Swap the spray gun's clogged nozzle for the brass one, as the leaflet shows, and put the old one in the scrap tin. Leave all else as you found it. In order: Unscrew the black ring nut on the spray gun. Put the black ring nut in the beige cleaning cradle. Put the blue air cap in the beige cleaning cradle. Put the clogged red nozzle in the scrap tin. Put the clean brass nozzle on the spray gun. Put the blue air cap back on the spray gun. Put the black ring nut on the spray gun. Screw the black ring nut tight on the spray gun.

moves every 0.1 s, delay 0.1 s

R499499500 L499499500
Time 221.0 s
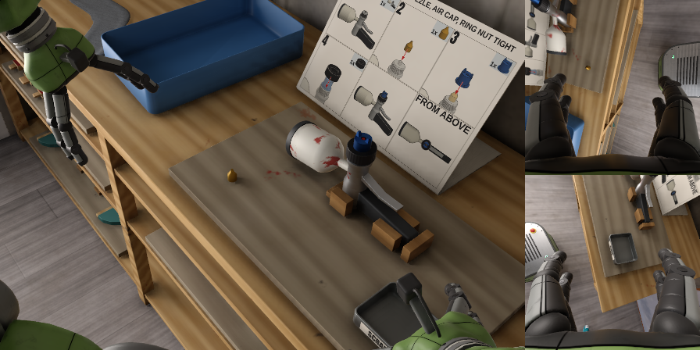C545 R539647336493576564586472542126t518426647i518574647m482574647r482426647e471623304 L443636419547589499438532428126t518574647i518426647m482426647r482574647e366620374

B503504500
B512513500
B523524500
L497502506 B531532500
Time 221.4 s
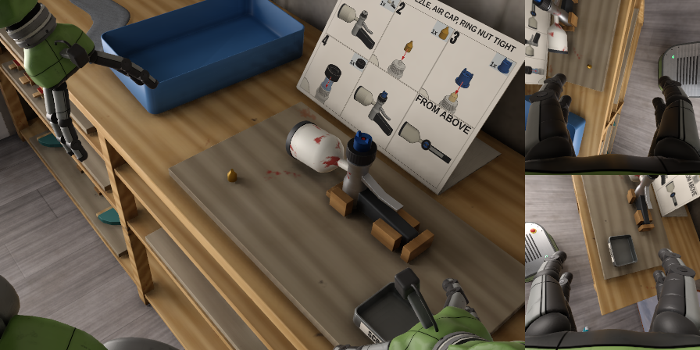C545 R538647341493576565587472542126t518426647i518574647m482574647r482426647e469623312 L442635424546589500438532428126t518574647i518426647m482426647r482574647e365620381

B534536501
B532534501
B525526500
B514514500
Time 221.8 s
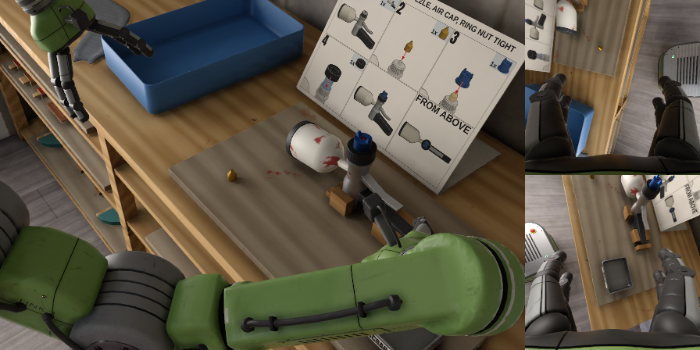C545 R534647365493577563586473542126t518426647i518574647m482574647r482426647e466623331 L437637448547588498439531427126t518574647i518426647m482426647r482574647e361620400

hold
hold
hold
hold
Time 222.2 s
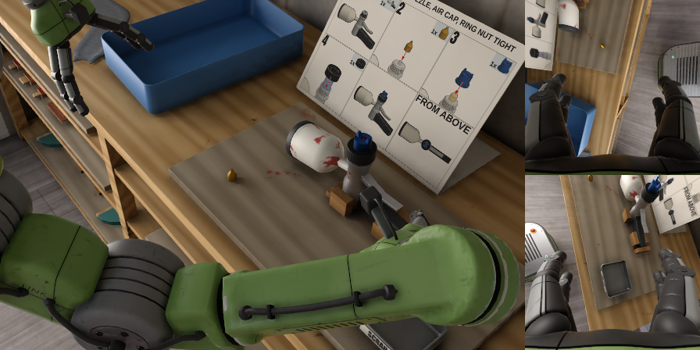C545 R534647362493576565587472542126t518426647i518574647m482574647r482426647e466623332 L438635445546589500438532428126t518574647i518426647m482426647r482574647e361620401

hold
hold
R498499501
hold
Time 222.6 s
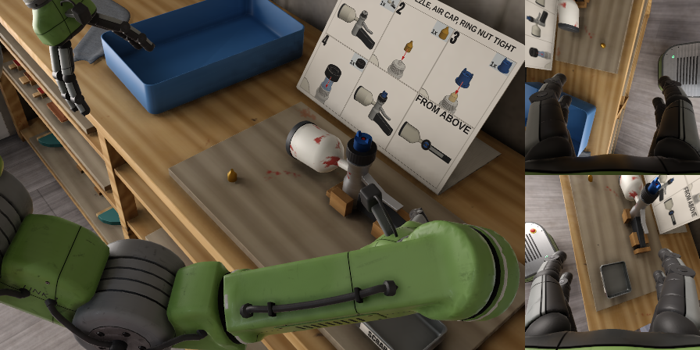C545 R534647365493577564586473542126t518426647i518574647m482574647r482426647e466623332 L437636448546589499439531428126t518574647i518426647m482426647r482574647e361620402

hold
hold
R500498506498504503500t500505500i500495500m500495500r500505500
R500496516494509506500t500511500i500489500m500489500r500511500e500493507 Le500501501
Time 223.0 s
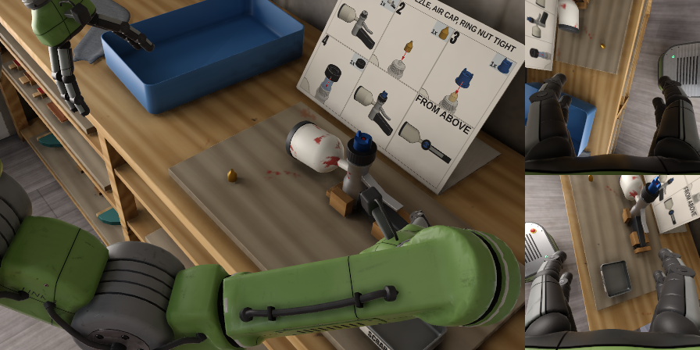C545 R534647364493576564587473541126t518426647i518574647m482574647r482426647e466623332 L438636447546589499439532428126t518574647i518426647m482426647r482574647e361620402

R501494529489516511500t500511500i500489500m500489500r500511500
R502492539486524515500t500509499i500489499m500489499r500511499
R504491547483530516500t500507500i500489500m500489500r500511500
R505491552482534516500t500506500i500489500m500489500r500511500
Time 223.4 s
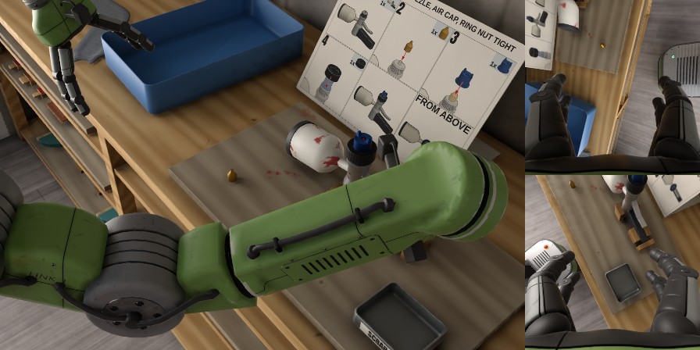C545 R536645380494587549599501511101t518441647i518557647m482557647r482443647e468618341 L438636447546589499439532428126t518574647i518426647m482426647r482574647e361620402

R505493556482536514500t500506500i500488500m500488500r500512500
R505496558482536511500t500506500i500489500m500489500r500511500
R505498560483537509500t500507500i500489500m500489500r500511500
R505499561483537506500t500508500i500489500m500489500r500511500
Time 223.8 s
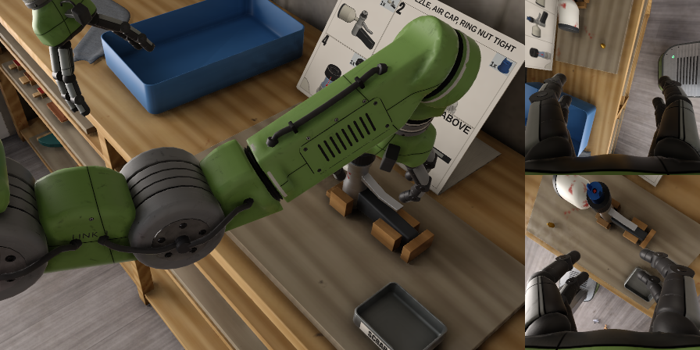C545 R540644405496597526588515455079t518449647i518544647m482544647r482456647e476607357 L438636447546589499439532428126t518574647i518426647m482426647r482574647e361620402

R505500561484537504500t500509500i500495500m500495500r500505500
R505501557485535502500t500509500i500495500m500495500r500505500
R504504546488529500500t500509500
R502508533492521498500t500502500i500493499m500493499r500507499
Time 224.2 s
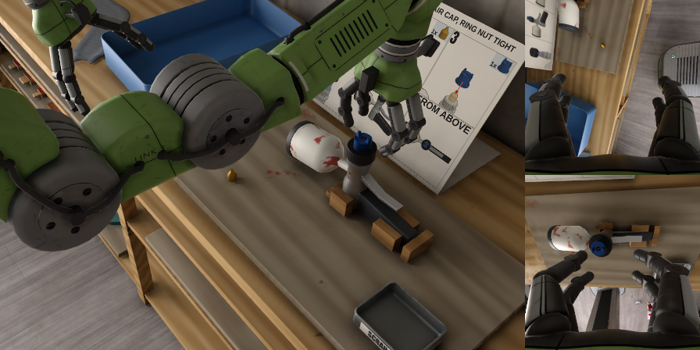C545 R543645429498600503554504416061t518460647i518537647m482537647r482463647e484593378 L438636447546589499439532428126t518574647i518426647m482426647r482574647e361620401

R500512518496512498500t500512498i500479495m500479495r500521495e504496518
R500513505t500501500i500499500m500499500r500501500
R499510499501501499500t500501500i500506501m500506501r500494501
R499505499
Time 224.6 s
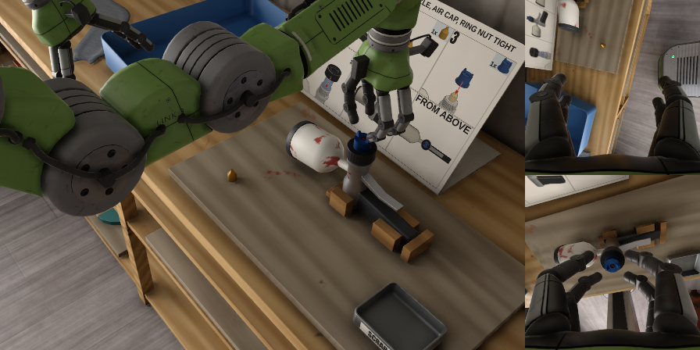C545 R543650433500600500544500410050t518464646i518530646m482530646r482470646e485592382 L438636447546589499439532428126t518574647i518426647m482426647r482574647e361621402

R499503499
hold
hold
hold
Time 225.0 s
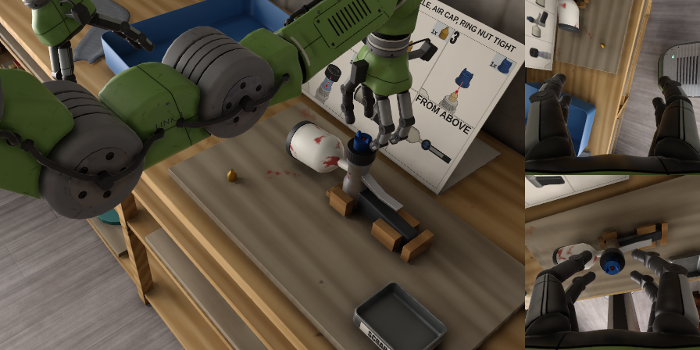C545 R543651434500600500544500410056t518464646i518536647m482536647r482464646e485593382 L438636447546589499439532428126t518574647i518426647m482426647r482574647e361621402

hold
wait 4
R498499499
R497498499
hold
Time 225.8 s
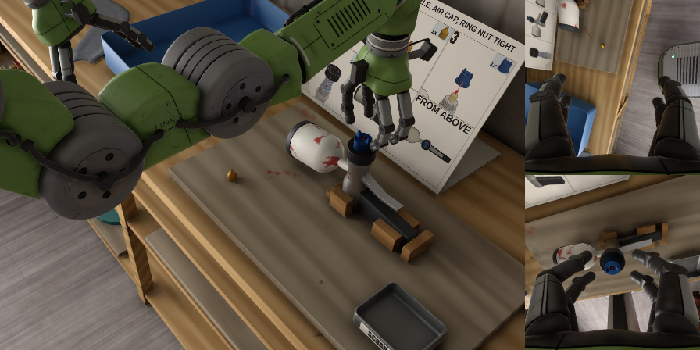C545 R543651433500600500544500410056t518464646i518536647m482536647r482464646e485593382 L438636447546589499439532428126t518574647i518426647m482426647r482574647e361621402

hold
hold
R497502498
R495506497
R493511497
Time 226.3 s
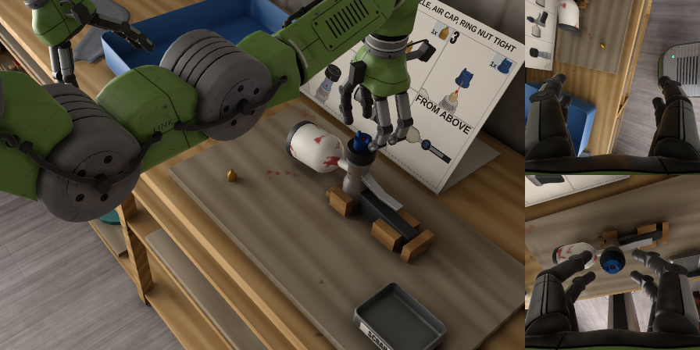C545 R542652433500600500544500410056t518464646i518536647m482536647r482464646e485594382 L438636447546589499439532428126t518574647i518426647m482426647r482574647e361621402

R492514496
R494516497
R496516498t500503500i500497500m500497500r500503500
R497513498t500505500i500495500m500495500r500505500
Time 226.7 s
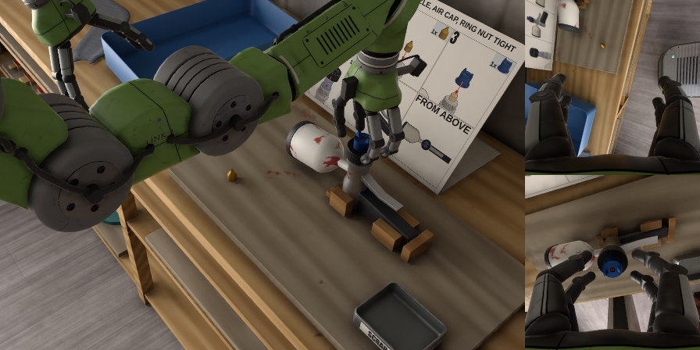C545 R540660432500600500544500410055t518464646i518535647m482535647r482465647e482599380 L438636447546589499439532428126t518574647i518426647m482426647r482574647e361621402

R499507499t500507500i500493500m500493500r500507500
R499502500500499500500t500511500i500489500m500489500r500511500
Rt500512500i500488500m500488500r500512500
R498499499t500503499i500495499m500495499r500505499
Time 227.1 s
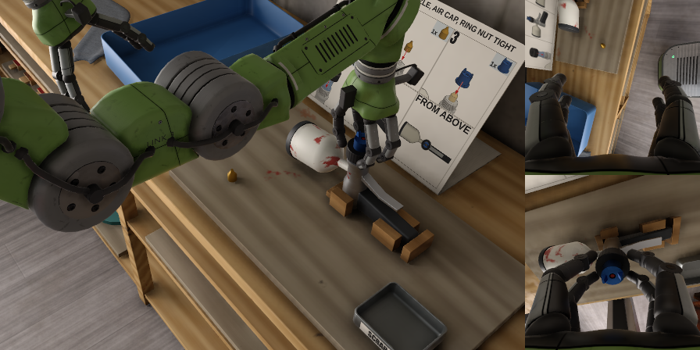C545 R540662432500600500545500411035t518475647i518526647m482525647r482475647e482599380 L438636447546589499439532428126t518574647i518426647m482426647r482574647e361621402

Rt500512495i500480493m500482493r500518493
Rt500522491i500467485m500469486r500531486
hold
Rt500521492
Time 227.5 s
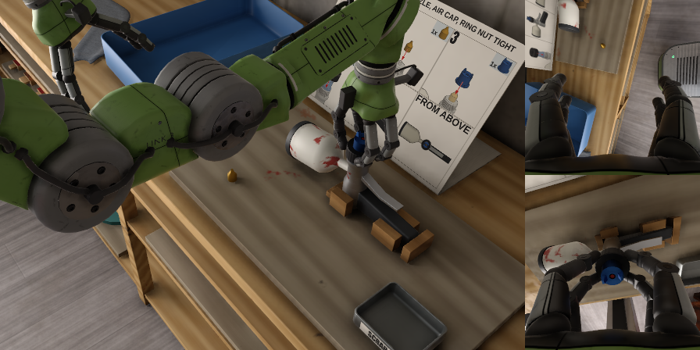C545 R540662432500600500545500411031t519477646i518524646m482522645r482478645e482600380 L438636447546589499439532428126t518574647i518426647m482426647r482574647e361621402

Rt499522491i500467485m500470487r500531486
Rt499525489i500463482m500466484r500535483
R499497499t499528487i500459478m500462480r500539479
Rt499522490i500466484m500470486r500531485
Rt499522491i500467485m500471487r500531486
Rt499525489i500463482m500467484r500535483
Rt499524490i500464483m500468485r500534484
R499497499500498500500t499526488i500461480m500465482r500537481
R499497499500495500500t499529486i500457476m500461479r500540478
R498497500500488500500
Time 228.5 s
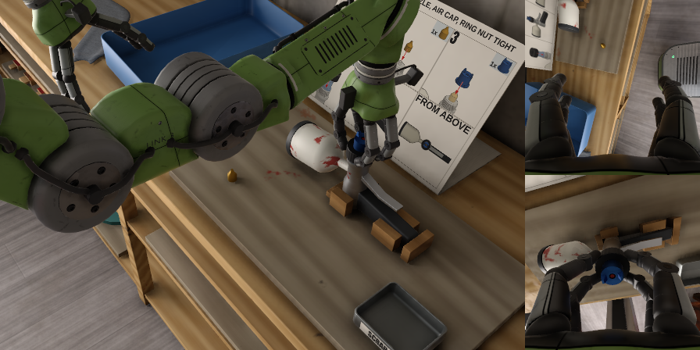C545 R540662432500600500547500412031t519477645i518524646m482521645r482478645e482600380 L438636447546589499439532428126t518574647i518426647m482426647r482574647e361621402

R498497500500478500500
R498497500500466500500
R498497500500455500500
R498497500500450500500
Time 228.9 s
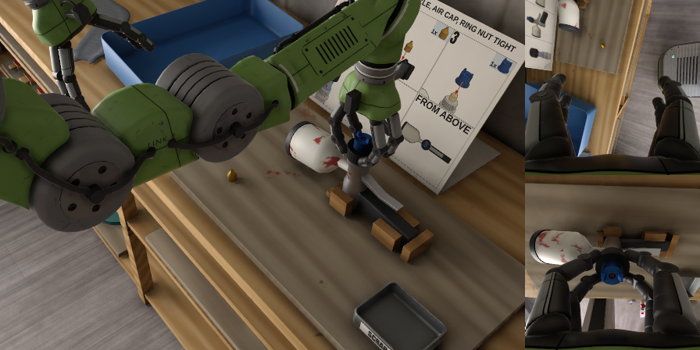C545 R540662432500600500577500437030t520477645i518524646m482520645r482479645e482601380 L438636447546589499438532428126t518574647i518426647m482426647r482574647e361621402

R498497500501448500500
R498497500501448500500
R499497499500448500500
R498497500500448500500
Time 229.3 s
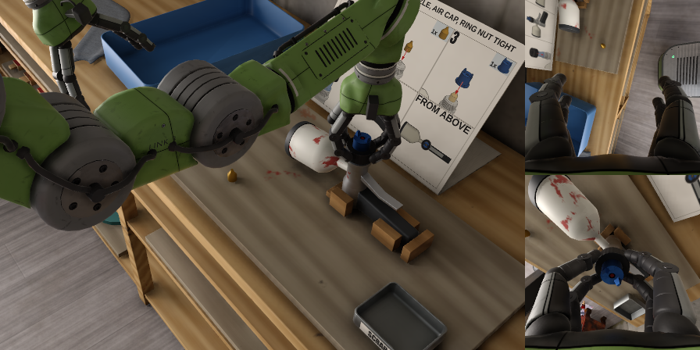C545 R540662432500600500600500509030t520477645i518524646m482520645r482479645e482603380 L438636447546589499439532428126t518574647i518426647m482426647r482574647e361621402

R498497500500448500500
R498497500500448500500
R498497499500448500500
R497497499500448500500
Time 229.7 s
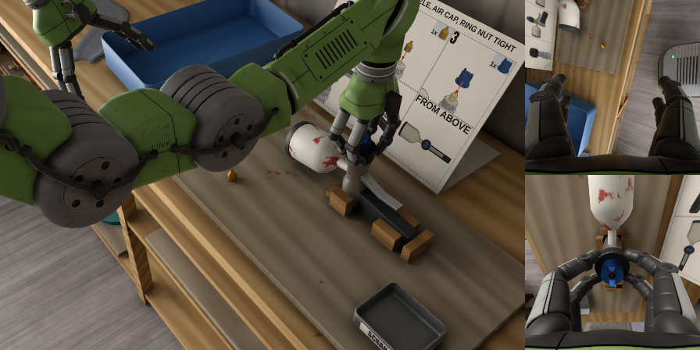C545 R540662432500600500564500577030t520477645i518524646m482520645r482479645e482605380 L438636447546589499439532428126t518574647i518426647m482426647r482574647e361621402

R498497499500448500500
R498497499500448501500i501457476m501463480r501539479
R498497499500448501500i501457476m501463480r501539479
R498497499500448500500i501457475m501463479r501539478
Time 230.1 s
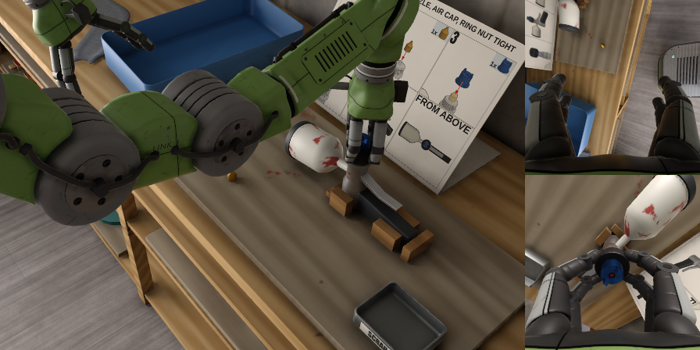C545 R540662432500600500490500600030t520477645i518524646m482520645r482479645e482606380 L438636447546589499439532428126t518574647i518426647m482426647r482574647e361621402

R498497499500448500500i501457475m501463479r501539478
R498497499500448500500i501457476m501463480r501539479
R498497498500448500500i501457476m501463480r501539479
R498497498499448500500i501457475m501463479r501539478
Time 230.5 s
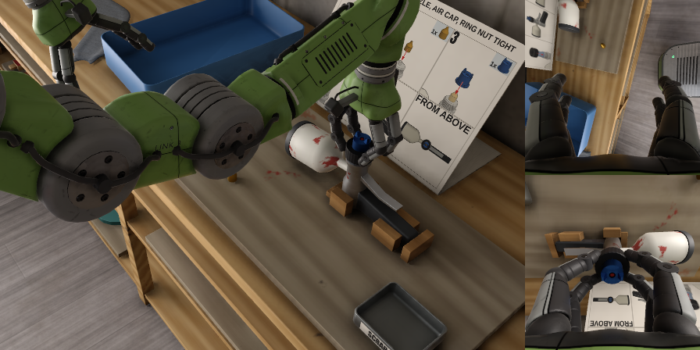C545 R540662432500600501423500563030t520477645i518524646m482520645r482479645e482608380 L438636447546589499439532428126t518574647i518426647m482426647r482574647e361621402

R498497498499449500500i501457475m502463479r502539478
R499497499500449500500i502457476m502463480r502539479
R499497498500448501500i502457476m502463480r502539479
R499497498499448500500i502457475m502463479r502539478
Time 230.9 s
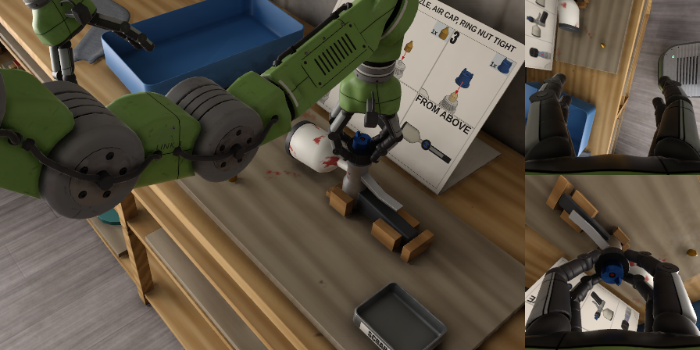C545 R540662432500600501400500490030t520477645i518524646m482520645r482479645e483608380 L438636447546589499439532428126t518574647i518426647m482426647r482574647e361621402

R499497498500448500500i502457475m502463479r502539478
R498498499500454500500i502457476m502463480r502539479
R499497499500465500500i502457476m502463480r502539479
R499497499500478500500t499515495i501476491m501480492r501521492
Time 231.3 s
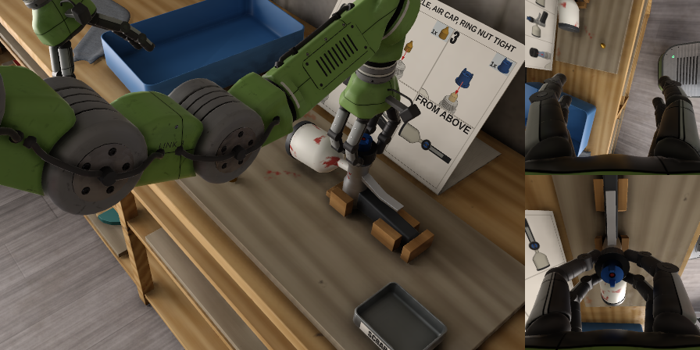C545 R540662432500600500431500427030t520477645i518524646m482520645r482479645e483609380 L438636447546589499439532428126t518574647i518426647m482426647r482574647e361621402

R499497499500492500500t500501500i500499500m500499500r500501500
R499497499500500500500t500499500i500501500m500501500r500499500
R499498498500503500500t500499500i500501500m500501500r500499500
R499498498500509500500t500499499i500501499m500501499r500499499
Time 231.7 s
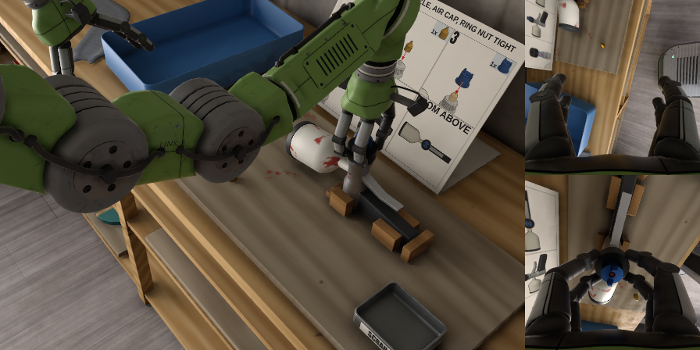C545 R540661432500600500441500420035t520475646i518526646m482523646r482476646e483609381 L438636447546589499439532428126t518574647i518426647m482426647r482574647e361621402

R499498498500518500500t500498500i500502500m500502500r500499500
R498499499500530500500t499491500i500509500m500511500r500491500
R498500499500542500500t498487500i500510500m500515500r500487500
R499499499500549500500t498490500i500508500m500511500r500488500
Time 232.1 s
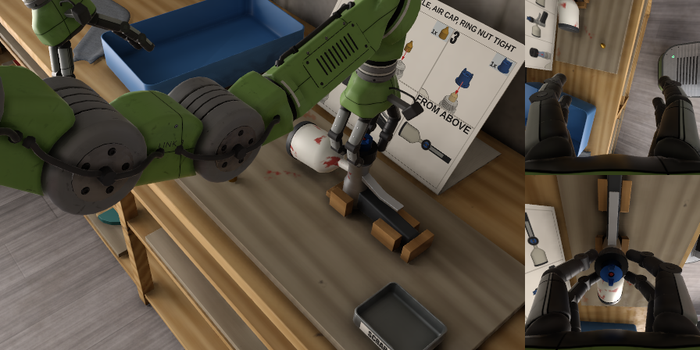C545 R540661432500600500417500445046t520469646i518531646m482529646r482471646e483608380 L438636447546589499439532428126t518574647i518426647m482426647r482574647e361621402

R499499499500552500500t499497501m500505501r500494501
R499499500500553500500r500499501
R499499500500552500500
R498499499500552500500t500501500
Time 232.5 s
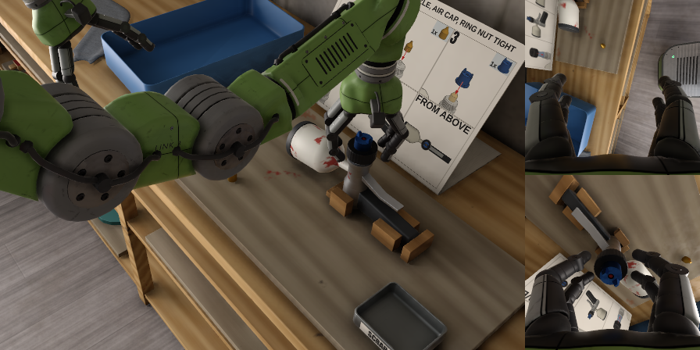C545 R540661432500600500402500520057t518463647i518536646m482537647r482462647e483606380 L438636447546589499439532428126t518574647i518426647m482426647r482574647e361621402

R498499499500552500500
R499499500500552500500
R499499500500552500500
R499499499500553500500
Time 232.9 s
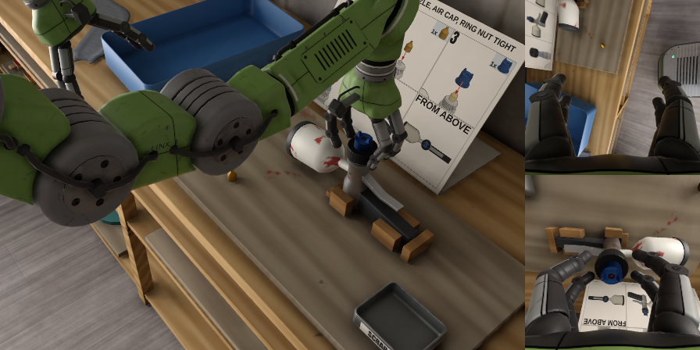C545 R540661432500600500445500584057t518463647i518536646m482537647r482463647e482604380 L438636447546589499439532428126t518574647i518426647m482426647r482574647e361621402

R499499499500552500500
R499499499500552500500
R498499499500552500500
R498499499500552500500
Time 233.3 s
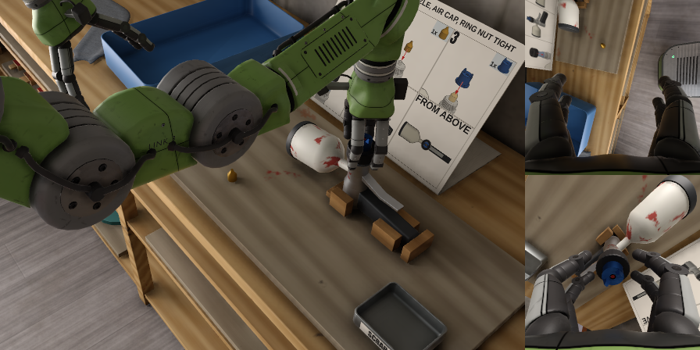C545 R540661432500600500521500598057t518463647i518536646m482537647r482463647e482601380 L438636447546589499439532428126t518574647i518426647m482426647r482574647e361621402

R499499499500552500500
R499499499500552500500
R499498500500552500500
R499499499500552499500
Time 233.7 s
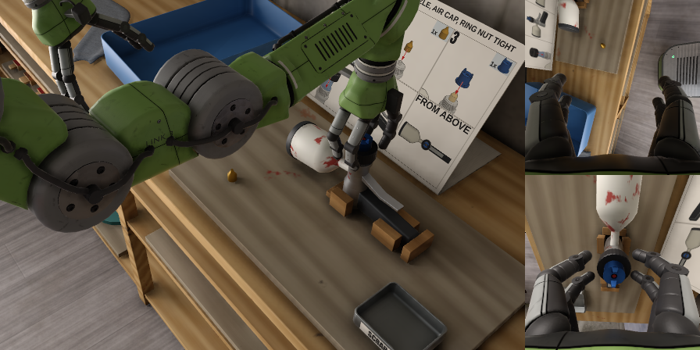C545 R540661432500600500579500562057t518463647i518536646m482537647r482463647e482598380 L438636447546589499439532428126t518574647i518426647m482426647r482574647e361621402

R499499499500552499500
R498499499500552500500
R499498500500552500500
R499498500500547499500
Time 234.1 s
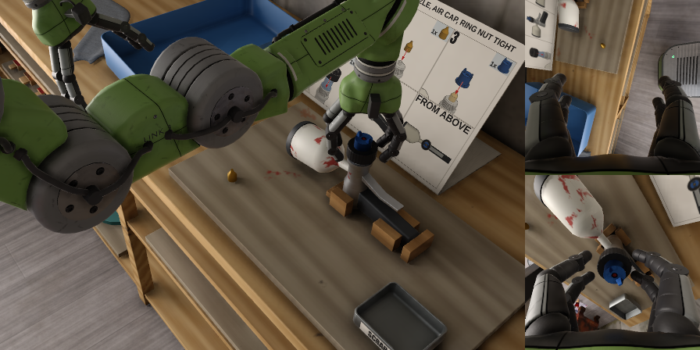C545 R540661432500600499598500478057t518463647i518536646m482537647r482463647e482593380 L438636447546589499439532428126t518574647i518426647m482426647r482574647e361621402

R499499499500536499500
R499499499501522500500t500506500i500495501m500494500r500506500
Rt500511500i500489501m500489500r500511500
Rt500512500i500488501m500488500r500512500
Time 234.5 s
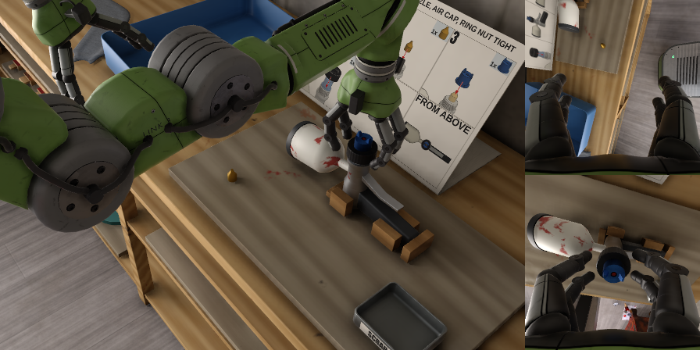C545 R540661432500600500577500436052t518467647i518534647m482534647r482466647e482591380 L438636447546589499439532428126t518574647i518426647m482426647r482574647e361621402

Rt500512500i500488500m500488500r500513500
Rt500504499i500493498m500494498r500507498
Rt500512495i500480492m500482493r500518493
Rt500521491i500468486m500471487r500528487
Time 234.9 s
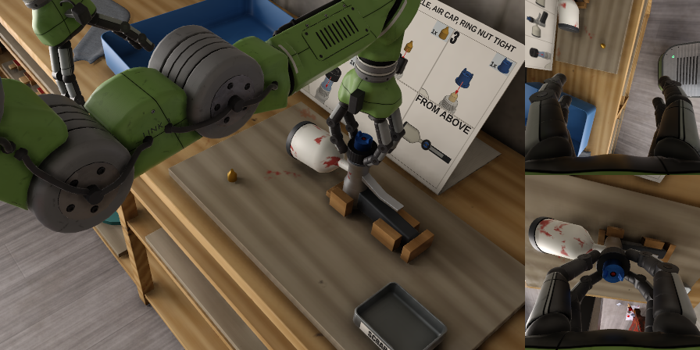C545 R540661432500600500577500437035t518476647i518526647m482524647r482477647e482592380 L438636447546589499439532428126t518574647i518426647m482426647r482574647e361621402

Rt500522491i500468486m500470487r500528487
R498498500500498500500m500472488
R498498500500489500500e500507502 Le501499501
R498498500500477500500
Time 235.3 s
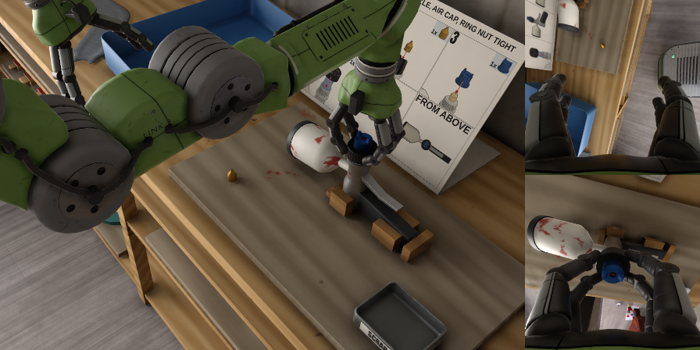C545 R540661432500600500579500439032t519477646i518525646m482522645r482479645e482593380 L438636447546589499439532428126t518574647i518426647m482426647r482574647e361620402

R499498499500464500500
R499498500500453500500
R499498500500448500500t499523490i500464483m500469485r500530486
R498498500500447500500t499526488i500460480m500465482r500534483
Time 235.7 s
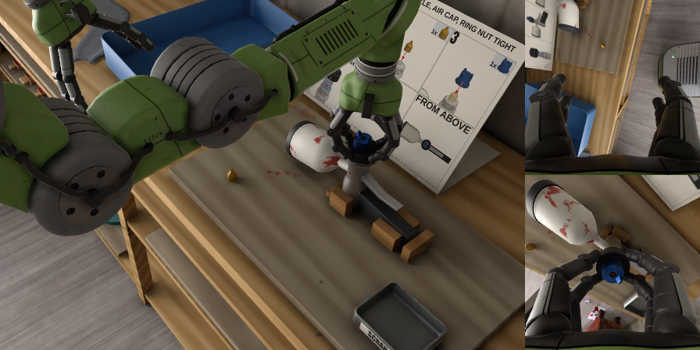C545 R540661432500600500600500494032t519477646i518525646m482522645r482479645e482596380 L438636447546589499439532428126t518574647i518426647m482426647r482574647e361620402

R498498499500447500500t499529485i500457476m500462479r500538479
R498498499500448500500t499529486r500537480
R498498500500447500500
R498498500500447500500
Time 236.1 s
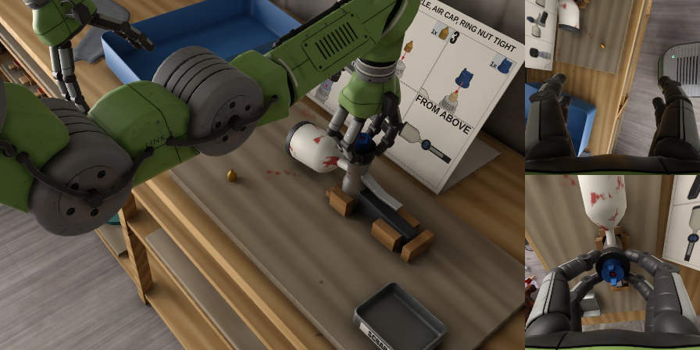C545 R540661432500600500574500567031t520478645i518525646m482521645r482480645e482599380 L438636447546589499439532428126t518574647i518426647m482426647r482574647e361620402

R498498500500448500500
R498498500500448500500
R498498499500447500500
R498498499500447500500
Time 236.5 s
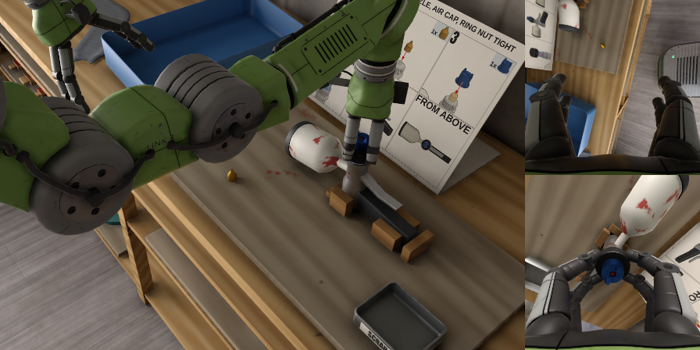C545 R540661432500600500504500600031t520478645i518525646m482521645r482480645e482601380 L438636447546589499439532428126t518574647i518426647m482426647r482574647e361620402

R498498499500448500500
R498498499500447501500
R498498499500447501500
R498498499500448500500
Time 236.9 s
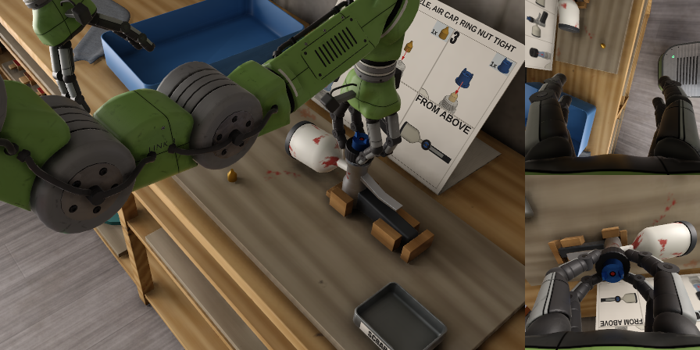C545 R540661432500600500431500573031t520478645i518525646m482521645r482479645e482603380 L438636447546589499439532428126t518574647i518426647m482426647r482574647e361620402

R498498499500447500500
R498498498500447500500
R498498498500448500500
R499498498499448500500
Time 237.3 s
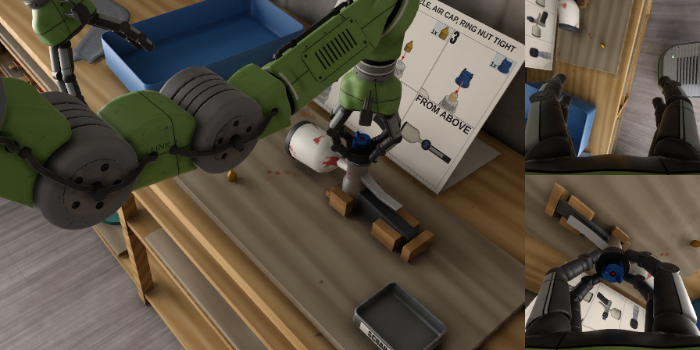C545 R540661432500600501400500501031t520478645i518525646m482521645r482480645e482606380 L438636447546589499439532428126t518574647i518426647m482426647r482574647e361620402

R499498498499448500500i501457476m501462480r501537480
R499498498500449501500t498529486i501457476m501463480r501537480
R499498498500458501500i501457477m501463480r501537481
R499498498500470500500t499522490i501466484m501471486r501529486
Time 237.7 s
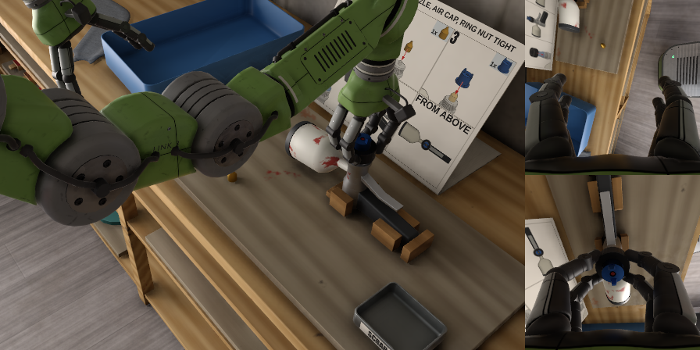C545 R540661432500600500427500432031t520478645i518524646m482521645r482480645e482607381 L438636447546589499439532428126t518574647i518426647m482426647r482574647e361620402

R499498498500485500500t500508498i500487497m500489497r500510497
R499498498500497500500t500499500i500500501m500500501r500499500
R499498498500502500500t500499500i500501500m500501500r500499500
R499498498500505500500t500499500i500502500m500502500r500499500
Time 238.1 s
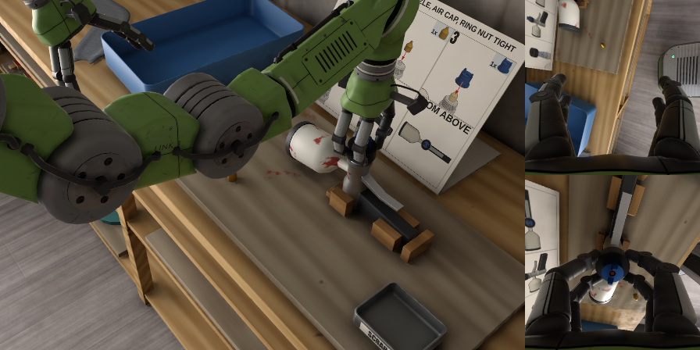C545 R540661432500600500441500419035t520475646i518526647m482522646r482477646e482607380 L438636447546589499439532428126t518574647i518426647m482426647r482574647e361620402

R500499499500513500500t500499499i500502499m500502499r500499499
R500499499500523500500t499495500i500506500m500507500r500494500
R499499498500537500500t499489500i500509500m500513500r500487500
R498499499500547500500t499491501m500513501r500487501
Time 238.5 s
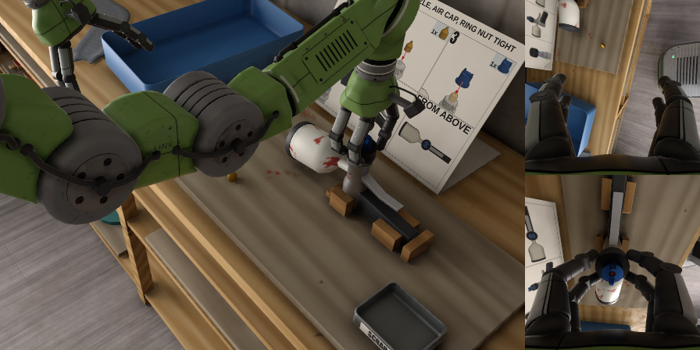C545 R540661432500600500422500438042t520471646i518530646m482527646r482473645e482606380 L438636447546589499439532428126t518574647i518426647m482426647r482574647e361620402

R499499500500551500500m500508501r500492501
R499499500500552500500m500502501r500498501
R498499499500553500500
R498499499500553500500i500501500
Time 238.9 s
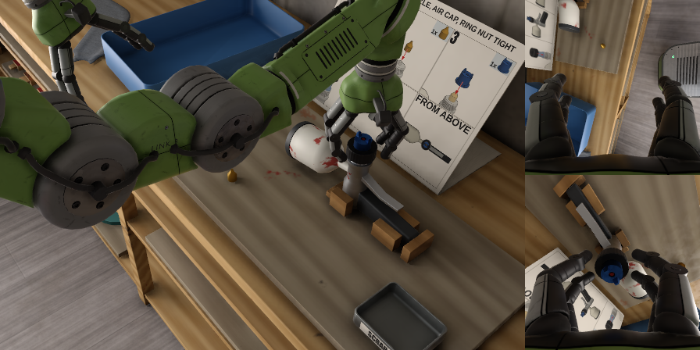C545 R540661432500600500401500510056t519464646i518536646m482537647r482463647e482604380 L438636447546589499439532428126t518574647i518426647m482426647r482574647e361620402

R499499499500552500500
R499499499500552500500
R499499500500552500500
R499498499500552500500
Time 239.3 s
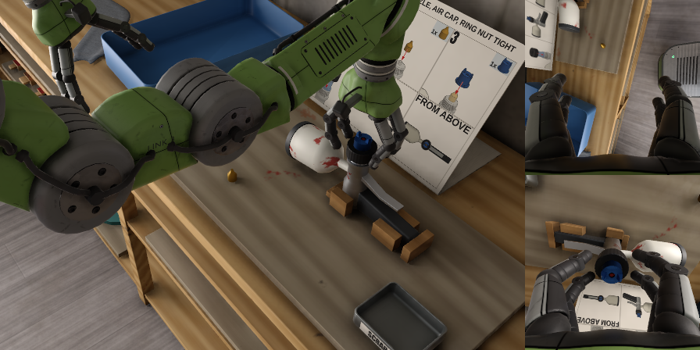C545 R540661432500600500438500578056t519464646i518536646m482536647r482464647e482600380 L438636447546589499439532428126t518574647i518426647m482426647r482574647e361620402

R499498499500552500500
R499499499500552500500
R499499500500552500500
R499499499500552500500
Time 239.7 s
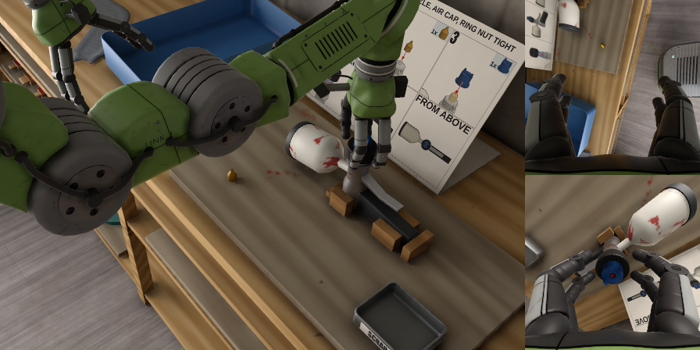C545 R540661432500600500502500600056t519464646i518536646m482536647r482464647e482598380 L438636447546589499439532428126t518574647i518426647m482426647r482574647e361620402

R499499499500552499500
R498499499500552499500
R498499500500552500500
R499499500500552500500
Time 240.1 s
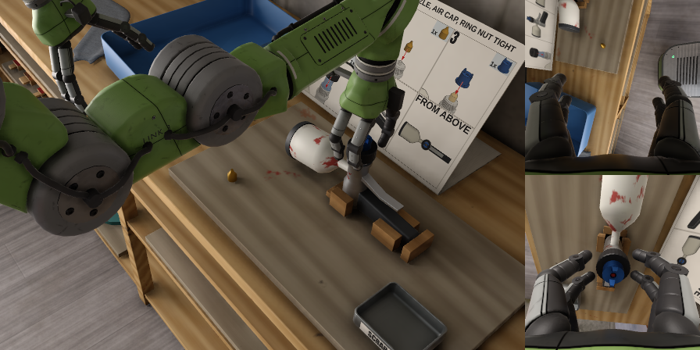C545 R540661432500600500579500562056t519464646i518536646m482536647r482464647e482593380 L438636447546589499439532428126t518574647i518426647m482426647r482574647e361620402

R500498499500552500500
R499499499500552500500
R499499499500552499500
R498498499500551499500
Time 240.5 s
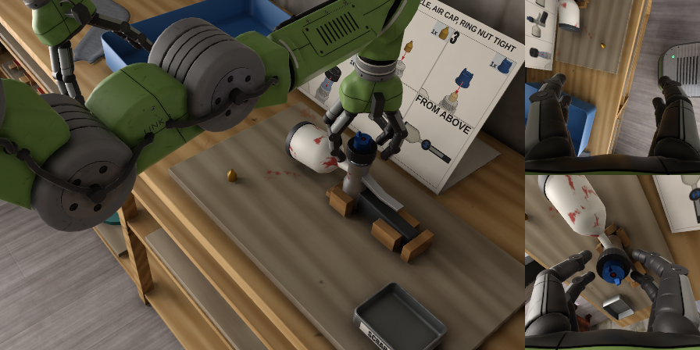C545 R540661432500600499600500497056t519464646i518536646m482536647r482464647e483589381 L438636447546589499439532428126t518574647i518426647m482426647r482574647e361620402

R498498499500541500500
R499499500501529500500t499503500i500497500m500497500r500503500
R499500500500515500500t499508500i500492500m500491500r500509500
Rt500512500i500488500m500488500r500512500e498525499
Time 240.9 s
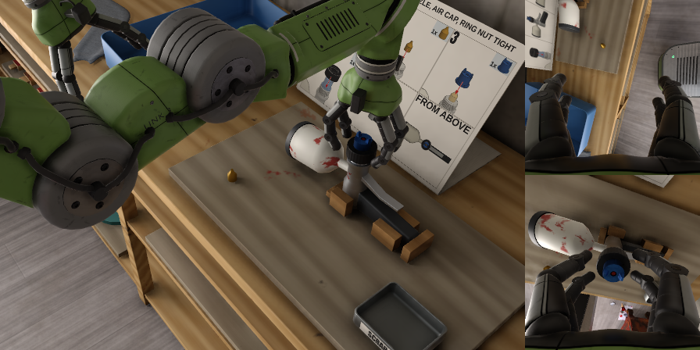C545 R540661432500600500578500437054t518465646i518535646m482535647r482465647e483587381 L438636447546589499439532428126t518574647i518426647m482426647r482574647e361620402

R499499499t500512500i500488500m500487500r500512500
Rt500507500m500496500e497525498
Rt500506498i500489497m500488496r500511496e497525498
Rt500518493i500473489m500472488r500527489e497525498
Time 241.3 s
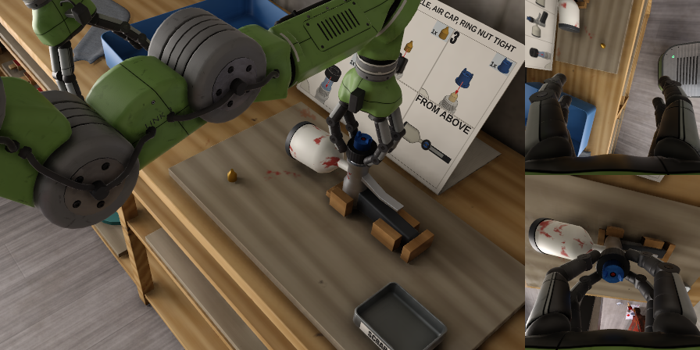C545 R540661432500600500577500436034t518476647i518526647m482525647r482476647e483587381 L438636447546589499439532428126t518574647i518426647m482426647r482574647e361620402

Rt500529486i500459478m500458477r500540478e497525498
Rt500529485i500458476m500458476r500541476e497525498
Rt500524489i500464482m500464482r500535482
Ri500464483
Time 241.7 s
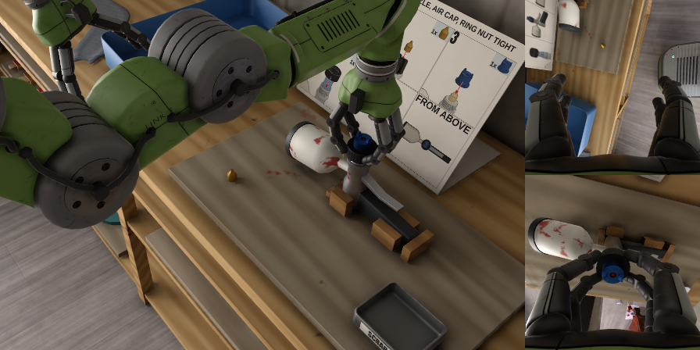C545 R540661432499600499577500437030t519478645i518524645m482522646r482478645e483587381 L438636447546589499439532428126t518574647i518426647m482426647r482574647e361620402

R498497500501494499500t499519492i500470487m500471487r500528487e499506499
R498497500501484499500
R499497500500470500500
R499497499500457500500
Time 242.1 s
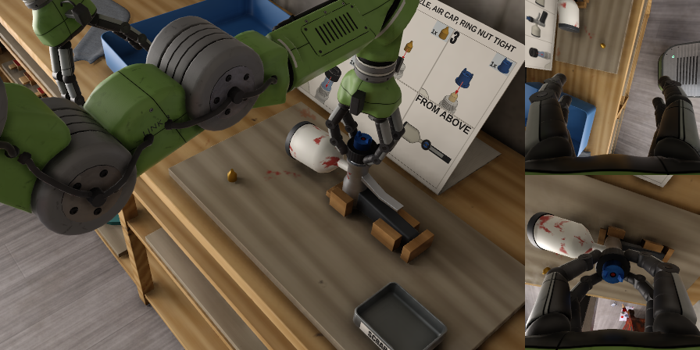C545 R540661432500600500587500451030t519478645i518524646m482523646r482478646e482589380 L438636447546589499439532428126t518574647i518426647m482426647r482574647e361621402

R499497499500450500500t499521492i500468486m500469486r500531486
R498497499500448500500t499524489i500464482m500465482r500535482
R498497500500447500500t499527487i500460479m500461479r500539479
R499497499500447500500t499528486i500458477m500459477r500540477
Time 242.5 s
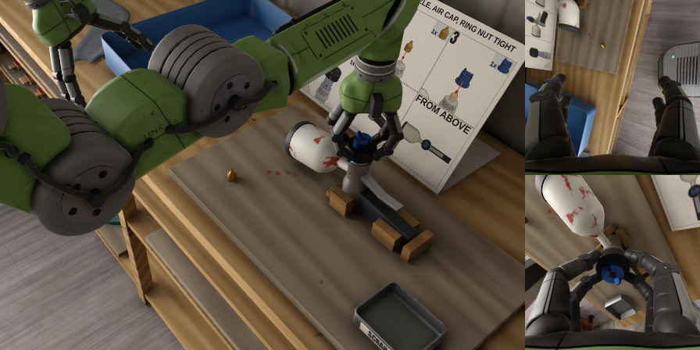C545 R540661432500600500597500523030t519478645i518524646m482522646r482478646e482593380 L438636447546589499439532428126t518574647i518426647m482426647r482574647e361621402

R498497499500448500500
R498497499500448500500m500460478r500540478
R498497500500447500500
R498497499500447500500
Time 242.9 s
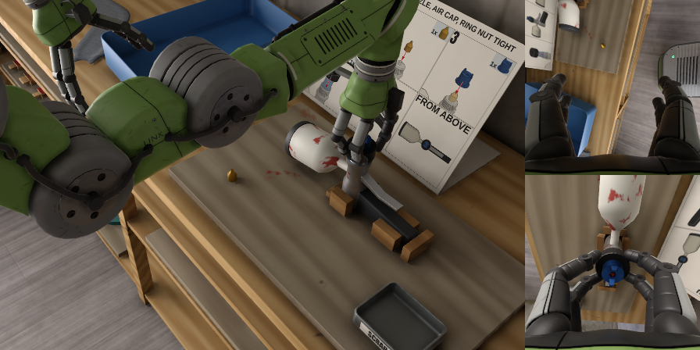C545 R540661432500600500551500586030t519478645i518524646m482522646r482478645e482596380 L438636447546589499439532428126t518574647i518426647m482426647r482574647e361621402

R498497499500447500500
R498497499500448500500
R498497499500448500500
R498497499500447500500
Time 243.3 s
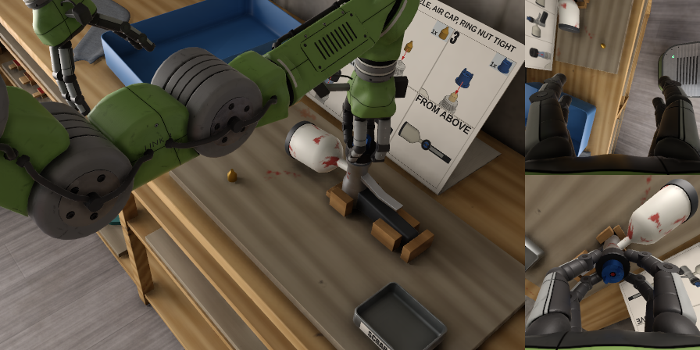C545 R540661432500600500484500599030t519478645i518524646m482522646r482478645e482598380 L438636447546589499439532428126t518574647i518426647m482426647r482574647e361621402

R498497499499447500500
R498497499499448500500
R498497499500448500500
R498497499500447500500
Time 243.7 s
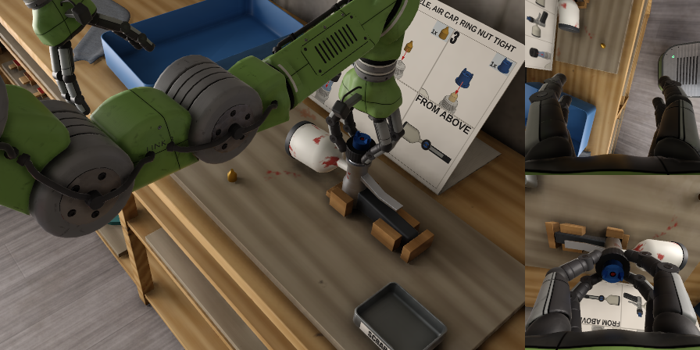C545 R540661432500600500413500549030t519478645i518524646m482522646r482478645e482602380 L438636447546589499439532428126t518574647i518426647m482426647r482574647e361621402

R498497499500447500500
R499497499500448500500
R499497499499448500500
R498497499499447500500
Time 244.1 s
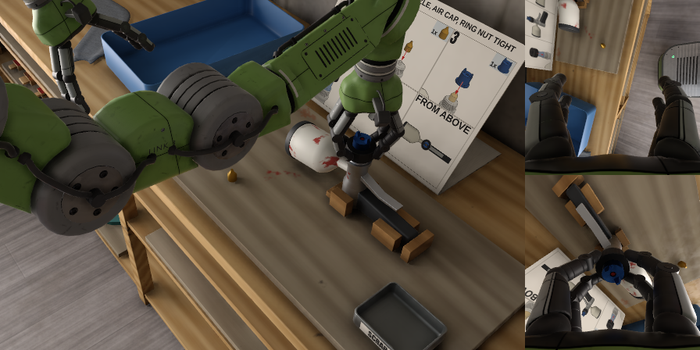C545 R540661432500600500404500472030t519478645i518524646m482522646r482478645e482604380 L438636447546589499439532428126t518574647i518426647m482426647r482574647e361621402

R498497499500453500500
R498497499500464500500
R498497499500478500500t499515495i501477492m501478492r501522492
Rt499500500i500499500m500499500r500501500
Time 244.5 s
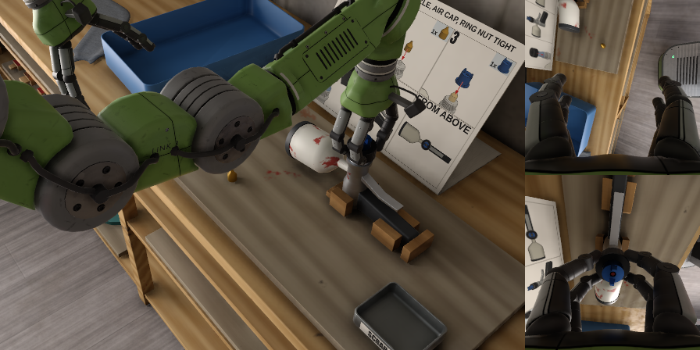C545 R540661432500600500438500421030t519478645i518524646m482522646r482478645e482605380 L438636447546589499439532428126t518574647i518426647m482426647r482574647e361621402

R499498499500500500500t500499500i500501500m500501500r500499500
R499498499500503500500t500499500i500501500m500501500r500499500
R498498499500508500500t500499499i500501499m500501499r500499499
R498499499500518500500t500498500i500502500m500502500r500499500
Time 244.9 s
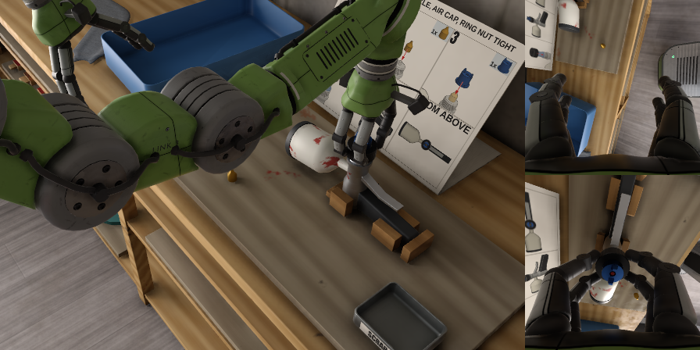C545 R540660432500600500439500421035t519475646i518526646m482525646r482475646e483605380 L438636447546589499439532428126t518574647i518426647m482426647r482574647e361621402

R498499499500530500500t500491500i500509500m500510500r500491500
R499499499500542500500t499488500i500511500m500511500r500488500
R499499499500550500500t499490500i500508500m500509500r500490500
R499499499500552500500t499496500
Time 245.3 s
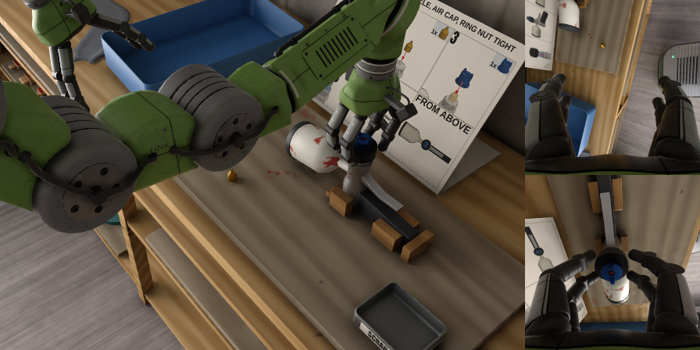C545 R540660432500600500408500461054t519465646i518534646m482534646r482467646e482603380 L438636447546589499439532428126t518574647i518426647m482426647r482574647e361621402

R499500499500552500500t500500501i500501501r500498501
R499500499500552500500
R498499499500552500500
R498498499500553500500
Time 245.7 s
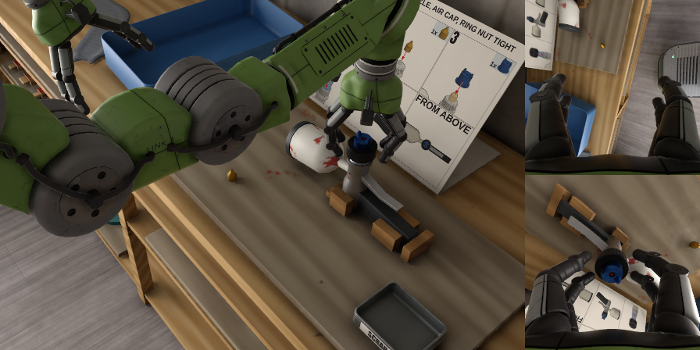C545 R540661432500600500408500539058t519463647i518537647m482536646r482463647e482600380 L438636447546589499439532428126t518574647i518426647m482426647r482574647e361621402

R499498499500552500500
R499499500500552500500
R499499500500552500500
R499499499500552500500
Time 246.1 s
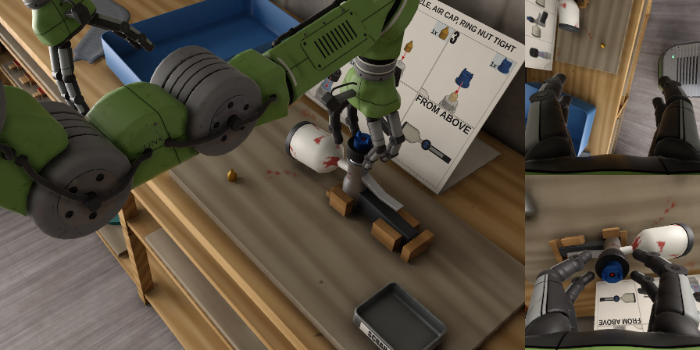C545 R540660432500600500463500593057t519463647i518537647m482536646r482463647e482596380 L438636447546589499439532428126t518574647i518426647m482426647r482574647e361621402

R499499499500552500500
R499499499500552500500
R499498500500552500500
R499498500500552500500
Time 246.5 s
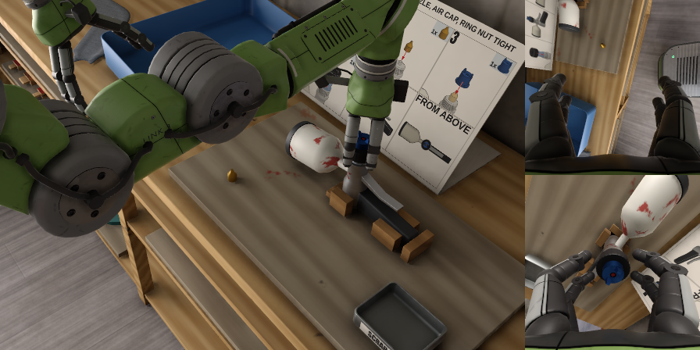C545 R540660432500600500540500592057t519463647i518537647m482536646r482463647e482592380 L438636447546589499439532428126t518574647i518426647m482426647r482574647e361621402

R498499499500552500500
R498499499500552500500
R499499499500552499500
R499499499500552499500
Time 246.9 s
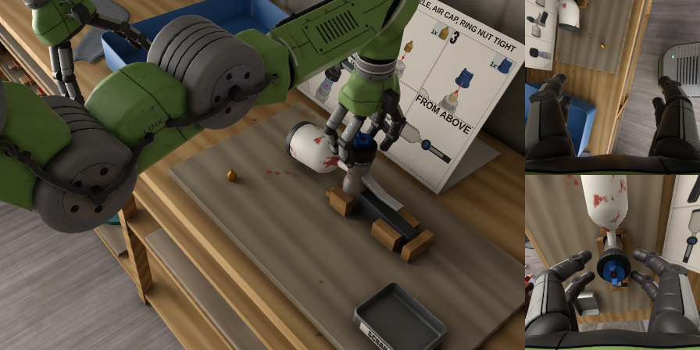C545 R540660432500600500593500536057t519463647i518537647m482536646r482463647e483587381 L438636447546589499439532428126t518574647i518426647m482426647r482574647e361621402

R499499499500552500500
R499499500500552500500
R499499499500546500500
R498499499500536499500
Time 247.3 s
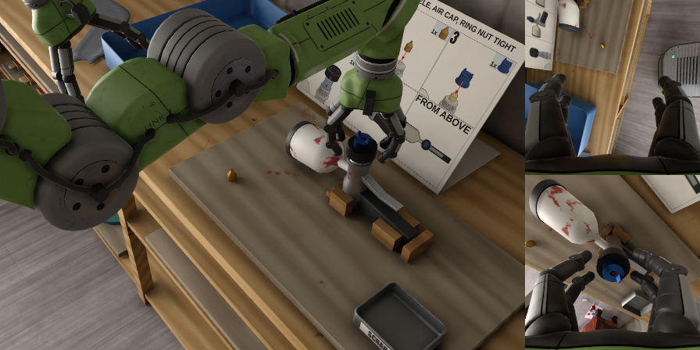C545 R540660432500600499592500460057t519463647i518537647m482536646r482463647e483587381 L438636447546589499439532428126t518574647i518426647m482426647r482574647e361621402

R499499499500523499500t500506500i500494500m500495501r500506500
Rt500511500i500489500m500489501r500511500
Rt500512500i500488500m500488501r500512500
Rt500512500i500487500m500488500r500513500
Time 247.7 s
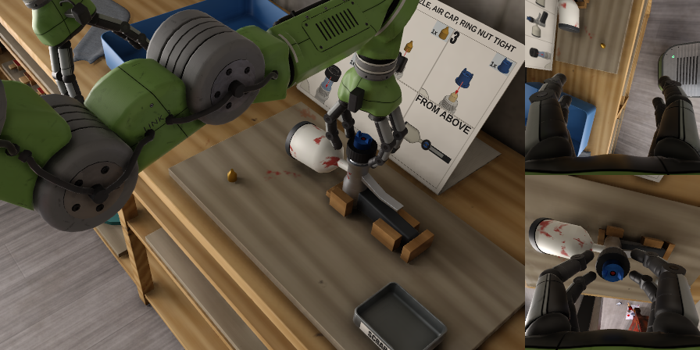C545 R540660432500600500577500436043t519471647i518530647m482530647r482470647e483587381 L438636447546589499439532428126t518574647i518426647m482426647r482574647e361621402

Rt500505499i500493498m500493498r500507498
Rt500516494i500477491m500478491r500521492
Rt500526487i500463481m500464481r500535482
Rt500523490i500467485m500469485r500530486
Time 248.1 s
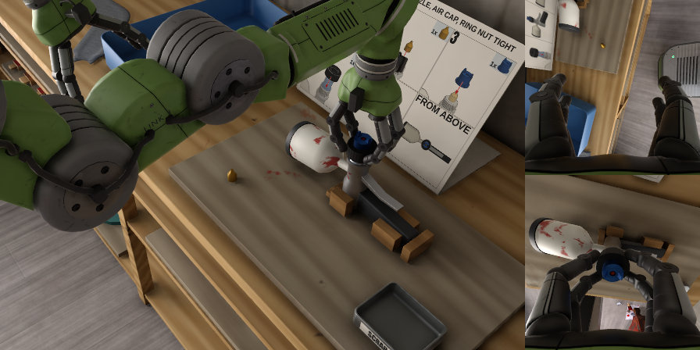C545 R540661432500600499577500436031t519477646i518524646m482523646r482477646e483587381 L438636447546589499439532428126t518574647i518426647m482426647r482574647e361621402

R498498499500498500500i500468486m500470487r500529487
R498497499500489500500t499521491e500510500 Le501499501
R499497500500477500500
R499497500500463500500
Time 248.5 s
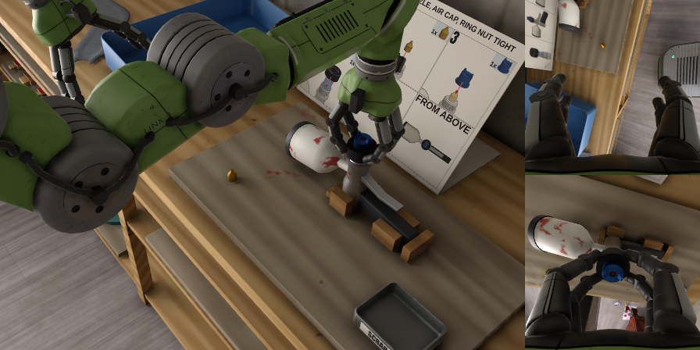C545 R540661432500600500581500442030t519478646i518524646m482523646r482478645e482589380 L438636447546589499438532428126t518574647i518426647m482426647r482574647e361621402

R498497500501453500500t499523490i500466484m500468485r500531486
R498498499500448500500t499526488i500462481m500464482r500535483
R499498499500447500500t499529486i500459478m500461479r500538480
R499497499500447500500t499530485i500457476m500459477r500540478
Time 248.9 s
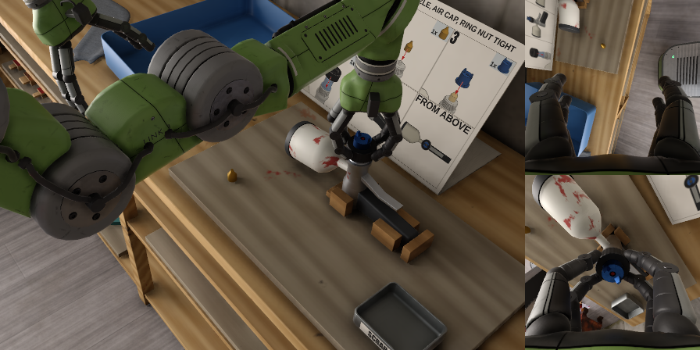C545 R540661432500600500599500514030t519478646i518524646m482522646r482478645e482594380 L438636447546589499439532428126t518574647i518426647m482426647r482574647e361621402

R498497499500448500500
R498497500500448500500
R498497500500447500500
R498497499500447500500
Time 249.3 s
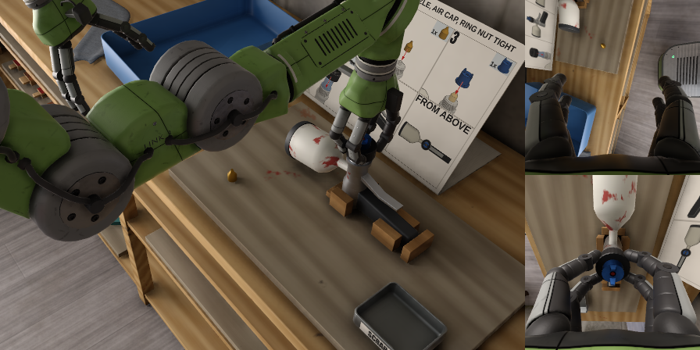C545 R540661432500600500560500580030t519478646i518524646m482522646r482478645e482597380 L438636447546589499438532428126t518574647i518426647m482426647r482574647e361621402

R498497499500448500500
R498497499500448500500
R498497499500447500500
R498497499500447500500
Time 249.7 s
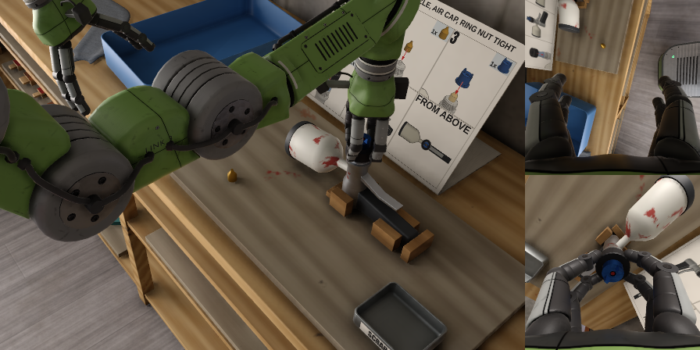C545 R540660432500600501484499599030t519478646i518524646m482522645r482478645e482600380 L438636447546589499439532428126t518574647i518426647m482426647r482574647e361621402

R498497499499448500500
R498497499499448500500
R498498499500447500500
R498498499500447500500
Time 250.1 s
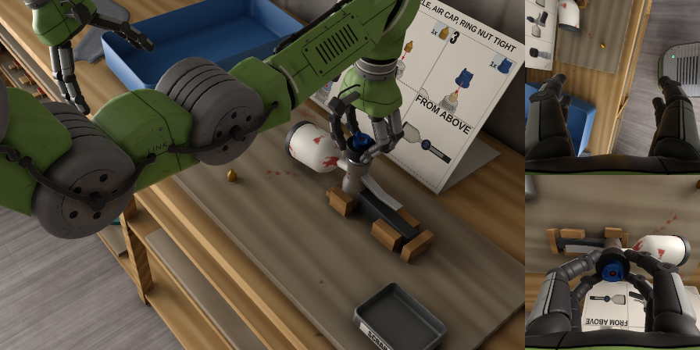C545 R540660432500600500418500558030t519478646i518524646m482522645r482478645e482602380 L438636447546589499439532428126t518574647i518426647m482426647r482574647e361621402

R498497499500448500500
R498498499500448500500
R499498499500447500500
R499497499500447500500
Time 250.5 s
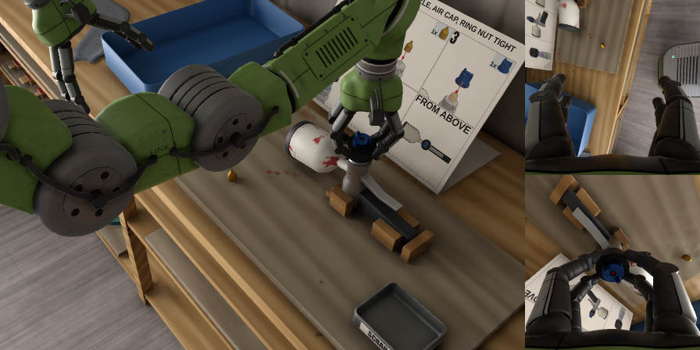C545 R540660432500600500402500482030t519478646i518524646m482522646r482478645e482605380 L438636447546589499439532428126t518574647i518426647m482426647r482574647e361621402

R499497499500449500500
R498498498500458500500
R498500498500470500500
R499499499500485500500
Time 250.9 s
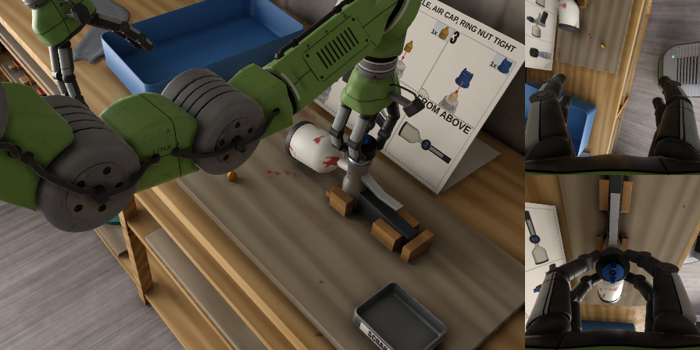C545 R540660432500600500432500427030t519478646i518524646m482522645r482478645e483606380 L438636447546589499439532428126t518574647i518426647m482426647r482574647e361621402

R499496499
R499495499t499527487i501460478m501462480r501536481
R499495499500500500500t499521491i501468485m501470487r501528488
Rm501471487r501528488
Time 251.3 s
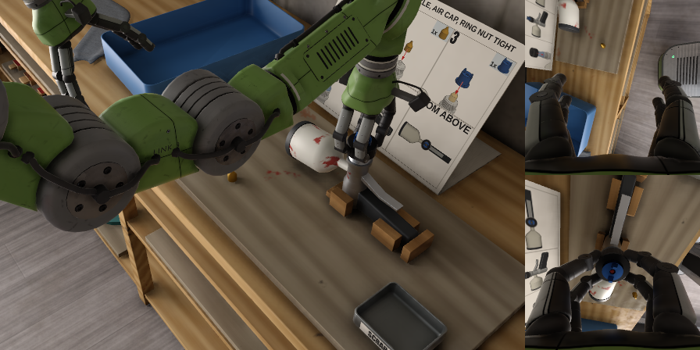C545 R540659432500600500442500419030t519478646i518524646m482522646r482478645e483605381 L438636447546589499439532428126t518574647i518426647m482426647r482574647e361621402

Rm501471487r501528488
Rm501470487r501528488
hold
hold
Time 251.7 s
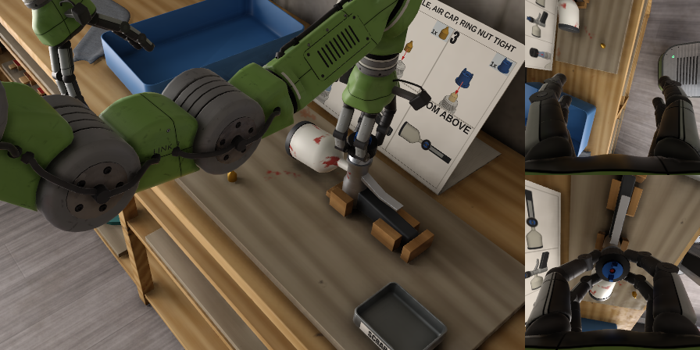C545 R540659432499600500442500418030t519478646i518524646m482523646r482478645e483605381 L438636447546589499439532428126t518574647i518426647m482426647r482574647e361621402

hold
hold
R499499499
hold
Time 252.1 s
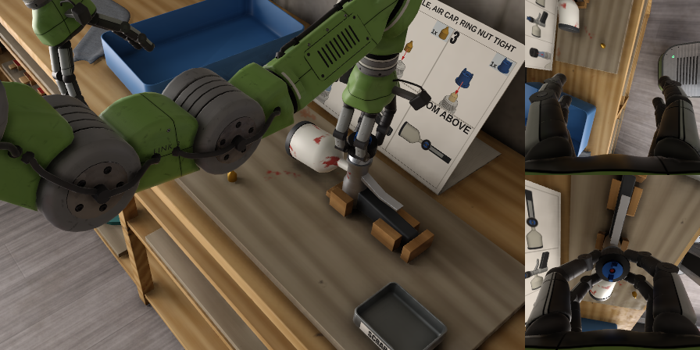C545 R540658432499600500442500419030t519478646i518524646m482523646r482478645e483605381 L438636447546589499439532428126t518574647i518426647m482426647r482574647e361621402

hold
R499498499i501468485m501471487r501528488
R499495499
R498491499
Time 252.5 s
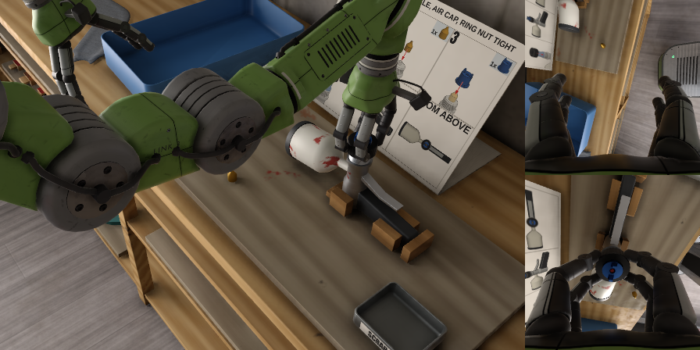C545 R540658432499600500442500419030t519478646i518524646m482523646r482478645e483605381 L438636447546589499439532428126t518574647i518426647m482426647r482574647e361621402

R498487499i501468485m501471487r501528488
R499483499i501468485m501471487r501528488
R499480500500501500500i501468485m501471487r501528488
R496478498500506500500i501468485m501471487r501528488
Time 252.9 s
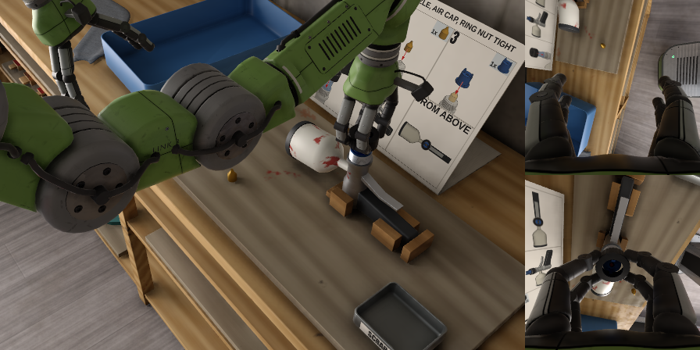C545 R540652432500600500442500419030t519478646i518524646m482523646r482478645e483602381 L438636447546589499439532428126t518574647i518426647m482426647r482574647e361621402

R492479496499513500500i501468485m501471487r501528488
R485485494499524500500t499523490i501466484m501469486r501530487
R480492492500535500500t499526488i501462480m501465483r501534483
R476498490500543500500t499529486i501458477m501461480r501538480
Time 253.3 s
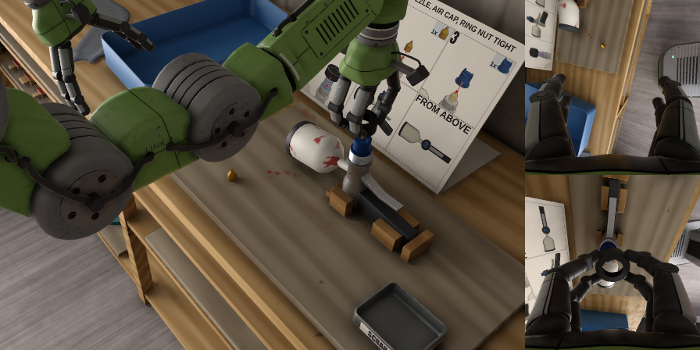C545 R536645430500600500422500438030t519478646i518524646m482523646r482478645e479601378 L438636447546589499438532428126t518574647i518426647m482426647r482574647e361621402

R474501489500547501500t499530485i501457475m501459478r501539478
R474503489500549501500i501457475m501459478r501539478
R474504489499550501500i501457475m501459478r501539478
R475507490499549501500i501457476m501459478r501539479
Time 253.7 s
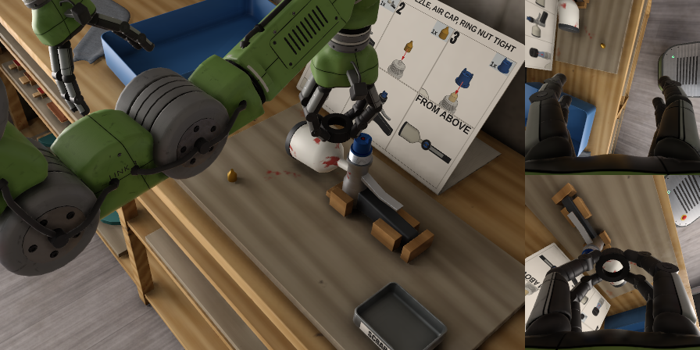C545 R526645426501600501400501494029t519478645i518523646m482522645r482478645e472601374 L437636447546589499438532428126t518574647i518426647m482426647r482574647e361621402

R477511491500549501500
R481519492500549501500i501457475m501459478r501539479
R484526493500549501500i501457475m501459478r501539479e488510491
R487532494499549501500i501457475m501459478r501539479e490513492
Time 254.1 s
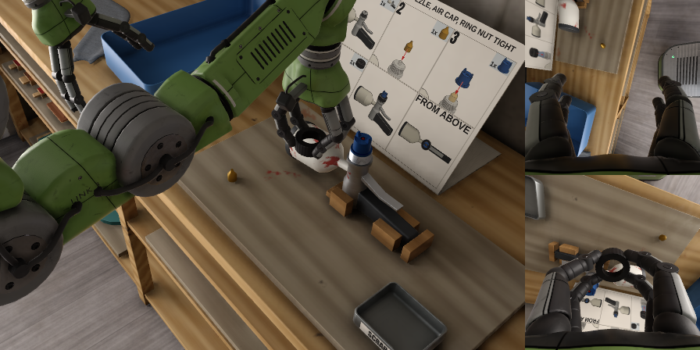C545 R517651423500600501423500564029t519478645i518523646m482522645r482478645e464602368 L437636447546589499439532428126t518574647i518426647m482426647r482574647e361621402

R488536495499549501500i501457475m501459478r501539479
R489537496500548500500i501457475m501459478r501539479
R489536495500548499500i501457475m501460478r501539479
R489536495500547499500i501457475m501460478r501539479
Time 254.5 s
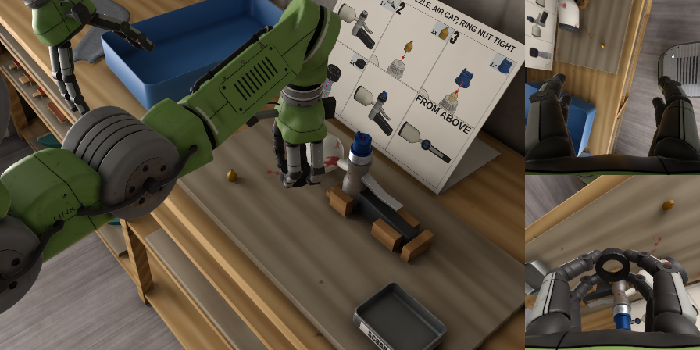C545 R512666421499600500486500599029t519478645i518523646m482522645r482478645e460607365 L438636447546589499439532428126t518574647i518426647m482426647r482574647e361621402

R490535495501545500500i501457475m501460478r501539479
R492532496501537500500i501457475m501460478r501539479
R494527497500527500500i501457475m501460478r501539479
R496521498500515499500i501457475m501460478r501539479
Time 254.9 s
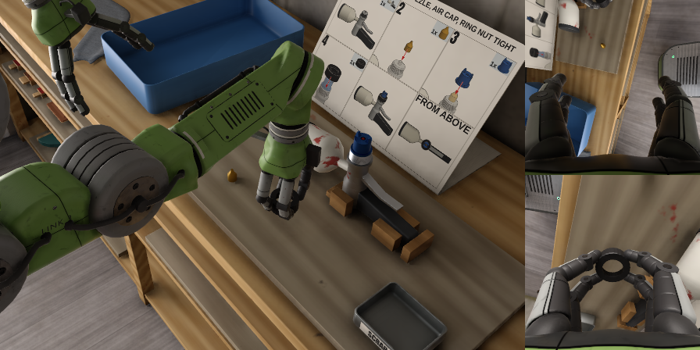C545 R508683419499600500554501584029t519478645i518523646m482522645r482478645e457612362 L437636447546589499439532428126t518574647i518426647m482426647r482574647e361621402

R498515499501506499500i501457475m502460478r502539479
R499510499t499527487i502460479m502463481r502536482
R499505500t499519493i501472488m501474490r501525490
R499502500t500507498i500490497m500491498r500509498
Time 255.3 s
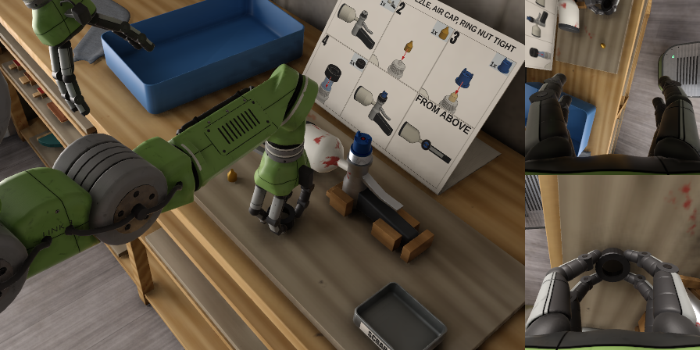C545 R507689419500600500562500579029t519478645i518523646m482522645r482478645e456614362 L438636447546589499439532428126t518574647i518426647m482426647r482574647e361621402

Rt500499500i500500501m500500501r500500501
Rt500499500i500501500m500501500r500499500
Rt500499500i500501500m500501500r500499500
Rt500498499i500501499m500502499r500499499
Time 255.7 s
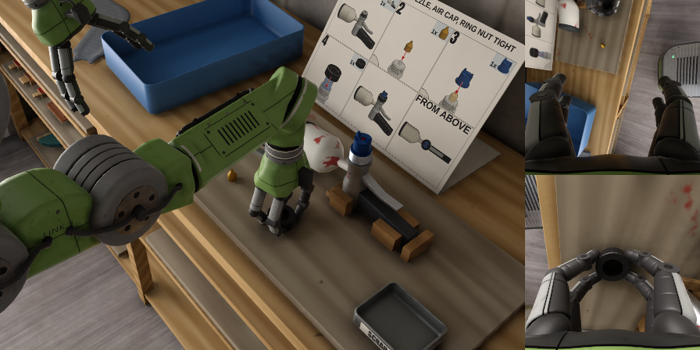C545 R507690419500600500561500579034t520476646i518526646m482525647r482476646e456614362 L437636447546589499439532428126t518574647i518426647m482426647r482574647e361621402

Rt499495500i500505500m500505500r500494500
Rt499491500i500507500m500508500r500491500
Rt499494501
Rm500504500r500496500
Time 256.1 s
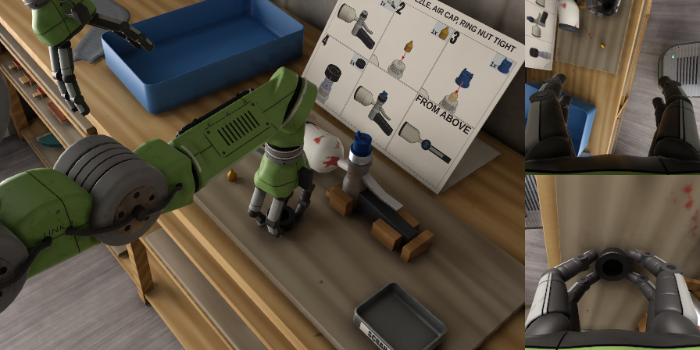C545 R507690419500600500561500579046t519469646i518531646m482530646r482470646e456614362 L438636447546589499439532428126t518574647i518426647m482426647r482574647e361621402

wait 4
R500499499
hold
hold
hold
R499494499
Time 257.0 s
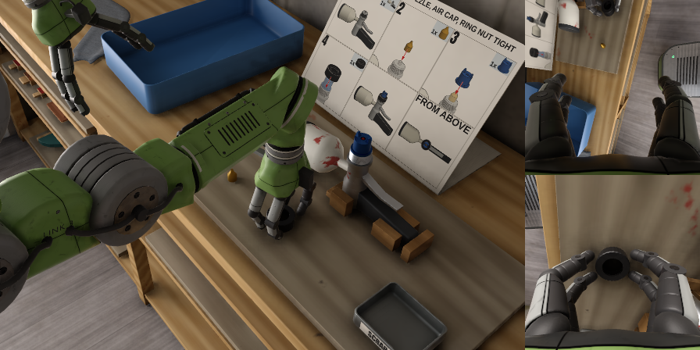C545 R507690419500600500561500579050t518467646i518533646m482533646r482467646e456614362 L438636447546589499439532428126t518574647i518426647m482426647r482574647e361621402

R499487499500501500500
R501477500500505499500t500504499i500494499m500494499r500506499
R503468502501511497500t500501500i500499500m500499500r500501500
R505463503502522494500
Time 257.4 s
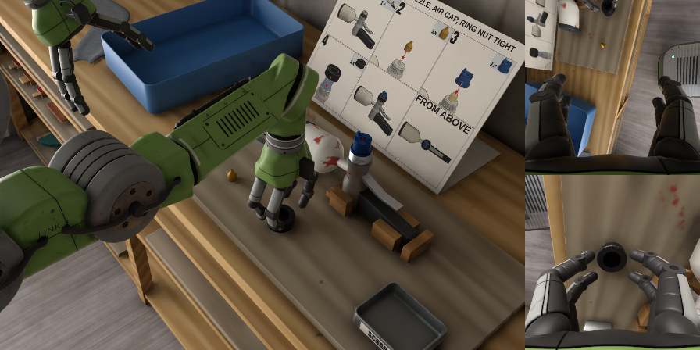C545 R508681419502600501568498574045t518470646i518530646m482530646r482470646e455611361 L438636447546589499439532428126t518574647i518426647m482426647r482574647e361621402

R508460504503533492500i500502501r500498501
R510460504505539491500
R511460505508542490500
R512460506510544490500
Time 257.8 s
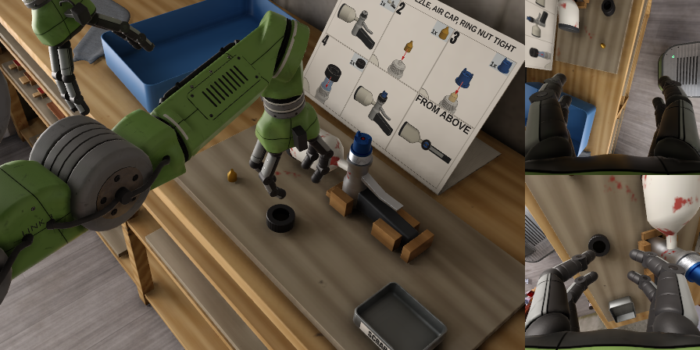C545 R513663421517598504595482526048t518469646i518532647m482531646r482468647e453605360 L437636447546589499439532428126t518574647i518426647m482426647r482574647e361621402

R512461506512544490500
R512465505514542490500
R512471505516541489500
R512481506518537487500
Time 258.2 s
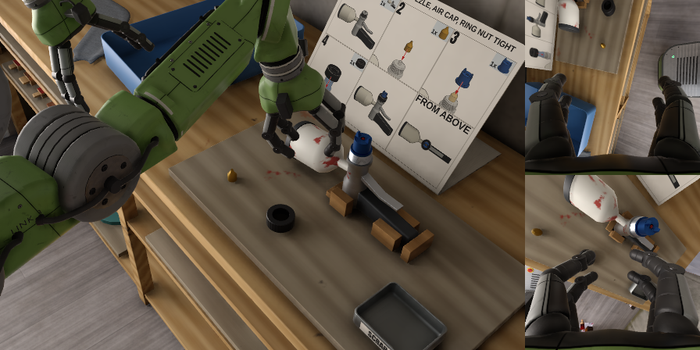C545 R519648424536593506586470460048t518469646i518532647m482531646r482468647e451602359 L437636447546589499439532428126t518574647i518426647m482426647r482574647e361621402

R512491506520534485500
R512499506521531484500
R513502506523529483500
R513504506525526484500
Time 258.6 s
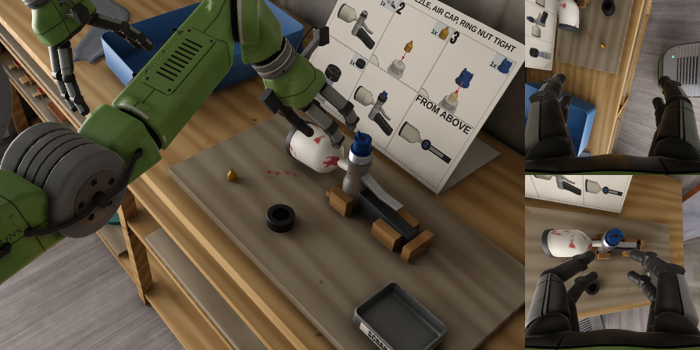C545 R526646427560579510549474416048t518469646i518532647m482531646r482468647e446607356 L437636447546589499439532428126t518574647i518426647m482426647r482574647e361621402

R513505506525523484500
R513505506522518487500
R512504506517512490500
R510503505510507494500
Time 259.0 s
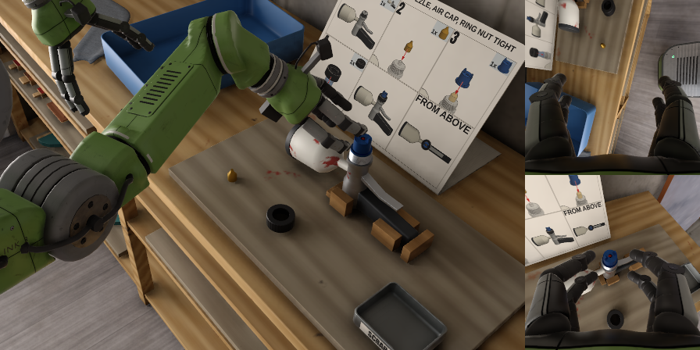C545 R532647430577562514520497402048t518469646i518532647m482531646r482468647e445614355 L437636447546589499439532428126t518574647i518426647m482426647r482574647e361621402

R506502503
hold
R500500499
hold
hold
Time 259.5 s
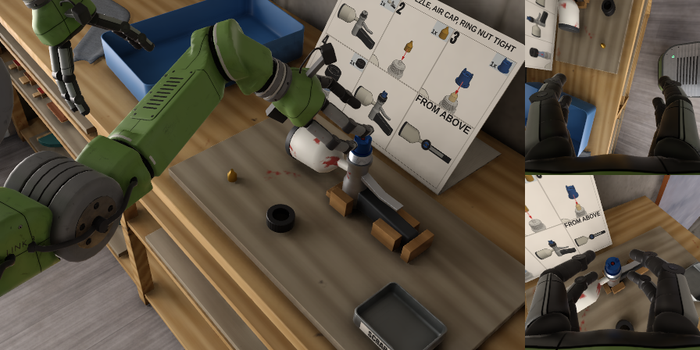C545 R534648431579560514517500402048t518469646i518532647m482531646r482468647e445615356 L437636447546589499439532428126t518574647i518426647m482426647r482574647e361621402

hold
R502501500
R505504500
R509508501
R512511501
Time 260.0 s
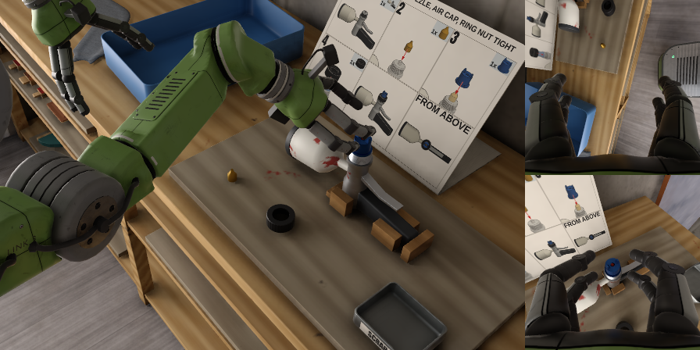C545 R536649431579560514517500402048t518469646i518532647m482531646r482468647e446615357 L437636447546589499439532428126t518574647i518426647m482426647r482574647e361621402

R512511501
R510509501t500502500i500497500m500498500r500503500
R506506501i500496499m500496499r500504499
R503502500t500507499i500490498m500490498r500510498
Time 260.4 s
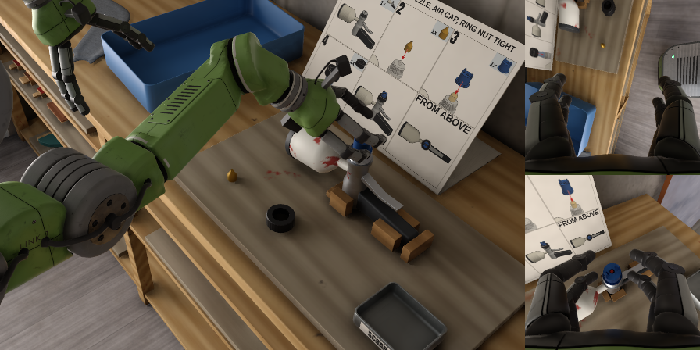C545 R541654432579560514517500402046t518469646i518531647m482531646r482469647e449616359 L438636447546589499439532428126t518574647i518426647m482426647r482574647e361621402

R501500499t500501500i500498500m500499500r500502500
Ri500501501m500502501r500499501
Rr500496501
Rt500502501i500498501m500498501r500502501
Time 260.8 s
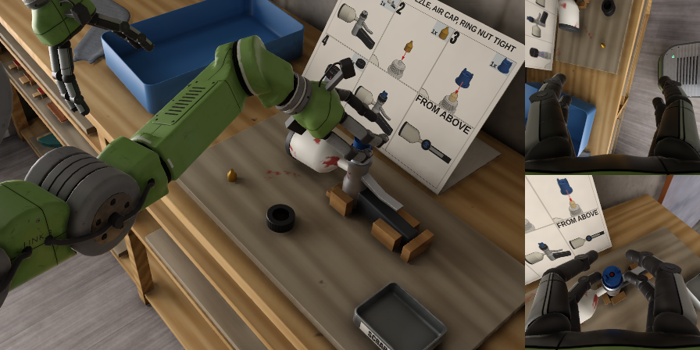C545 R542654432579560514517500402040t518472646i518528646m482528646r482473646e449616359 L437636447546589499439532428126t518574647i518426647m482426647r482574647e361621402

Rt500508500i500495500m500491500r500505500
Rt500510500m500490500
Rt500506500i500494500m500495500r500506500
Rt500503500i500494500m500497500r500505500
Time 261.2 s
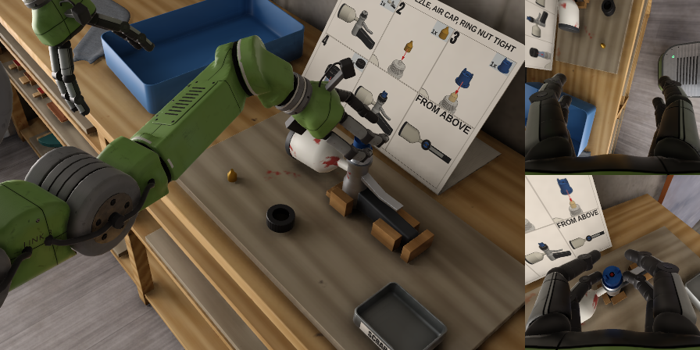C545 R542654432579560514517500402028t518480647i518524647m482521646r482476647e449616359 L438636447546589499439532428126t518574647i518426647m482426647r482574647e361621402

Ri500498499m500498499r500503499
Rt500505498i500494497m500492497r500507497
Rt500509497i500489496m500486495r500513495
Rt500510496i500487495m500483494r500516494
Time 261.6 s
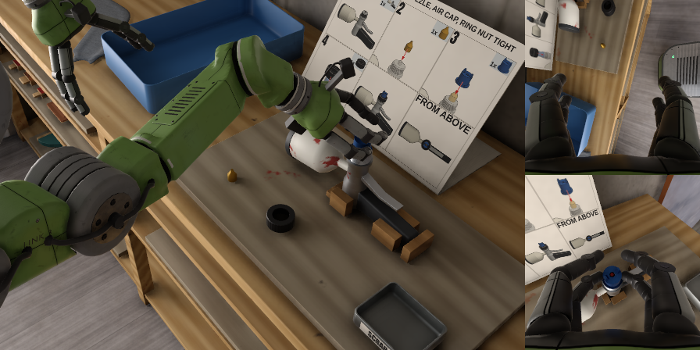C545 R542654432579560514517500402021t518482646i518519646m482520646r482478646e449616359 L437636447546589499439532428126t518574647i518426647m482426647r482574647e361621402

hold
Rt500493503i500507504m500500501r500503501
hold
R499498499m500500501r500504500
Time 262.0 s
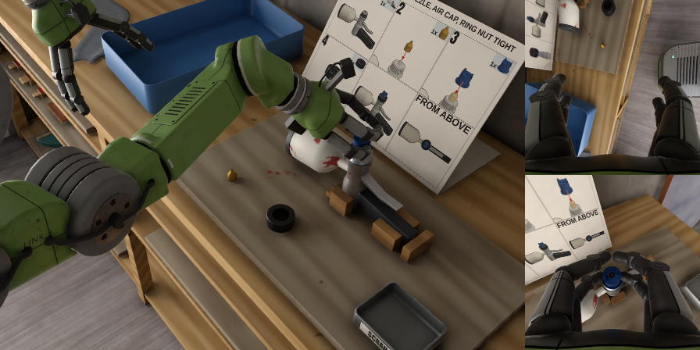C545 R542654432579560514517500402009t518487645i518512644m482519646r482478647e449616359 L437636447546589499439532428126t518574647i518426647m482426647r482574647e361621402

R499495499i500504501r500505499
R499489499500501500500t500499500m500498500r500506499
R499483499500502500500m500497500
R498480495500503500500m500496499r500506499
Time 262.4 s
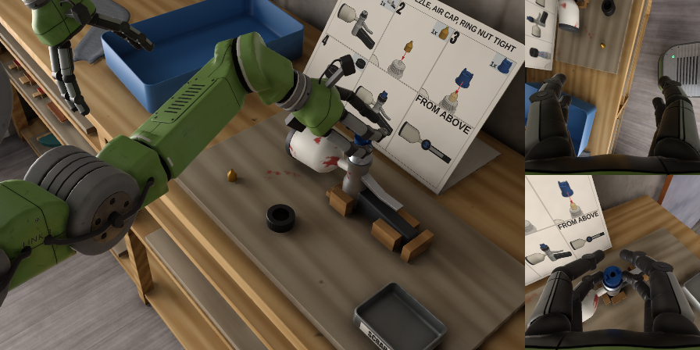C545 R542651432579560513517500401020t518482647i518518647m482521648r482480648e449615360 L438636447546589499439532428126t518574647i518426647m482426647r482574647e361621402

R496481488500505500500r500506498
R494488477500507500500m500495498
R492497468500508500500m500494498
R491508465500507500500
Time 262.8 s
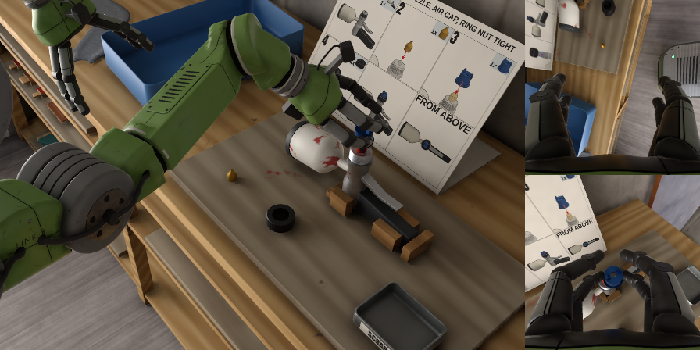C545 R540645425580560507509500400021t518482647i518518647m482521648r482481647e446614355 L438636447546589499439532428126t518574647i518426647m482426647r482574647e361621402

R491517467500506499500m500493498r500506498e488515481 Le501499501
R493526474500505499500
R495532482m500492498
R496536487r500506497
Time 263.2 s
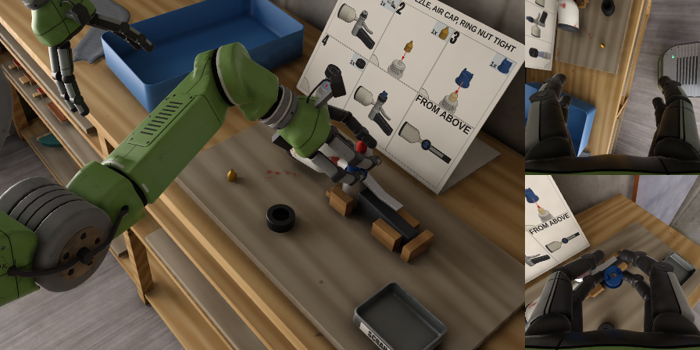C545 R536654412580560501501500400021t518482647i518518647m482521647r482480647e442621348 L437636447546589499439532428126t518574647i518426647m482426647r482574647e361621402

R497539489m500492497r500507497
R498538491500497500500m500492497
R498536493500494500500m500492497
R497534494500492500500m500492497
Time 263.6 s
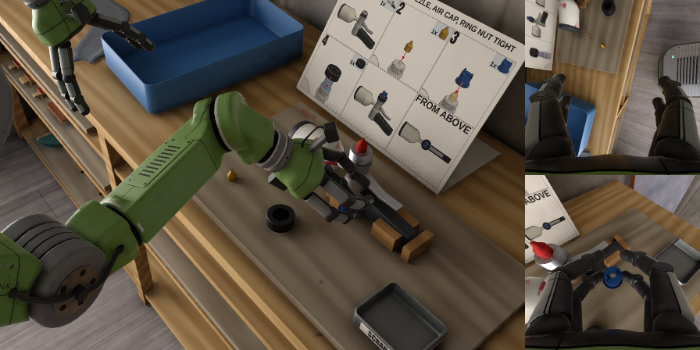C545 R536669409580560502502500400021t518482647i518518647m482520647r482480647e440629345 L438636447546589499439532428126t518574647i518426647m482426647r482574647e361621402

R498530497500491500500r500508497
R499523499500493500500m500491498r500509497
R499517500500496500500
R499511500
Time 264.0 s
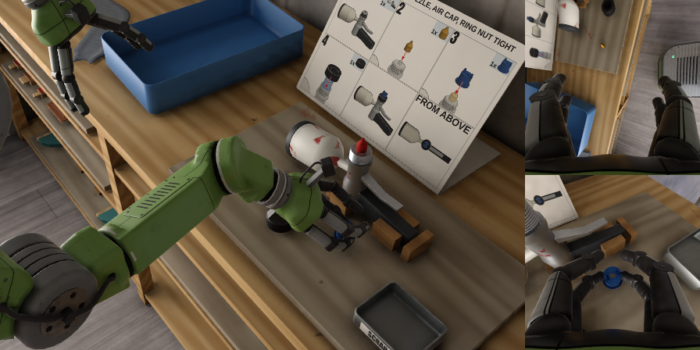C545 R535683408579560511514500401021t518482647i518519647m482520647r482480647e438633342 L437636447546589499439532428126t518574647i518426647m482426647r482574647e361621402

R499506499t500497500i500503500m500494498r500506498
Rt500491500i500509500m500501498r500500498
Rt500488500i500512500m500506498r500495498
Rm500508499r500493499
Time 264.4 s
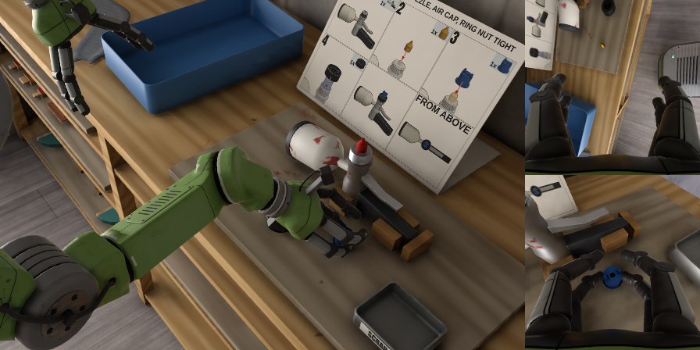C545 R535686408579560512515500401031t518476647i518523647m482521646r482479646e438633342 L438636447546589499439532428126t518574647i518426647m482426647r482574647e361621402

Rm500509500r500492500
Rm500507501r500493501
Rr500496501
Rm500502501
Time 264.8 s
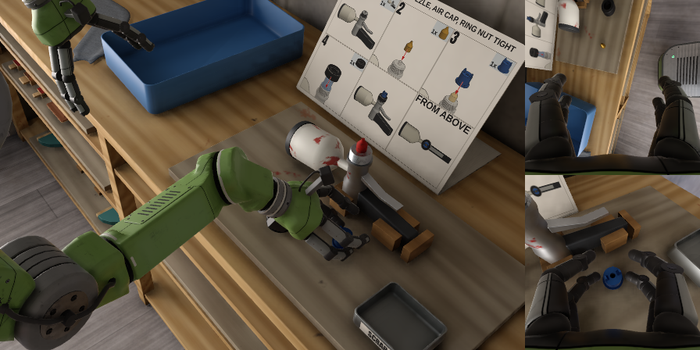C545 R535686408579560512515500401046t518469647i518531647m482530646r482471646e438633342 L438636447546589499439532428126t518574647i518426647m482426647r482574647e361621402

Rr500499501
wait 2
R498496499
R495491499
R492483501500499500500
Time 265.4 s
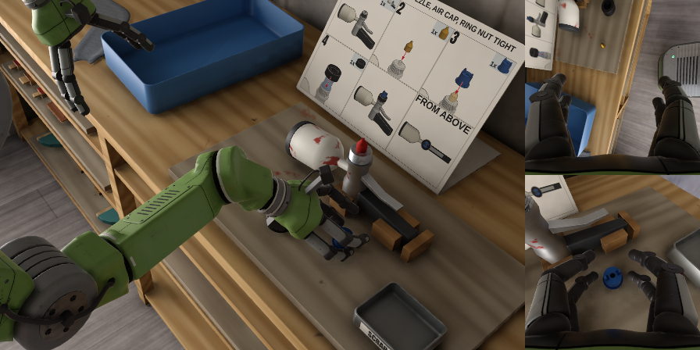C545 R534684408579560512515500401046t518469647i518531647m482531646r482469647e437633341 L438636447546589499439532428126t518574647i518426647m482426647r482574647e361621402

R490474503500498500500t500503500i500497500m500497500r500503500
R489467511500497500500t500505500i500495500m500495500r500505500
R489461519500496501500t500501500i500499500m500499500r500501500
R491457527500494501500t500504499i500493499m500494499r500507499
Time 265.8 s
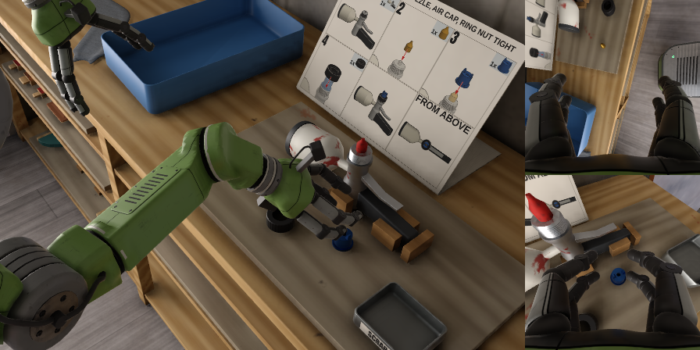C545 R530670413578560515519500402039t518473647i518528647m482528646r482472647e436630340 L437636447546589499439532428126t518574647i518426647m482426647r482574647e361621402

R493457531499493501500t500501500i500498500m500498500r500502500
R498460531500493501500t500504499i500494499m500495499r500506499
R504466527500494501500t500500501i500501500m500500501r500499500
R510475520500496501500
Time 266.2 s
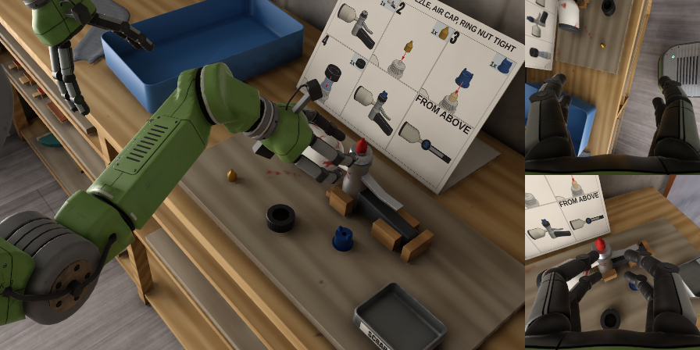C545 R529653426576561523529500404032t518475646i518524646m482524646r482476646e440625347 L437636447546589499439532428126t518574647i518426647m482426647r482574647e361621402

R514485513
R514492508m500501500
R510496504
hold
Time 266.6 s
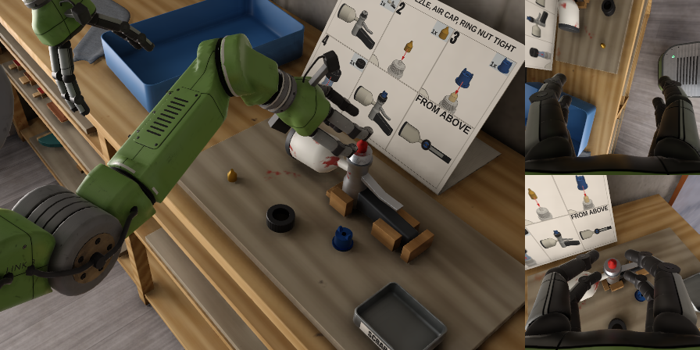C545 R535649430575562524530500405036t518474647i518526646m482526647r482474646e445623353 L438636447546589499439532428126t518574647i518426647m482426647r482574647e361621402

R500499499
hold
hold
hold
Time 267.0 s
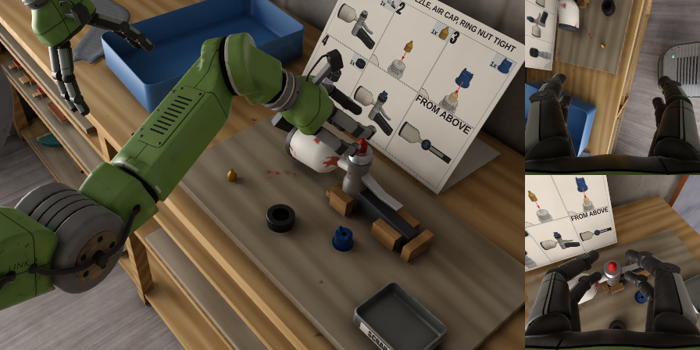C545 R535649430575562524530500405036t518474647i518526646m482526647r482474646e445623353 L437636447546589499439532428126t518574647i518426647m482426647r482574647e361621402

R501502500
R504504501
R508508502
R510510503
R510510503
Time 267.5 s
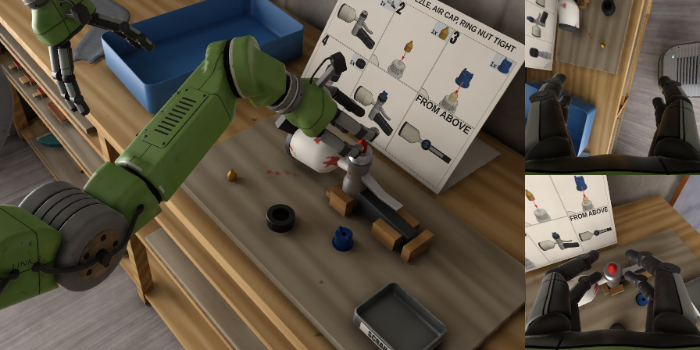C545 R538652431575562524530500405036t518474647i518526646m482526647r482474646e447624355 L437636447546589499439532428126t518574647i518426647m482426647r482574647e361621402

R508508503t500502500i500498501m500498500r500502501
R505504502t500504499i500496500m500495499r500504500
R502503500t500502500i500499500m500498500r500502500
hold
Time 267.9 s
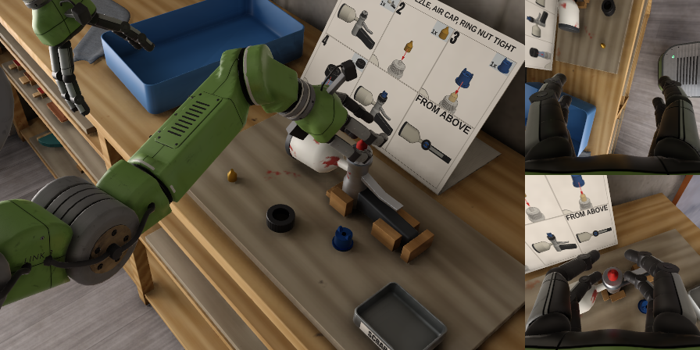C545 R541656433575562524530500405031t518477647i518524647m482523646r482476647e448624356 L438636447546589499439532428126t518574647i518426647m482426647r482574647e361621402

Rt500499500i500501500
Rt500503500i500497500m500498500r500503500
Rt500506500i500491500m500492500r500508500
Ri500490500m500493500r500505500
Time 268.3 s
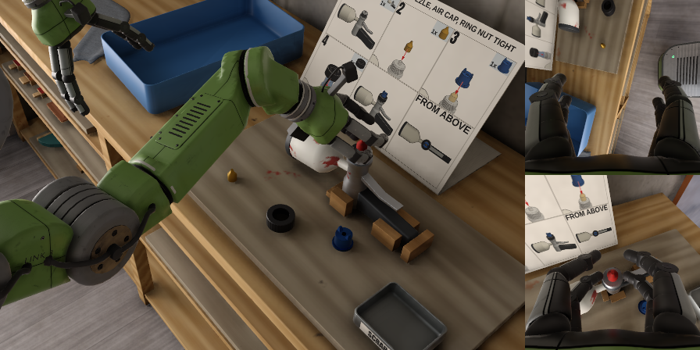C545 R541656432575562524530500405026t518479647i518521647m482521647r482479647e448624356 L437636447546589499439532428126t518574647i518426647m482426647r482574647e361621402

Rt500506500i500495500r500505500
Rt500503500
Rt500504498i500495498m500494498r500506498
Rt500502500i500498500m500498500r500502500
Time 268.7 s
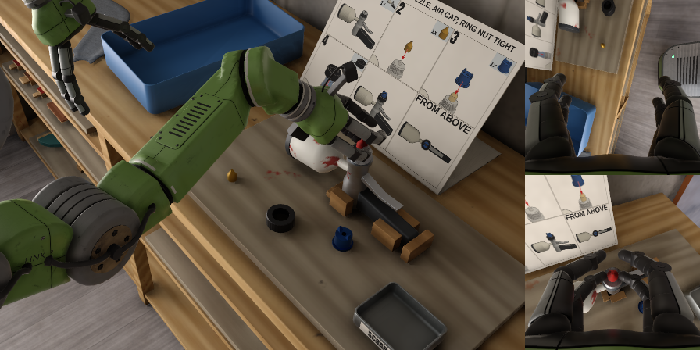C545 R541656432575562524530500405014t518485646i518515646m482516646r482484646e448624356 L438636447546589499439532428126t518574647i518426647m482426647r482574647e361621402

Rt500502499i500497499m500497499r500503499
Rt500505499i500494498m500493498r500508498
Rm500492497r500508497
Rt500504499i500495498m500492497r500508497
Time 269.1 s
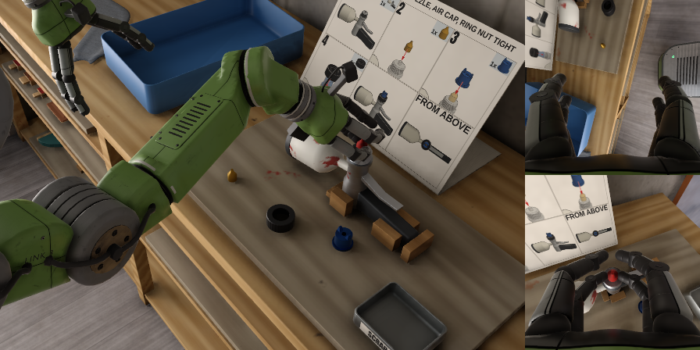C545 R541656432575562524530500405004t518490645i518509644m482515646r482485646e448624356 L437636447546589499439532428126t518574647i518426647m482426647r482574647e361621402

hold
Rt500496502i500506503m500498501r500501501
Ri500506503r500502501
hold
hold
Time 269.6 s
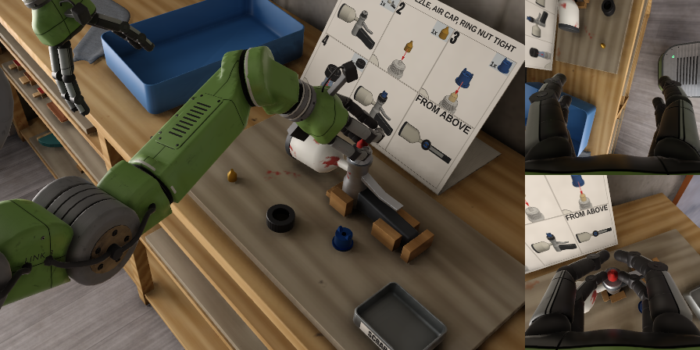C545 R541655432575562524530500405009t518487647i518512646m482515647r482484648e448624356 L437636447546589499439532428126t518574647i518426647m482426647r482574647e361621402

R500498499m500497499r500503499
R500496499m500496499r500504499
R500491497500499501500r500504498
R501487492499499502500m500496498
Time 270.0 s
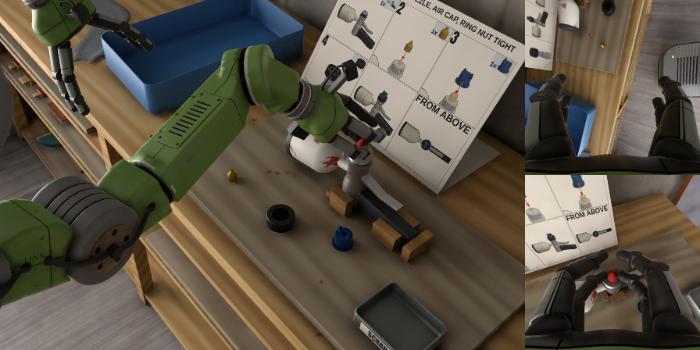C545 R541654432574562524531500405010t518487647i518513646m482515648r482484648e448624356 L438636447546589499439532428126t518574647i518426647m482426647r482574647e361621402

R502489481497498505500m500496498r500505498
R502493468496497509500m500495498r500505498
R504499455494496512500
R506505447493494514500m500495498r500506498
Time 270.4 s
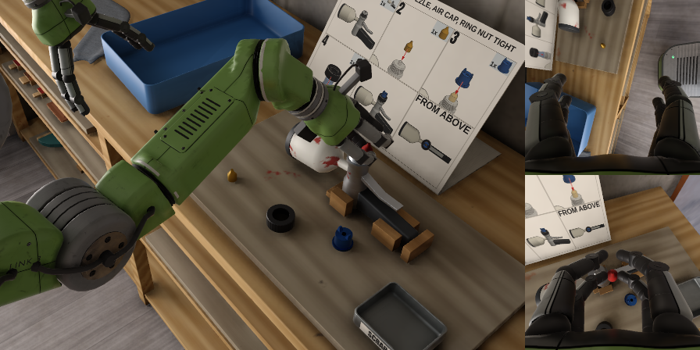C545 R542651419565572523535499406010t518487647i518513646m482515647r482485647e448621351 L437636447547589499439532428126t518574647i518426647m482426647r482574647e361621402

R506509443493494515500
R506512443493495514500r500506498
R506518445495496512500m500494498r500507498
R505523447496496509500
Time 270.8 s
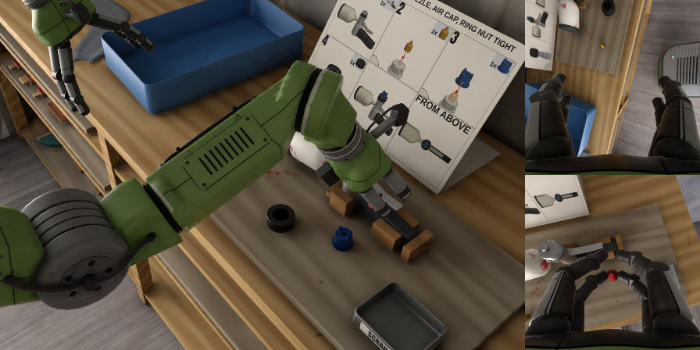C545 R544657395547585521543499410010t518487647i518513646m482515647r482485647e449619345 L438636447547589499439532428126t518574647i518426647m482426647r482574647e361621402

R504526448497497507500r500507497
R504527449498498506500
R503526453498499505500m500493498r500507497
R503523459498499504500r500507497
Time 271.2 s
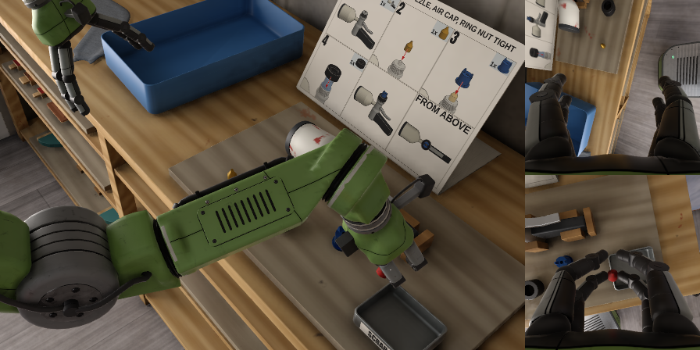C545 R546669373538590521547500412010t518487647i518513646m482515647r482485647e448621340 L438636447547589499439532428126t518574647i518426647m482426647r482574647e361621402

R502516470498499502500r500508497
R501510482m500492497
R500504491499500500500
hold
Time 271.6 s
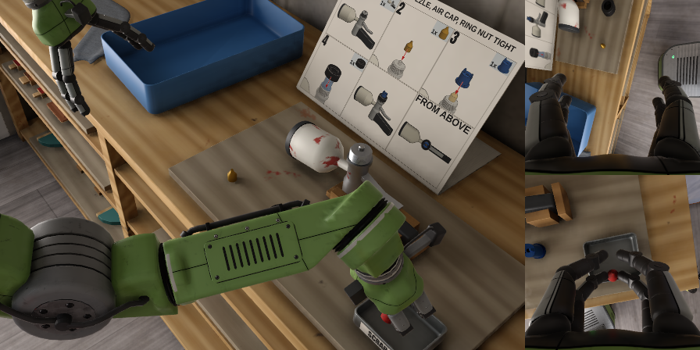C545 R547675364536591520548500412010t518487647i518513646m482515647r482486646e448622339 L438636447546589499439532428126t518574647i518426647m482426647r482574647e361621402

hold
Rm500491497
Rr500508498
hold
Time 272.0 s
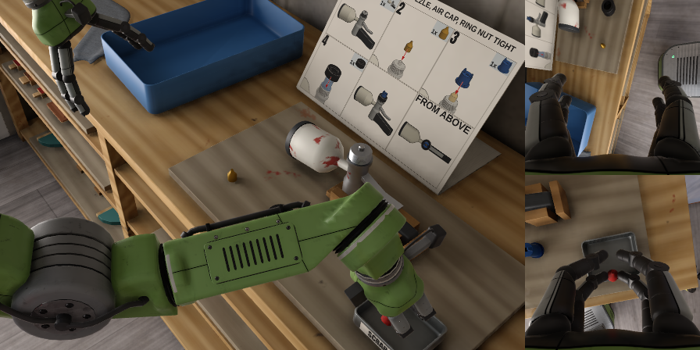C545 R547675364536591519548500412010t518487647i518513646m482515647r482486647e448622339 L438636447546589499439532428126t518574647i518426647m482426647r482574647e361621402

Rr500509497
hold
Rm500491496
R502502501m500490496
R506506502r500510497
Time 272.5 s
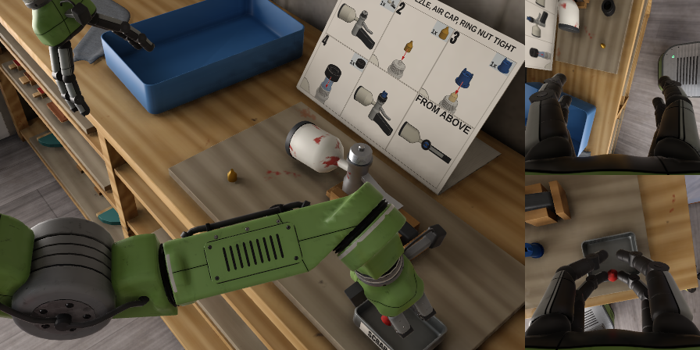C545 R547675364536591519548500412010t518487647i518513646m482514647r482485647e449622339 L438636447546589499439532428126t518574647i518426647m482426647r482574647e361621402

R508513503
R509518503r500510496
R506520502
R502517501500500500500r500511496
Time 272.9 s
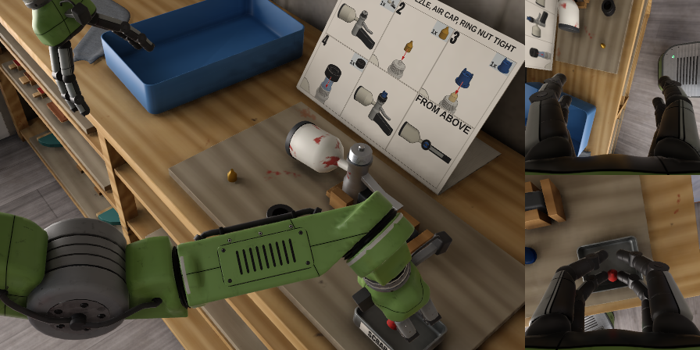C545 R551682365536591519548500412010t518487647i518513646m482514647r482486647e453624340 L438636447546589499439532428126t518574647i518426647m482426647r482574647e361621402

R499511500m500490496
R499505500t500497500i500503500m500492497r500508496
Rt500493500i500507500m500497497r500503497
Ri500507500m500499497r500502497
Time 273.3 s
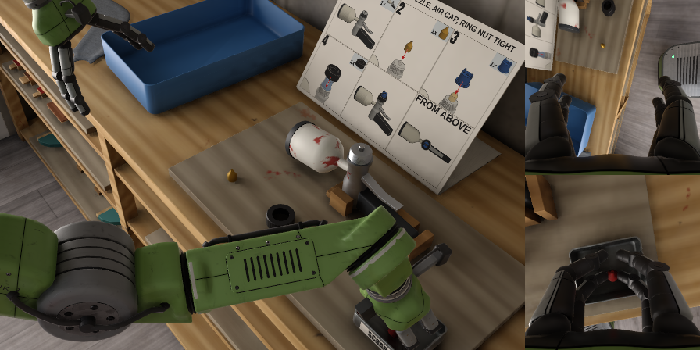C545 R551686366535592519548500412013t518485647i518514646m482514647r482485647e453625340 L438636447546589499439532428126t518574647i518426647m482426647r482574647e361621402

Rm500500497r500501497
Rr500500498
Rm500501500r500499499
Rr500498500
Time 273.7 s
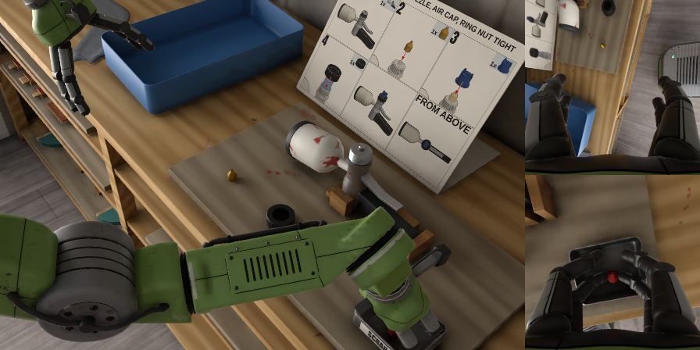C545 R551686366535592519548500412024t518480647i518520647m482516644r482485644e453625340 L438636447546589499439532428126t518574647i518426647m482426647r482574647e361621402

Rm500502501r500498501
Rm500503502r500497502
Rm500503502r500497502
hold
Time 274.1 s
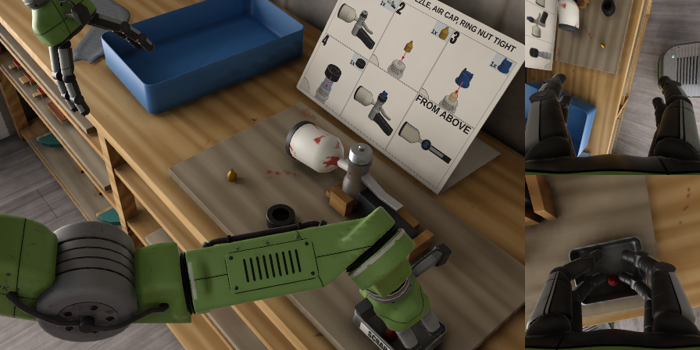C545 R551686366536591519548500412025t518480647i518521647m482518646r482481646e453625340 L438636447546589499439532428126t518574647i518426647m482426647r482574647e361621402

Rm500502501
R499494500m500501500
R499488500
R498481502r500499500
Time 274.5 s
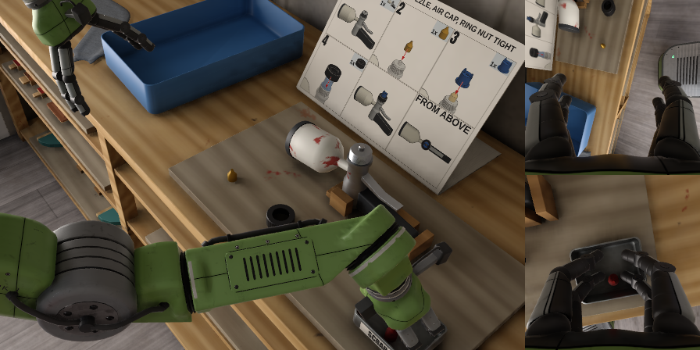C545 R551684366536591519548500412025t518480647i518521647m482520647r482480646e453624340 L438636447546589499439532428126t518574647i518426647m482426647r482574647e361621402

R495475505500501500500t500497500i500502500m500502500r500497500
R490475515500503500500t500494500i500505500m500506500r500494500
R484479527500506500500i500505500
R477487540500508500500
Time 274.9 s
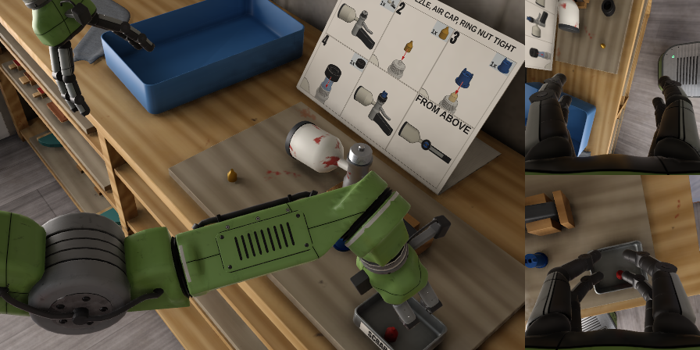C545 R547674373537591518543500410033t518475647i518524647m482525647r482476646e450622341 L438636447546589499439532428126t518574647i518426647m482426647r482574647e361621402

R472493547500510500500
R470495551500510500500
R470495552501510500500
R470496551501510500500
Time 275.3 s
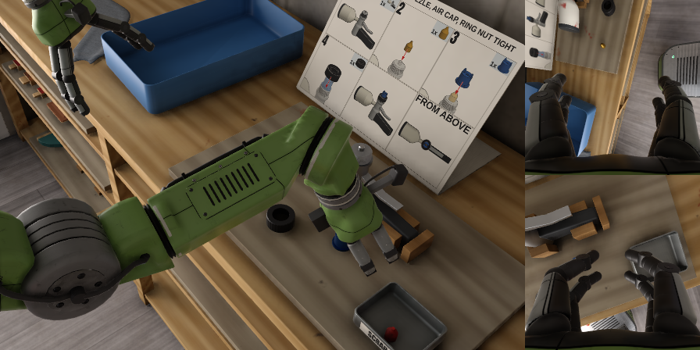C545 R536672394540591512529499404036t518474647i518526647m482526647r482474646e447620345 L438636447546589499439532428126t518574647i518426647m482426647r482574647e361621402

R469496550501508500500
R466498548500503500500
R462500544500498501500
R458502541500492502500
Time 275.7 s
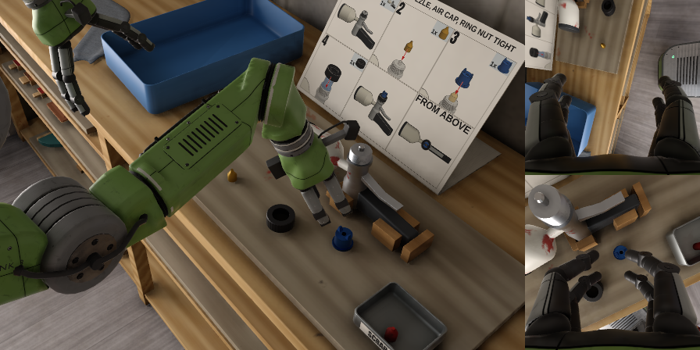C545 R521671416540591509524499403036t518474647i518526647m482526647r482474646e446618351 L438636447546589499439532428126t518574647i518426647m482426647r482574647e361621402

R456504538500488502500
R455505537500486502500
R455505537500486502500
R455505536500486502500
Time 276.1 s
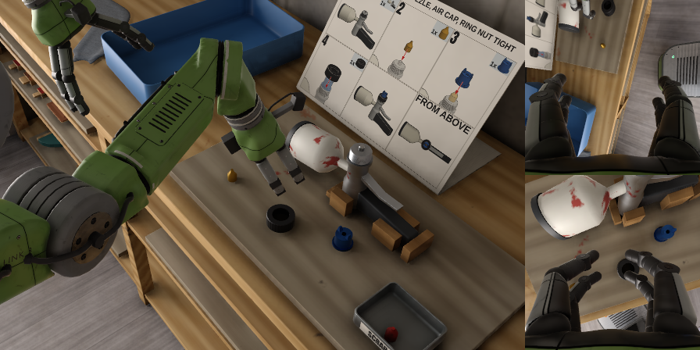C545 R502673433536592515542499409036t518474647i518526647m482526647r482474646e443618355 L437636447546589499439532428126t518574647i518426647m482426647r482574647e361621402

R457506534501486501500
R463506526505486497500
R470506516509487492500
R478508503513489487500
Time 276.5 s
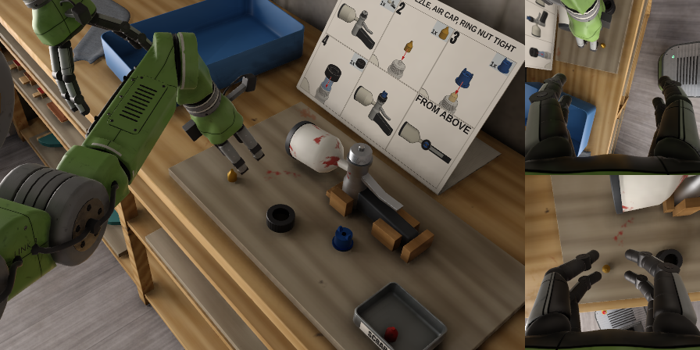C545 R486676446537589527559500419036t518474647i518526647m482526647r482474646e439621355 L437636448546589499439531428126t518574647i518426647m482426647r482574647e361621402

R485509494517490483500
R490509490517492481500
R492508490516493482500
R494506494512495487500
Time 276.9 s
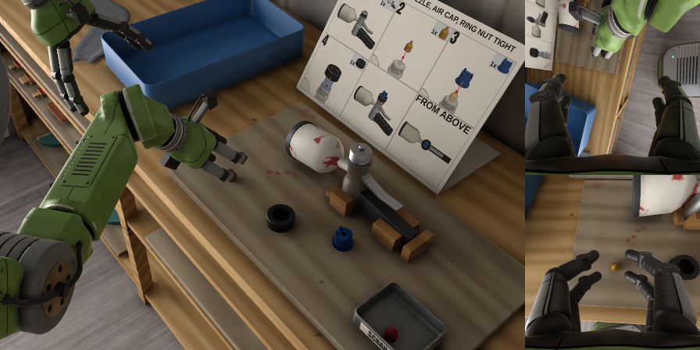C545 R481679444553568551569501427036t518474647i518526647m482526647r482474646e433628337 L437636447547589499439532428126t518574647i518426647m482426647r482574647e361621402

R496504496507497491500
R499501498504498495500
hold
hold
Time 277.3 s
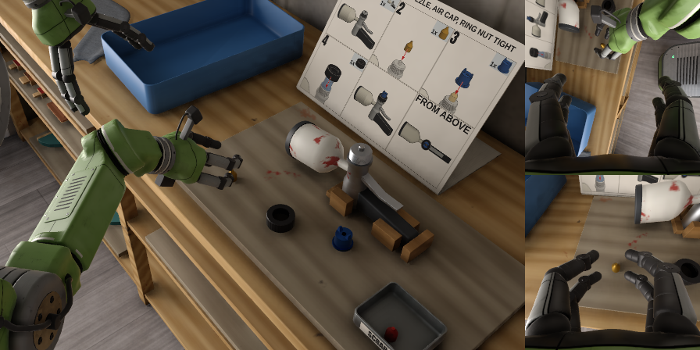C545 R480680443556560557571500430036t518474647i518526647m482526647r482474646e433630332 L437636447546589499439532428126t518574647i518426647m482426647r482574647e361621402

hold
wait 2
R501502500
R504505501
R507508503
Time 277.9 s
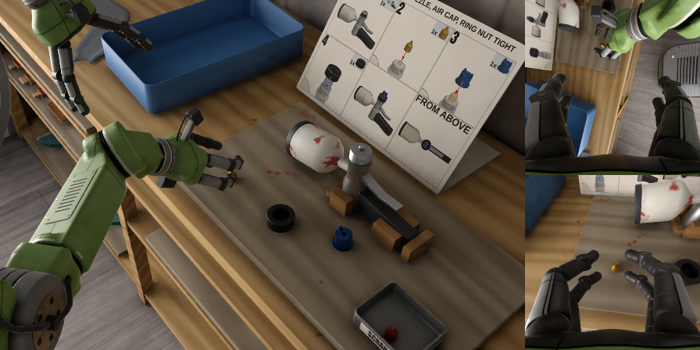C545 R481681443556560557571500430036t518474647i518526647m482526647r482474646e433630333 L437636447546589499439532428126t518574647i518426647m482426647r482574647e361621402

R509511505
R509511506
R507509505t500502500i500498500m500498500r500502500
R505506503t500504499i500495499m500495499r500505499
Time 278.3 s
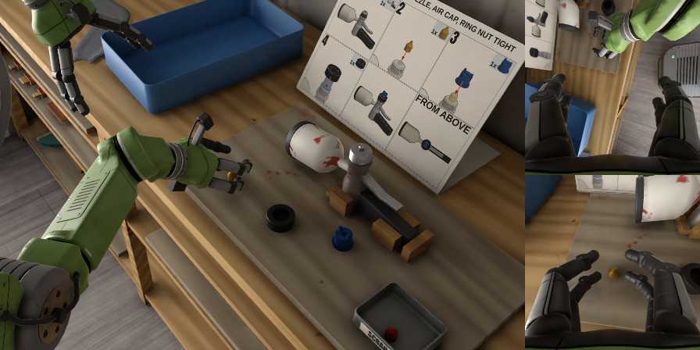C545 R485685446556560557571500430036t518474647i518526647m482526647r482474646e433631336 L437636447546589499439532428126t518574647i518426647m482426647r482574647e361621402

R502503501t500502500i500498500m500498500r500502500
hold
hold
Rt500503500i500498500m500498500r500502500
R500499500t500506500i500492500m500492500r500507500
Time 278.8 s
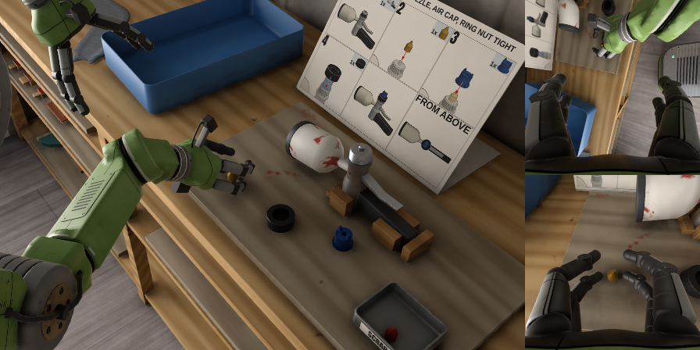C545 R486687447556560557571500430031t518476647i518523647m482524646r482477646e433632338 L437636447546589499439532428126t518574647i518426647m482426647r482574647e361621402

Ri500495500m500490500r500510500
Rt500505500i500495500m500495500r500504500
Rt500505500i500495500m500496500r500504500
Rt500503499i500495499m500496499r500503499
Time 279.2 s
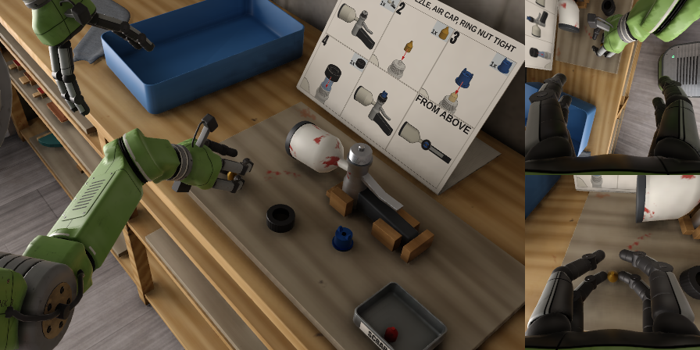C545 R486687447556560557571500430016t518484647i518516647m482516647r482484646e434632338 L437636447546589499439532428126t518574647i518426647m482426647r482574647e361621402

Rt500504498i500493497m500492497r500507497
Rt500503498i500494497r500507497
Rt500505499i500494498m500491497r500509497
hold
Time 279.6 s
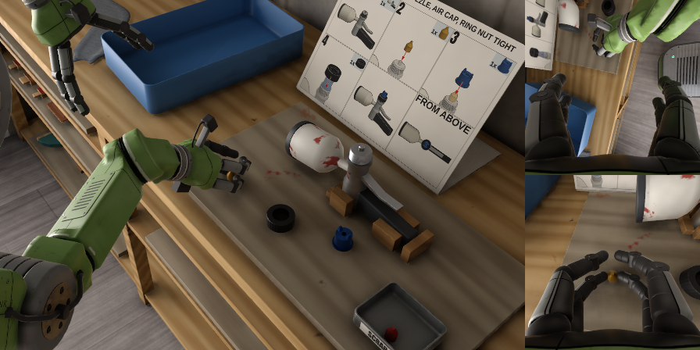C545 R486687447556560557571500430005t518488645i518509644m482514646r482485646e434632338 L437636447546589499439532428126t518574647i518426647m482426647r482574647e361621402

hold
hold
Rt500496502i500506503m500499501r500502501
hold
R499496499m500498500
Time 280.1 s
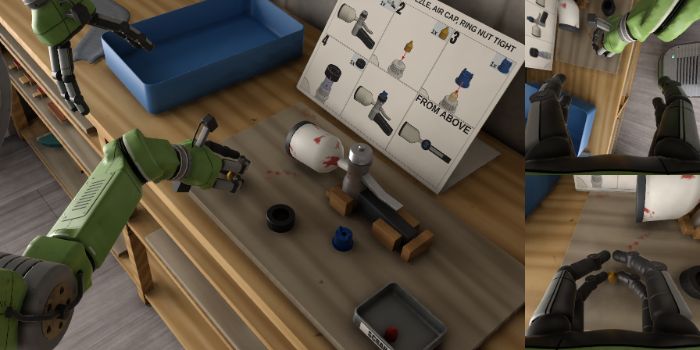C545 R486687447556560557571500430007t518488646i518511646m482515647r482484647e434632338 L437636447546589499439532428126t518574647i518426647m482426647r482574647e361621402

R500491499r500503499
R503482499500501500500m500497499r500504499
R507473497500503500500m500496499
R514465494499505501500r500504499
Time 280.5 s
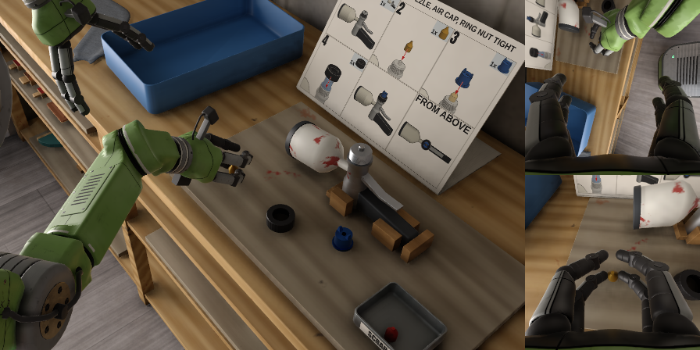C545 R487680446557560556570500428010t518487647i518513646m482515648r482485648e433630337 L437636447546589499439532428126t518574647i518426647m482426647r482574647e361621402

R521458493499507501500m500496498
R527455492499509501500m500495498r500505498
R531455490499511500500
R536461487500511500500
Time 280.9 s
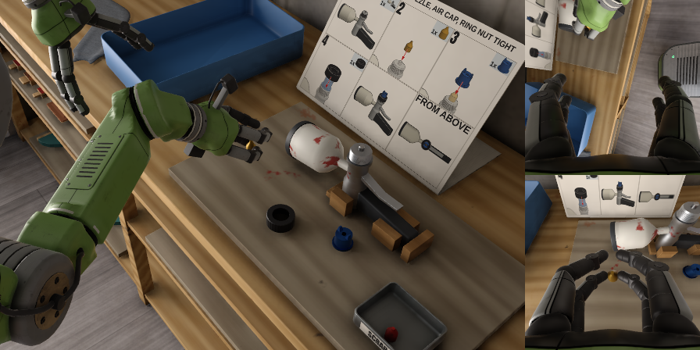C545 R499661442563561548560500420010t518487647i518513646m482515647r482485647e434626339 L437636447547589499439532428126t518574647i518426647m482426647r482574647e361621402

R540469484500511500500m500495498r500506498
R544478482500512499500
R547485480500512499500m500494498
R547491481500510499500r500506497
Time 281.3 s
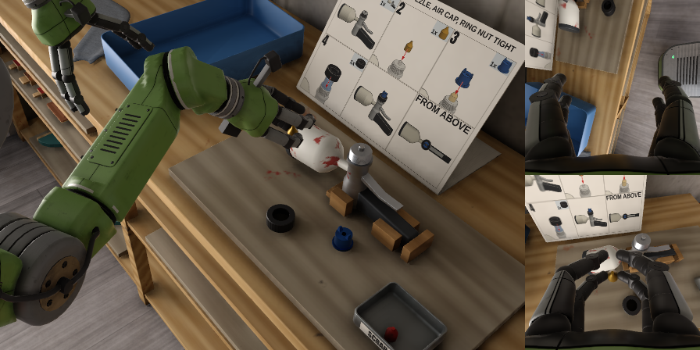C545 R518651434570561537546500411010t518487647i518513646m482515647r482485647e438623344 L437636447547589499439532428126t518574647i518426647m482426647r482574647e361621402

R543494484500509498500r500507497
R534498490500507499500
R525500497500504499500m500493498
R515501501
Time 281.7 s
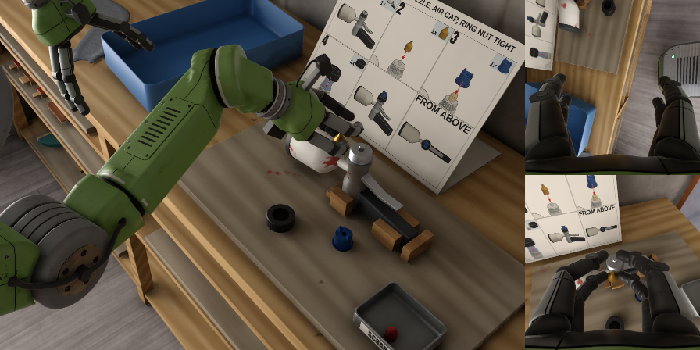C545 R534650430574560530537500407010t518487647i518513646m482515647r482485647e443623349 L438636447546589499439532428126t518574647i518426647m482426647r482574647e361621402

R507501501r500507497
R502500500r500508497
Rm500492497
hold
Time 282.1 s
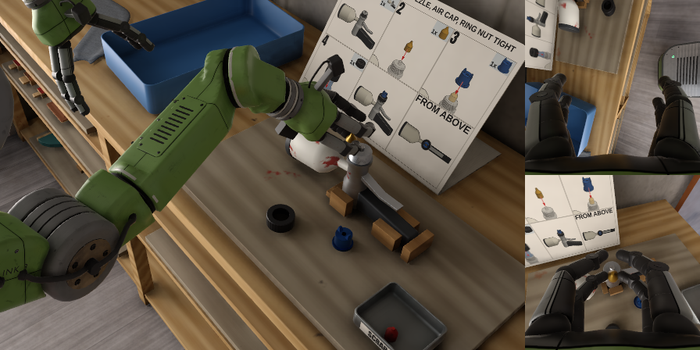C545 R536650430574560529537500407010t518487647i518513646m482515647r482486647e444623350 L437636447546589499439532428126t518574647i518426647m482426647r482574647e361621402

hold
hold
R501500501m500491497r500508497
R503500502r500509497
R506499502
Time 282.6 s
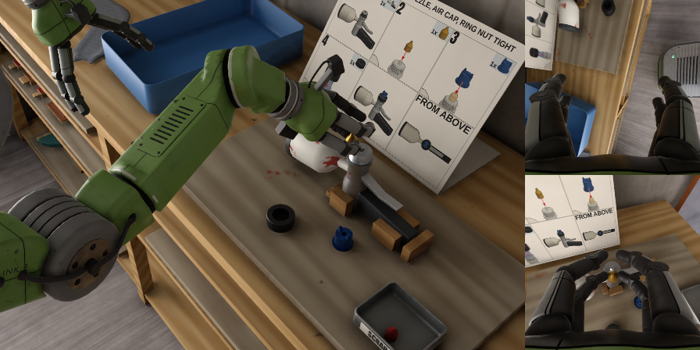C545 R536651431574560529537500407010t518487647i518513646m482515647r482485647e444623351 L437636447546589499439532428126t518574647i518426647m482426647r482574647e361621402

R508499503
R508501504
R507501503
R505502502m500490496r500510497
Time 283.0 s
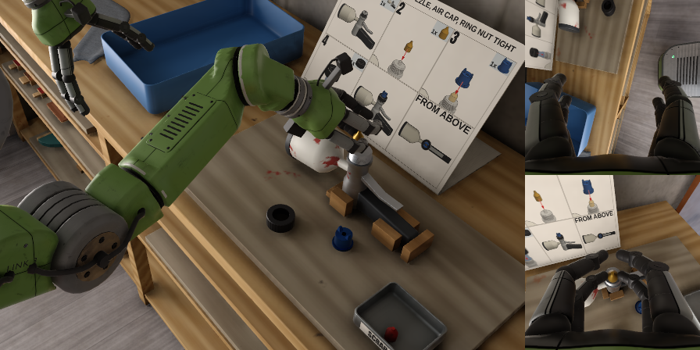C545 R540651432574560529537500407010t518487647i518513646m482515647r482485647e447623353 L438636447546589499439532428126t518574647i518426647m482426647r482574647e361621402

R502504501
R500505500
R499506499
R499507499
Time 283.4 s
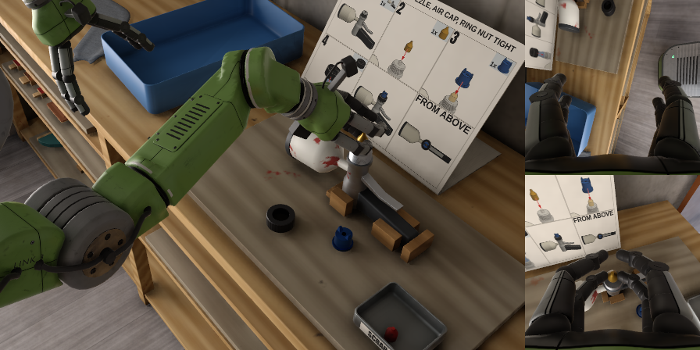C545 R541653433574560529537500407010t518487647i518513646m482514647r482485647e447623354 L437636447546589499439532428126t518574647i518426647m482426647r482574647e361621402

R499506499m500490497r500511497
R499504499
R499502499m500489496r500511496
Rm500489496
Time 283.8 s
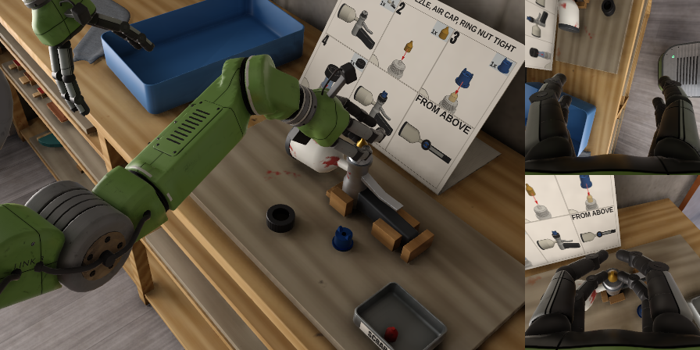C545 R541655433574560530537500407010t518487647i518513646m482515647r482486647e447624354 L437636447546589499439532428126t518574647i518426647m482426647r482574647e361621402

hold
Rm500488496
hold
Rt500497500i500503500m500490496r500509496
Rt500492500i500508500m500497496r500502496
Rt500488500i500513500m500503497r500496497
Rt500490500m500505497r500494497
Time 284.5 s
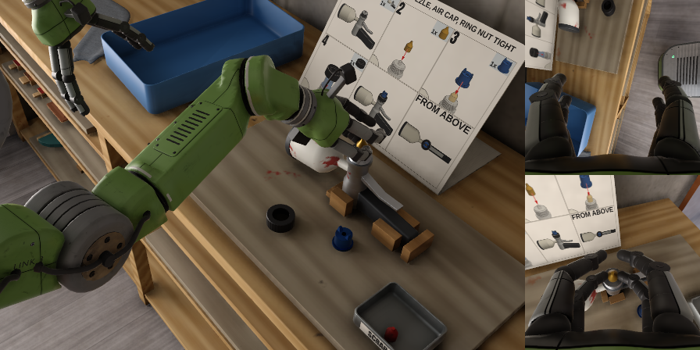C545 R541656433574560530537500407020t518482647i518517646m482515646r482485646e447624354 L437636447546589499439532428126t518574647i518426647m482426647r482574647e361621402

Rm500507499r500493499
Rm500508501r500492501
Rm500507503r500494503
Rr500496502
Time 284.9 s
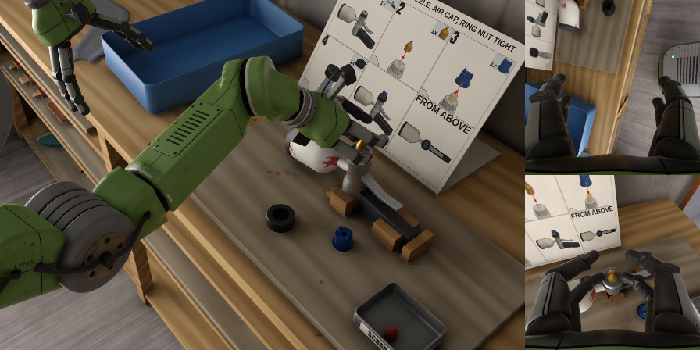C545 R541656433574560529537500407036t518474647i518526647m482521644r482478644e447624354 L438636447546589499439532428126t518574647i518426647m482426647r482574647e361621402

hold
hold
R497496499
R494493497
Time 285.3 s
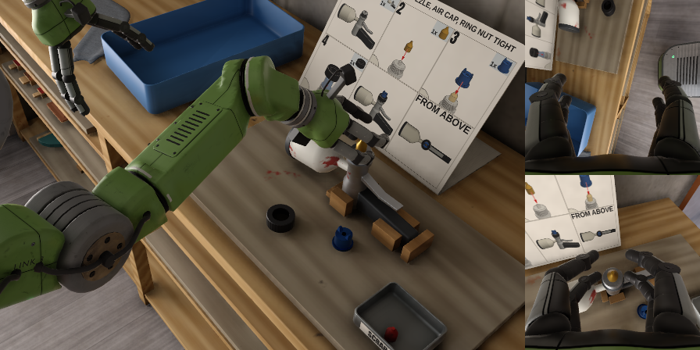C545 R541655433574560530537500407036t518474647i518526647m482526647r482475646e447624353 L438636447546589499439532428126t518574647i518426647m482426647r482574647e361621402

R489490492501501500500
R485489485501503500500t500497500i500502500m500503500r500497500
R482495475500507500500t500494500i500506500m500506500r500493500
R482504466499510500500
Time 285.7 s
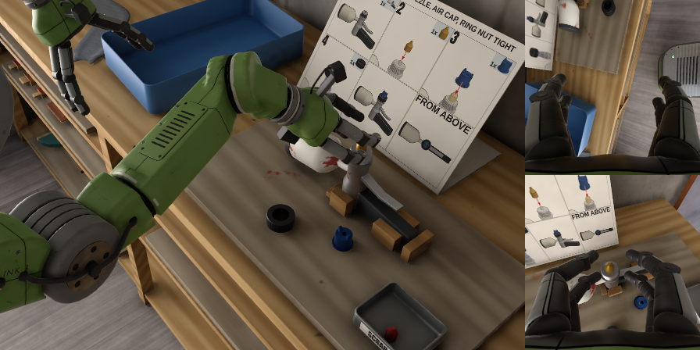C545 R535652426576560526532500405041t518471647i518528647m482528647r482472646e442624348 L437636447546589499439532428126t518574647i518426647m482426647r482574647e361621402

R484515461500512500500r500496500
R486526461500512500500
R489538468499509500500
R492544478500506499500
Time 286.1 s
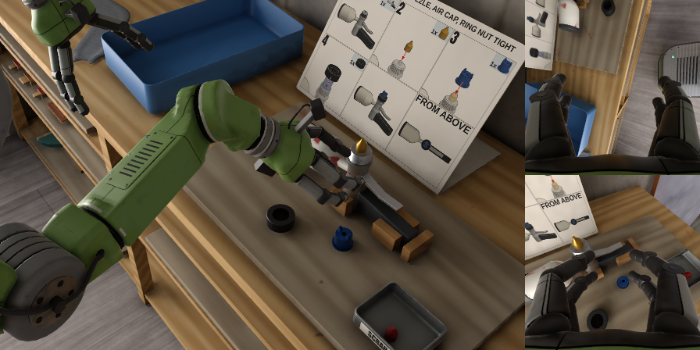C545 R529663410579560514518500402048t518468647i518532647m482532647r482468646e435627339 L437636447547589499439532428126t518574647i518426647m482426647r482574647e361621402

R495542487500503499500
R496535493
R497522496
R498511498
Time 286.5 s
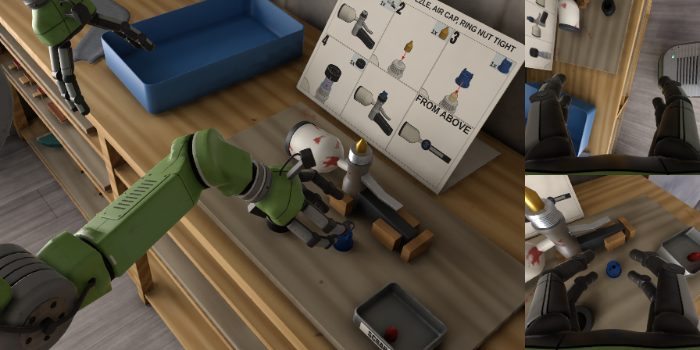C545 R527678407579560512515500401048t518468647i518532647m482532647r482468646e434630337 L438636447546589499439532428126t518574647i518426647m482426647r482574647e361621402

R499504499
R499501499
hold
hold
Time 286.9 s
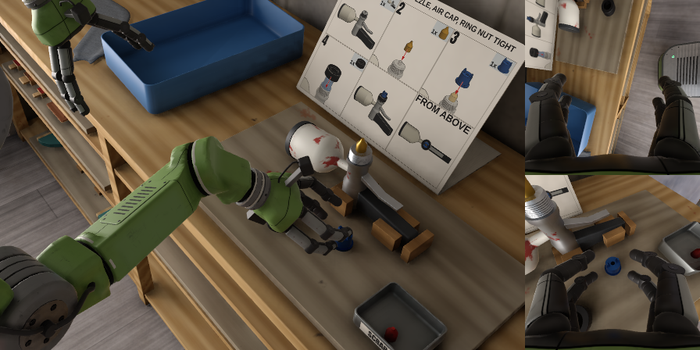C545 R527679407579560512515500401048t518468647i518532647m482532647r482468646e433631336 L438636447546589499439532428126t518574647i518426647m482426647r482574647e361621402

hold
R502501500500499500500
R505504500500497500500
R509507500500495500500
R512510500500494500500
R512511500500494500500
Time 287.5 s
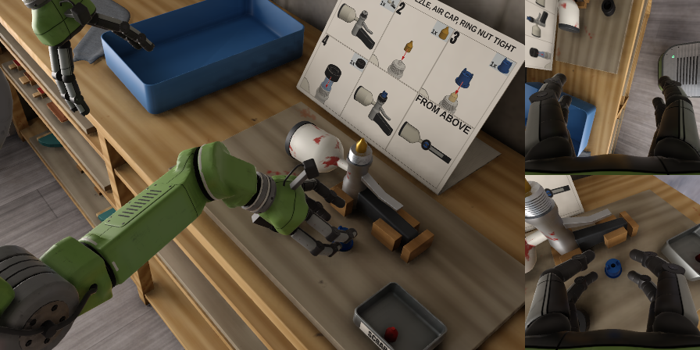C545 R530682407579560516520500402048t518468647i518532647m482532647r482468646e434631337 L437636447546589499439532428126t518574647i518426647m482426647r482574647e361621402

R510509501501496500500t500503500i500497500m500497500r500502500
R506506501t500504499i500496499m500496499r500504499
R502503500500499500500t500507498i500490498m500490498r500510498
Rt500501500i500499500m500499500r500501500
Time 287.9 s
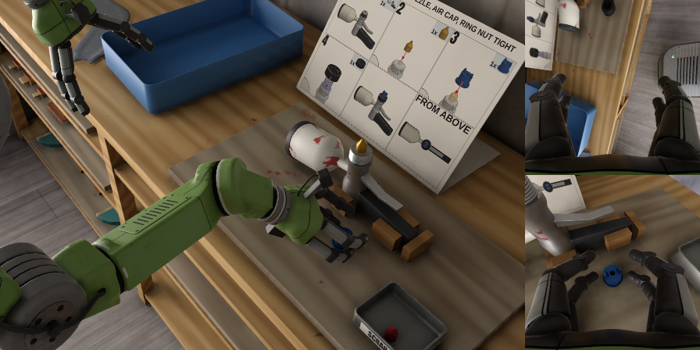C545 R534686408578560520525500403042t518471646i518529646m482529646r482471646e436632339 L438636447546589499439532428126t518574647i518426647m482426647r482574647e361621402

Ri500501501r500499501
hold
Rt500505501i500496501m500496501r500505501
Rt500510500i500490500m500494500r500510500
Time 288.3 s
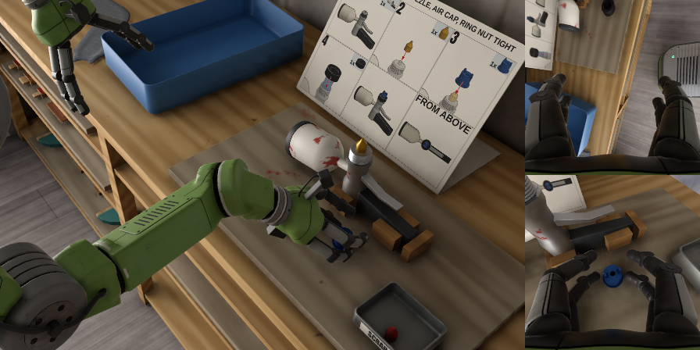C545 R534686408577560520525500403041t518472647i518528647m482528646r482472646e435632339 L437636447546589499439532428126t518574647i518426647m482426647r482574647e361621402

Rt500505500i500495500m500495500r500505500
Rt500505500i500494500m500494500r500505500
Rt500502500i500498500m500498500r500501500
Rt500506498i500493498m500494498r500507498
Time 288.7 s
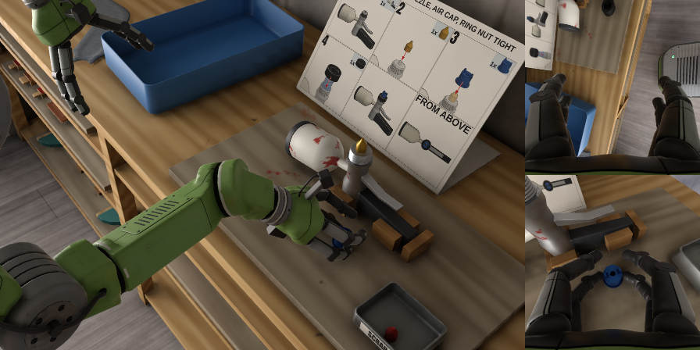C545 R534686408577560520525500403025t518480647i518521647m482522647r482479647e435632339 L438636447546589499439532428126t518574647i518426647m482426647r482574647e361621402

Rt500509497i500488496m500489496r500512496
Rt500511496i500484494m500484494r500517494
Ri500488495
Rt500493503i500509504m500498501r500500501
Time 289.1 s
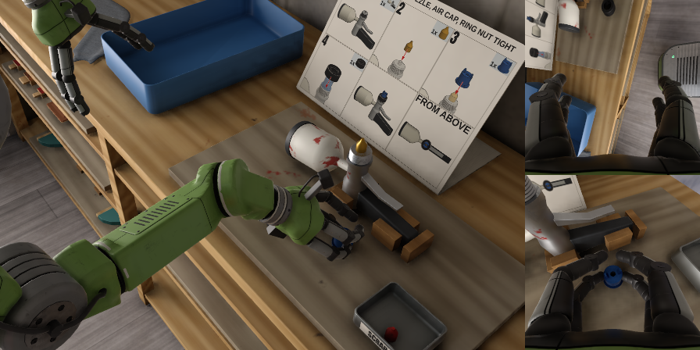C545 R534686408577560520525500403001t518490643i518507642m482520646r482481646e435632339 L438636447546589499439532428126t518574647i518426647m482426647r482574647e361621402

Ri500513505r500500501
Rm500497501
Rr500502500
Rm500496499
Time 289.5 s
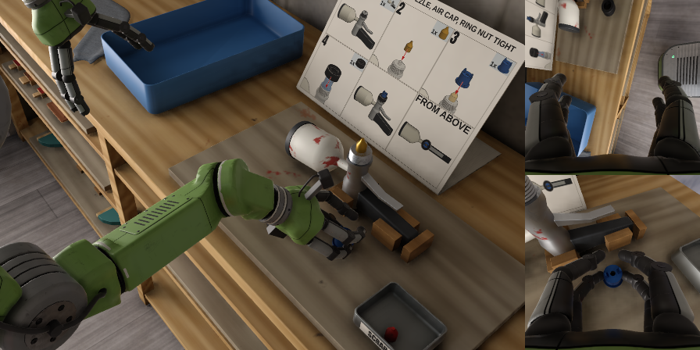C545 R534686408577560520525500403020t518482647i518518646m482521648r482479647e435632339 L437636447546589499439532428126t518574647i518426647m482426647r482574647e361621402

R500498500m500496499r500503499
R500494500r500504499
R500485500m500495499
R500475501m500495498
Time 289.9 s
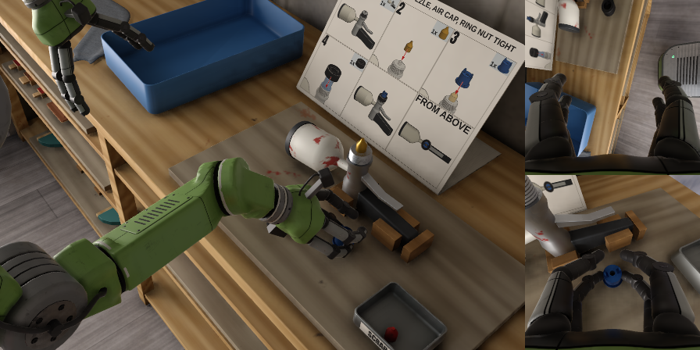C545 R534684408577560520525500403021t518482647i518518647m482520648r482479647e435632338 L438636447546589499439532428126t518574647i518426647m482426647r482574647e361621402

R501464504500499500500r500505499
R501455507500498500500m500495498r500505498
R502448510500497500500m500495498r500506498
R503445511500496500500
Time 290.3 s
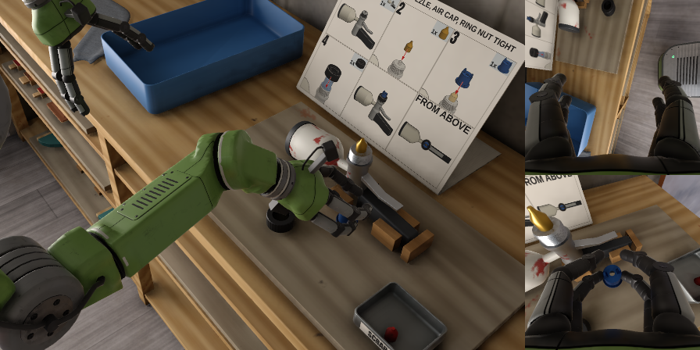C545 R535667410577560522527500404021t518482647i518519647m482520647r482480647e436627339 L437636447546589499439532428126t518574647i518426647m482426647r482574647e361621402

R504448515500497500500r500506498e509484511 Le500501500
R505457520500497500500m500494498r500507498
R507470527
R509483533
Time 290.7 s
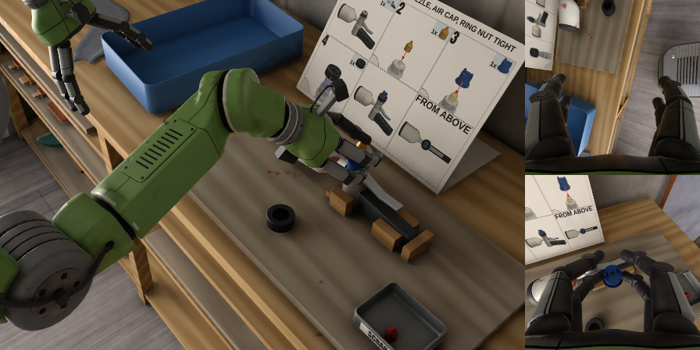C545 R537647418576560526532500405021t518482647i518519647m482520647r482480647e441622346 L437636447546589499439532428126t518574647i518426647m482426647r482574647e361621402

R508492533m500493498r500507498
R506500527
R503503518r500508498
R501503508
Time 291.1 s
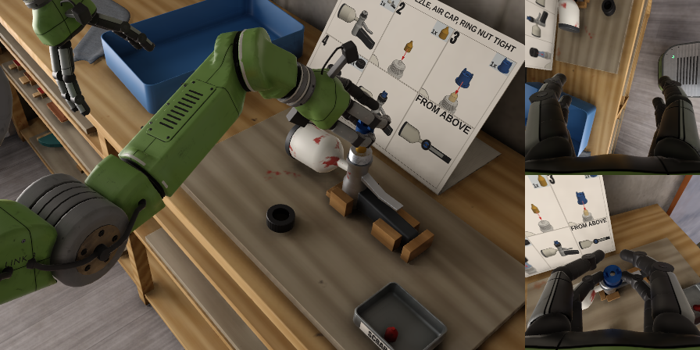C545 R541645432576560526532500405021t518482647i518519647m482520647r482480647e448620355 L438636447546589499439532428126t518574647i518426647m482426647r482574647e361621402

R500502501
R499501499m500492498r500509497
hold
hold
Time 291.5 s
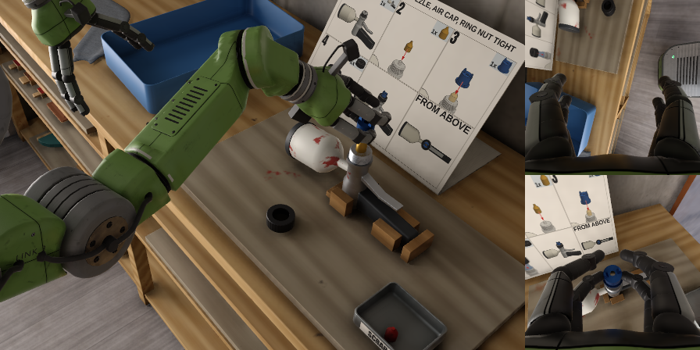C545 R541646433576560526532500405021t518482647i518519647m482520647r482480647e448620356 L437636447547589499439532428126t518574647i518426647m482426647r482574647e361621402

hold
Rm500491497
Rr500509497
R499500499m500490497
R499502499
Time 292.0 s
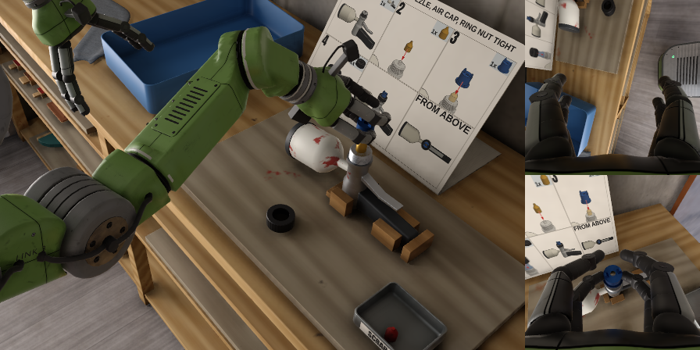C545 R541646433576560526532500405021t518482647i518519647m482520647r482481647e448620356 L438636447546589499439532428126t518574647i518426647m482426647r482574647e361621402

R499505499
R499508499m500490497r500510497
R499510499
R499511499m500489497
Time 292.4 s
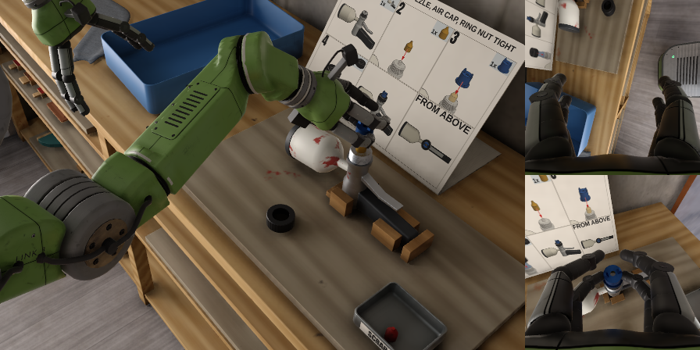C545 R541649433576560526532500405021t518482647i518519647m482520647r482481647e448621355 L437636447546589499439532428126t518574647i518426647m482426647r482574647e361621402

R499510499
R499509499
R500506499
R500503500r500511497
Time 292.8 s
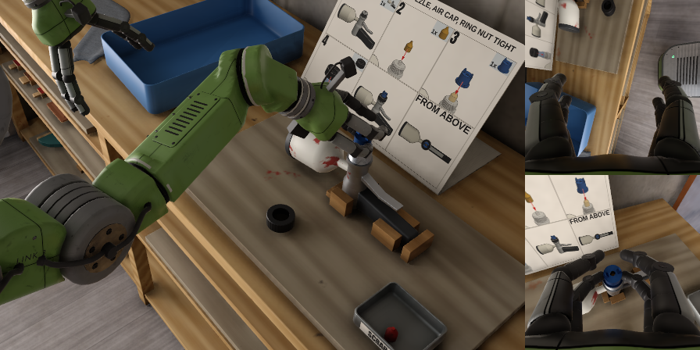C545 R541654433576560526532500405021t518482647i518519647m482520647r482481647e447623355 L438636447546589499439532428126t518574647i518426647m482426647r482574647e361621402

R499501499m500488496
R499500499
hold
hold
Rt500495500i500505500m500493497r500506497
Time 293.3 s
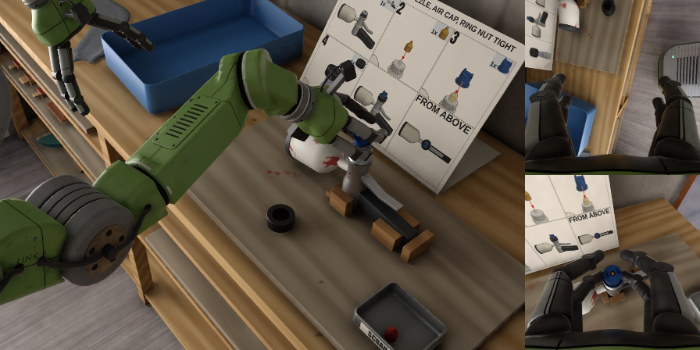C545 R541655433576560526532500405021t518482647i518519647m482519647r482480647e447623355 L437636447546589499439532428126t518574647i518426647m482426647r482574647e361621402

Rt500489499i500511500m500500497r500499497
Rt500488499i500512500m500504497r500495497
Rt500492500m500506498r500494498
Ri500504500m500507500r500493500
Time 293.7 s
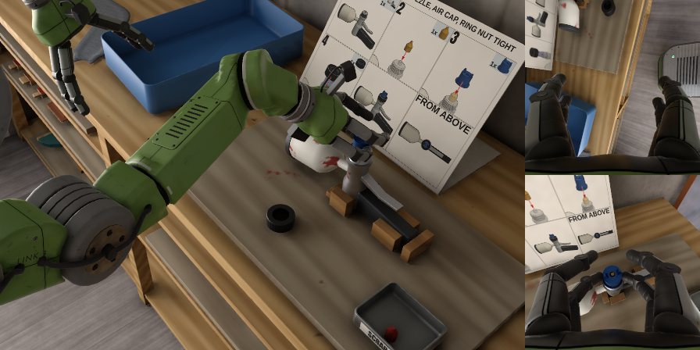C545 R541655433576560526532500405044t518470646i518530647m482522644r482477644e447623355 L438636447546589499439532428126t518574647i518426647m482426647r482574647e361621402

Rm500508502r500493502
hold
Rm500504502r500497502
hold
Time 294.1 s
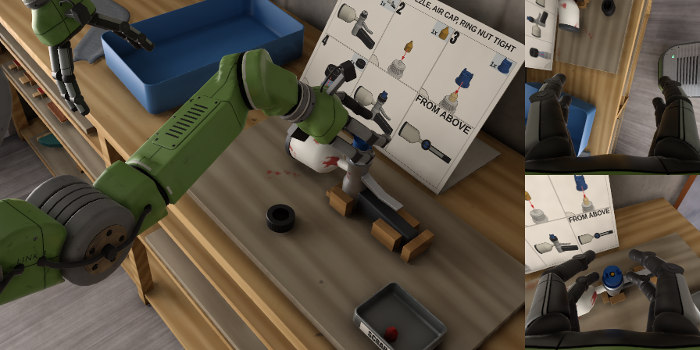C545 R541655433576560526532500405046t518469647i518531647m482531647r482469647e447623355 L437636447546589499439532428126t518574647i518426647m482426647r482574647e361621402

hold
R497496499
R493491497500499500500
R487487495497498500500
R483484493494496501500t500498500i500503500m500502500r500497500
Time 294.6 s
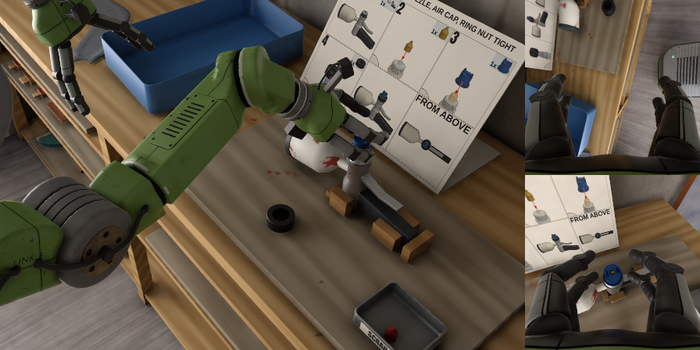C545 R539652432575560526534498406046t518469647i518531647m482531647r482469647e446622353 L438636447546589499439532428126t518574647i518426647m482426647r482574647e361621402

R479487491486489502500t500495500i500505500m500505500r500495500
R476492490477482503500
R475498490471476504500
R474502489468471505500
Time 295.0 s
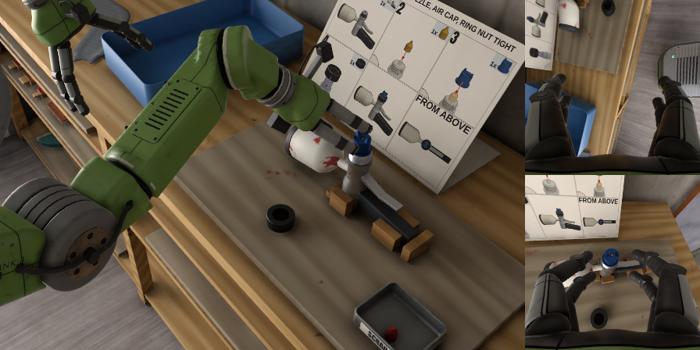C545 R528648428567571524556474421055t518464647i518535647m482535647r482465647e443619351 L437636447546589499439532428126t518574647i518426647m482426647r482574647e361621402

R474503489468468506500e501495502
R474503489470466507500
R473504489472464508500e504496505
R474504489473463509500e505496506
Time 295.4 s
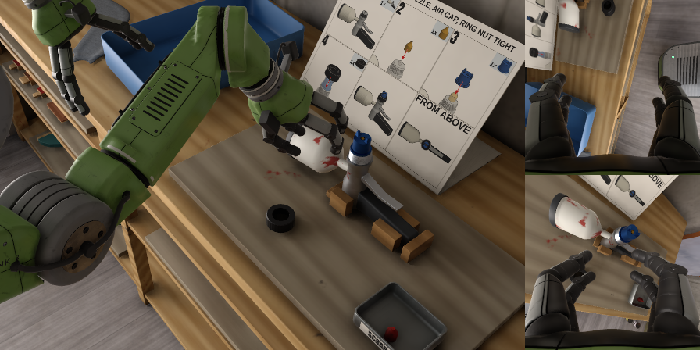C545 R517650423548586517586456475056t518464647i518536647m482536647r482465647e444617351 L438636447547589499439532428126t518574647i518426647m482426647r482574647e361621402

R477508490476461510500e506496507
R481513492478460511500
R487524494480459511500
R494533497483459512500
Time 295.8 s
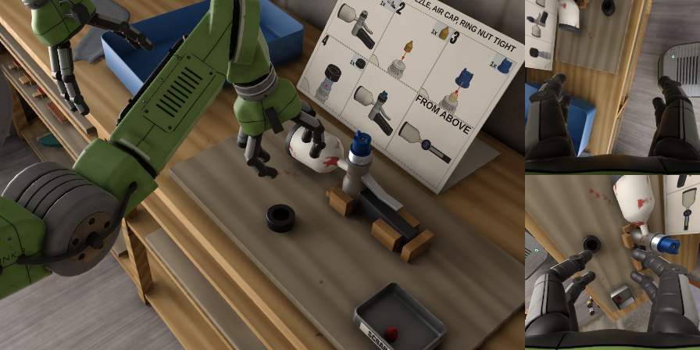C545 R508657420527596509586472542056t518464647i518536647m482536647r482464647e446615354 L437636447547589499439532428126t518574647i518426647m482426647r482574647e361621402

R498539499487459513500
R500541499489461513500
R501537499493467511500
R501530499496476508500
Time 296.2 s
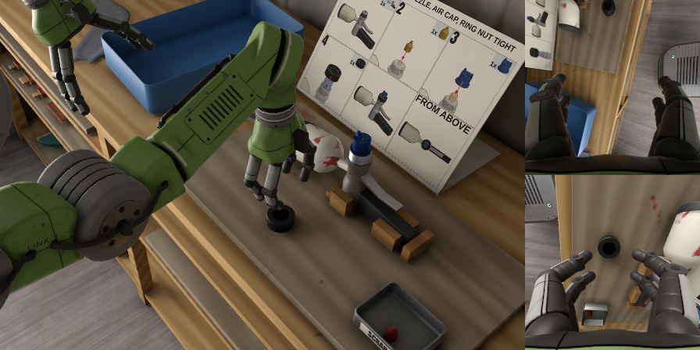C545 R507675420505600502551496586056t518464647i518536647m482536647r482464647e454617360 L438636447546589499439532428126t518574647i518426647m482426647r482574647e361621402

R499520499498487505500
R499511499500495502500
R499504499
hold
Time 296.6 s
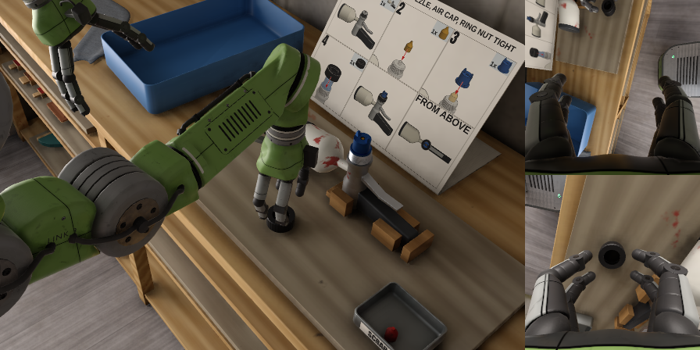C545 R507681419500600500540500592056t518464647i518536647m482536647r482464647e456619361 L438636447546589499439532428126t518574647i518426647m482426647r482574647e361621402

hold
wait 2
R499503500
R498506499
R498511499
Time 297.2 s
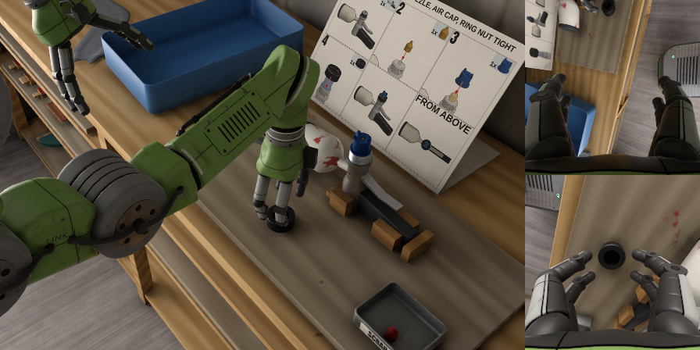C545 R507682419500600500540500591056t518464647i518536647m482536647r482464647e456619361 L438636447546589499439532428126t518574647i518426647m482426647r482574647e361621402

R499515499
R499514500
R499512500t500503500i500497500m500497500r500503500
R499509499t500505500i500495500m500495500r500505500
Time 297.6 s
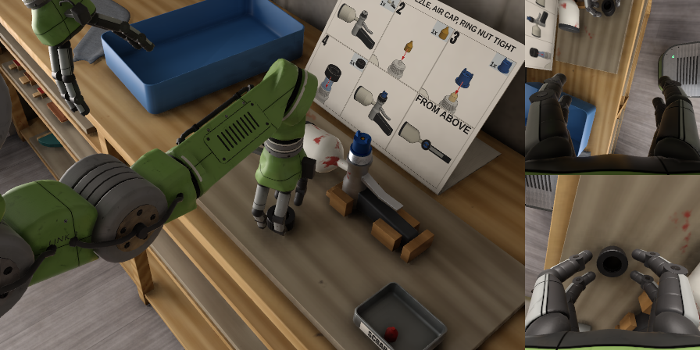C545 R507687419500600500540500591056t518464647i518536647m482536647r482464647e456621361 L437636447546589499439532428126t518574647i518426647m482426647r482574647e361621402

R499505499t500505500i500495500m500495500r500505500
Rt500501500i500499500m500499500r500501500
R499500499t500509498i500487497m500487497r500513497
R499500499t500503500i500498500m500497500r500503500
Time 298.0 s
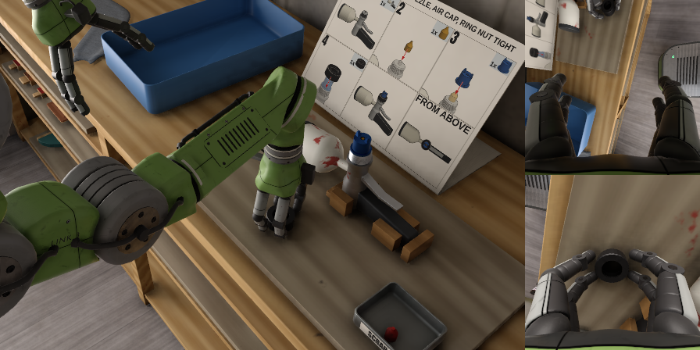C545 R507690420500600500541500591047t518469647i518531647m482532647r482469647e456622361 L438636447546589499439532428126t518574647i518426647m482426647r482574647e361621402

Rt500507500i500494500m500494500r500506500
Rt500500501i500500501m500500501r500500501
Rt500513496i500481494m500481494r500519494
Rt500523491i500467486m500467486r500533486
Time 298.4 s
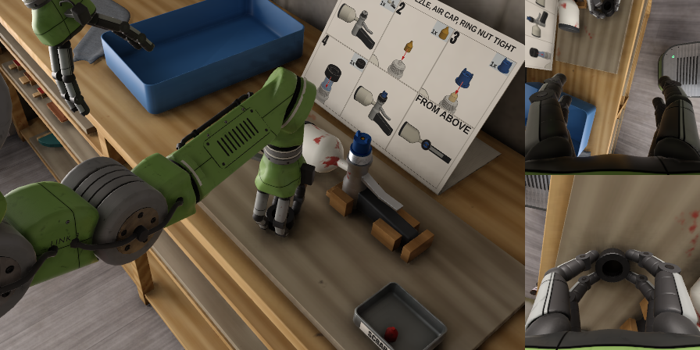C545 R507690419500600500541500591036t518474647i518526646m482526646r482475647e456622361 L437636447546589499439532428126t518574647i518426647m482426647r482574647e361621402

Rt500527488i500462481m500462481r500538481
Rt499519492i500471487m500473488r500531486
Rt499516494
Rt499515494
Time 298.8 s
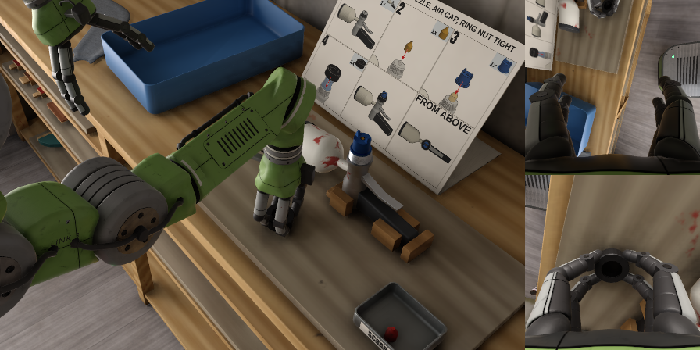C545 R507690419500600500541500591025t519481644i518522645m482520645r482477646e456622361 L438636447546589499439532428126t518574647i518426647m482426647r482574647e361621402

hold
hold
R500495499
R500489499500498500500
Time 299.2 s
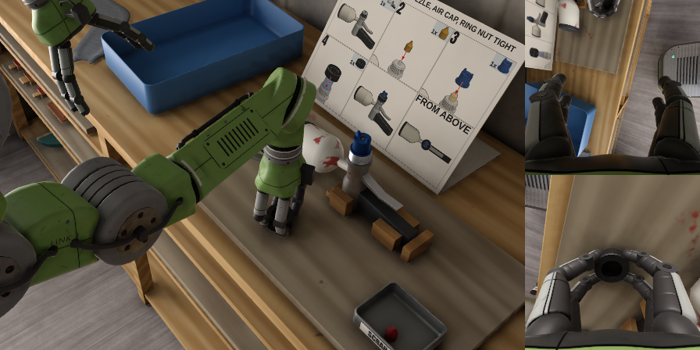C545 R507690419500600500540500591026t520479645i518522645m482520645r482477646e456622361 L438636447546589499439532428126t518574647i518426647m482426647r482574647e361621402

R500481500500493500500
R501473501500486500500
R503467501500474500500t498519492i501470486m501472487r501533484
R504465501499463500500t498522490i501466483m501468484r501537481e506493506
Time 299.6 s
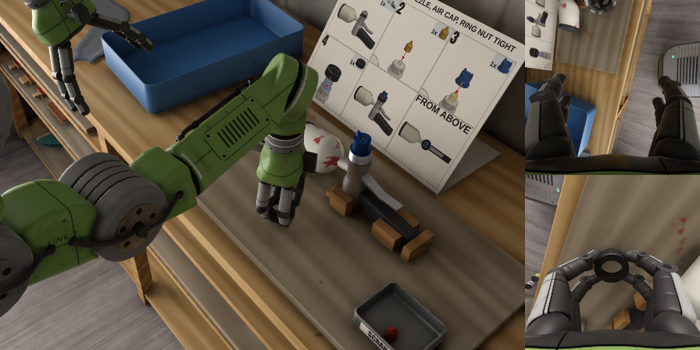C545 R507681420500600501525499597027t520479645i518522645m482521645r482477646e456619362 L438636447546589499439532428126t518574647i518426647m482426647r482574647e361621402

R505465502499456500500t498525488i501462480m501464481r501541478e507493508
R506465503500452500500t498527487i501461478m501462479r501542476e508491508
R507464502500450500500i501461478m501462479r501542476e509489509
R506464502499450500500i501461478m501462479r501541477e510488510
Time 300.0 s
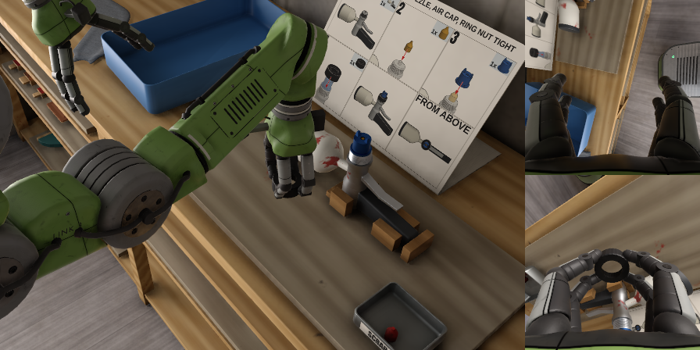C545 R510666421500600501459499591027t520479645i518522645m482521645r482478645e459615364 L438636447546589499439532428126t518574647i518426647m482426647r482574647e361621402

R506465502499450500500e511487510
R508467503500450500500e511484510
R514473505500451500500e514482513
R520479508499451500500i501461478m501462479r501541477e518480515
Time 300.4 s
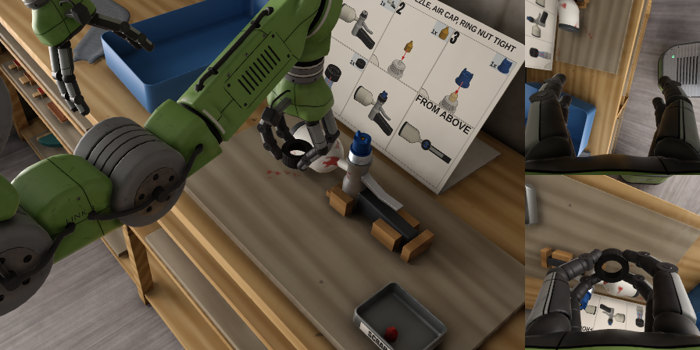C545 R514651422500600501407500537027t520479645i518522645m482521645r482478645e464609368 L437636447546589499439532428126t518574647i518426647m482426647r482574647e361621402

R528486511499450500500i501461478m501462479r501541477e524483518
R534492514500451500500i501461478m501462479r501541477
R537496514501451500500i501461478m501462479r501541477
R537496514501453500500i501461478m501462479r501541477
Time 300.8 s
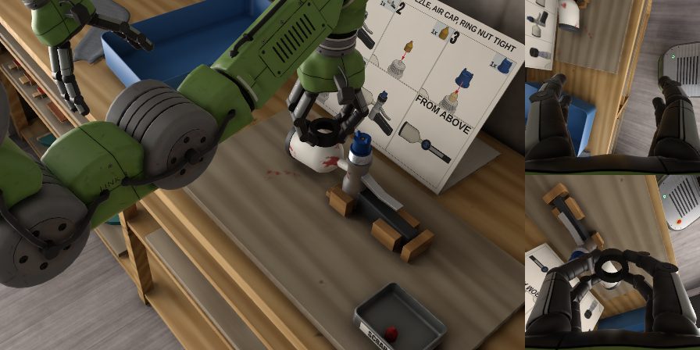C545 R527646427499600499407499464027t520479645i518522645m482521645r482478645e476603377 L438636447547589499439532428126t518574647i518426647m482426647r482574647e361621402

R530500511501461499500i502461478m502462479r502541477
R522505508501470498500t497526487i502461478m502462479r502541477
R512512505501483498500i502461478m502462479r502541477
R504515502501493499500i502461478m502462479r502541477
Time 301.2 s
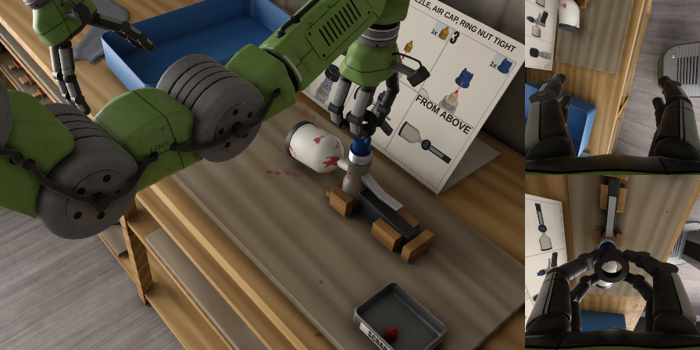C545 R539648432499600499438498421027t520479645i518522645m482521645r482478645e484601382 L438636447546589499439532428126t518574647i518426647m482426647r482574647e361621402

R500515500501498499500i502461478m502462479r502541476
R499512499t497524489i502464481m502465482r502538480
R499509499t497518493i502472488m502473489r502530487
R499505500t497517493i502472488m502474489r502530487
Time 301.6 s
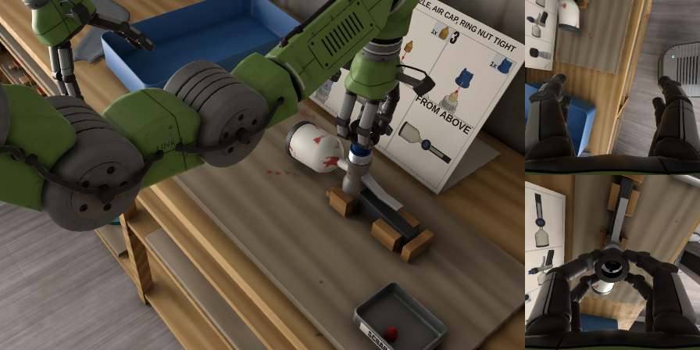C545 R540654432499600499441499419027t520479645i518522645m482521645r482478645e484604381 L438636447546589499439532428126t518574647i518426647m482426647r482574647e361621402

Ri502472488m502473488r502530486
Ri503472488m503473488r503530486
Rt498518493i503472488m503473488r503531486
Ri503472488m503473488r503531486
Ri503472488m503473488r503531486
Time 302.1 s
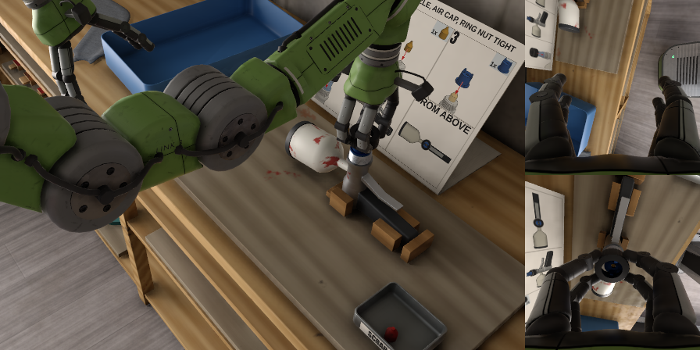C545 R540655432500600500441500419028t520478645i518522645m482521645r482477645e484605381 L438636447546589499439532428126t518574647i518426647m482426647r482574647e361621402

Ri503472488m503473488r503531486
Ri503472488m503473488r503531486
Ri503472488m503473488r503531486
Ri503472488m503473488r503531486
Ri503472488m503473488r503531486
R498500498i503472488m503473488r503531486
R498502498i503472488m503473488r503531486
R498503498i503472488m503473488r503531486
R499503498i503472488m503473488r503531486
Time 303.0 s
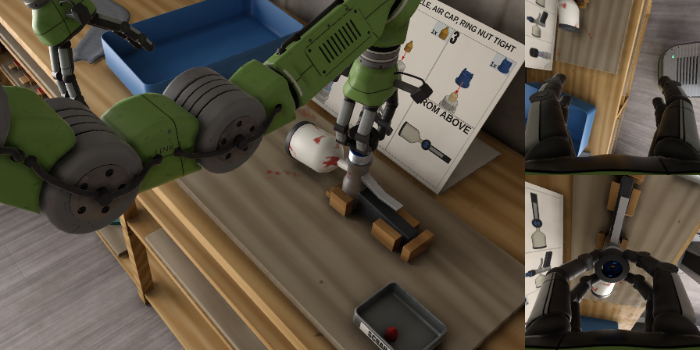C545 R540656432500600500441500419028t520478645i518522645m482521645r482477645e483606381 L438636447546589499439532428126t518574647i518426647m482426647r482574647e361621402

R499504499i503472488m503473488r503531486
R499504500i503472488m503473488r503531486
R498504499i503472488m503473488r503531486
R498506499t497521491i503468485m503469485r503534483
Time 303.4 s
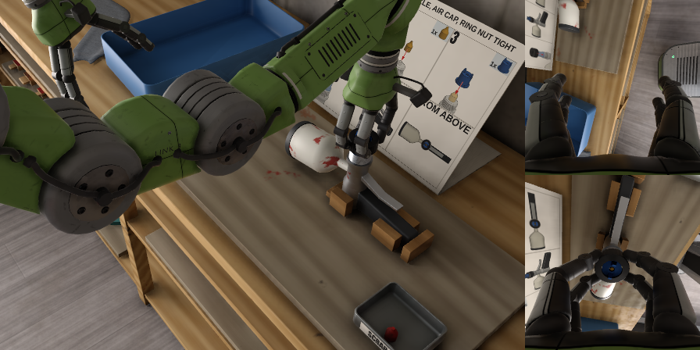C545 R540657432500600500441500419028t520478645i518522645m482521645r482477645e483606381 L437636447547589499439532428126t518574647i518426647m482426647r482574647e361621402

R499499500500500500500t497524489i503464481m503465482r503538479
Rt497527487i503460478m503462479r503541476
Ri503461478m503462479r503541476
Ri503461478m503462479r503541477
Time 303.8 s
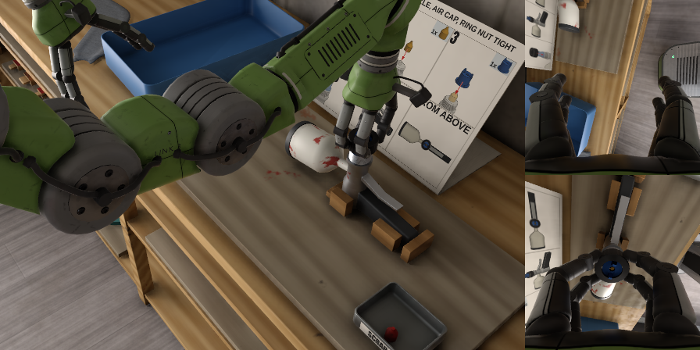C545 R540657432500600500441500419027t520478645i518522645m482521645r482478645e483606381 L438636447546589499439532428126t518574647i518426647m482426647r482574647e361621402

Ri503461478m503462479r503541477
Ri503461478m503462479r503541477
R499500499t498526488i503461479m504462480r503540477
R499499499t498520492i504469486m504470486r504533484
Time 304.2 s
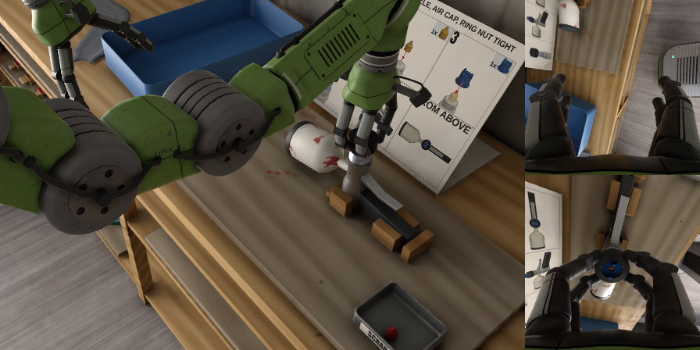C545 R540657432500600500441500419027t520478645i518522645m482521645r482478645e483606381 L438636447546589499439532428126t518574647i518426647m482426647r482574647e361621402

Rt497519492i504470486m504471487r504532485
R499497499t497517493i504472488m504473488r504530486
R498496499i504472488m504473488r504530486
R498495500i504472488m504473488r504530486
R499496500i504472488m504473488r504530486
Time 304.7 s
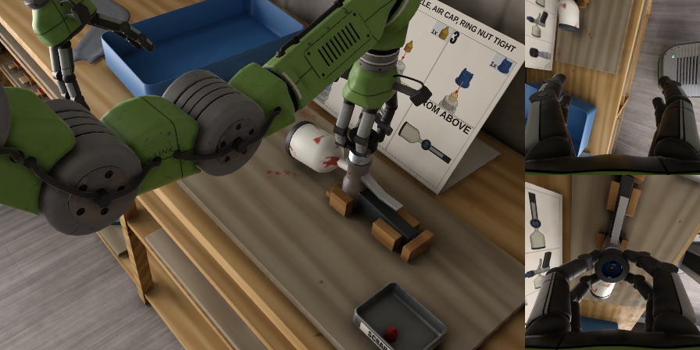C545 R540656432500600500441500419028t519478645i518522645m482521645r482477645e483606381 L438636447546589499439532428126t518574647i518426647m482426647r482574647e361621402

Ri504472488m504473488r504530486
Ri504472488m504473488r504530486
Ri504472488m504473488r504530486
Ri504472488m504473488r504530486
Ri504472488m504473488r504530486
Ri505472488m505473488r504530486
Ri505472488m505473488r504530486
Ri505472488m505473488r505530486
Ri505472488m505473488r505530486
Ri505472488m505473488r505530486
Ri505472488m505473488r505530486
R498501499i505472488m505473488r505530486
R498503499i505472488m505473488r505530486
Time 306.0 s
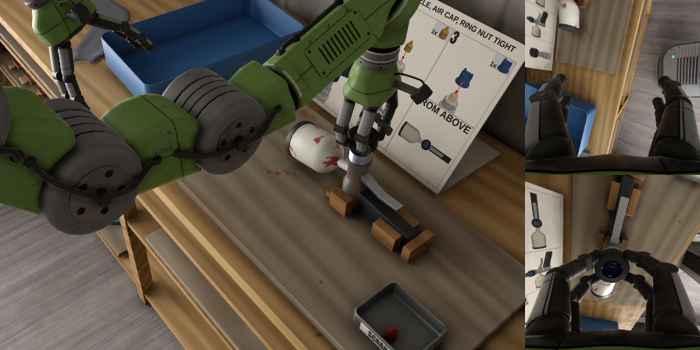C545 R540656432500600500441500419028t519478645i518522645m482521645r482477645e483606381 L438636447546589499439532428126t518574647i518426647m482426647r482574647e361621402

R499504499i505472488m505473488r505530486
R499504499i505472488m505473488r505530486
R499504499i505472488m505473488r505530486
R499504499i505472488m505473488r505530486
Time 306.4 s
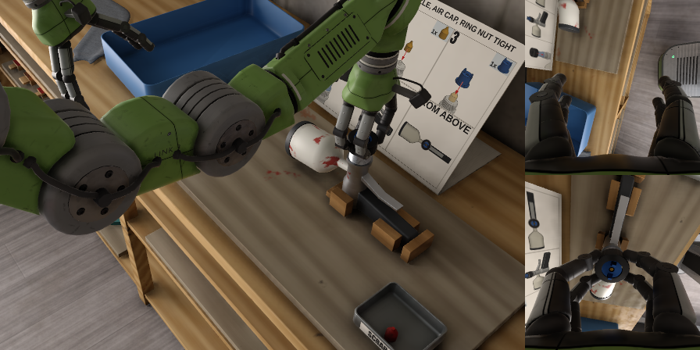C545 R540658432500600500441500419028t519478645i518522645m482521645r482477645e483607381 L438636447546589499439532428126t518574647i518426647m482426647r482574647e361621402

R499504500i505472488m505473488r505531486
R499504500i505472488m505473488r505531486
R499503499i505472488m505473488r505530486
Ri505472488m505473488r505530486
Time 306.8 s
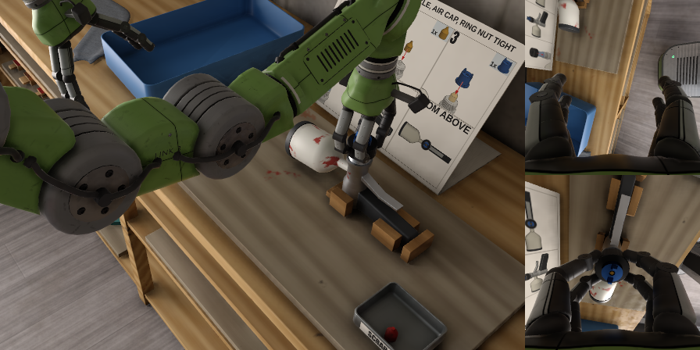C545 R540660432500600500441500419028t519478645i518522645m482521645r482477645e483607381 L438636447546589499439532428126t518574647i518426647m482426647r482574647e361621402

R498500499i505472488m505473488r505530486
Ri505472488m505473489r505530486
Ri505472488m505473489r505531486
Ri505472488m505473489r505531486
Ri505472488m505473488r505531486
Ri505472488m505473488r505531486
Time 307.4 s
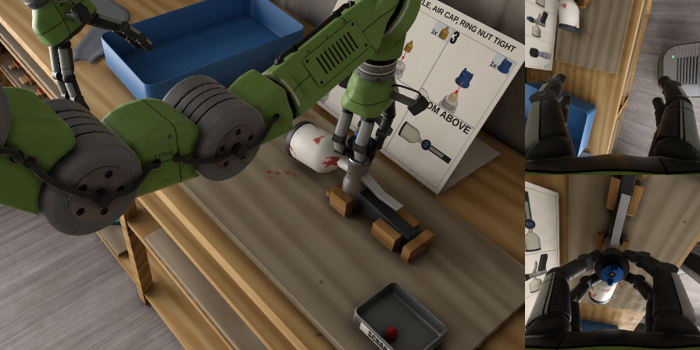C545 R540661432500600500441500419028t519478645i518522645m482521645r482477645e483608380 L438636447546589499439532428126t518574647i518426647m482426647r482574647e361621402

R499499499500501500500i505472488m506473488r505531486
R499499499500506500500i505472488m506473488r505531486
R499499499500514499500i506472488m506473488r505530486
R499499499500525499500i506472488m506473488r506530486
R499499499500534500500i506472487m506473488r506530486
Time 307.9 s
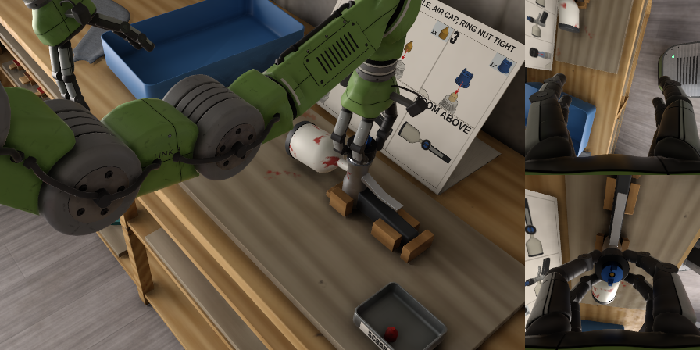C545 R540661432500600500429500429028t519478645i518522645m482521645r482477645e483607380 L438636447546589499439532428126t518574647i518426647m482426647r482574647e361621402

R499499499500542500500t497519492i506470486m506471487r505532484
R499499499500548500500t497523490i505466483m505467484r505536481
R499499499500550500500t498525489i505462480m505463481r505540478
R499499499499550500500t498527487i505460478m505461479r505541476
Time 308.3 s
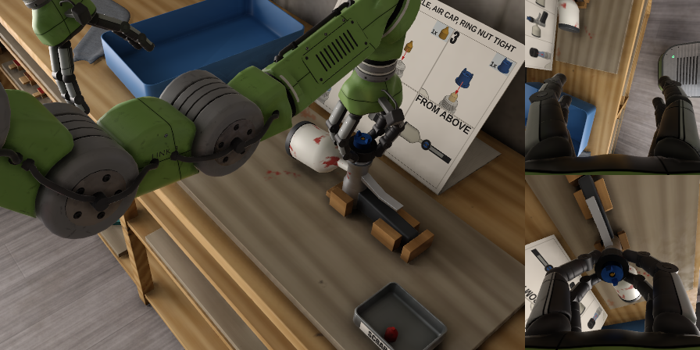C545 R540661432500600501401500487028t519478645i518522645m482521645r482478645e482605380 L438636447546589499439532428126t518574647i518426647m482426647r482574647e361621402

R499499499499550500500i505460478m505461479r505541476
R498499499500551500500i505460478m505462479r505541476
R498498499500551500500i505461478m505462479r505541476
R499498499499551500500i505461478m505462479r505541476e501494501
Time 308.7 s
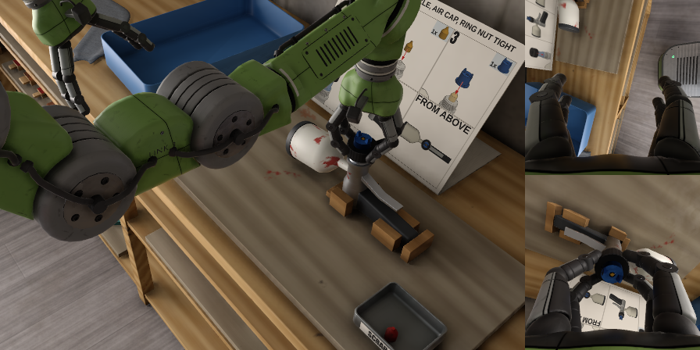C545 R540661432500600501420499560027t519478645i518522645m482521645r482478645e482602380 L438636447546589499439532428126t518574647i518426647m482426647r482574647e361621402

R499498499499551500500i505460478m505462479r505541476
R498498499500551500500i505460478m505462479r505541476
R498498499500551500500i505461478m505462479r505541476
R498498499500551500500i505461478m505462479r505541476
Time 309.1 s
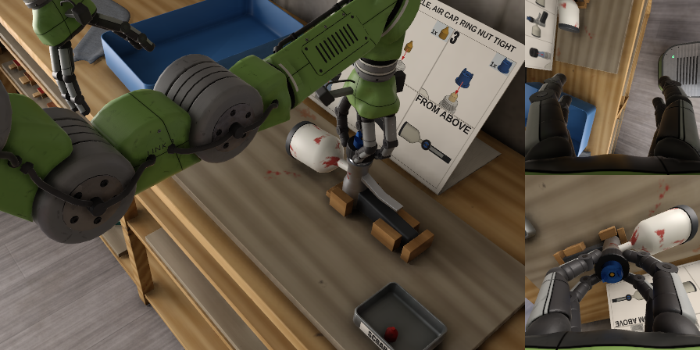C545 R540661432500600500484500599027t519478645i518522645m482521645r482478645e482599380 L438636447546589499438532428126t518574647i518426647m482426647r482574647e361621402

R498498499500550500500i505460478m505462479r505541476
R498498499500550500500i505460478m506462479r505541476
R498498499500551500500i505460478m506462479r505541476e502499502 Le501499501
R498498500500551500500i506460478m506462479r505541476
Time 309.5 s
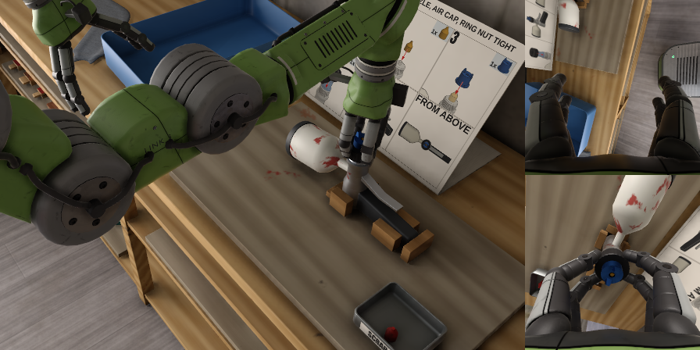C545 R540661432501600500557499582027t519478645i518522645m482521645r482478645e482597380 L438636447546589499439532428126t518574647i518426647m482426647r482574647e361621402

R498498500500551500500i506460478m506462479r505541476
R498498500500551500500i506460478m506462479r505541476
R498498500500551500500i506460478m506462479r505541476
R498498500501551500500t497526488i506460478m506462479r506541476
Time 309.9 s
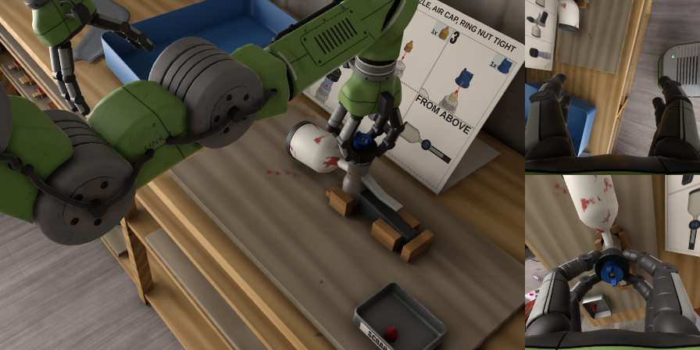C545 R540661432501600500596499528027t519478645i518522645m482521645r482478645e482594380 L438636447546589499439532428126t518574647i518426647m482426647r482574647e361621402

R498498500501551500500i506460478m506462479r506541476
R498498499500550500500i506460478m506462479r506541476
R498498500500550500500i506460478m506462479r506541476
R498498500500548500500i506460478m506462479r506541476
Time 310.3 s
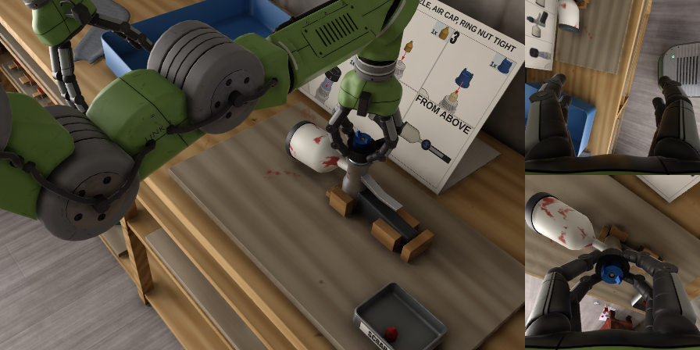C545 R540661432500600499584499445027t519478645i518522645m482521645r482478645e483589381 L438636447546589499439532428126t518574647i518426647m482426647r482574647e361621402

R498498500501539500500i506460478m506461479r506541476
R498498500501528500500t499519492i503470486m503471487r503531485
Rt499506498i501491497m501491497r501510497
Rt500499500i500501500m500501500r500499500
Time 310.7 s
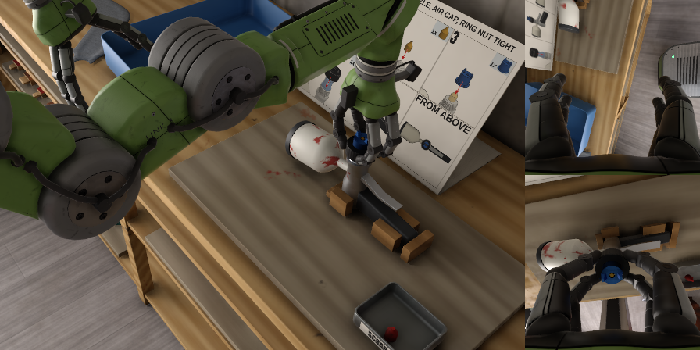C545 R540661432500600500546500411028t520478645i518522645m482521645r482478645e483589381 L438636447546589499439532428126t518574647i518426647m482426647r482574647e361621402

R499498500500498500500t499499500i500501500m500501500r500499500
R499499500500495500500t499498500i500501500m500501500r500498500
R499499499500487500500t499498500i500501500m500501500r500498500
R498499499500476500500t500493500i500506500m500506500r500494500
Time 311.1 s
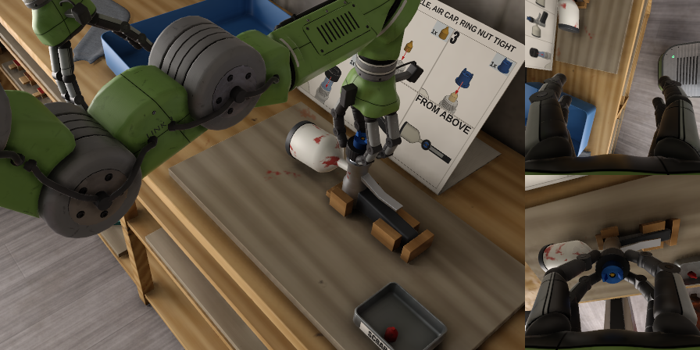C545 R540661432500600500551500414034t519476645i518525645m482525645r482475646e483589381 L438636447546589499439532428126t518574647i518426647m482426647r482574647e361621402

R499499499500463500500t500487501i500512501m500513501r500488501
R499499499501453500500t499487501i500512501m500514501
R499500499501449500500t499494501i500507501m500508501r500493501
R499499499500448500500i500502500m500502500r500498500
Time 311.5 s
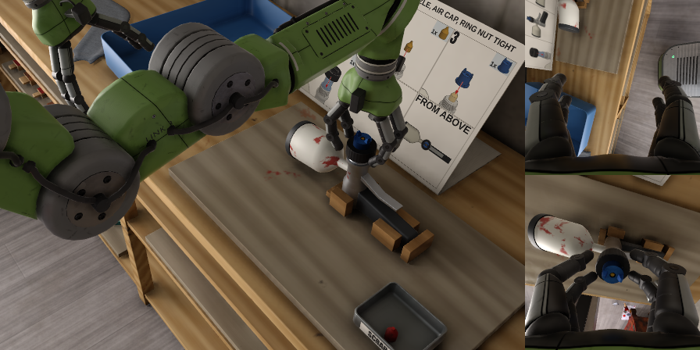C545 R540661432500600500590500457058t519463646i518536646m482537647r482464647e482593380 L438636447546589499439532428126t518574647i518426647m482426647r482574647e361621402

R498499499500448500500m500499500
R498499499500449500500t500501500
R499500499500449500500
R499499500500448500500
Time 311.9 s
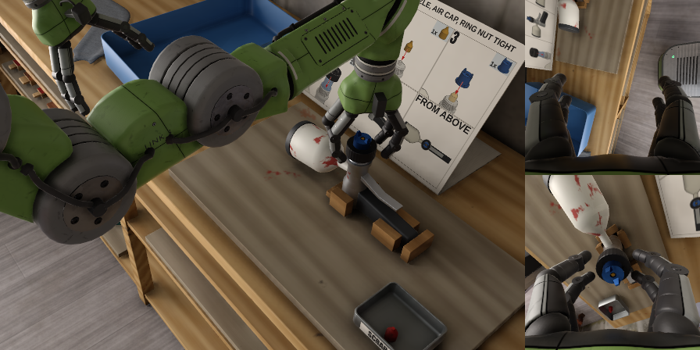C545 R540661432500600500594500533058t518463647i518537646m482537647r482464647e482596380 L438636447546589499439532428126t518574647i518426647m482426647r482574647e361621402

R499499499500449500500
R499499499500449500500
R499499499500449500500
R499498500500448500500
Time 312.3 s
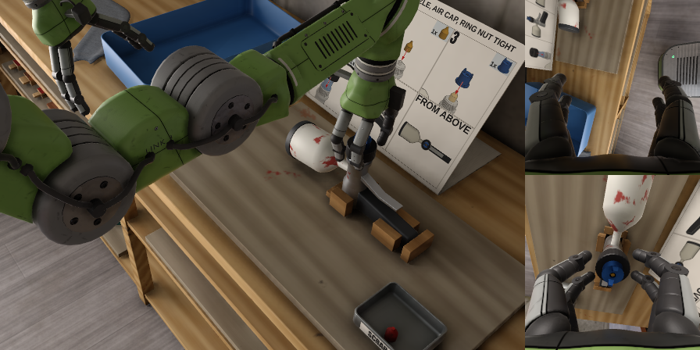C545 R540661432500600500544500590057t518463647i518537646m482537647r482464647e482599380 L438636447546589499439532428126t518574647i518426647m482426647r482574647e361621402

R499499500500448500500
R499499499500449500500
R499499499500449500500
R499500499500449500500
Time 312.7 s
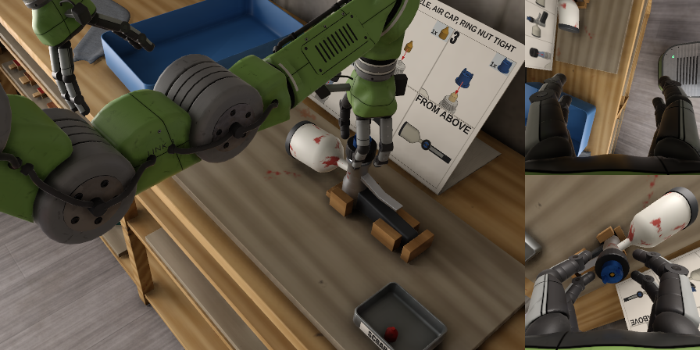C545 R540661432500600500477500597057t518463647i518537646m482537647r482464647e482601380 L438636447546589499439532428126t518574647i518426647m482426647r482574647e361621402

R499499499500449500500
R498499499500448500500
R498499499500448500500
R499499500500449500500
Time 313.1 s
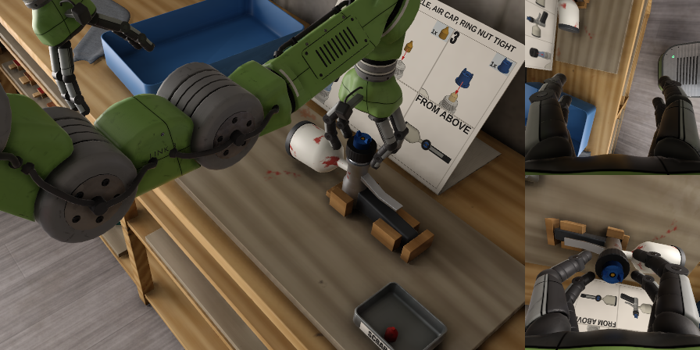C545 R540661432500600500410500544057t518463647i518537646m482537647r482464647e482604380 L438636447546589499439532428126t518574647i518426647m482426647r482574647e361621402

R499499500500449500500
R499499499500451500500
R499499499500460500500
R499499499500472500500t500503500i500497500m500497500r500503500
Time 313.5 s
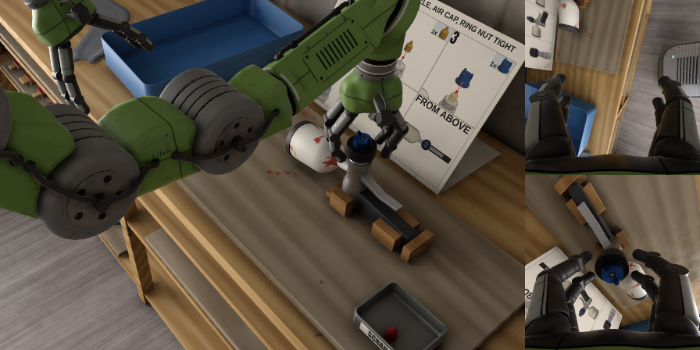C545 R540661432500600500404500472057t518463647i518537646m482537647r482464647e483606381 L438636447546589499439532428126t518574647i518426647m482426647r482574647e361621402

R499499500501487500500t500509500i500491500m500491500r500509500
Rt500512500i500488500m500488500r500512500
Rt500512500i500488500m500488500r500512500
Rt500505500i500495500m500495500r500504500
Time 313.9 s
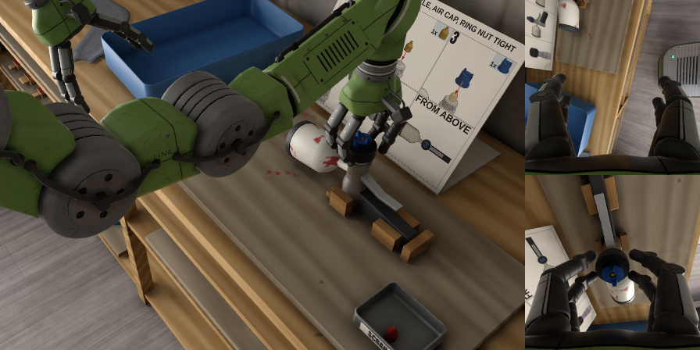C545 R540661432500600500411500455043t518471647i518530647m482530647r482470647e483607381 L438636447546589499439532428126t518574647i518426647m482426647r482574647e361621402

Rt500509497i500486496m500487496r500513496
R498499499t500520492i500472489m500473489r500528489
Rt500523490i500467485m500468486r500533485
R499498499500502500500m500471487r500531486
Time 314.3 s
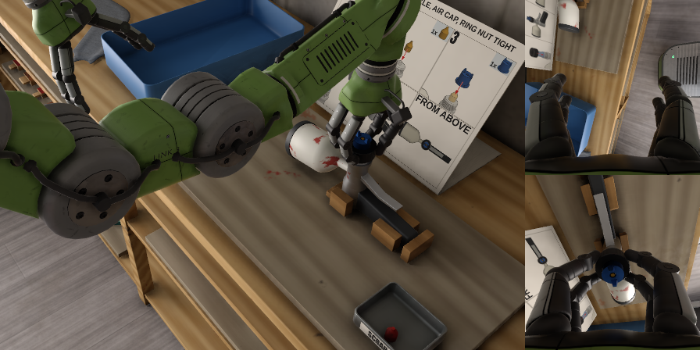C545 R540661432500600500410500455031t519477646i518524646m482522646r482477646e483607381 L438636447546589499439532428126t518574647i518426647m482426647r482574647e361621402

R499498499500512500500
R499498499500524500500r500529487
R498498499500537500500
R498498499500547500500t499522491i500467485m500470486r500531486
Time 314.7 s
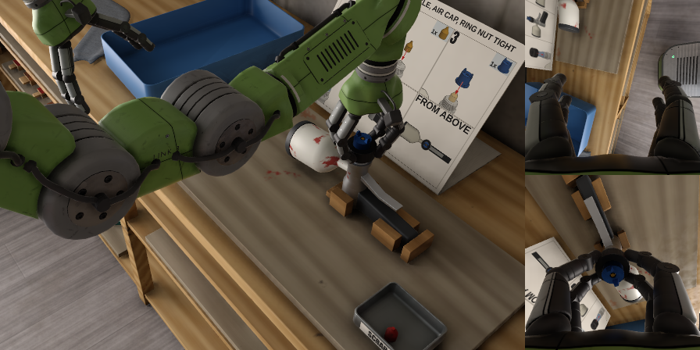C545 R540661432499600500401499488031t519478646i518524646m482522646r482477646e483606380 L438636447546589499439532428126t518574647i518426647m482426647r482574647e361621402

R499498499500551500500
R499498499499552500500t499525488i500463481m500466483r500535482
R498498499499553500500t499528486i500459478m500462480r500539479
R498498499500552500500t499529485i500457476m500461478r500540477
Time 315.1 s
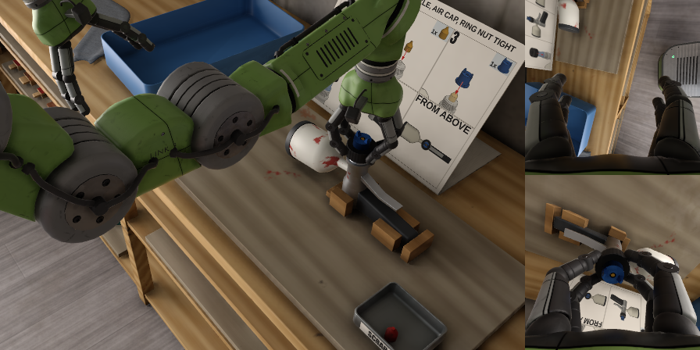C545 R540661432500600500421500562030t519478646i518524646m482522645r482478645e482602380 L438636447546589499439532428126t518574647i518426647m482426647r482574647e361621402

R498498499500552500500r500540478
R498498499500552500500e501494501
R498498499500552500500
R498498500500552500500
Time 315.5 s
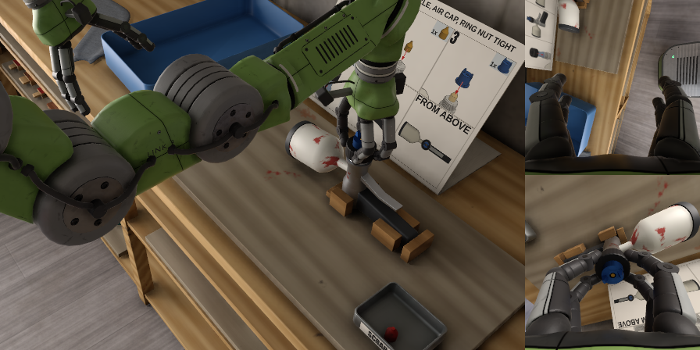C545 R540661432500600500488500599030t519478645i518524646m482522645r482478645e482600380 L438636447546589499439532428126t518574647i518426647m482426647r482574647e361621402

R498498500500552500500
R498498500500552500500e501494502
R498498499500551500500e501499502
R498498500500551500500
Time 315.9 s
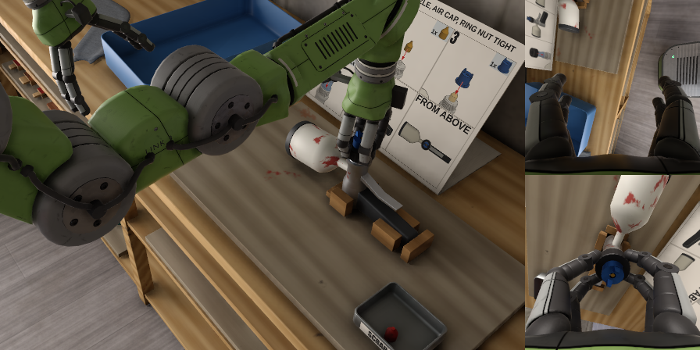C545 R540662432500600500562500579030t519478645i518524646m482522645r482478645e482598380 L438636447546589499439532428126t518574647i518426647m482426647r482574647e361621402

R498498500500552500500e501500502 Le501499501
R498498500500552500500
R498498500500552500500
R499498500500552500500
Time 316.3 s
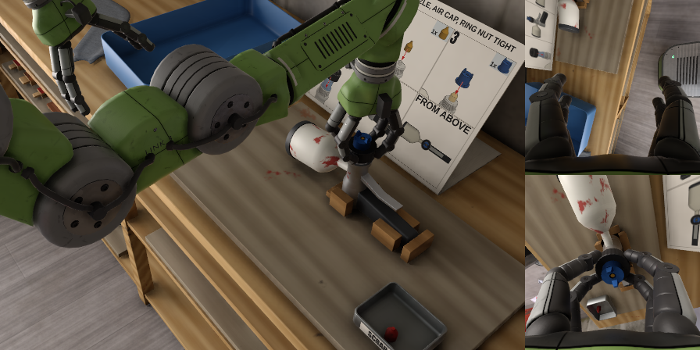C545 R540662432500600500599500512030t519478645i518524646m482522645r482478645e482596380 L438636447546589499439532428126t518574647i518426647m482426647r482574647e361621402

R499498499500552500500
R498498499500552500500
R498498499500552500500
R499498500500549500500
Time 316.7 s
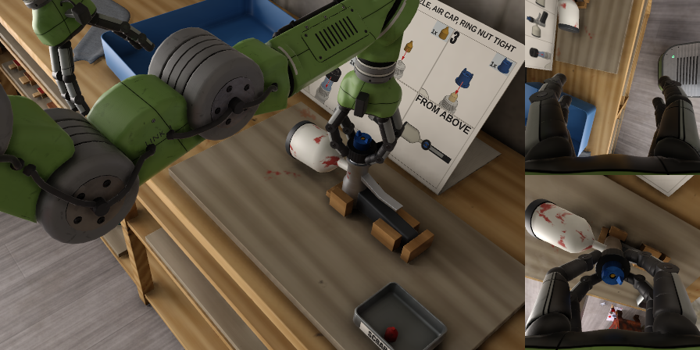C545 R540662432500600500578500438030t519478645i518524646m482522645r482478645e482591381 L438636447546589499439532428126t518574647i518426647m482426647r482574647e361621402

R499497500500540500500
R499498499500528500500t499521492i501468486m501471487r501530487
R499498499500513500500t500506498i500490497m500491497r500509497
Rt500499500i500501500m500501500r500499500
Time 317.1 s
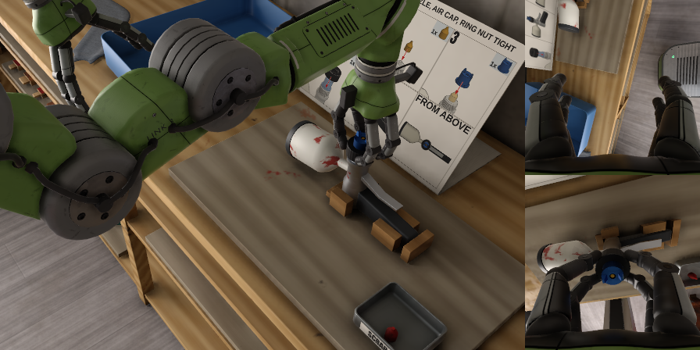C545 R540662432500600499545500411031t519478646i518524646m482522645r482477646e483590381 L438636447546589499439532428126t518574647i518426647m482426647r482574647e361621402

R498498499500498500500t500499500i500501500m500501500
R499498499501495500500t500499500i500501500m500501500r500499500
R499498499501486500500t500499500i500501500m500502500r500499500
R499499499500476500500t500494500i500505500m500507500r500494500
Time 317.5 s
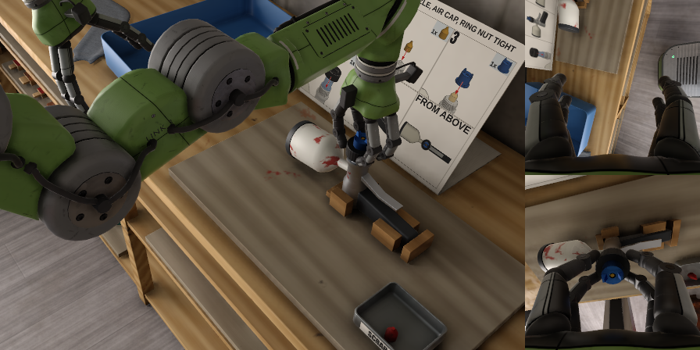C545 R540661432500600500550500414036t519475646i518527646m482525646r482475646e483590381 L438636447546589499439532428126t518574647i518426647m482426647r482574647e361621402

R499499500500463499500t499487500i500510500m500513500r500488500
R498499500500453500500t499487500i500508500m500513500
R498500499500449500500t499494500m500507500r500494500
R499499499500448500500m500502501
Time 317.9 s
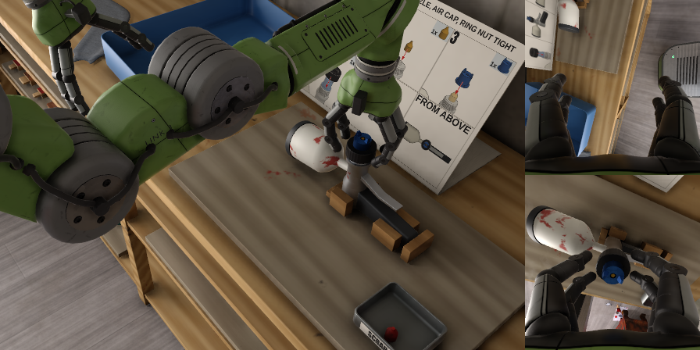C545 R540661432500600500594500466057t518462646i518535646m482537646r482464646e482593380 L438636447546589499439532428126t518574647i518426647m482426647r482574647e361621402

R499499499500449500500t500501501m500499501
R499499499500449500500
R498500499500448500500
R499499499500448500500i500501501
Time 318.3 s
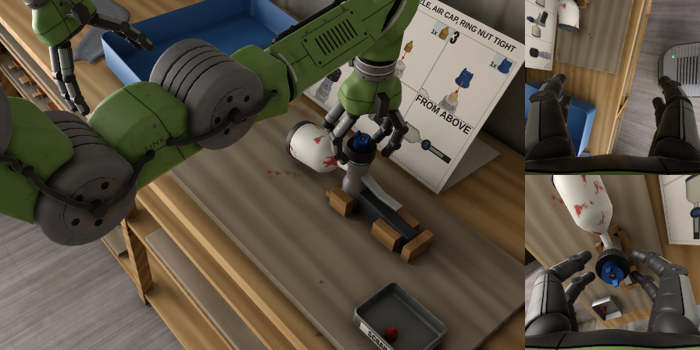C545 R540661432500600500594500533056t518463647i518536646m482537647r482464646e482596380 L438636447546589499439532428126t518574647i518426647m482426647r482574647e361621402

R499500499500449500500
R499499499500449500500
R499499499500448500500r500500501
R499498500500449500500
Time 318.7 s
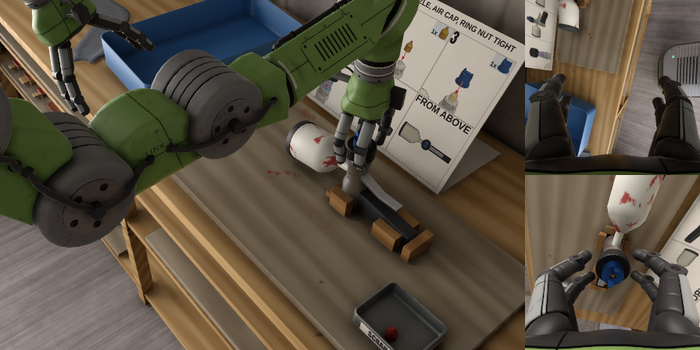C545 R540661432500600500534500594057t518463647i518537647m482537647r482464646e482600380 L438636447546589499439532428126t518574647i518426647m482426647r482574647e361621402

R499499500500449500500
R499499499500448500500
R499499499500448500500
R499499499500449500500
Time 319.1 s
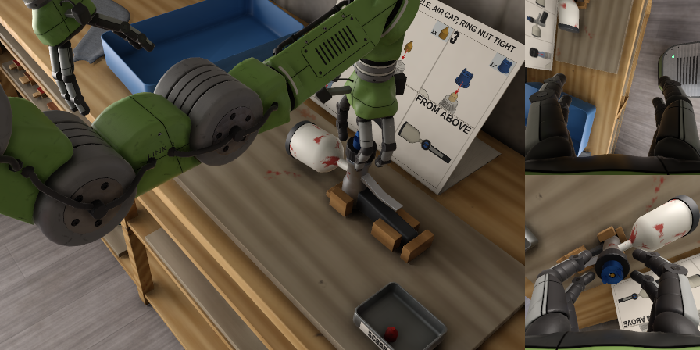C545 R540661432500600500458500591057t518463647i518537647m482536647r482464647e482602380 L438636447546589499439532428126t518574647i518426647m482426647r482574647e361621402

R499499499500449500500
R498500499500449500500
R498499499500449500500
R499499500500448500500
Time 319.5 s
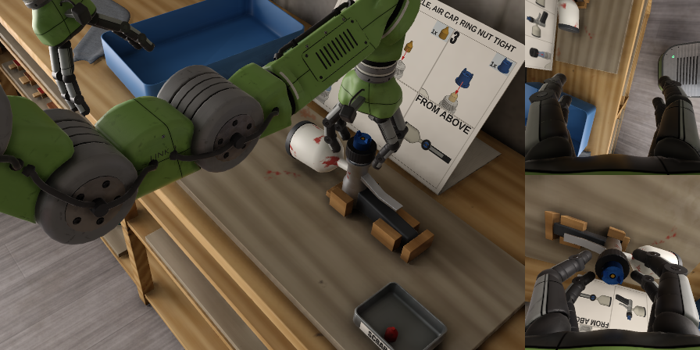C545 R540661432500600500407500536057t518463647i518537647m482536647r482464647e483605380 L438636447546589499439532428126t518574647i518426647m482426647r482574647e361621402

R499499500500448500500
R499499500500451500500
R499499499500461500500
R499499499500472500500t500504500i500496500m500497500r500504500
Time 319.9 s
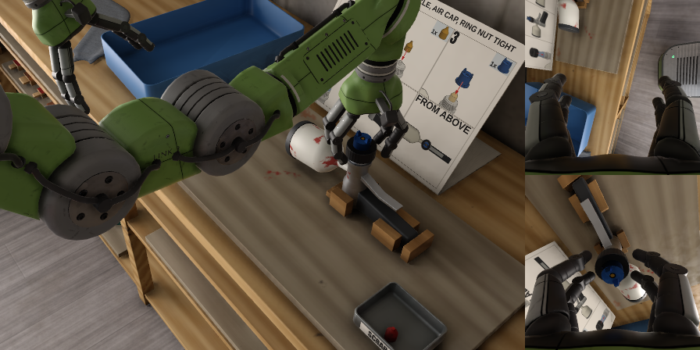C545 R540661432499600500406499466057t518463647i518537647m482536647r482464647e483607381 L438636447546589499439532428126t518574647i518426647m482426647r482574647e361621402

R499499499501486500500t500509500i500491500m500491500r500509500
Rt500512500i500487500m500488500r500512500
R499499499500501499500t500513500i500487500m500488500r500513500
Rt500502499i500497499m500497499r500503499
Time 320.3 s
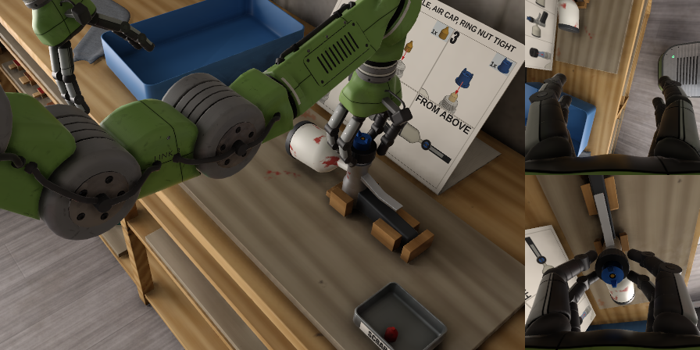C545 R540661432500600500411500455035t518475647i518526647m482526647r482474647e483607381 L438636447546589499439532428126t518574647i518426647m482426647r482574647e361621402

Rt500511496i500484494m500484495r500517494
Rt500523490i500467485m500468486r500533485
Rt500532484i500456475m500457476r500545475
Rt500530485i500457476m500459477
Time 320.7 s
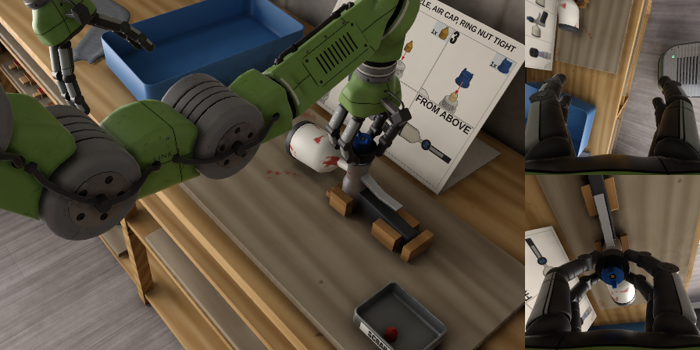C545 R540662432500600500411500455029t519478645i518523646m482522646r482477646e483607381 L438636447546589499439532428126t518574647i518426647m482426647r482574647e361621402

R498497499t499529486
R498496499m500460478r500542476
R498496499
hold
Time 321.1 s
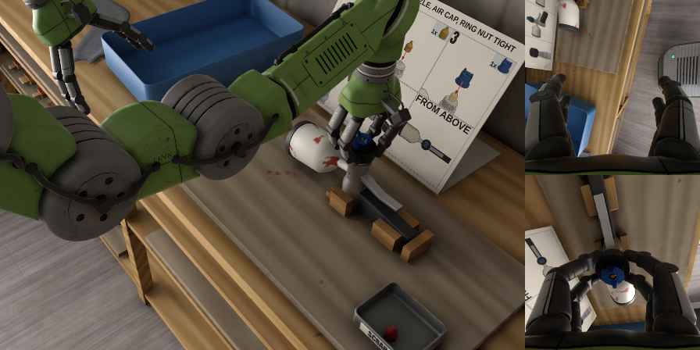C545 R540662432500600500411500455028t520479645i518523646m482522645r482478646e482608380 L438636447546589499439532428126t518574647i518426647m482426647r482574647e361621402

hold
R498496499500511500500
R498496499500524500500
R499496499500537500500
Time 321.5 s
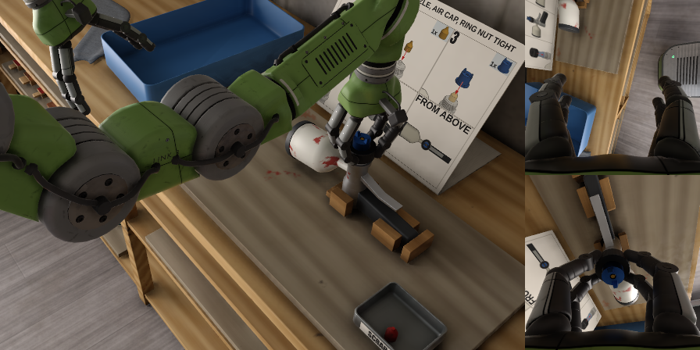C545 R540662432500600500404500471028t520479645i518523646m482522645r482478646e482607380 L438636447546589499439532428126t518574647i518426647m482426647r482574647e361621402

R499496499500546500500
R498497499500551500500
R498497500500552500500
R498497500500552500500
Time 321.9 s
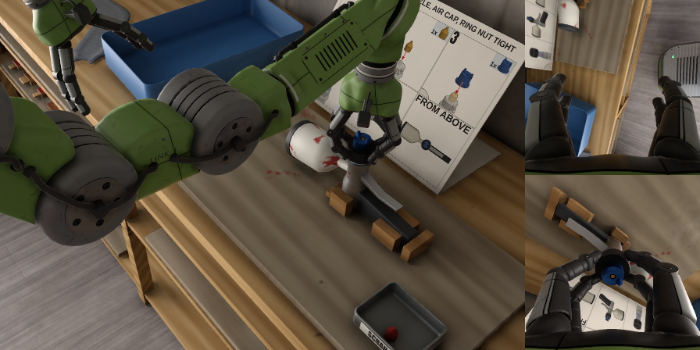C545 R540662432500600500410500543028t520479645i518523646m482522645r482478646e482604380 L438636447546589499439532428126t518574647i518426647m482426647r482574647e361621402

R498497499500552500500
R498496499500552500500
R498496499500552500500
R498496499500552500500e502493502
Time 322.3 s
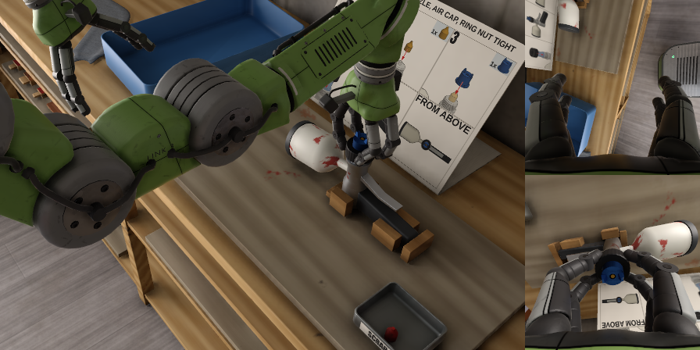C545 R540662432500600500467500594028t520479645i518523646m482522645r482478646e482601380 L438636447546589499438532428126t518574647i518426647m482426647r482574647e361621402

R498497499500552500500
R498497500500552500500
R498497500500552500500
R498496499500552500500
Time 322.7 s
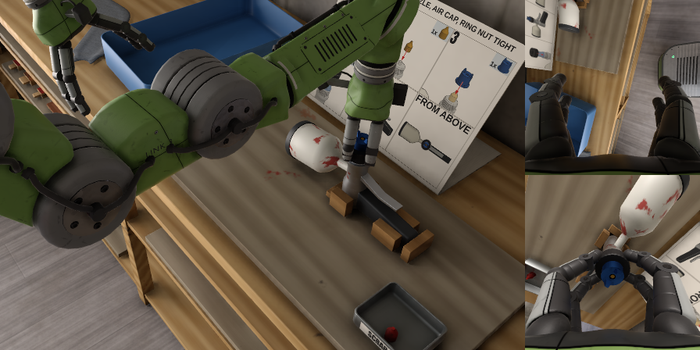C545 R540662432500600500544500590028t520479645i518523646m482522645r482478646e482598380 L438636447546589499439532428126t518574647i518426647m482426647r482574647e361621402

R498496499500551500500
R498496499500551500500
R498496499500552500500
R498496499500552500500t498528487i501458476m501460478r501542476
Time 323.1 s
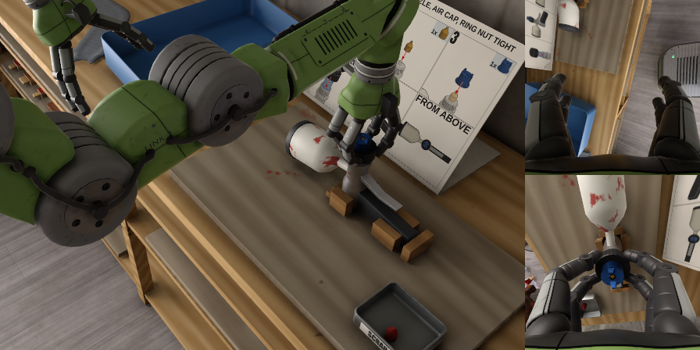C545 R540662432500600500594500533028t520479645i518523646m482522645r482478646e482593380 L438636447546589499439532428126t518574647i518426647m482426647r482574647e361621402

R498497500500552500500i501458476m501460478r501542476
R498497500500552500500i501458476m501460477r501542476
R498496499500552500500i501458476m501460477r501542476
R498496499500552500500i501458476m501460477r501542476
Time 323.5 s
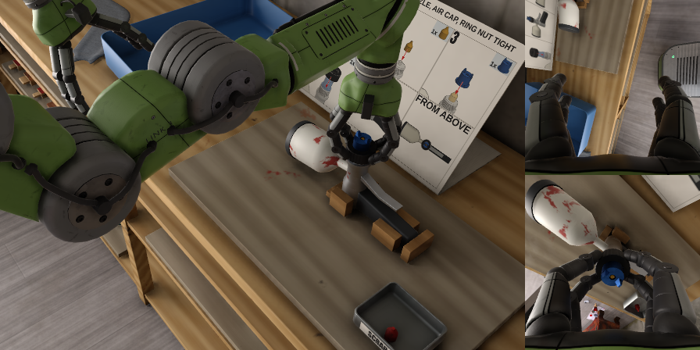C545 R540662432500600500590500456028t519479645i518523646m482522645r482478646e482590380 L438636447546589499439532428126t518574647i518426647m482426647r482574647e361621402

R498497499500550500500i501458476m502460477r501542476
R498497499500541500500i502458476m502460477r502542476
R498497499500529500500t499521491i501466484m501468485r501533484
R498497499500515500500t500508498i500488497m500488497r501512497
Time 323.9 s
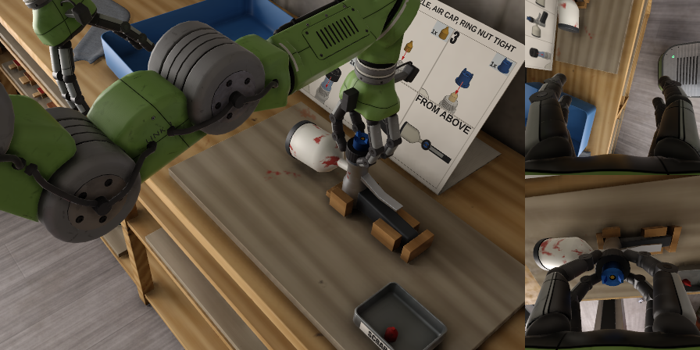C545 R540662432500600500552500415028t519479645i518523646m482522645r482478646e482590380 L438636447546589499439532428126t518574647i518426647m482426647r482574647e361621402

R498497499499503500500t500499500i500500501m500501500r500500501
R498497499499498500500t500499500i500501500m500501500r500499500
R498497499500496500500t499499499i500501499m500501499r500499499
R498498499500487500500t499499499i500501499m500501499r500499499
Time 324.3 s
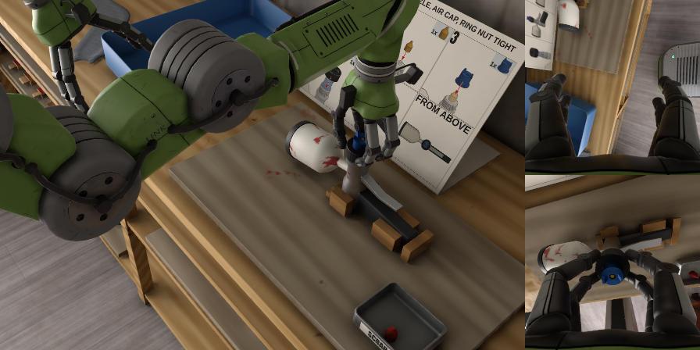C545 R540661432500600500548500412034t520476646i518526647m482525646r482475647e483590381 L438636447546589499439532428126t518574647i518426647m482426647r482574647e361621402

R499499499500477500500t499495500i500504500m500505500r500495500
R498499499500464500500t499487501i500511500m500512501r500488500
R498499499500454500500t499486501m500514501r500490500
R499500499500449500500t500491500i500507500m500508500
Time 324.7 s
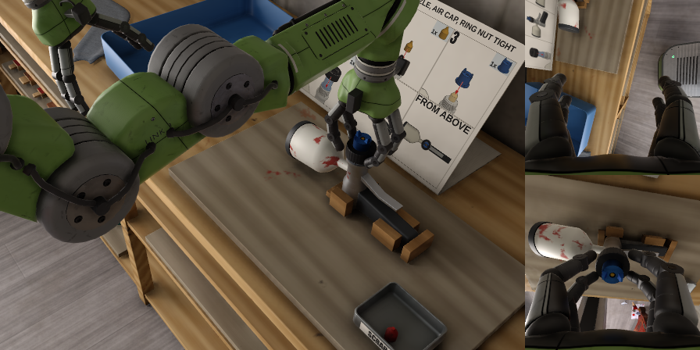C545 R540661432500600500585500447054t519465646i518534646m482534647r482466646e482592380 L438636447546589499439532428126t518574647i518426647m482426647r482574647e361621402

R499500499500448500500t500499500i500502500m500502500
R499500499500449500500
R499499499500449500500
R498499499500448500500
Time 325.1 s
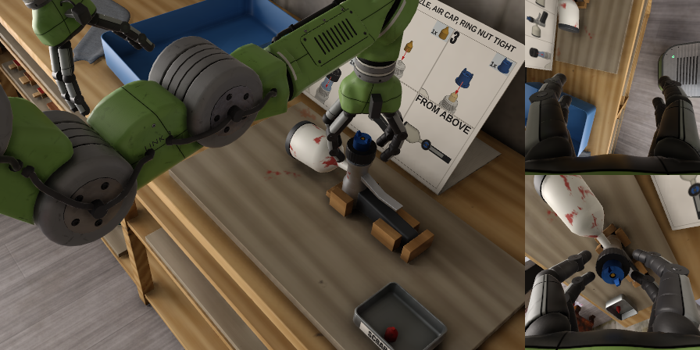C545 R540662432500600500598500522057t519463646i518537646m482537646r482464646e482596380 L438636447546589499439532428126t518574647i518426647m482426647r482574647e361621402

R499499499500448500500
R499499500500449500500
R499499500500449500500
R499499500500448500500
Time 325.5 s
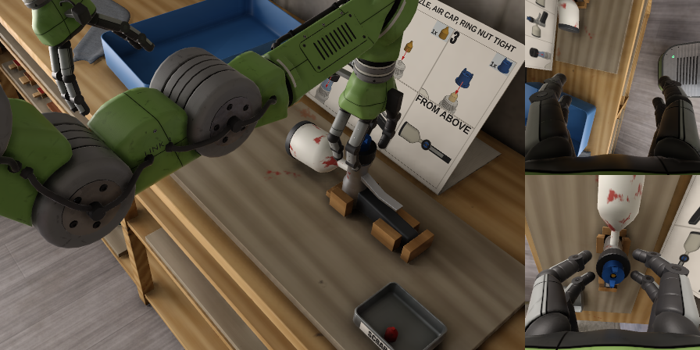C545 R540661432500600500554500584057t519464646i518537646m482537646r482464646e482599380 L438636447546589499439532428126t518574647i518426647m482426647r482574647e361621402

R499499499500449500500
R499499499500449500500
R499499499500448500500
R499499499500448500500
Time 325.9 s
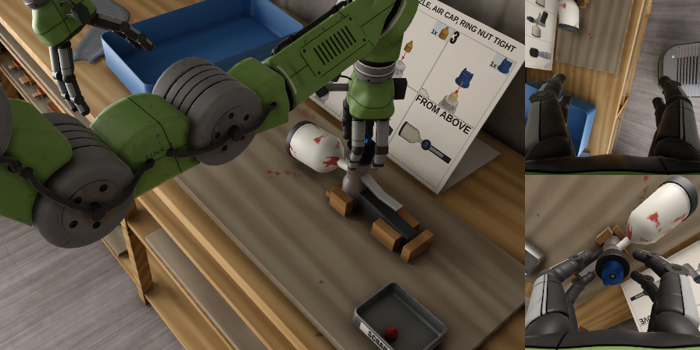C545 R540662432500600500488500599057t519464646i518537646m482537646r482464646e482601380 L438636447546589499439532428126t518574647i518426647m482426647r482574647e361621402

R499498499500449500500
R498499499500449500500
R499499500500449500500
R499499499500449500500
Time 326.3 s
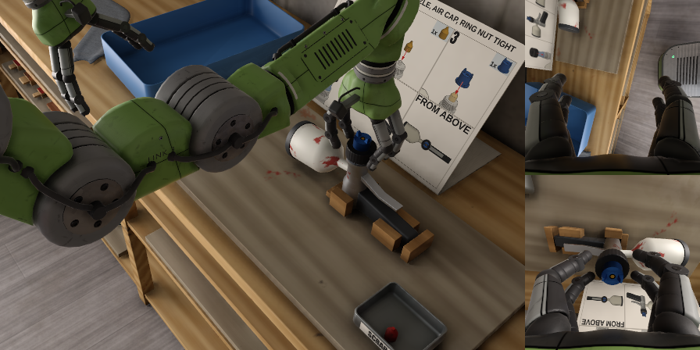C545 R540662432500600500422500562057t519464646i518537646m482537646r482464646e482604380 L438636447546589499439532428126t518574647i518426647m482426647r482574647e361621402

R499499499500449500500
R499499499500448500500
R499499500500450500500
R498499500500460499500
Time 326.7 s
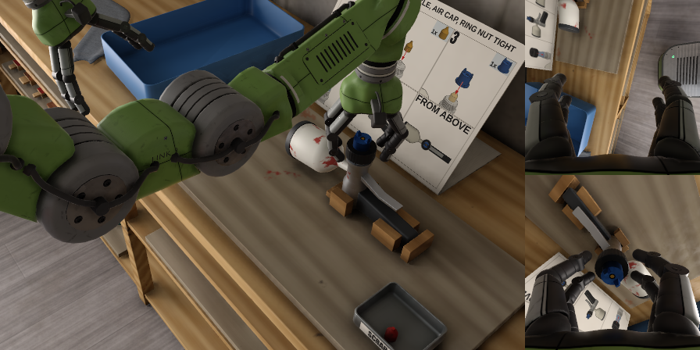C545 R540661432499600500401499489057t519464646i518537646m482537646r482464646e483606380 L438636447546589499439532428126t518574647i518426647m482426647r482574647e361621402

R498499499500471499500t500503500i500497500m500497500r500503500
R499499499500485500500t500508500i500492500m500492500r500508500
Rt500512500i500488500m500488500r500512500
Rt500512500i500488500m500488500r500512500
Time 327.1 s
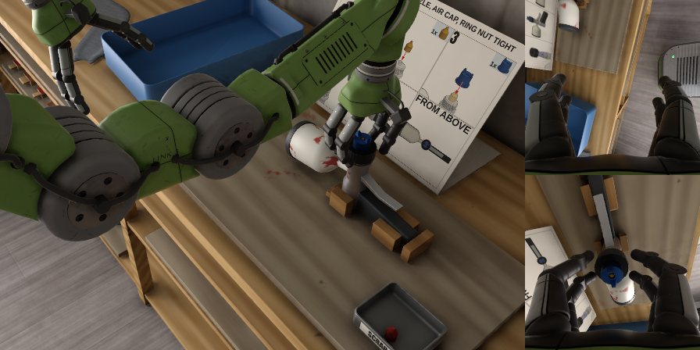C545 R540661432500600500411500455043t519471646i518530646m482530647r482470646e483607381 L438636447546589499439532428126t518574647i518426647m482426647r482574647e361621402

Rt500510500i500489500m500489500r500511500
Rt500508498i500488497m500488497r500512497
Rt500519492i500472488m500472488r500528488
Rt500530484i500458476m500459476r500542476
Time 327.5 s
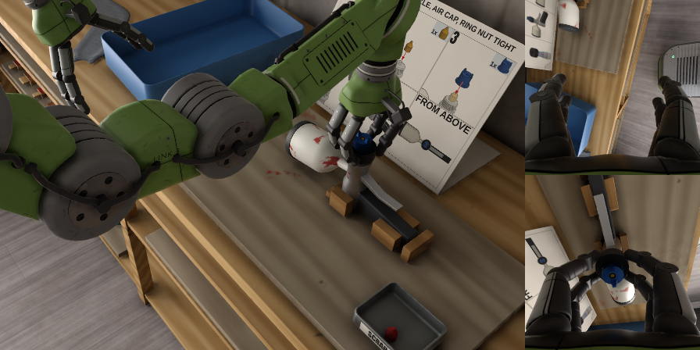C545 R540661432500600500411500455032t519476647i518524647m482524647r482475647e483607381 L438636447546589499439532428126t518574647i518426647m482426647r482574647e361621402

Rm500459477r500542476
Rt499523490i500466484m500467484r500534484
R498499499t499518492i500470487m500472487r500529487
hold
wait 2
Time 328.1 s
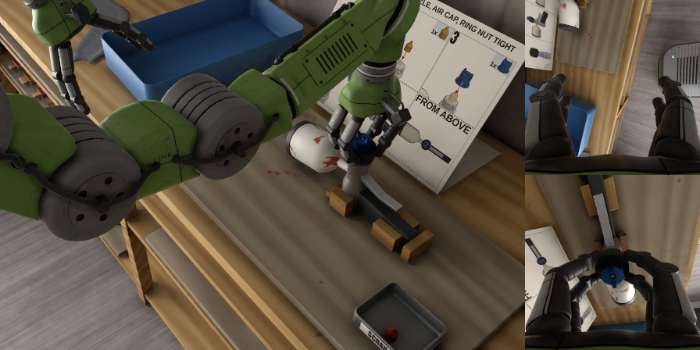C545 R540662432500600500410500455029t519478645i518523646m482522645r482476646e483607381 L438636447546589499439532428126t518574647i518426647m482426647r482574647e361621402

R499499499500510500500
R499499499500523500500
R498499499500536500500
R498499499500545500500
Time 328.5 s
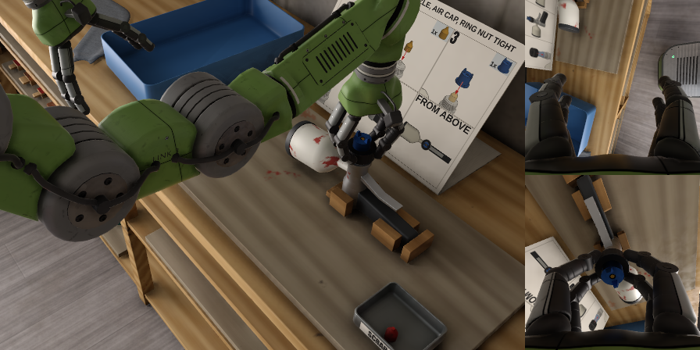C545 R540662432500600500401500486029t519478645i518523646m482522645r482476646e483606380 L438636447546589499439532428126t518574647i518426647m482426647r482574647e361621402

R499499499500549500500t499523491i500467484m500468485r500534484
R499499499500550500500t499525489i500463481m500464482r500538481
R498499499500550500500t499528486i500459477m500461478r500542477
R498499499500550500500
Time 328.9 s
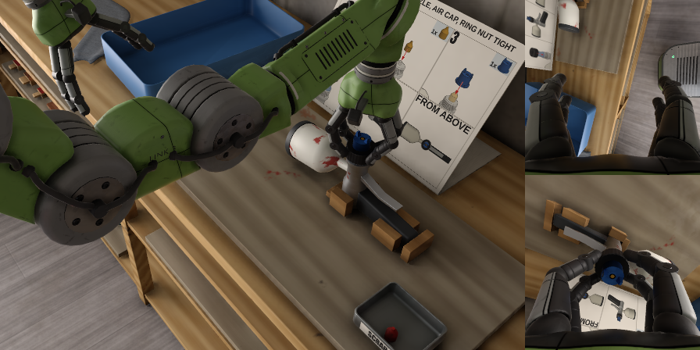C545 R540662432500600500418500557029t519478645i518523646m482522645r482476646e482603380 L438636447546589499439532428126t518574647i518426647m482426647r482574647e361621402

R499499499500551500500
R499499499500550500500
R498499499500550500500e501495501
R498499499500550500500
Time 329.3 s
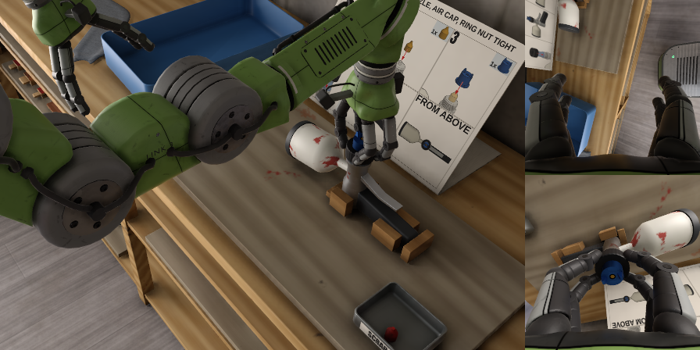C545 R540662432500600500480500598028t519478645i518523645m482522645r482477645e482601380 L438636447546589499439532428126t518574647i518426647m482426647r482574647e361621402

R499499499500550500500
R498499499500550500500
R498499499499551500500
R498499499500551500500
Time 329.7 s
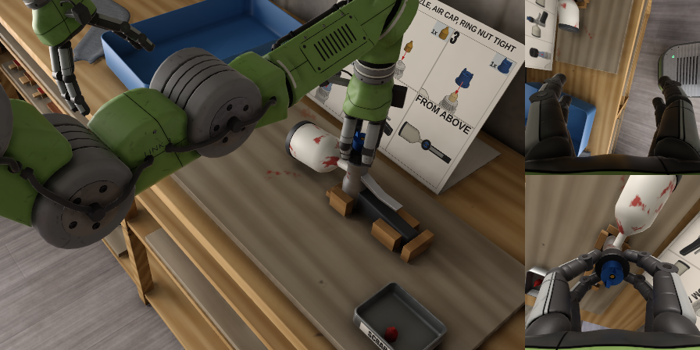C545 R540662432500600500545499589028t519479645i518523645m482522645r482477645e482598380 L438636447546589499439532428126t518574647i518426647m482426647r482574647e361621402

R498499499500550500500
R498499499500550500500
R498499499500550500500
R498499499500549500500
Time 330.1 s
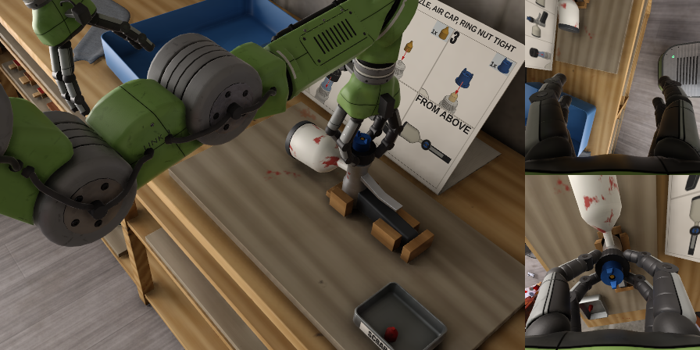C545 R540662432501600500597499524028t520479645i518523645m482522645r482477645e482593380 L438636447546589499439532428126t518574647i518426647m482426647r482574647e361621402

R498499499500544501500
R498499499500537501500
R498499499500529500500
R498499499500522500500
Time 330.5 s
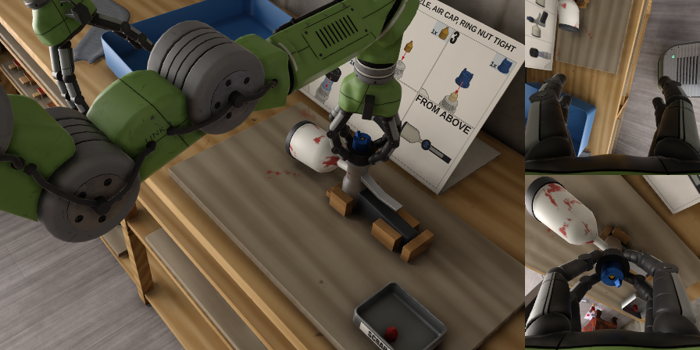C545 R540662432500600500596500472028t520479645i518523645m482522645r482477645e482590380 L438636447546589499439532428126t518574647i518426647m482426647r482574647e361621402

R498499499500515500500t498527487i501460478m501461479r501541477
R498499499500510500500i501459478m501461479r501541477
R498499499500507500500i501459478m501461479r501541477
R498499499500507500500i501460477m501461478r501541477
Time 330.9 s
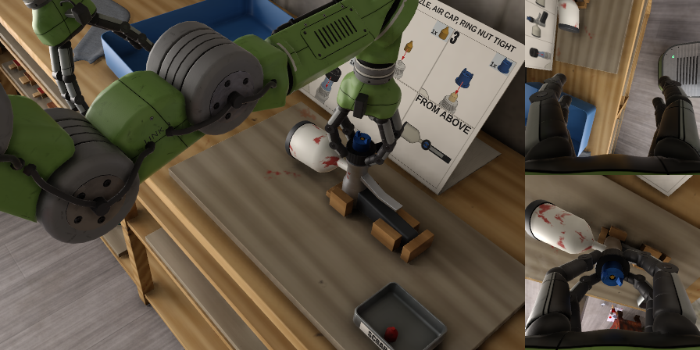C545 R540662432500600500588500452029t519478645i518523645m482522645r482477645e482590380 L438636447546589499439532428126t518574647i518426647m482426647r482574647e361621402

R498499499500507500500i501460477m501461478r501541477
R498499499500507501500i501460477m501461478r501541477
R498498499500508501500i501460478m501461479r501541477
R498498499500508500500i501460478m501461479r501541477
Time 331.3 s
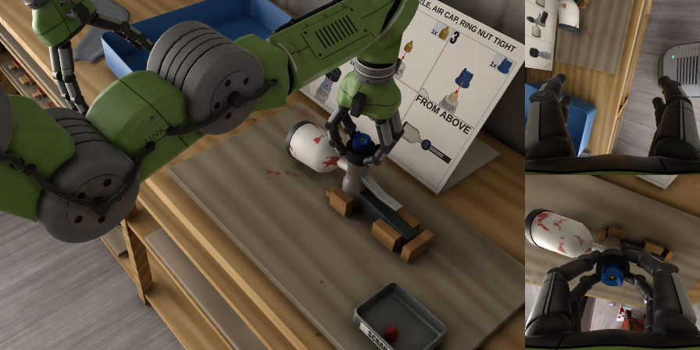C545 R540662432500600500582500442029t519478645i518523645m482522645r482477645e482590380 L438636447546589499439532428126t518574647i518426647m482426647r482574647e361621402

R498499499500507500500i501460478m501461479r501541477
R498499499500507500500i501460478m501461479r501541477
R499498499500508500500i501460478m501461479r501541477
R499499499500508500500i501460478m501461479r501541477
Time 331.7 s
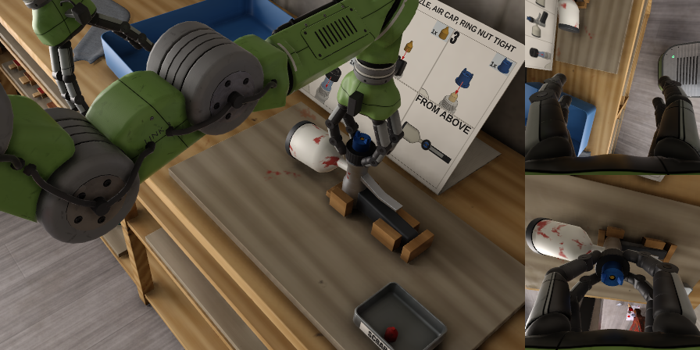C545 R540662432500600500575500434029t519478645i518523645m482522645r482477645e482590380 L438636447546589499439532428126t518574647i518426647m482426647r482574647e361621402

R498499499500508500500i501460478m501461479r501541477
R498498499500508500500i501460478m501461479r501541477
R498498499500508500500i501460478m501461479r501541477
R499499499500508500500i501460478m501461479r501541477
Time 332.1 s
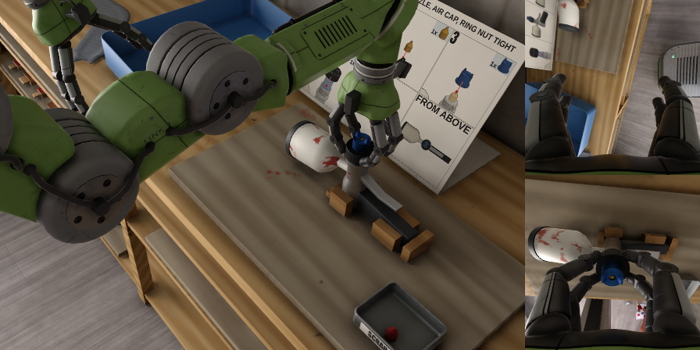C545 R540662432500600500567500426029t519478645i518523645m482522645r482477645e482590380 L438636447546589499439532428126t518574647i518426647m482426647r482574647e361621402

R499499499500508500500i501460478m501461479r501541477
R498498499500508500500i501460478m501460479r501540478
R498499499500509500500t500528487i501460478m501460479r501540478
R498499499500510501500i501460478m501460478r501540478
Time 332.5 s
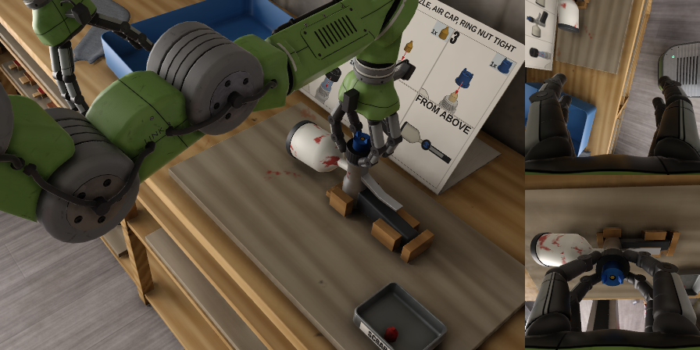C545 R540662432500600500560500420029t518477645i518522645m482523646r482478645e482590380 L438636447546589499439532428126t518574647i518426647m482426647r482574647e361621402

R498498499500511501500i501460478m501460478r501539478
R498499499500511500500i501460478m501460478r501539478
R498499499500509500500i501461479m501459478r501538479
R498498499500507500500i501460478m501460478r501537479
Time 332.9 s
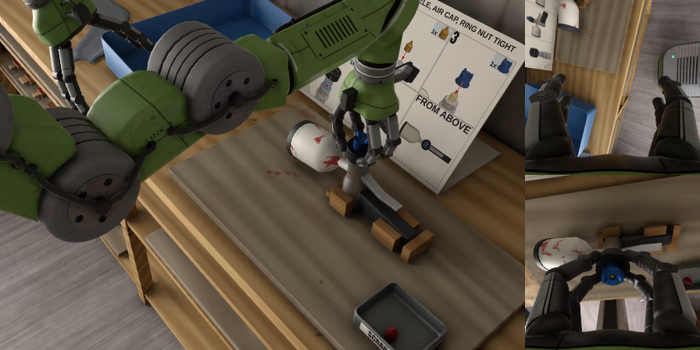C545 R540662432500600500553500415030t518476645i518523645m482522645r482480645e482590380 L438636447546589499439532428126t518574647i518426647m482426647r482574647e361621402

R499498499500507500500i501460478m501461479r501537480
R499498499500507500500t500530486i501460478m501461479r501537479
R498498499500506500500i501460478m501462479r501536480
R498498499500506500500
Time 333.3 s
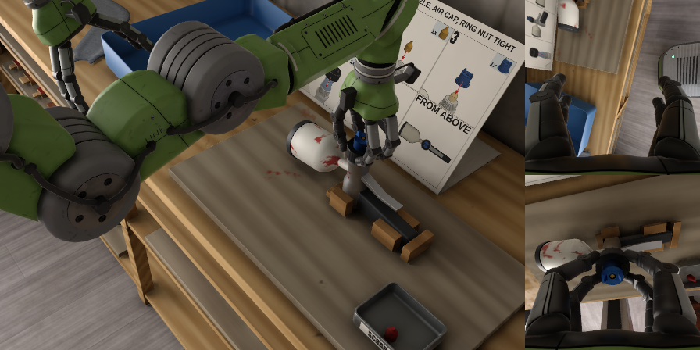C545 R540662432500600500550500413031t518476645i518523645m482521645r482480645e482590380 L438636447546589499439532428126t518574647i518426647m482426647r482574647e361621402

R499498499500507500500
R499498499500507500500
R499498499500507500500
R499498499500507500500
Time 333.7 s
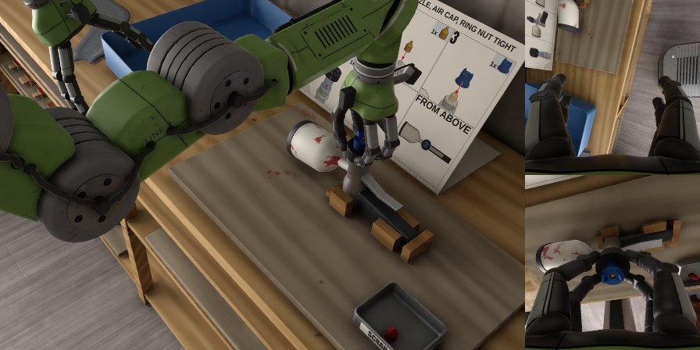C545 R540662432500600500547500412032t518476645i518524645m482521645r482480645e482591381 L438636447546589499439532428126t518574647i518426647m482426647r482574647e361621402

R499499499500499500500
Ri501459477m501463480r501535480
hold
hold
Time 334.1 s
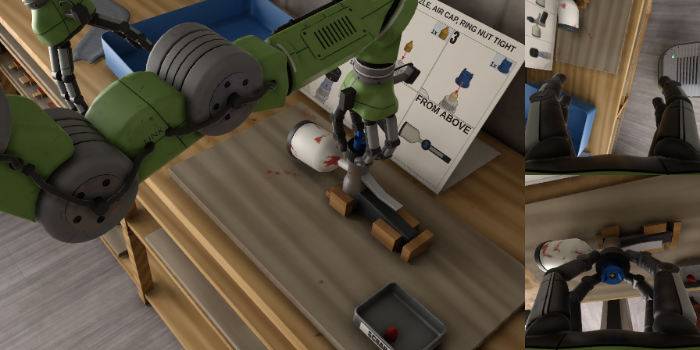C545 R540662432500600500550500413032t519476645i518524645m482520645r482480645e482591380 L437636447546589499439532428126t518574647i518426647m482426647r482574647e361621402

hold
R499499499500503500500
R499499499500504500500
R499499499500507500500
R499499499500509500500
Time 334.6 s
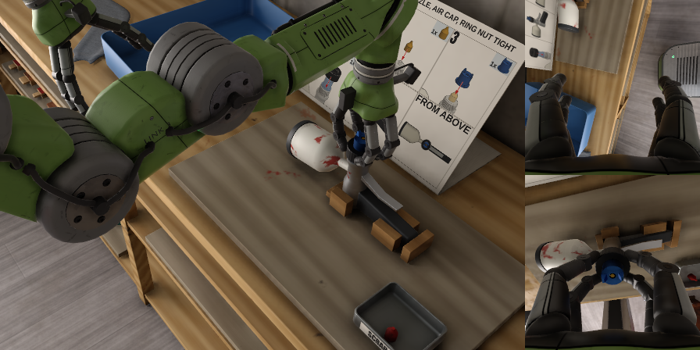C545 R540662432500600500548500412032t518476645i518524645m482521645r482480645e482591380 L438636447546589499439532428126t518574647i518426647m482426647r482574647e361621402

R499499499500510500500
R499499499500500500500
hold
hold
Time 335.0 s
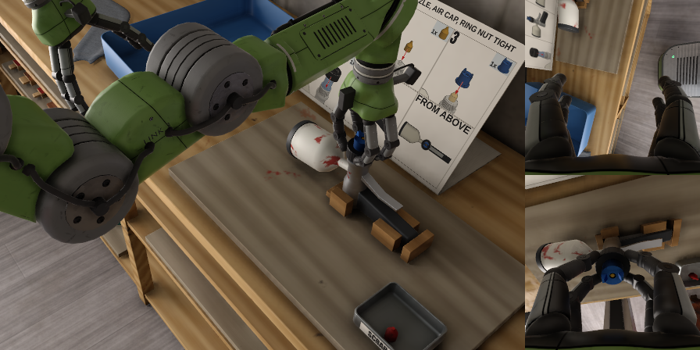C545 R540662432500600500549500413032t519476645i518524645m482520645r482480645e482591380 L437636447546589499439532428126t518574647i518426647m482426647r482574647e361621402

Ri501458477m501465481r501535481
hold
Rt500528488i501462481m501467484r501532484
Rt500513496i500481494m500484495r500516495
Rt500499500i500500501m500500501r500500501
Ri500501500m500501500r500499500
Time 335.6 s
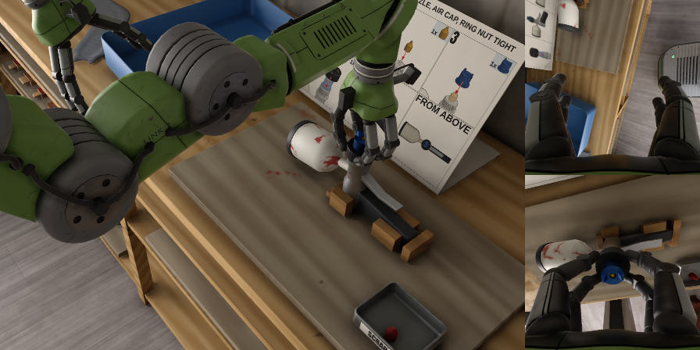C545 R540662432500600500548500412034t518474646i518525646m482521646r482480646e482591380 L437636447546589499439532428126t518574647i518426647m482426647r482574647e361621402

Rt500499500i500501500m500501500r500499500
Rt500499499i500501499m500501499r500499499
Rt500497499i500502499m500503499r500497499
Rt500490500i500509500m500513500r500487500
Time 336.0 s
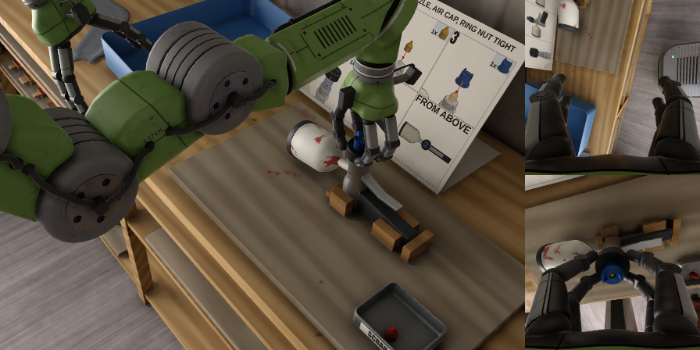C545 R540662432500600500546500411040t518472645i518528646m482523645r482477645e482591380 L438636447546589499439532428126t518574647i518426647m482426647r482574647e361621402

Rt500491501i500511501m500516501r500484501
Rt500495501i500508501m500512501r500488501
Ri500502501m500504501r500496501
R498498499
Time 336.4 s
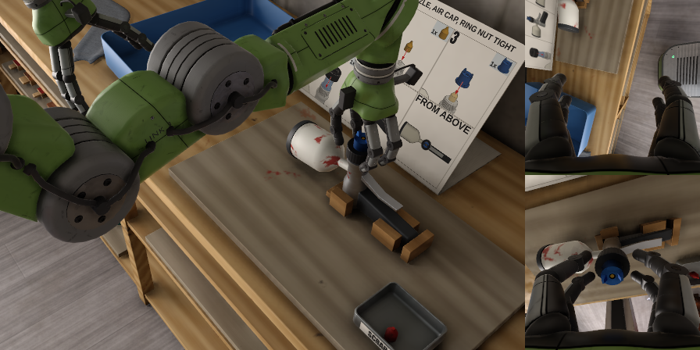C545 R540662432500600500546500411057t518464646i518537647m482537646r482463646e482591380 L438636447546589499439532428126t518574647i518426647m482426647r482574647e361621402

Ri500499500
R499496500m500499500
R499492500
R499484499
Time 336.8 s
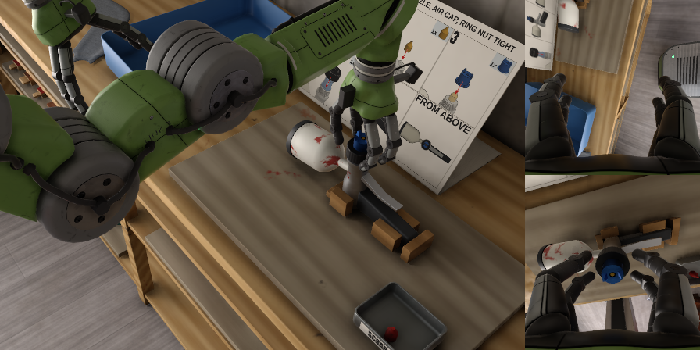C545 R540660432500600500546500411056t518464646i518536647m482536647r482464647e482590381 L438636447546589499439532428126t518574647i518426647m482426647r482574647e361621402

R498476499t500499501i500502500m500501500r500499500
R496469497501501497500t500493501i500507500m500507500r500493500
R494466495502503494500t500488500i500513500m500512500r500488500
R489466491504506489500t500485500i500515500m500515500r500485500
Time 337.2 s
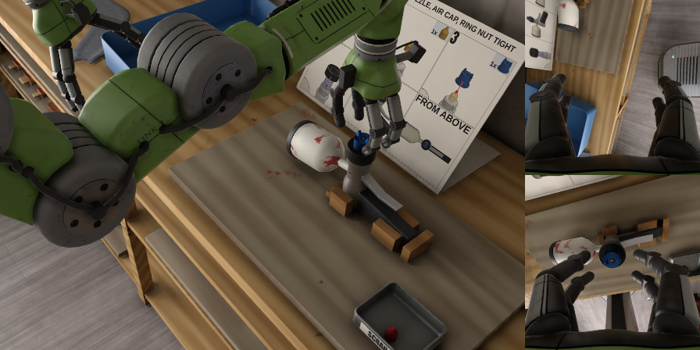C545 R539648431505600502544499410068t518457647i518542647m482542647r482458647e478587378 L438636447546589499438532428126t518574647i518426647m482426647r482574647e361621402

R485467488506508484500
R483470486508509481500
R484473486508509482500
R488479489506508486500
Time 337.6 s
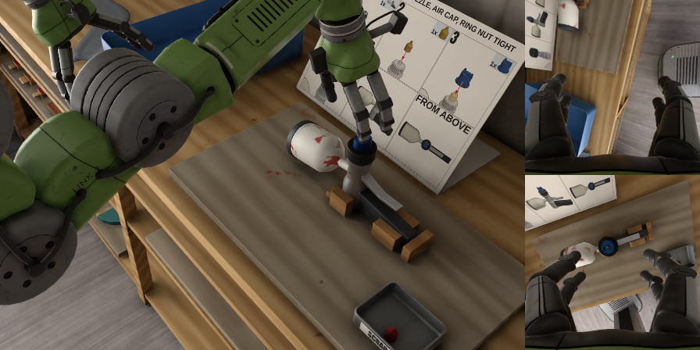C545 R533635426532594510532500405089t518447647i518552647m482552647r482448647e461593365 L437636447546589499438532428126t518574647i518426647m482426647r482574647e361621402

R492488493504505491500
R496495497502503496500
Re503526505
R500500499500500500500
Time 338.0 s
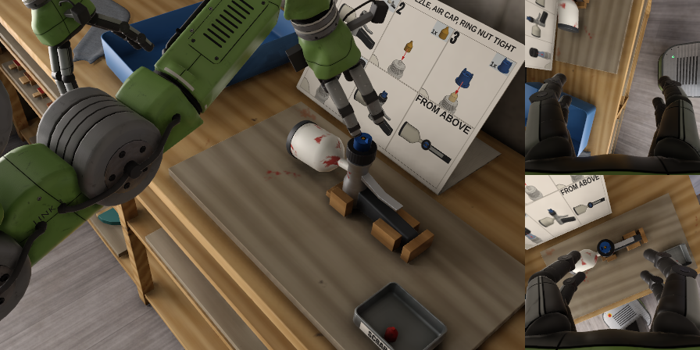C545 R532631425540591512527501404089t518447647i518552647m482552647r482448647e457599363 L438636447546589499439531428126t518574647i518426647m482426647r482574647e361621402

R499500499
hold
hold
hold
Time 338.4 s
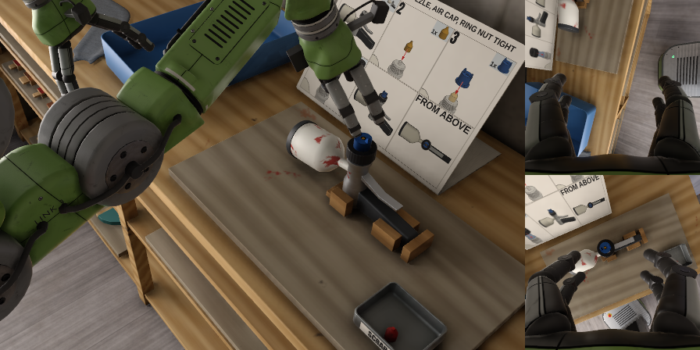C545 R532631425540591513527501404089t518447647i518552647m482552647r482448647e457599362 L437636447546589499439532428126t518574647i518426647m482426647r482574647e361621402

hold
hold
R499499499
hold
hold
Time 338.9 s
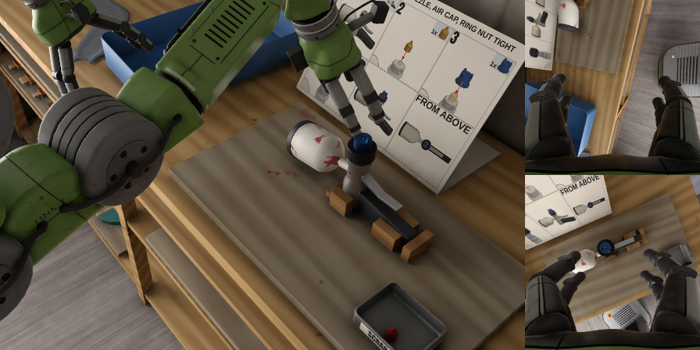C545 R532632425540591512527501404089t518447647i518552647m482552647r482448647e457599362 L438636447546589499439532428126t518574647i518426647m482426647r482574647e361621402

hold
hold
hold
hold
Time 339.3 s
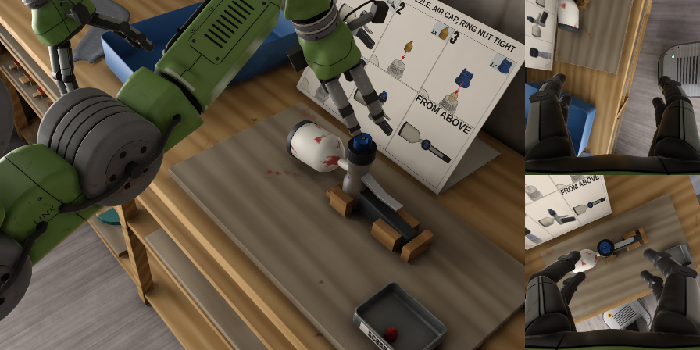C545 R531631425540591512527501404089t518447647i518552647m482552647r482448647e457599362 L437636447546589499439532428126t518574647i518426647m482426647r482574647e361621402

hold
hold
hold
hold
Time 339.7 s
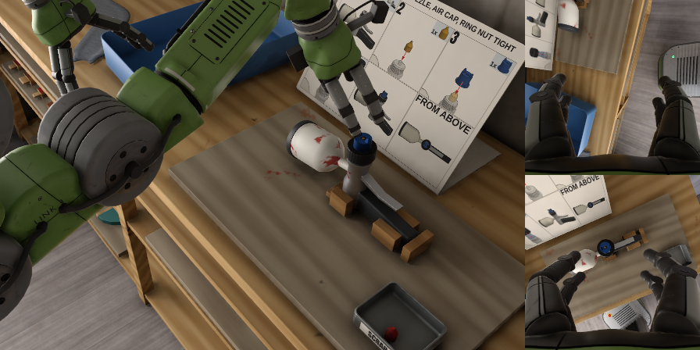C545 R532631425540591512527501404089t518447647i518552647m482552647r482448647e457599362 L438636447546589499439532428126t518574647i518426647m482426647r482574647e361621402

done
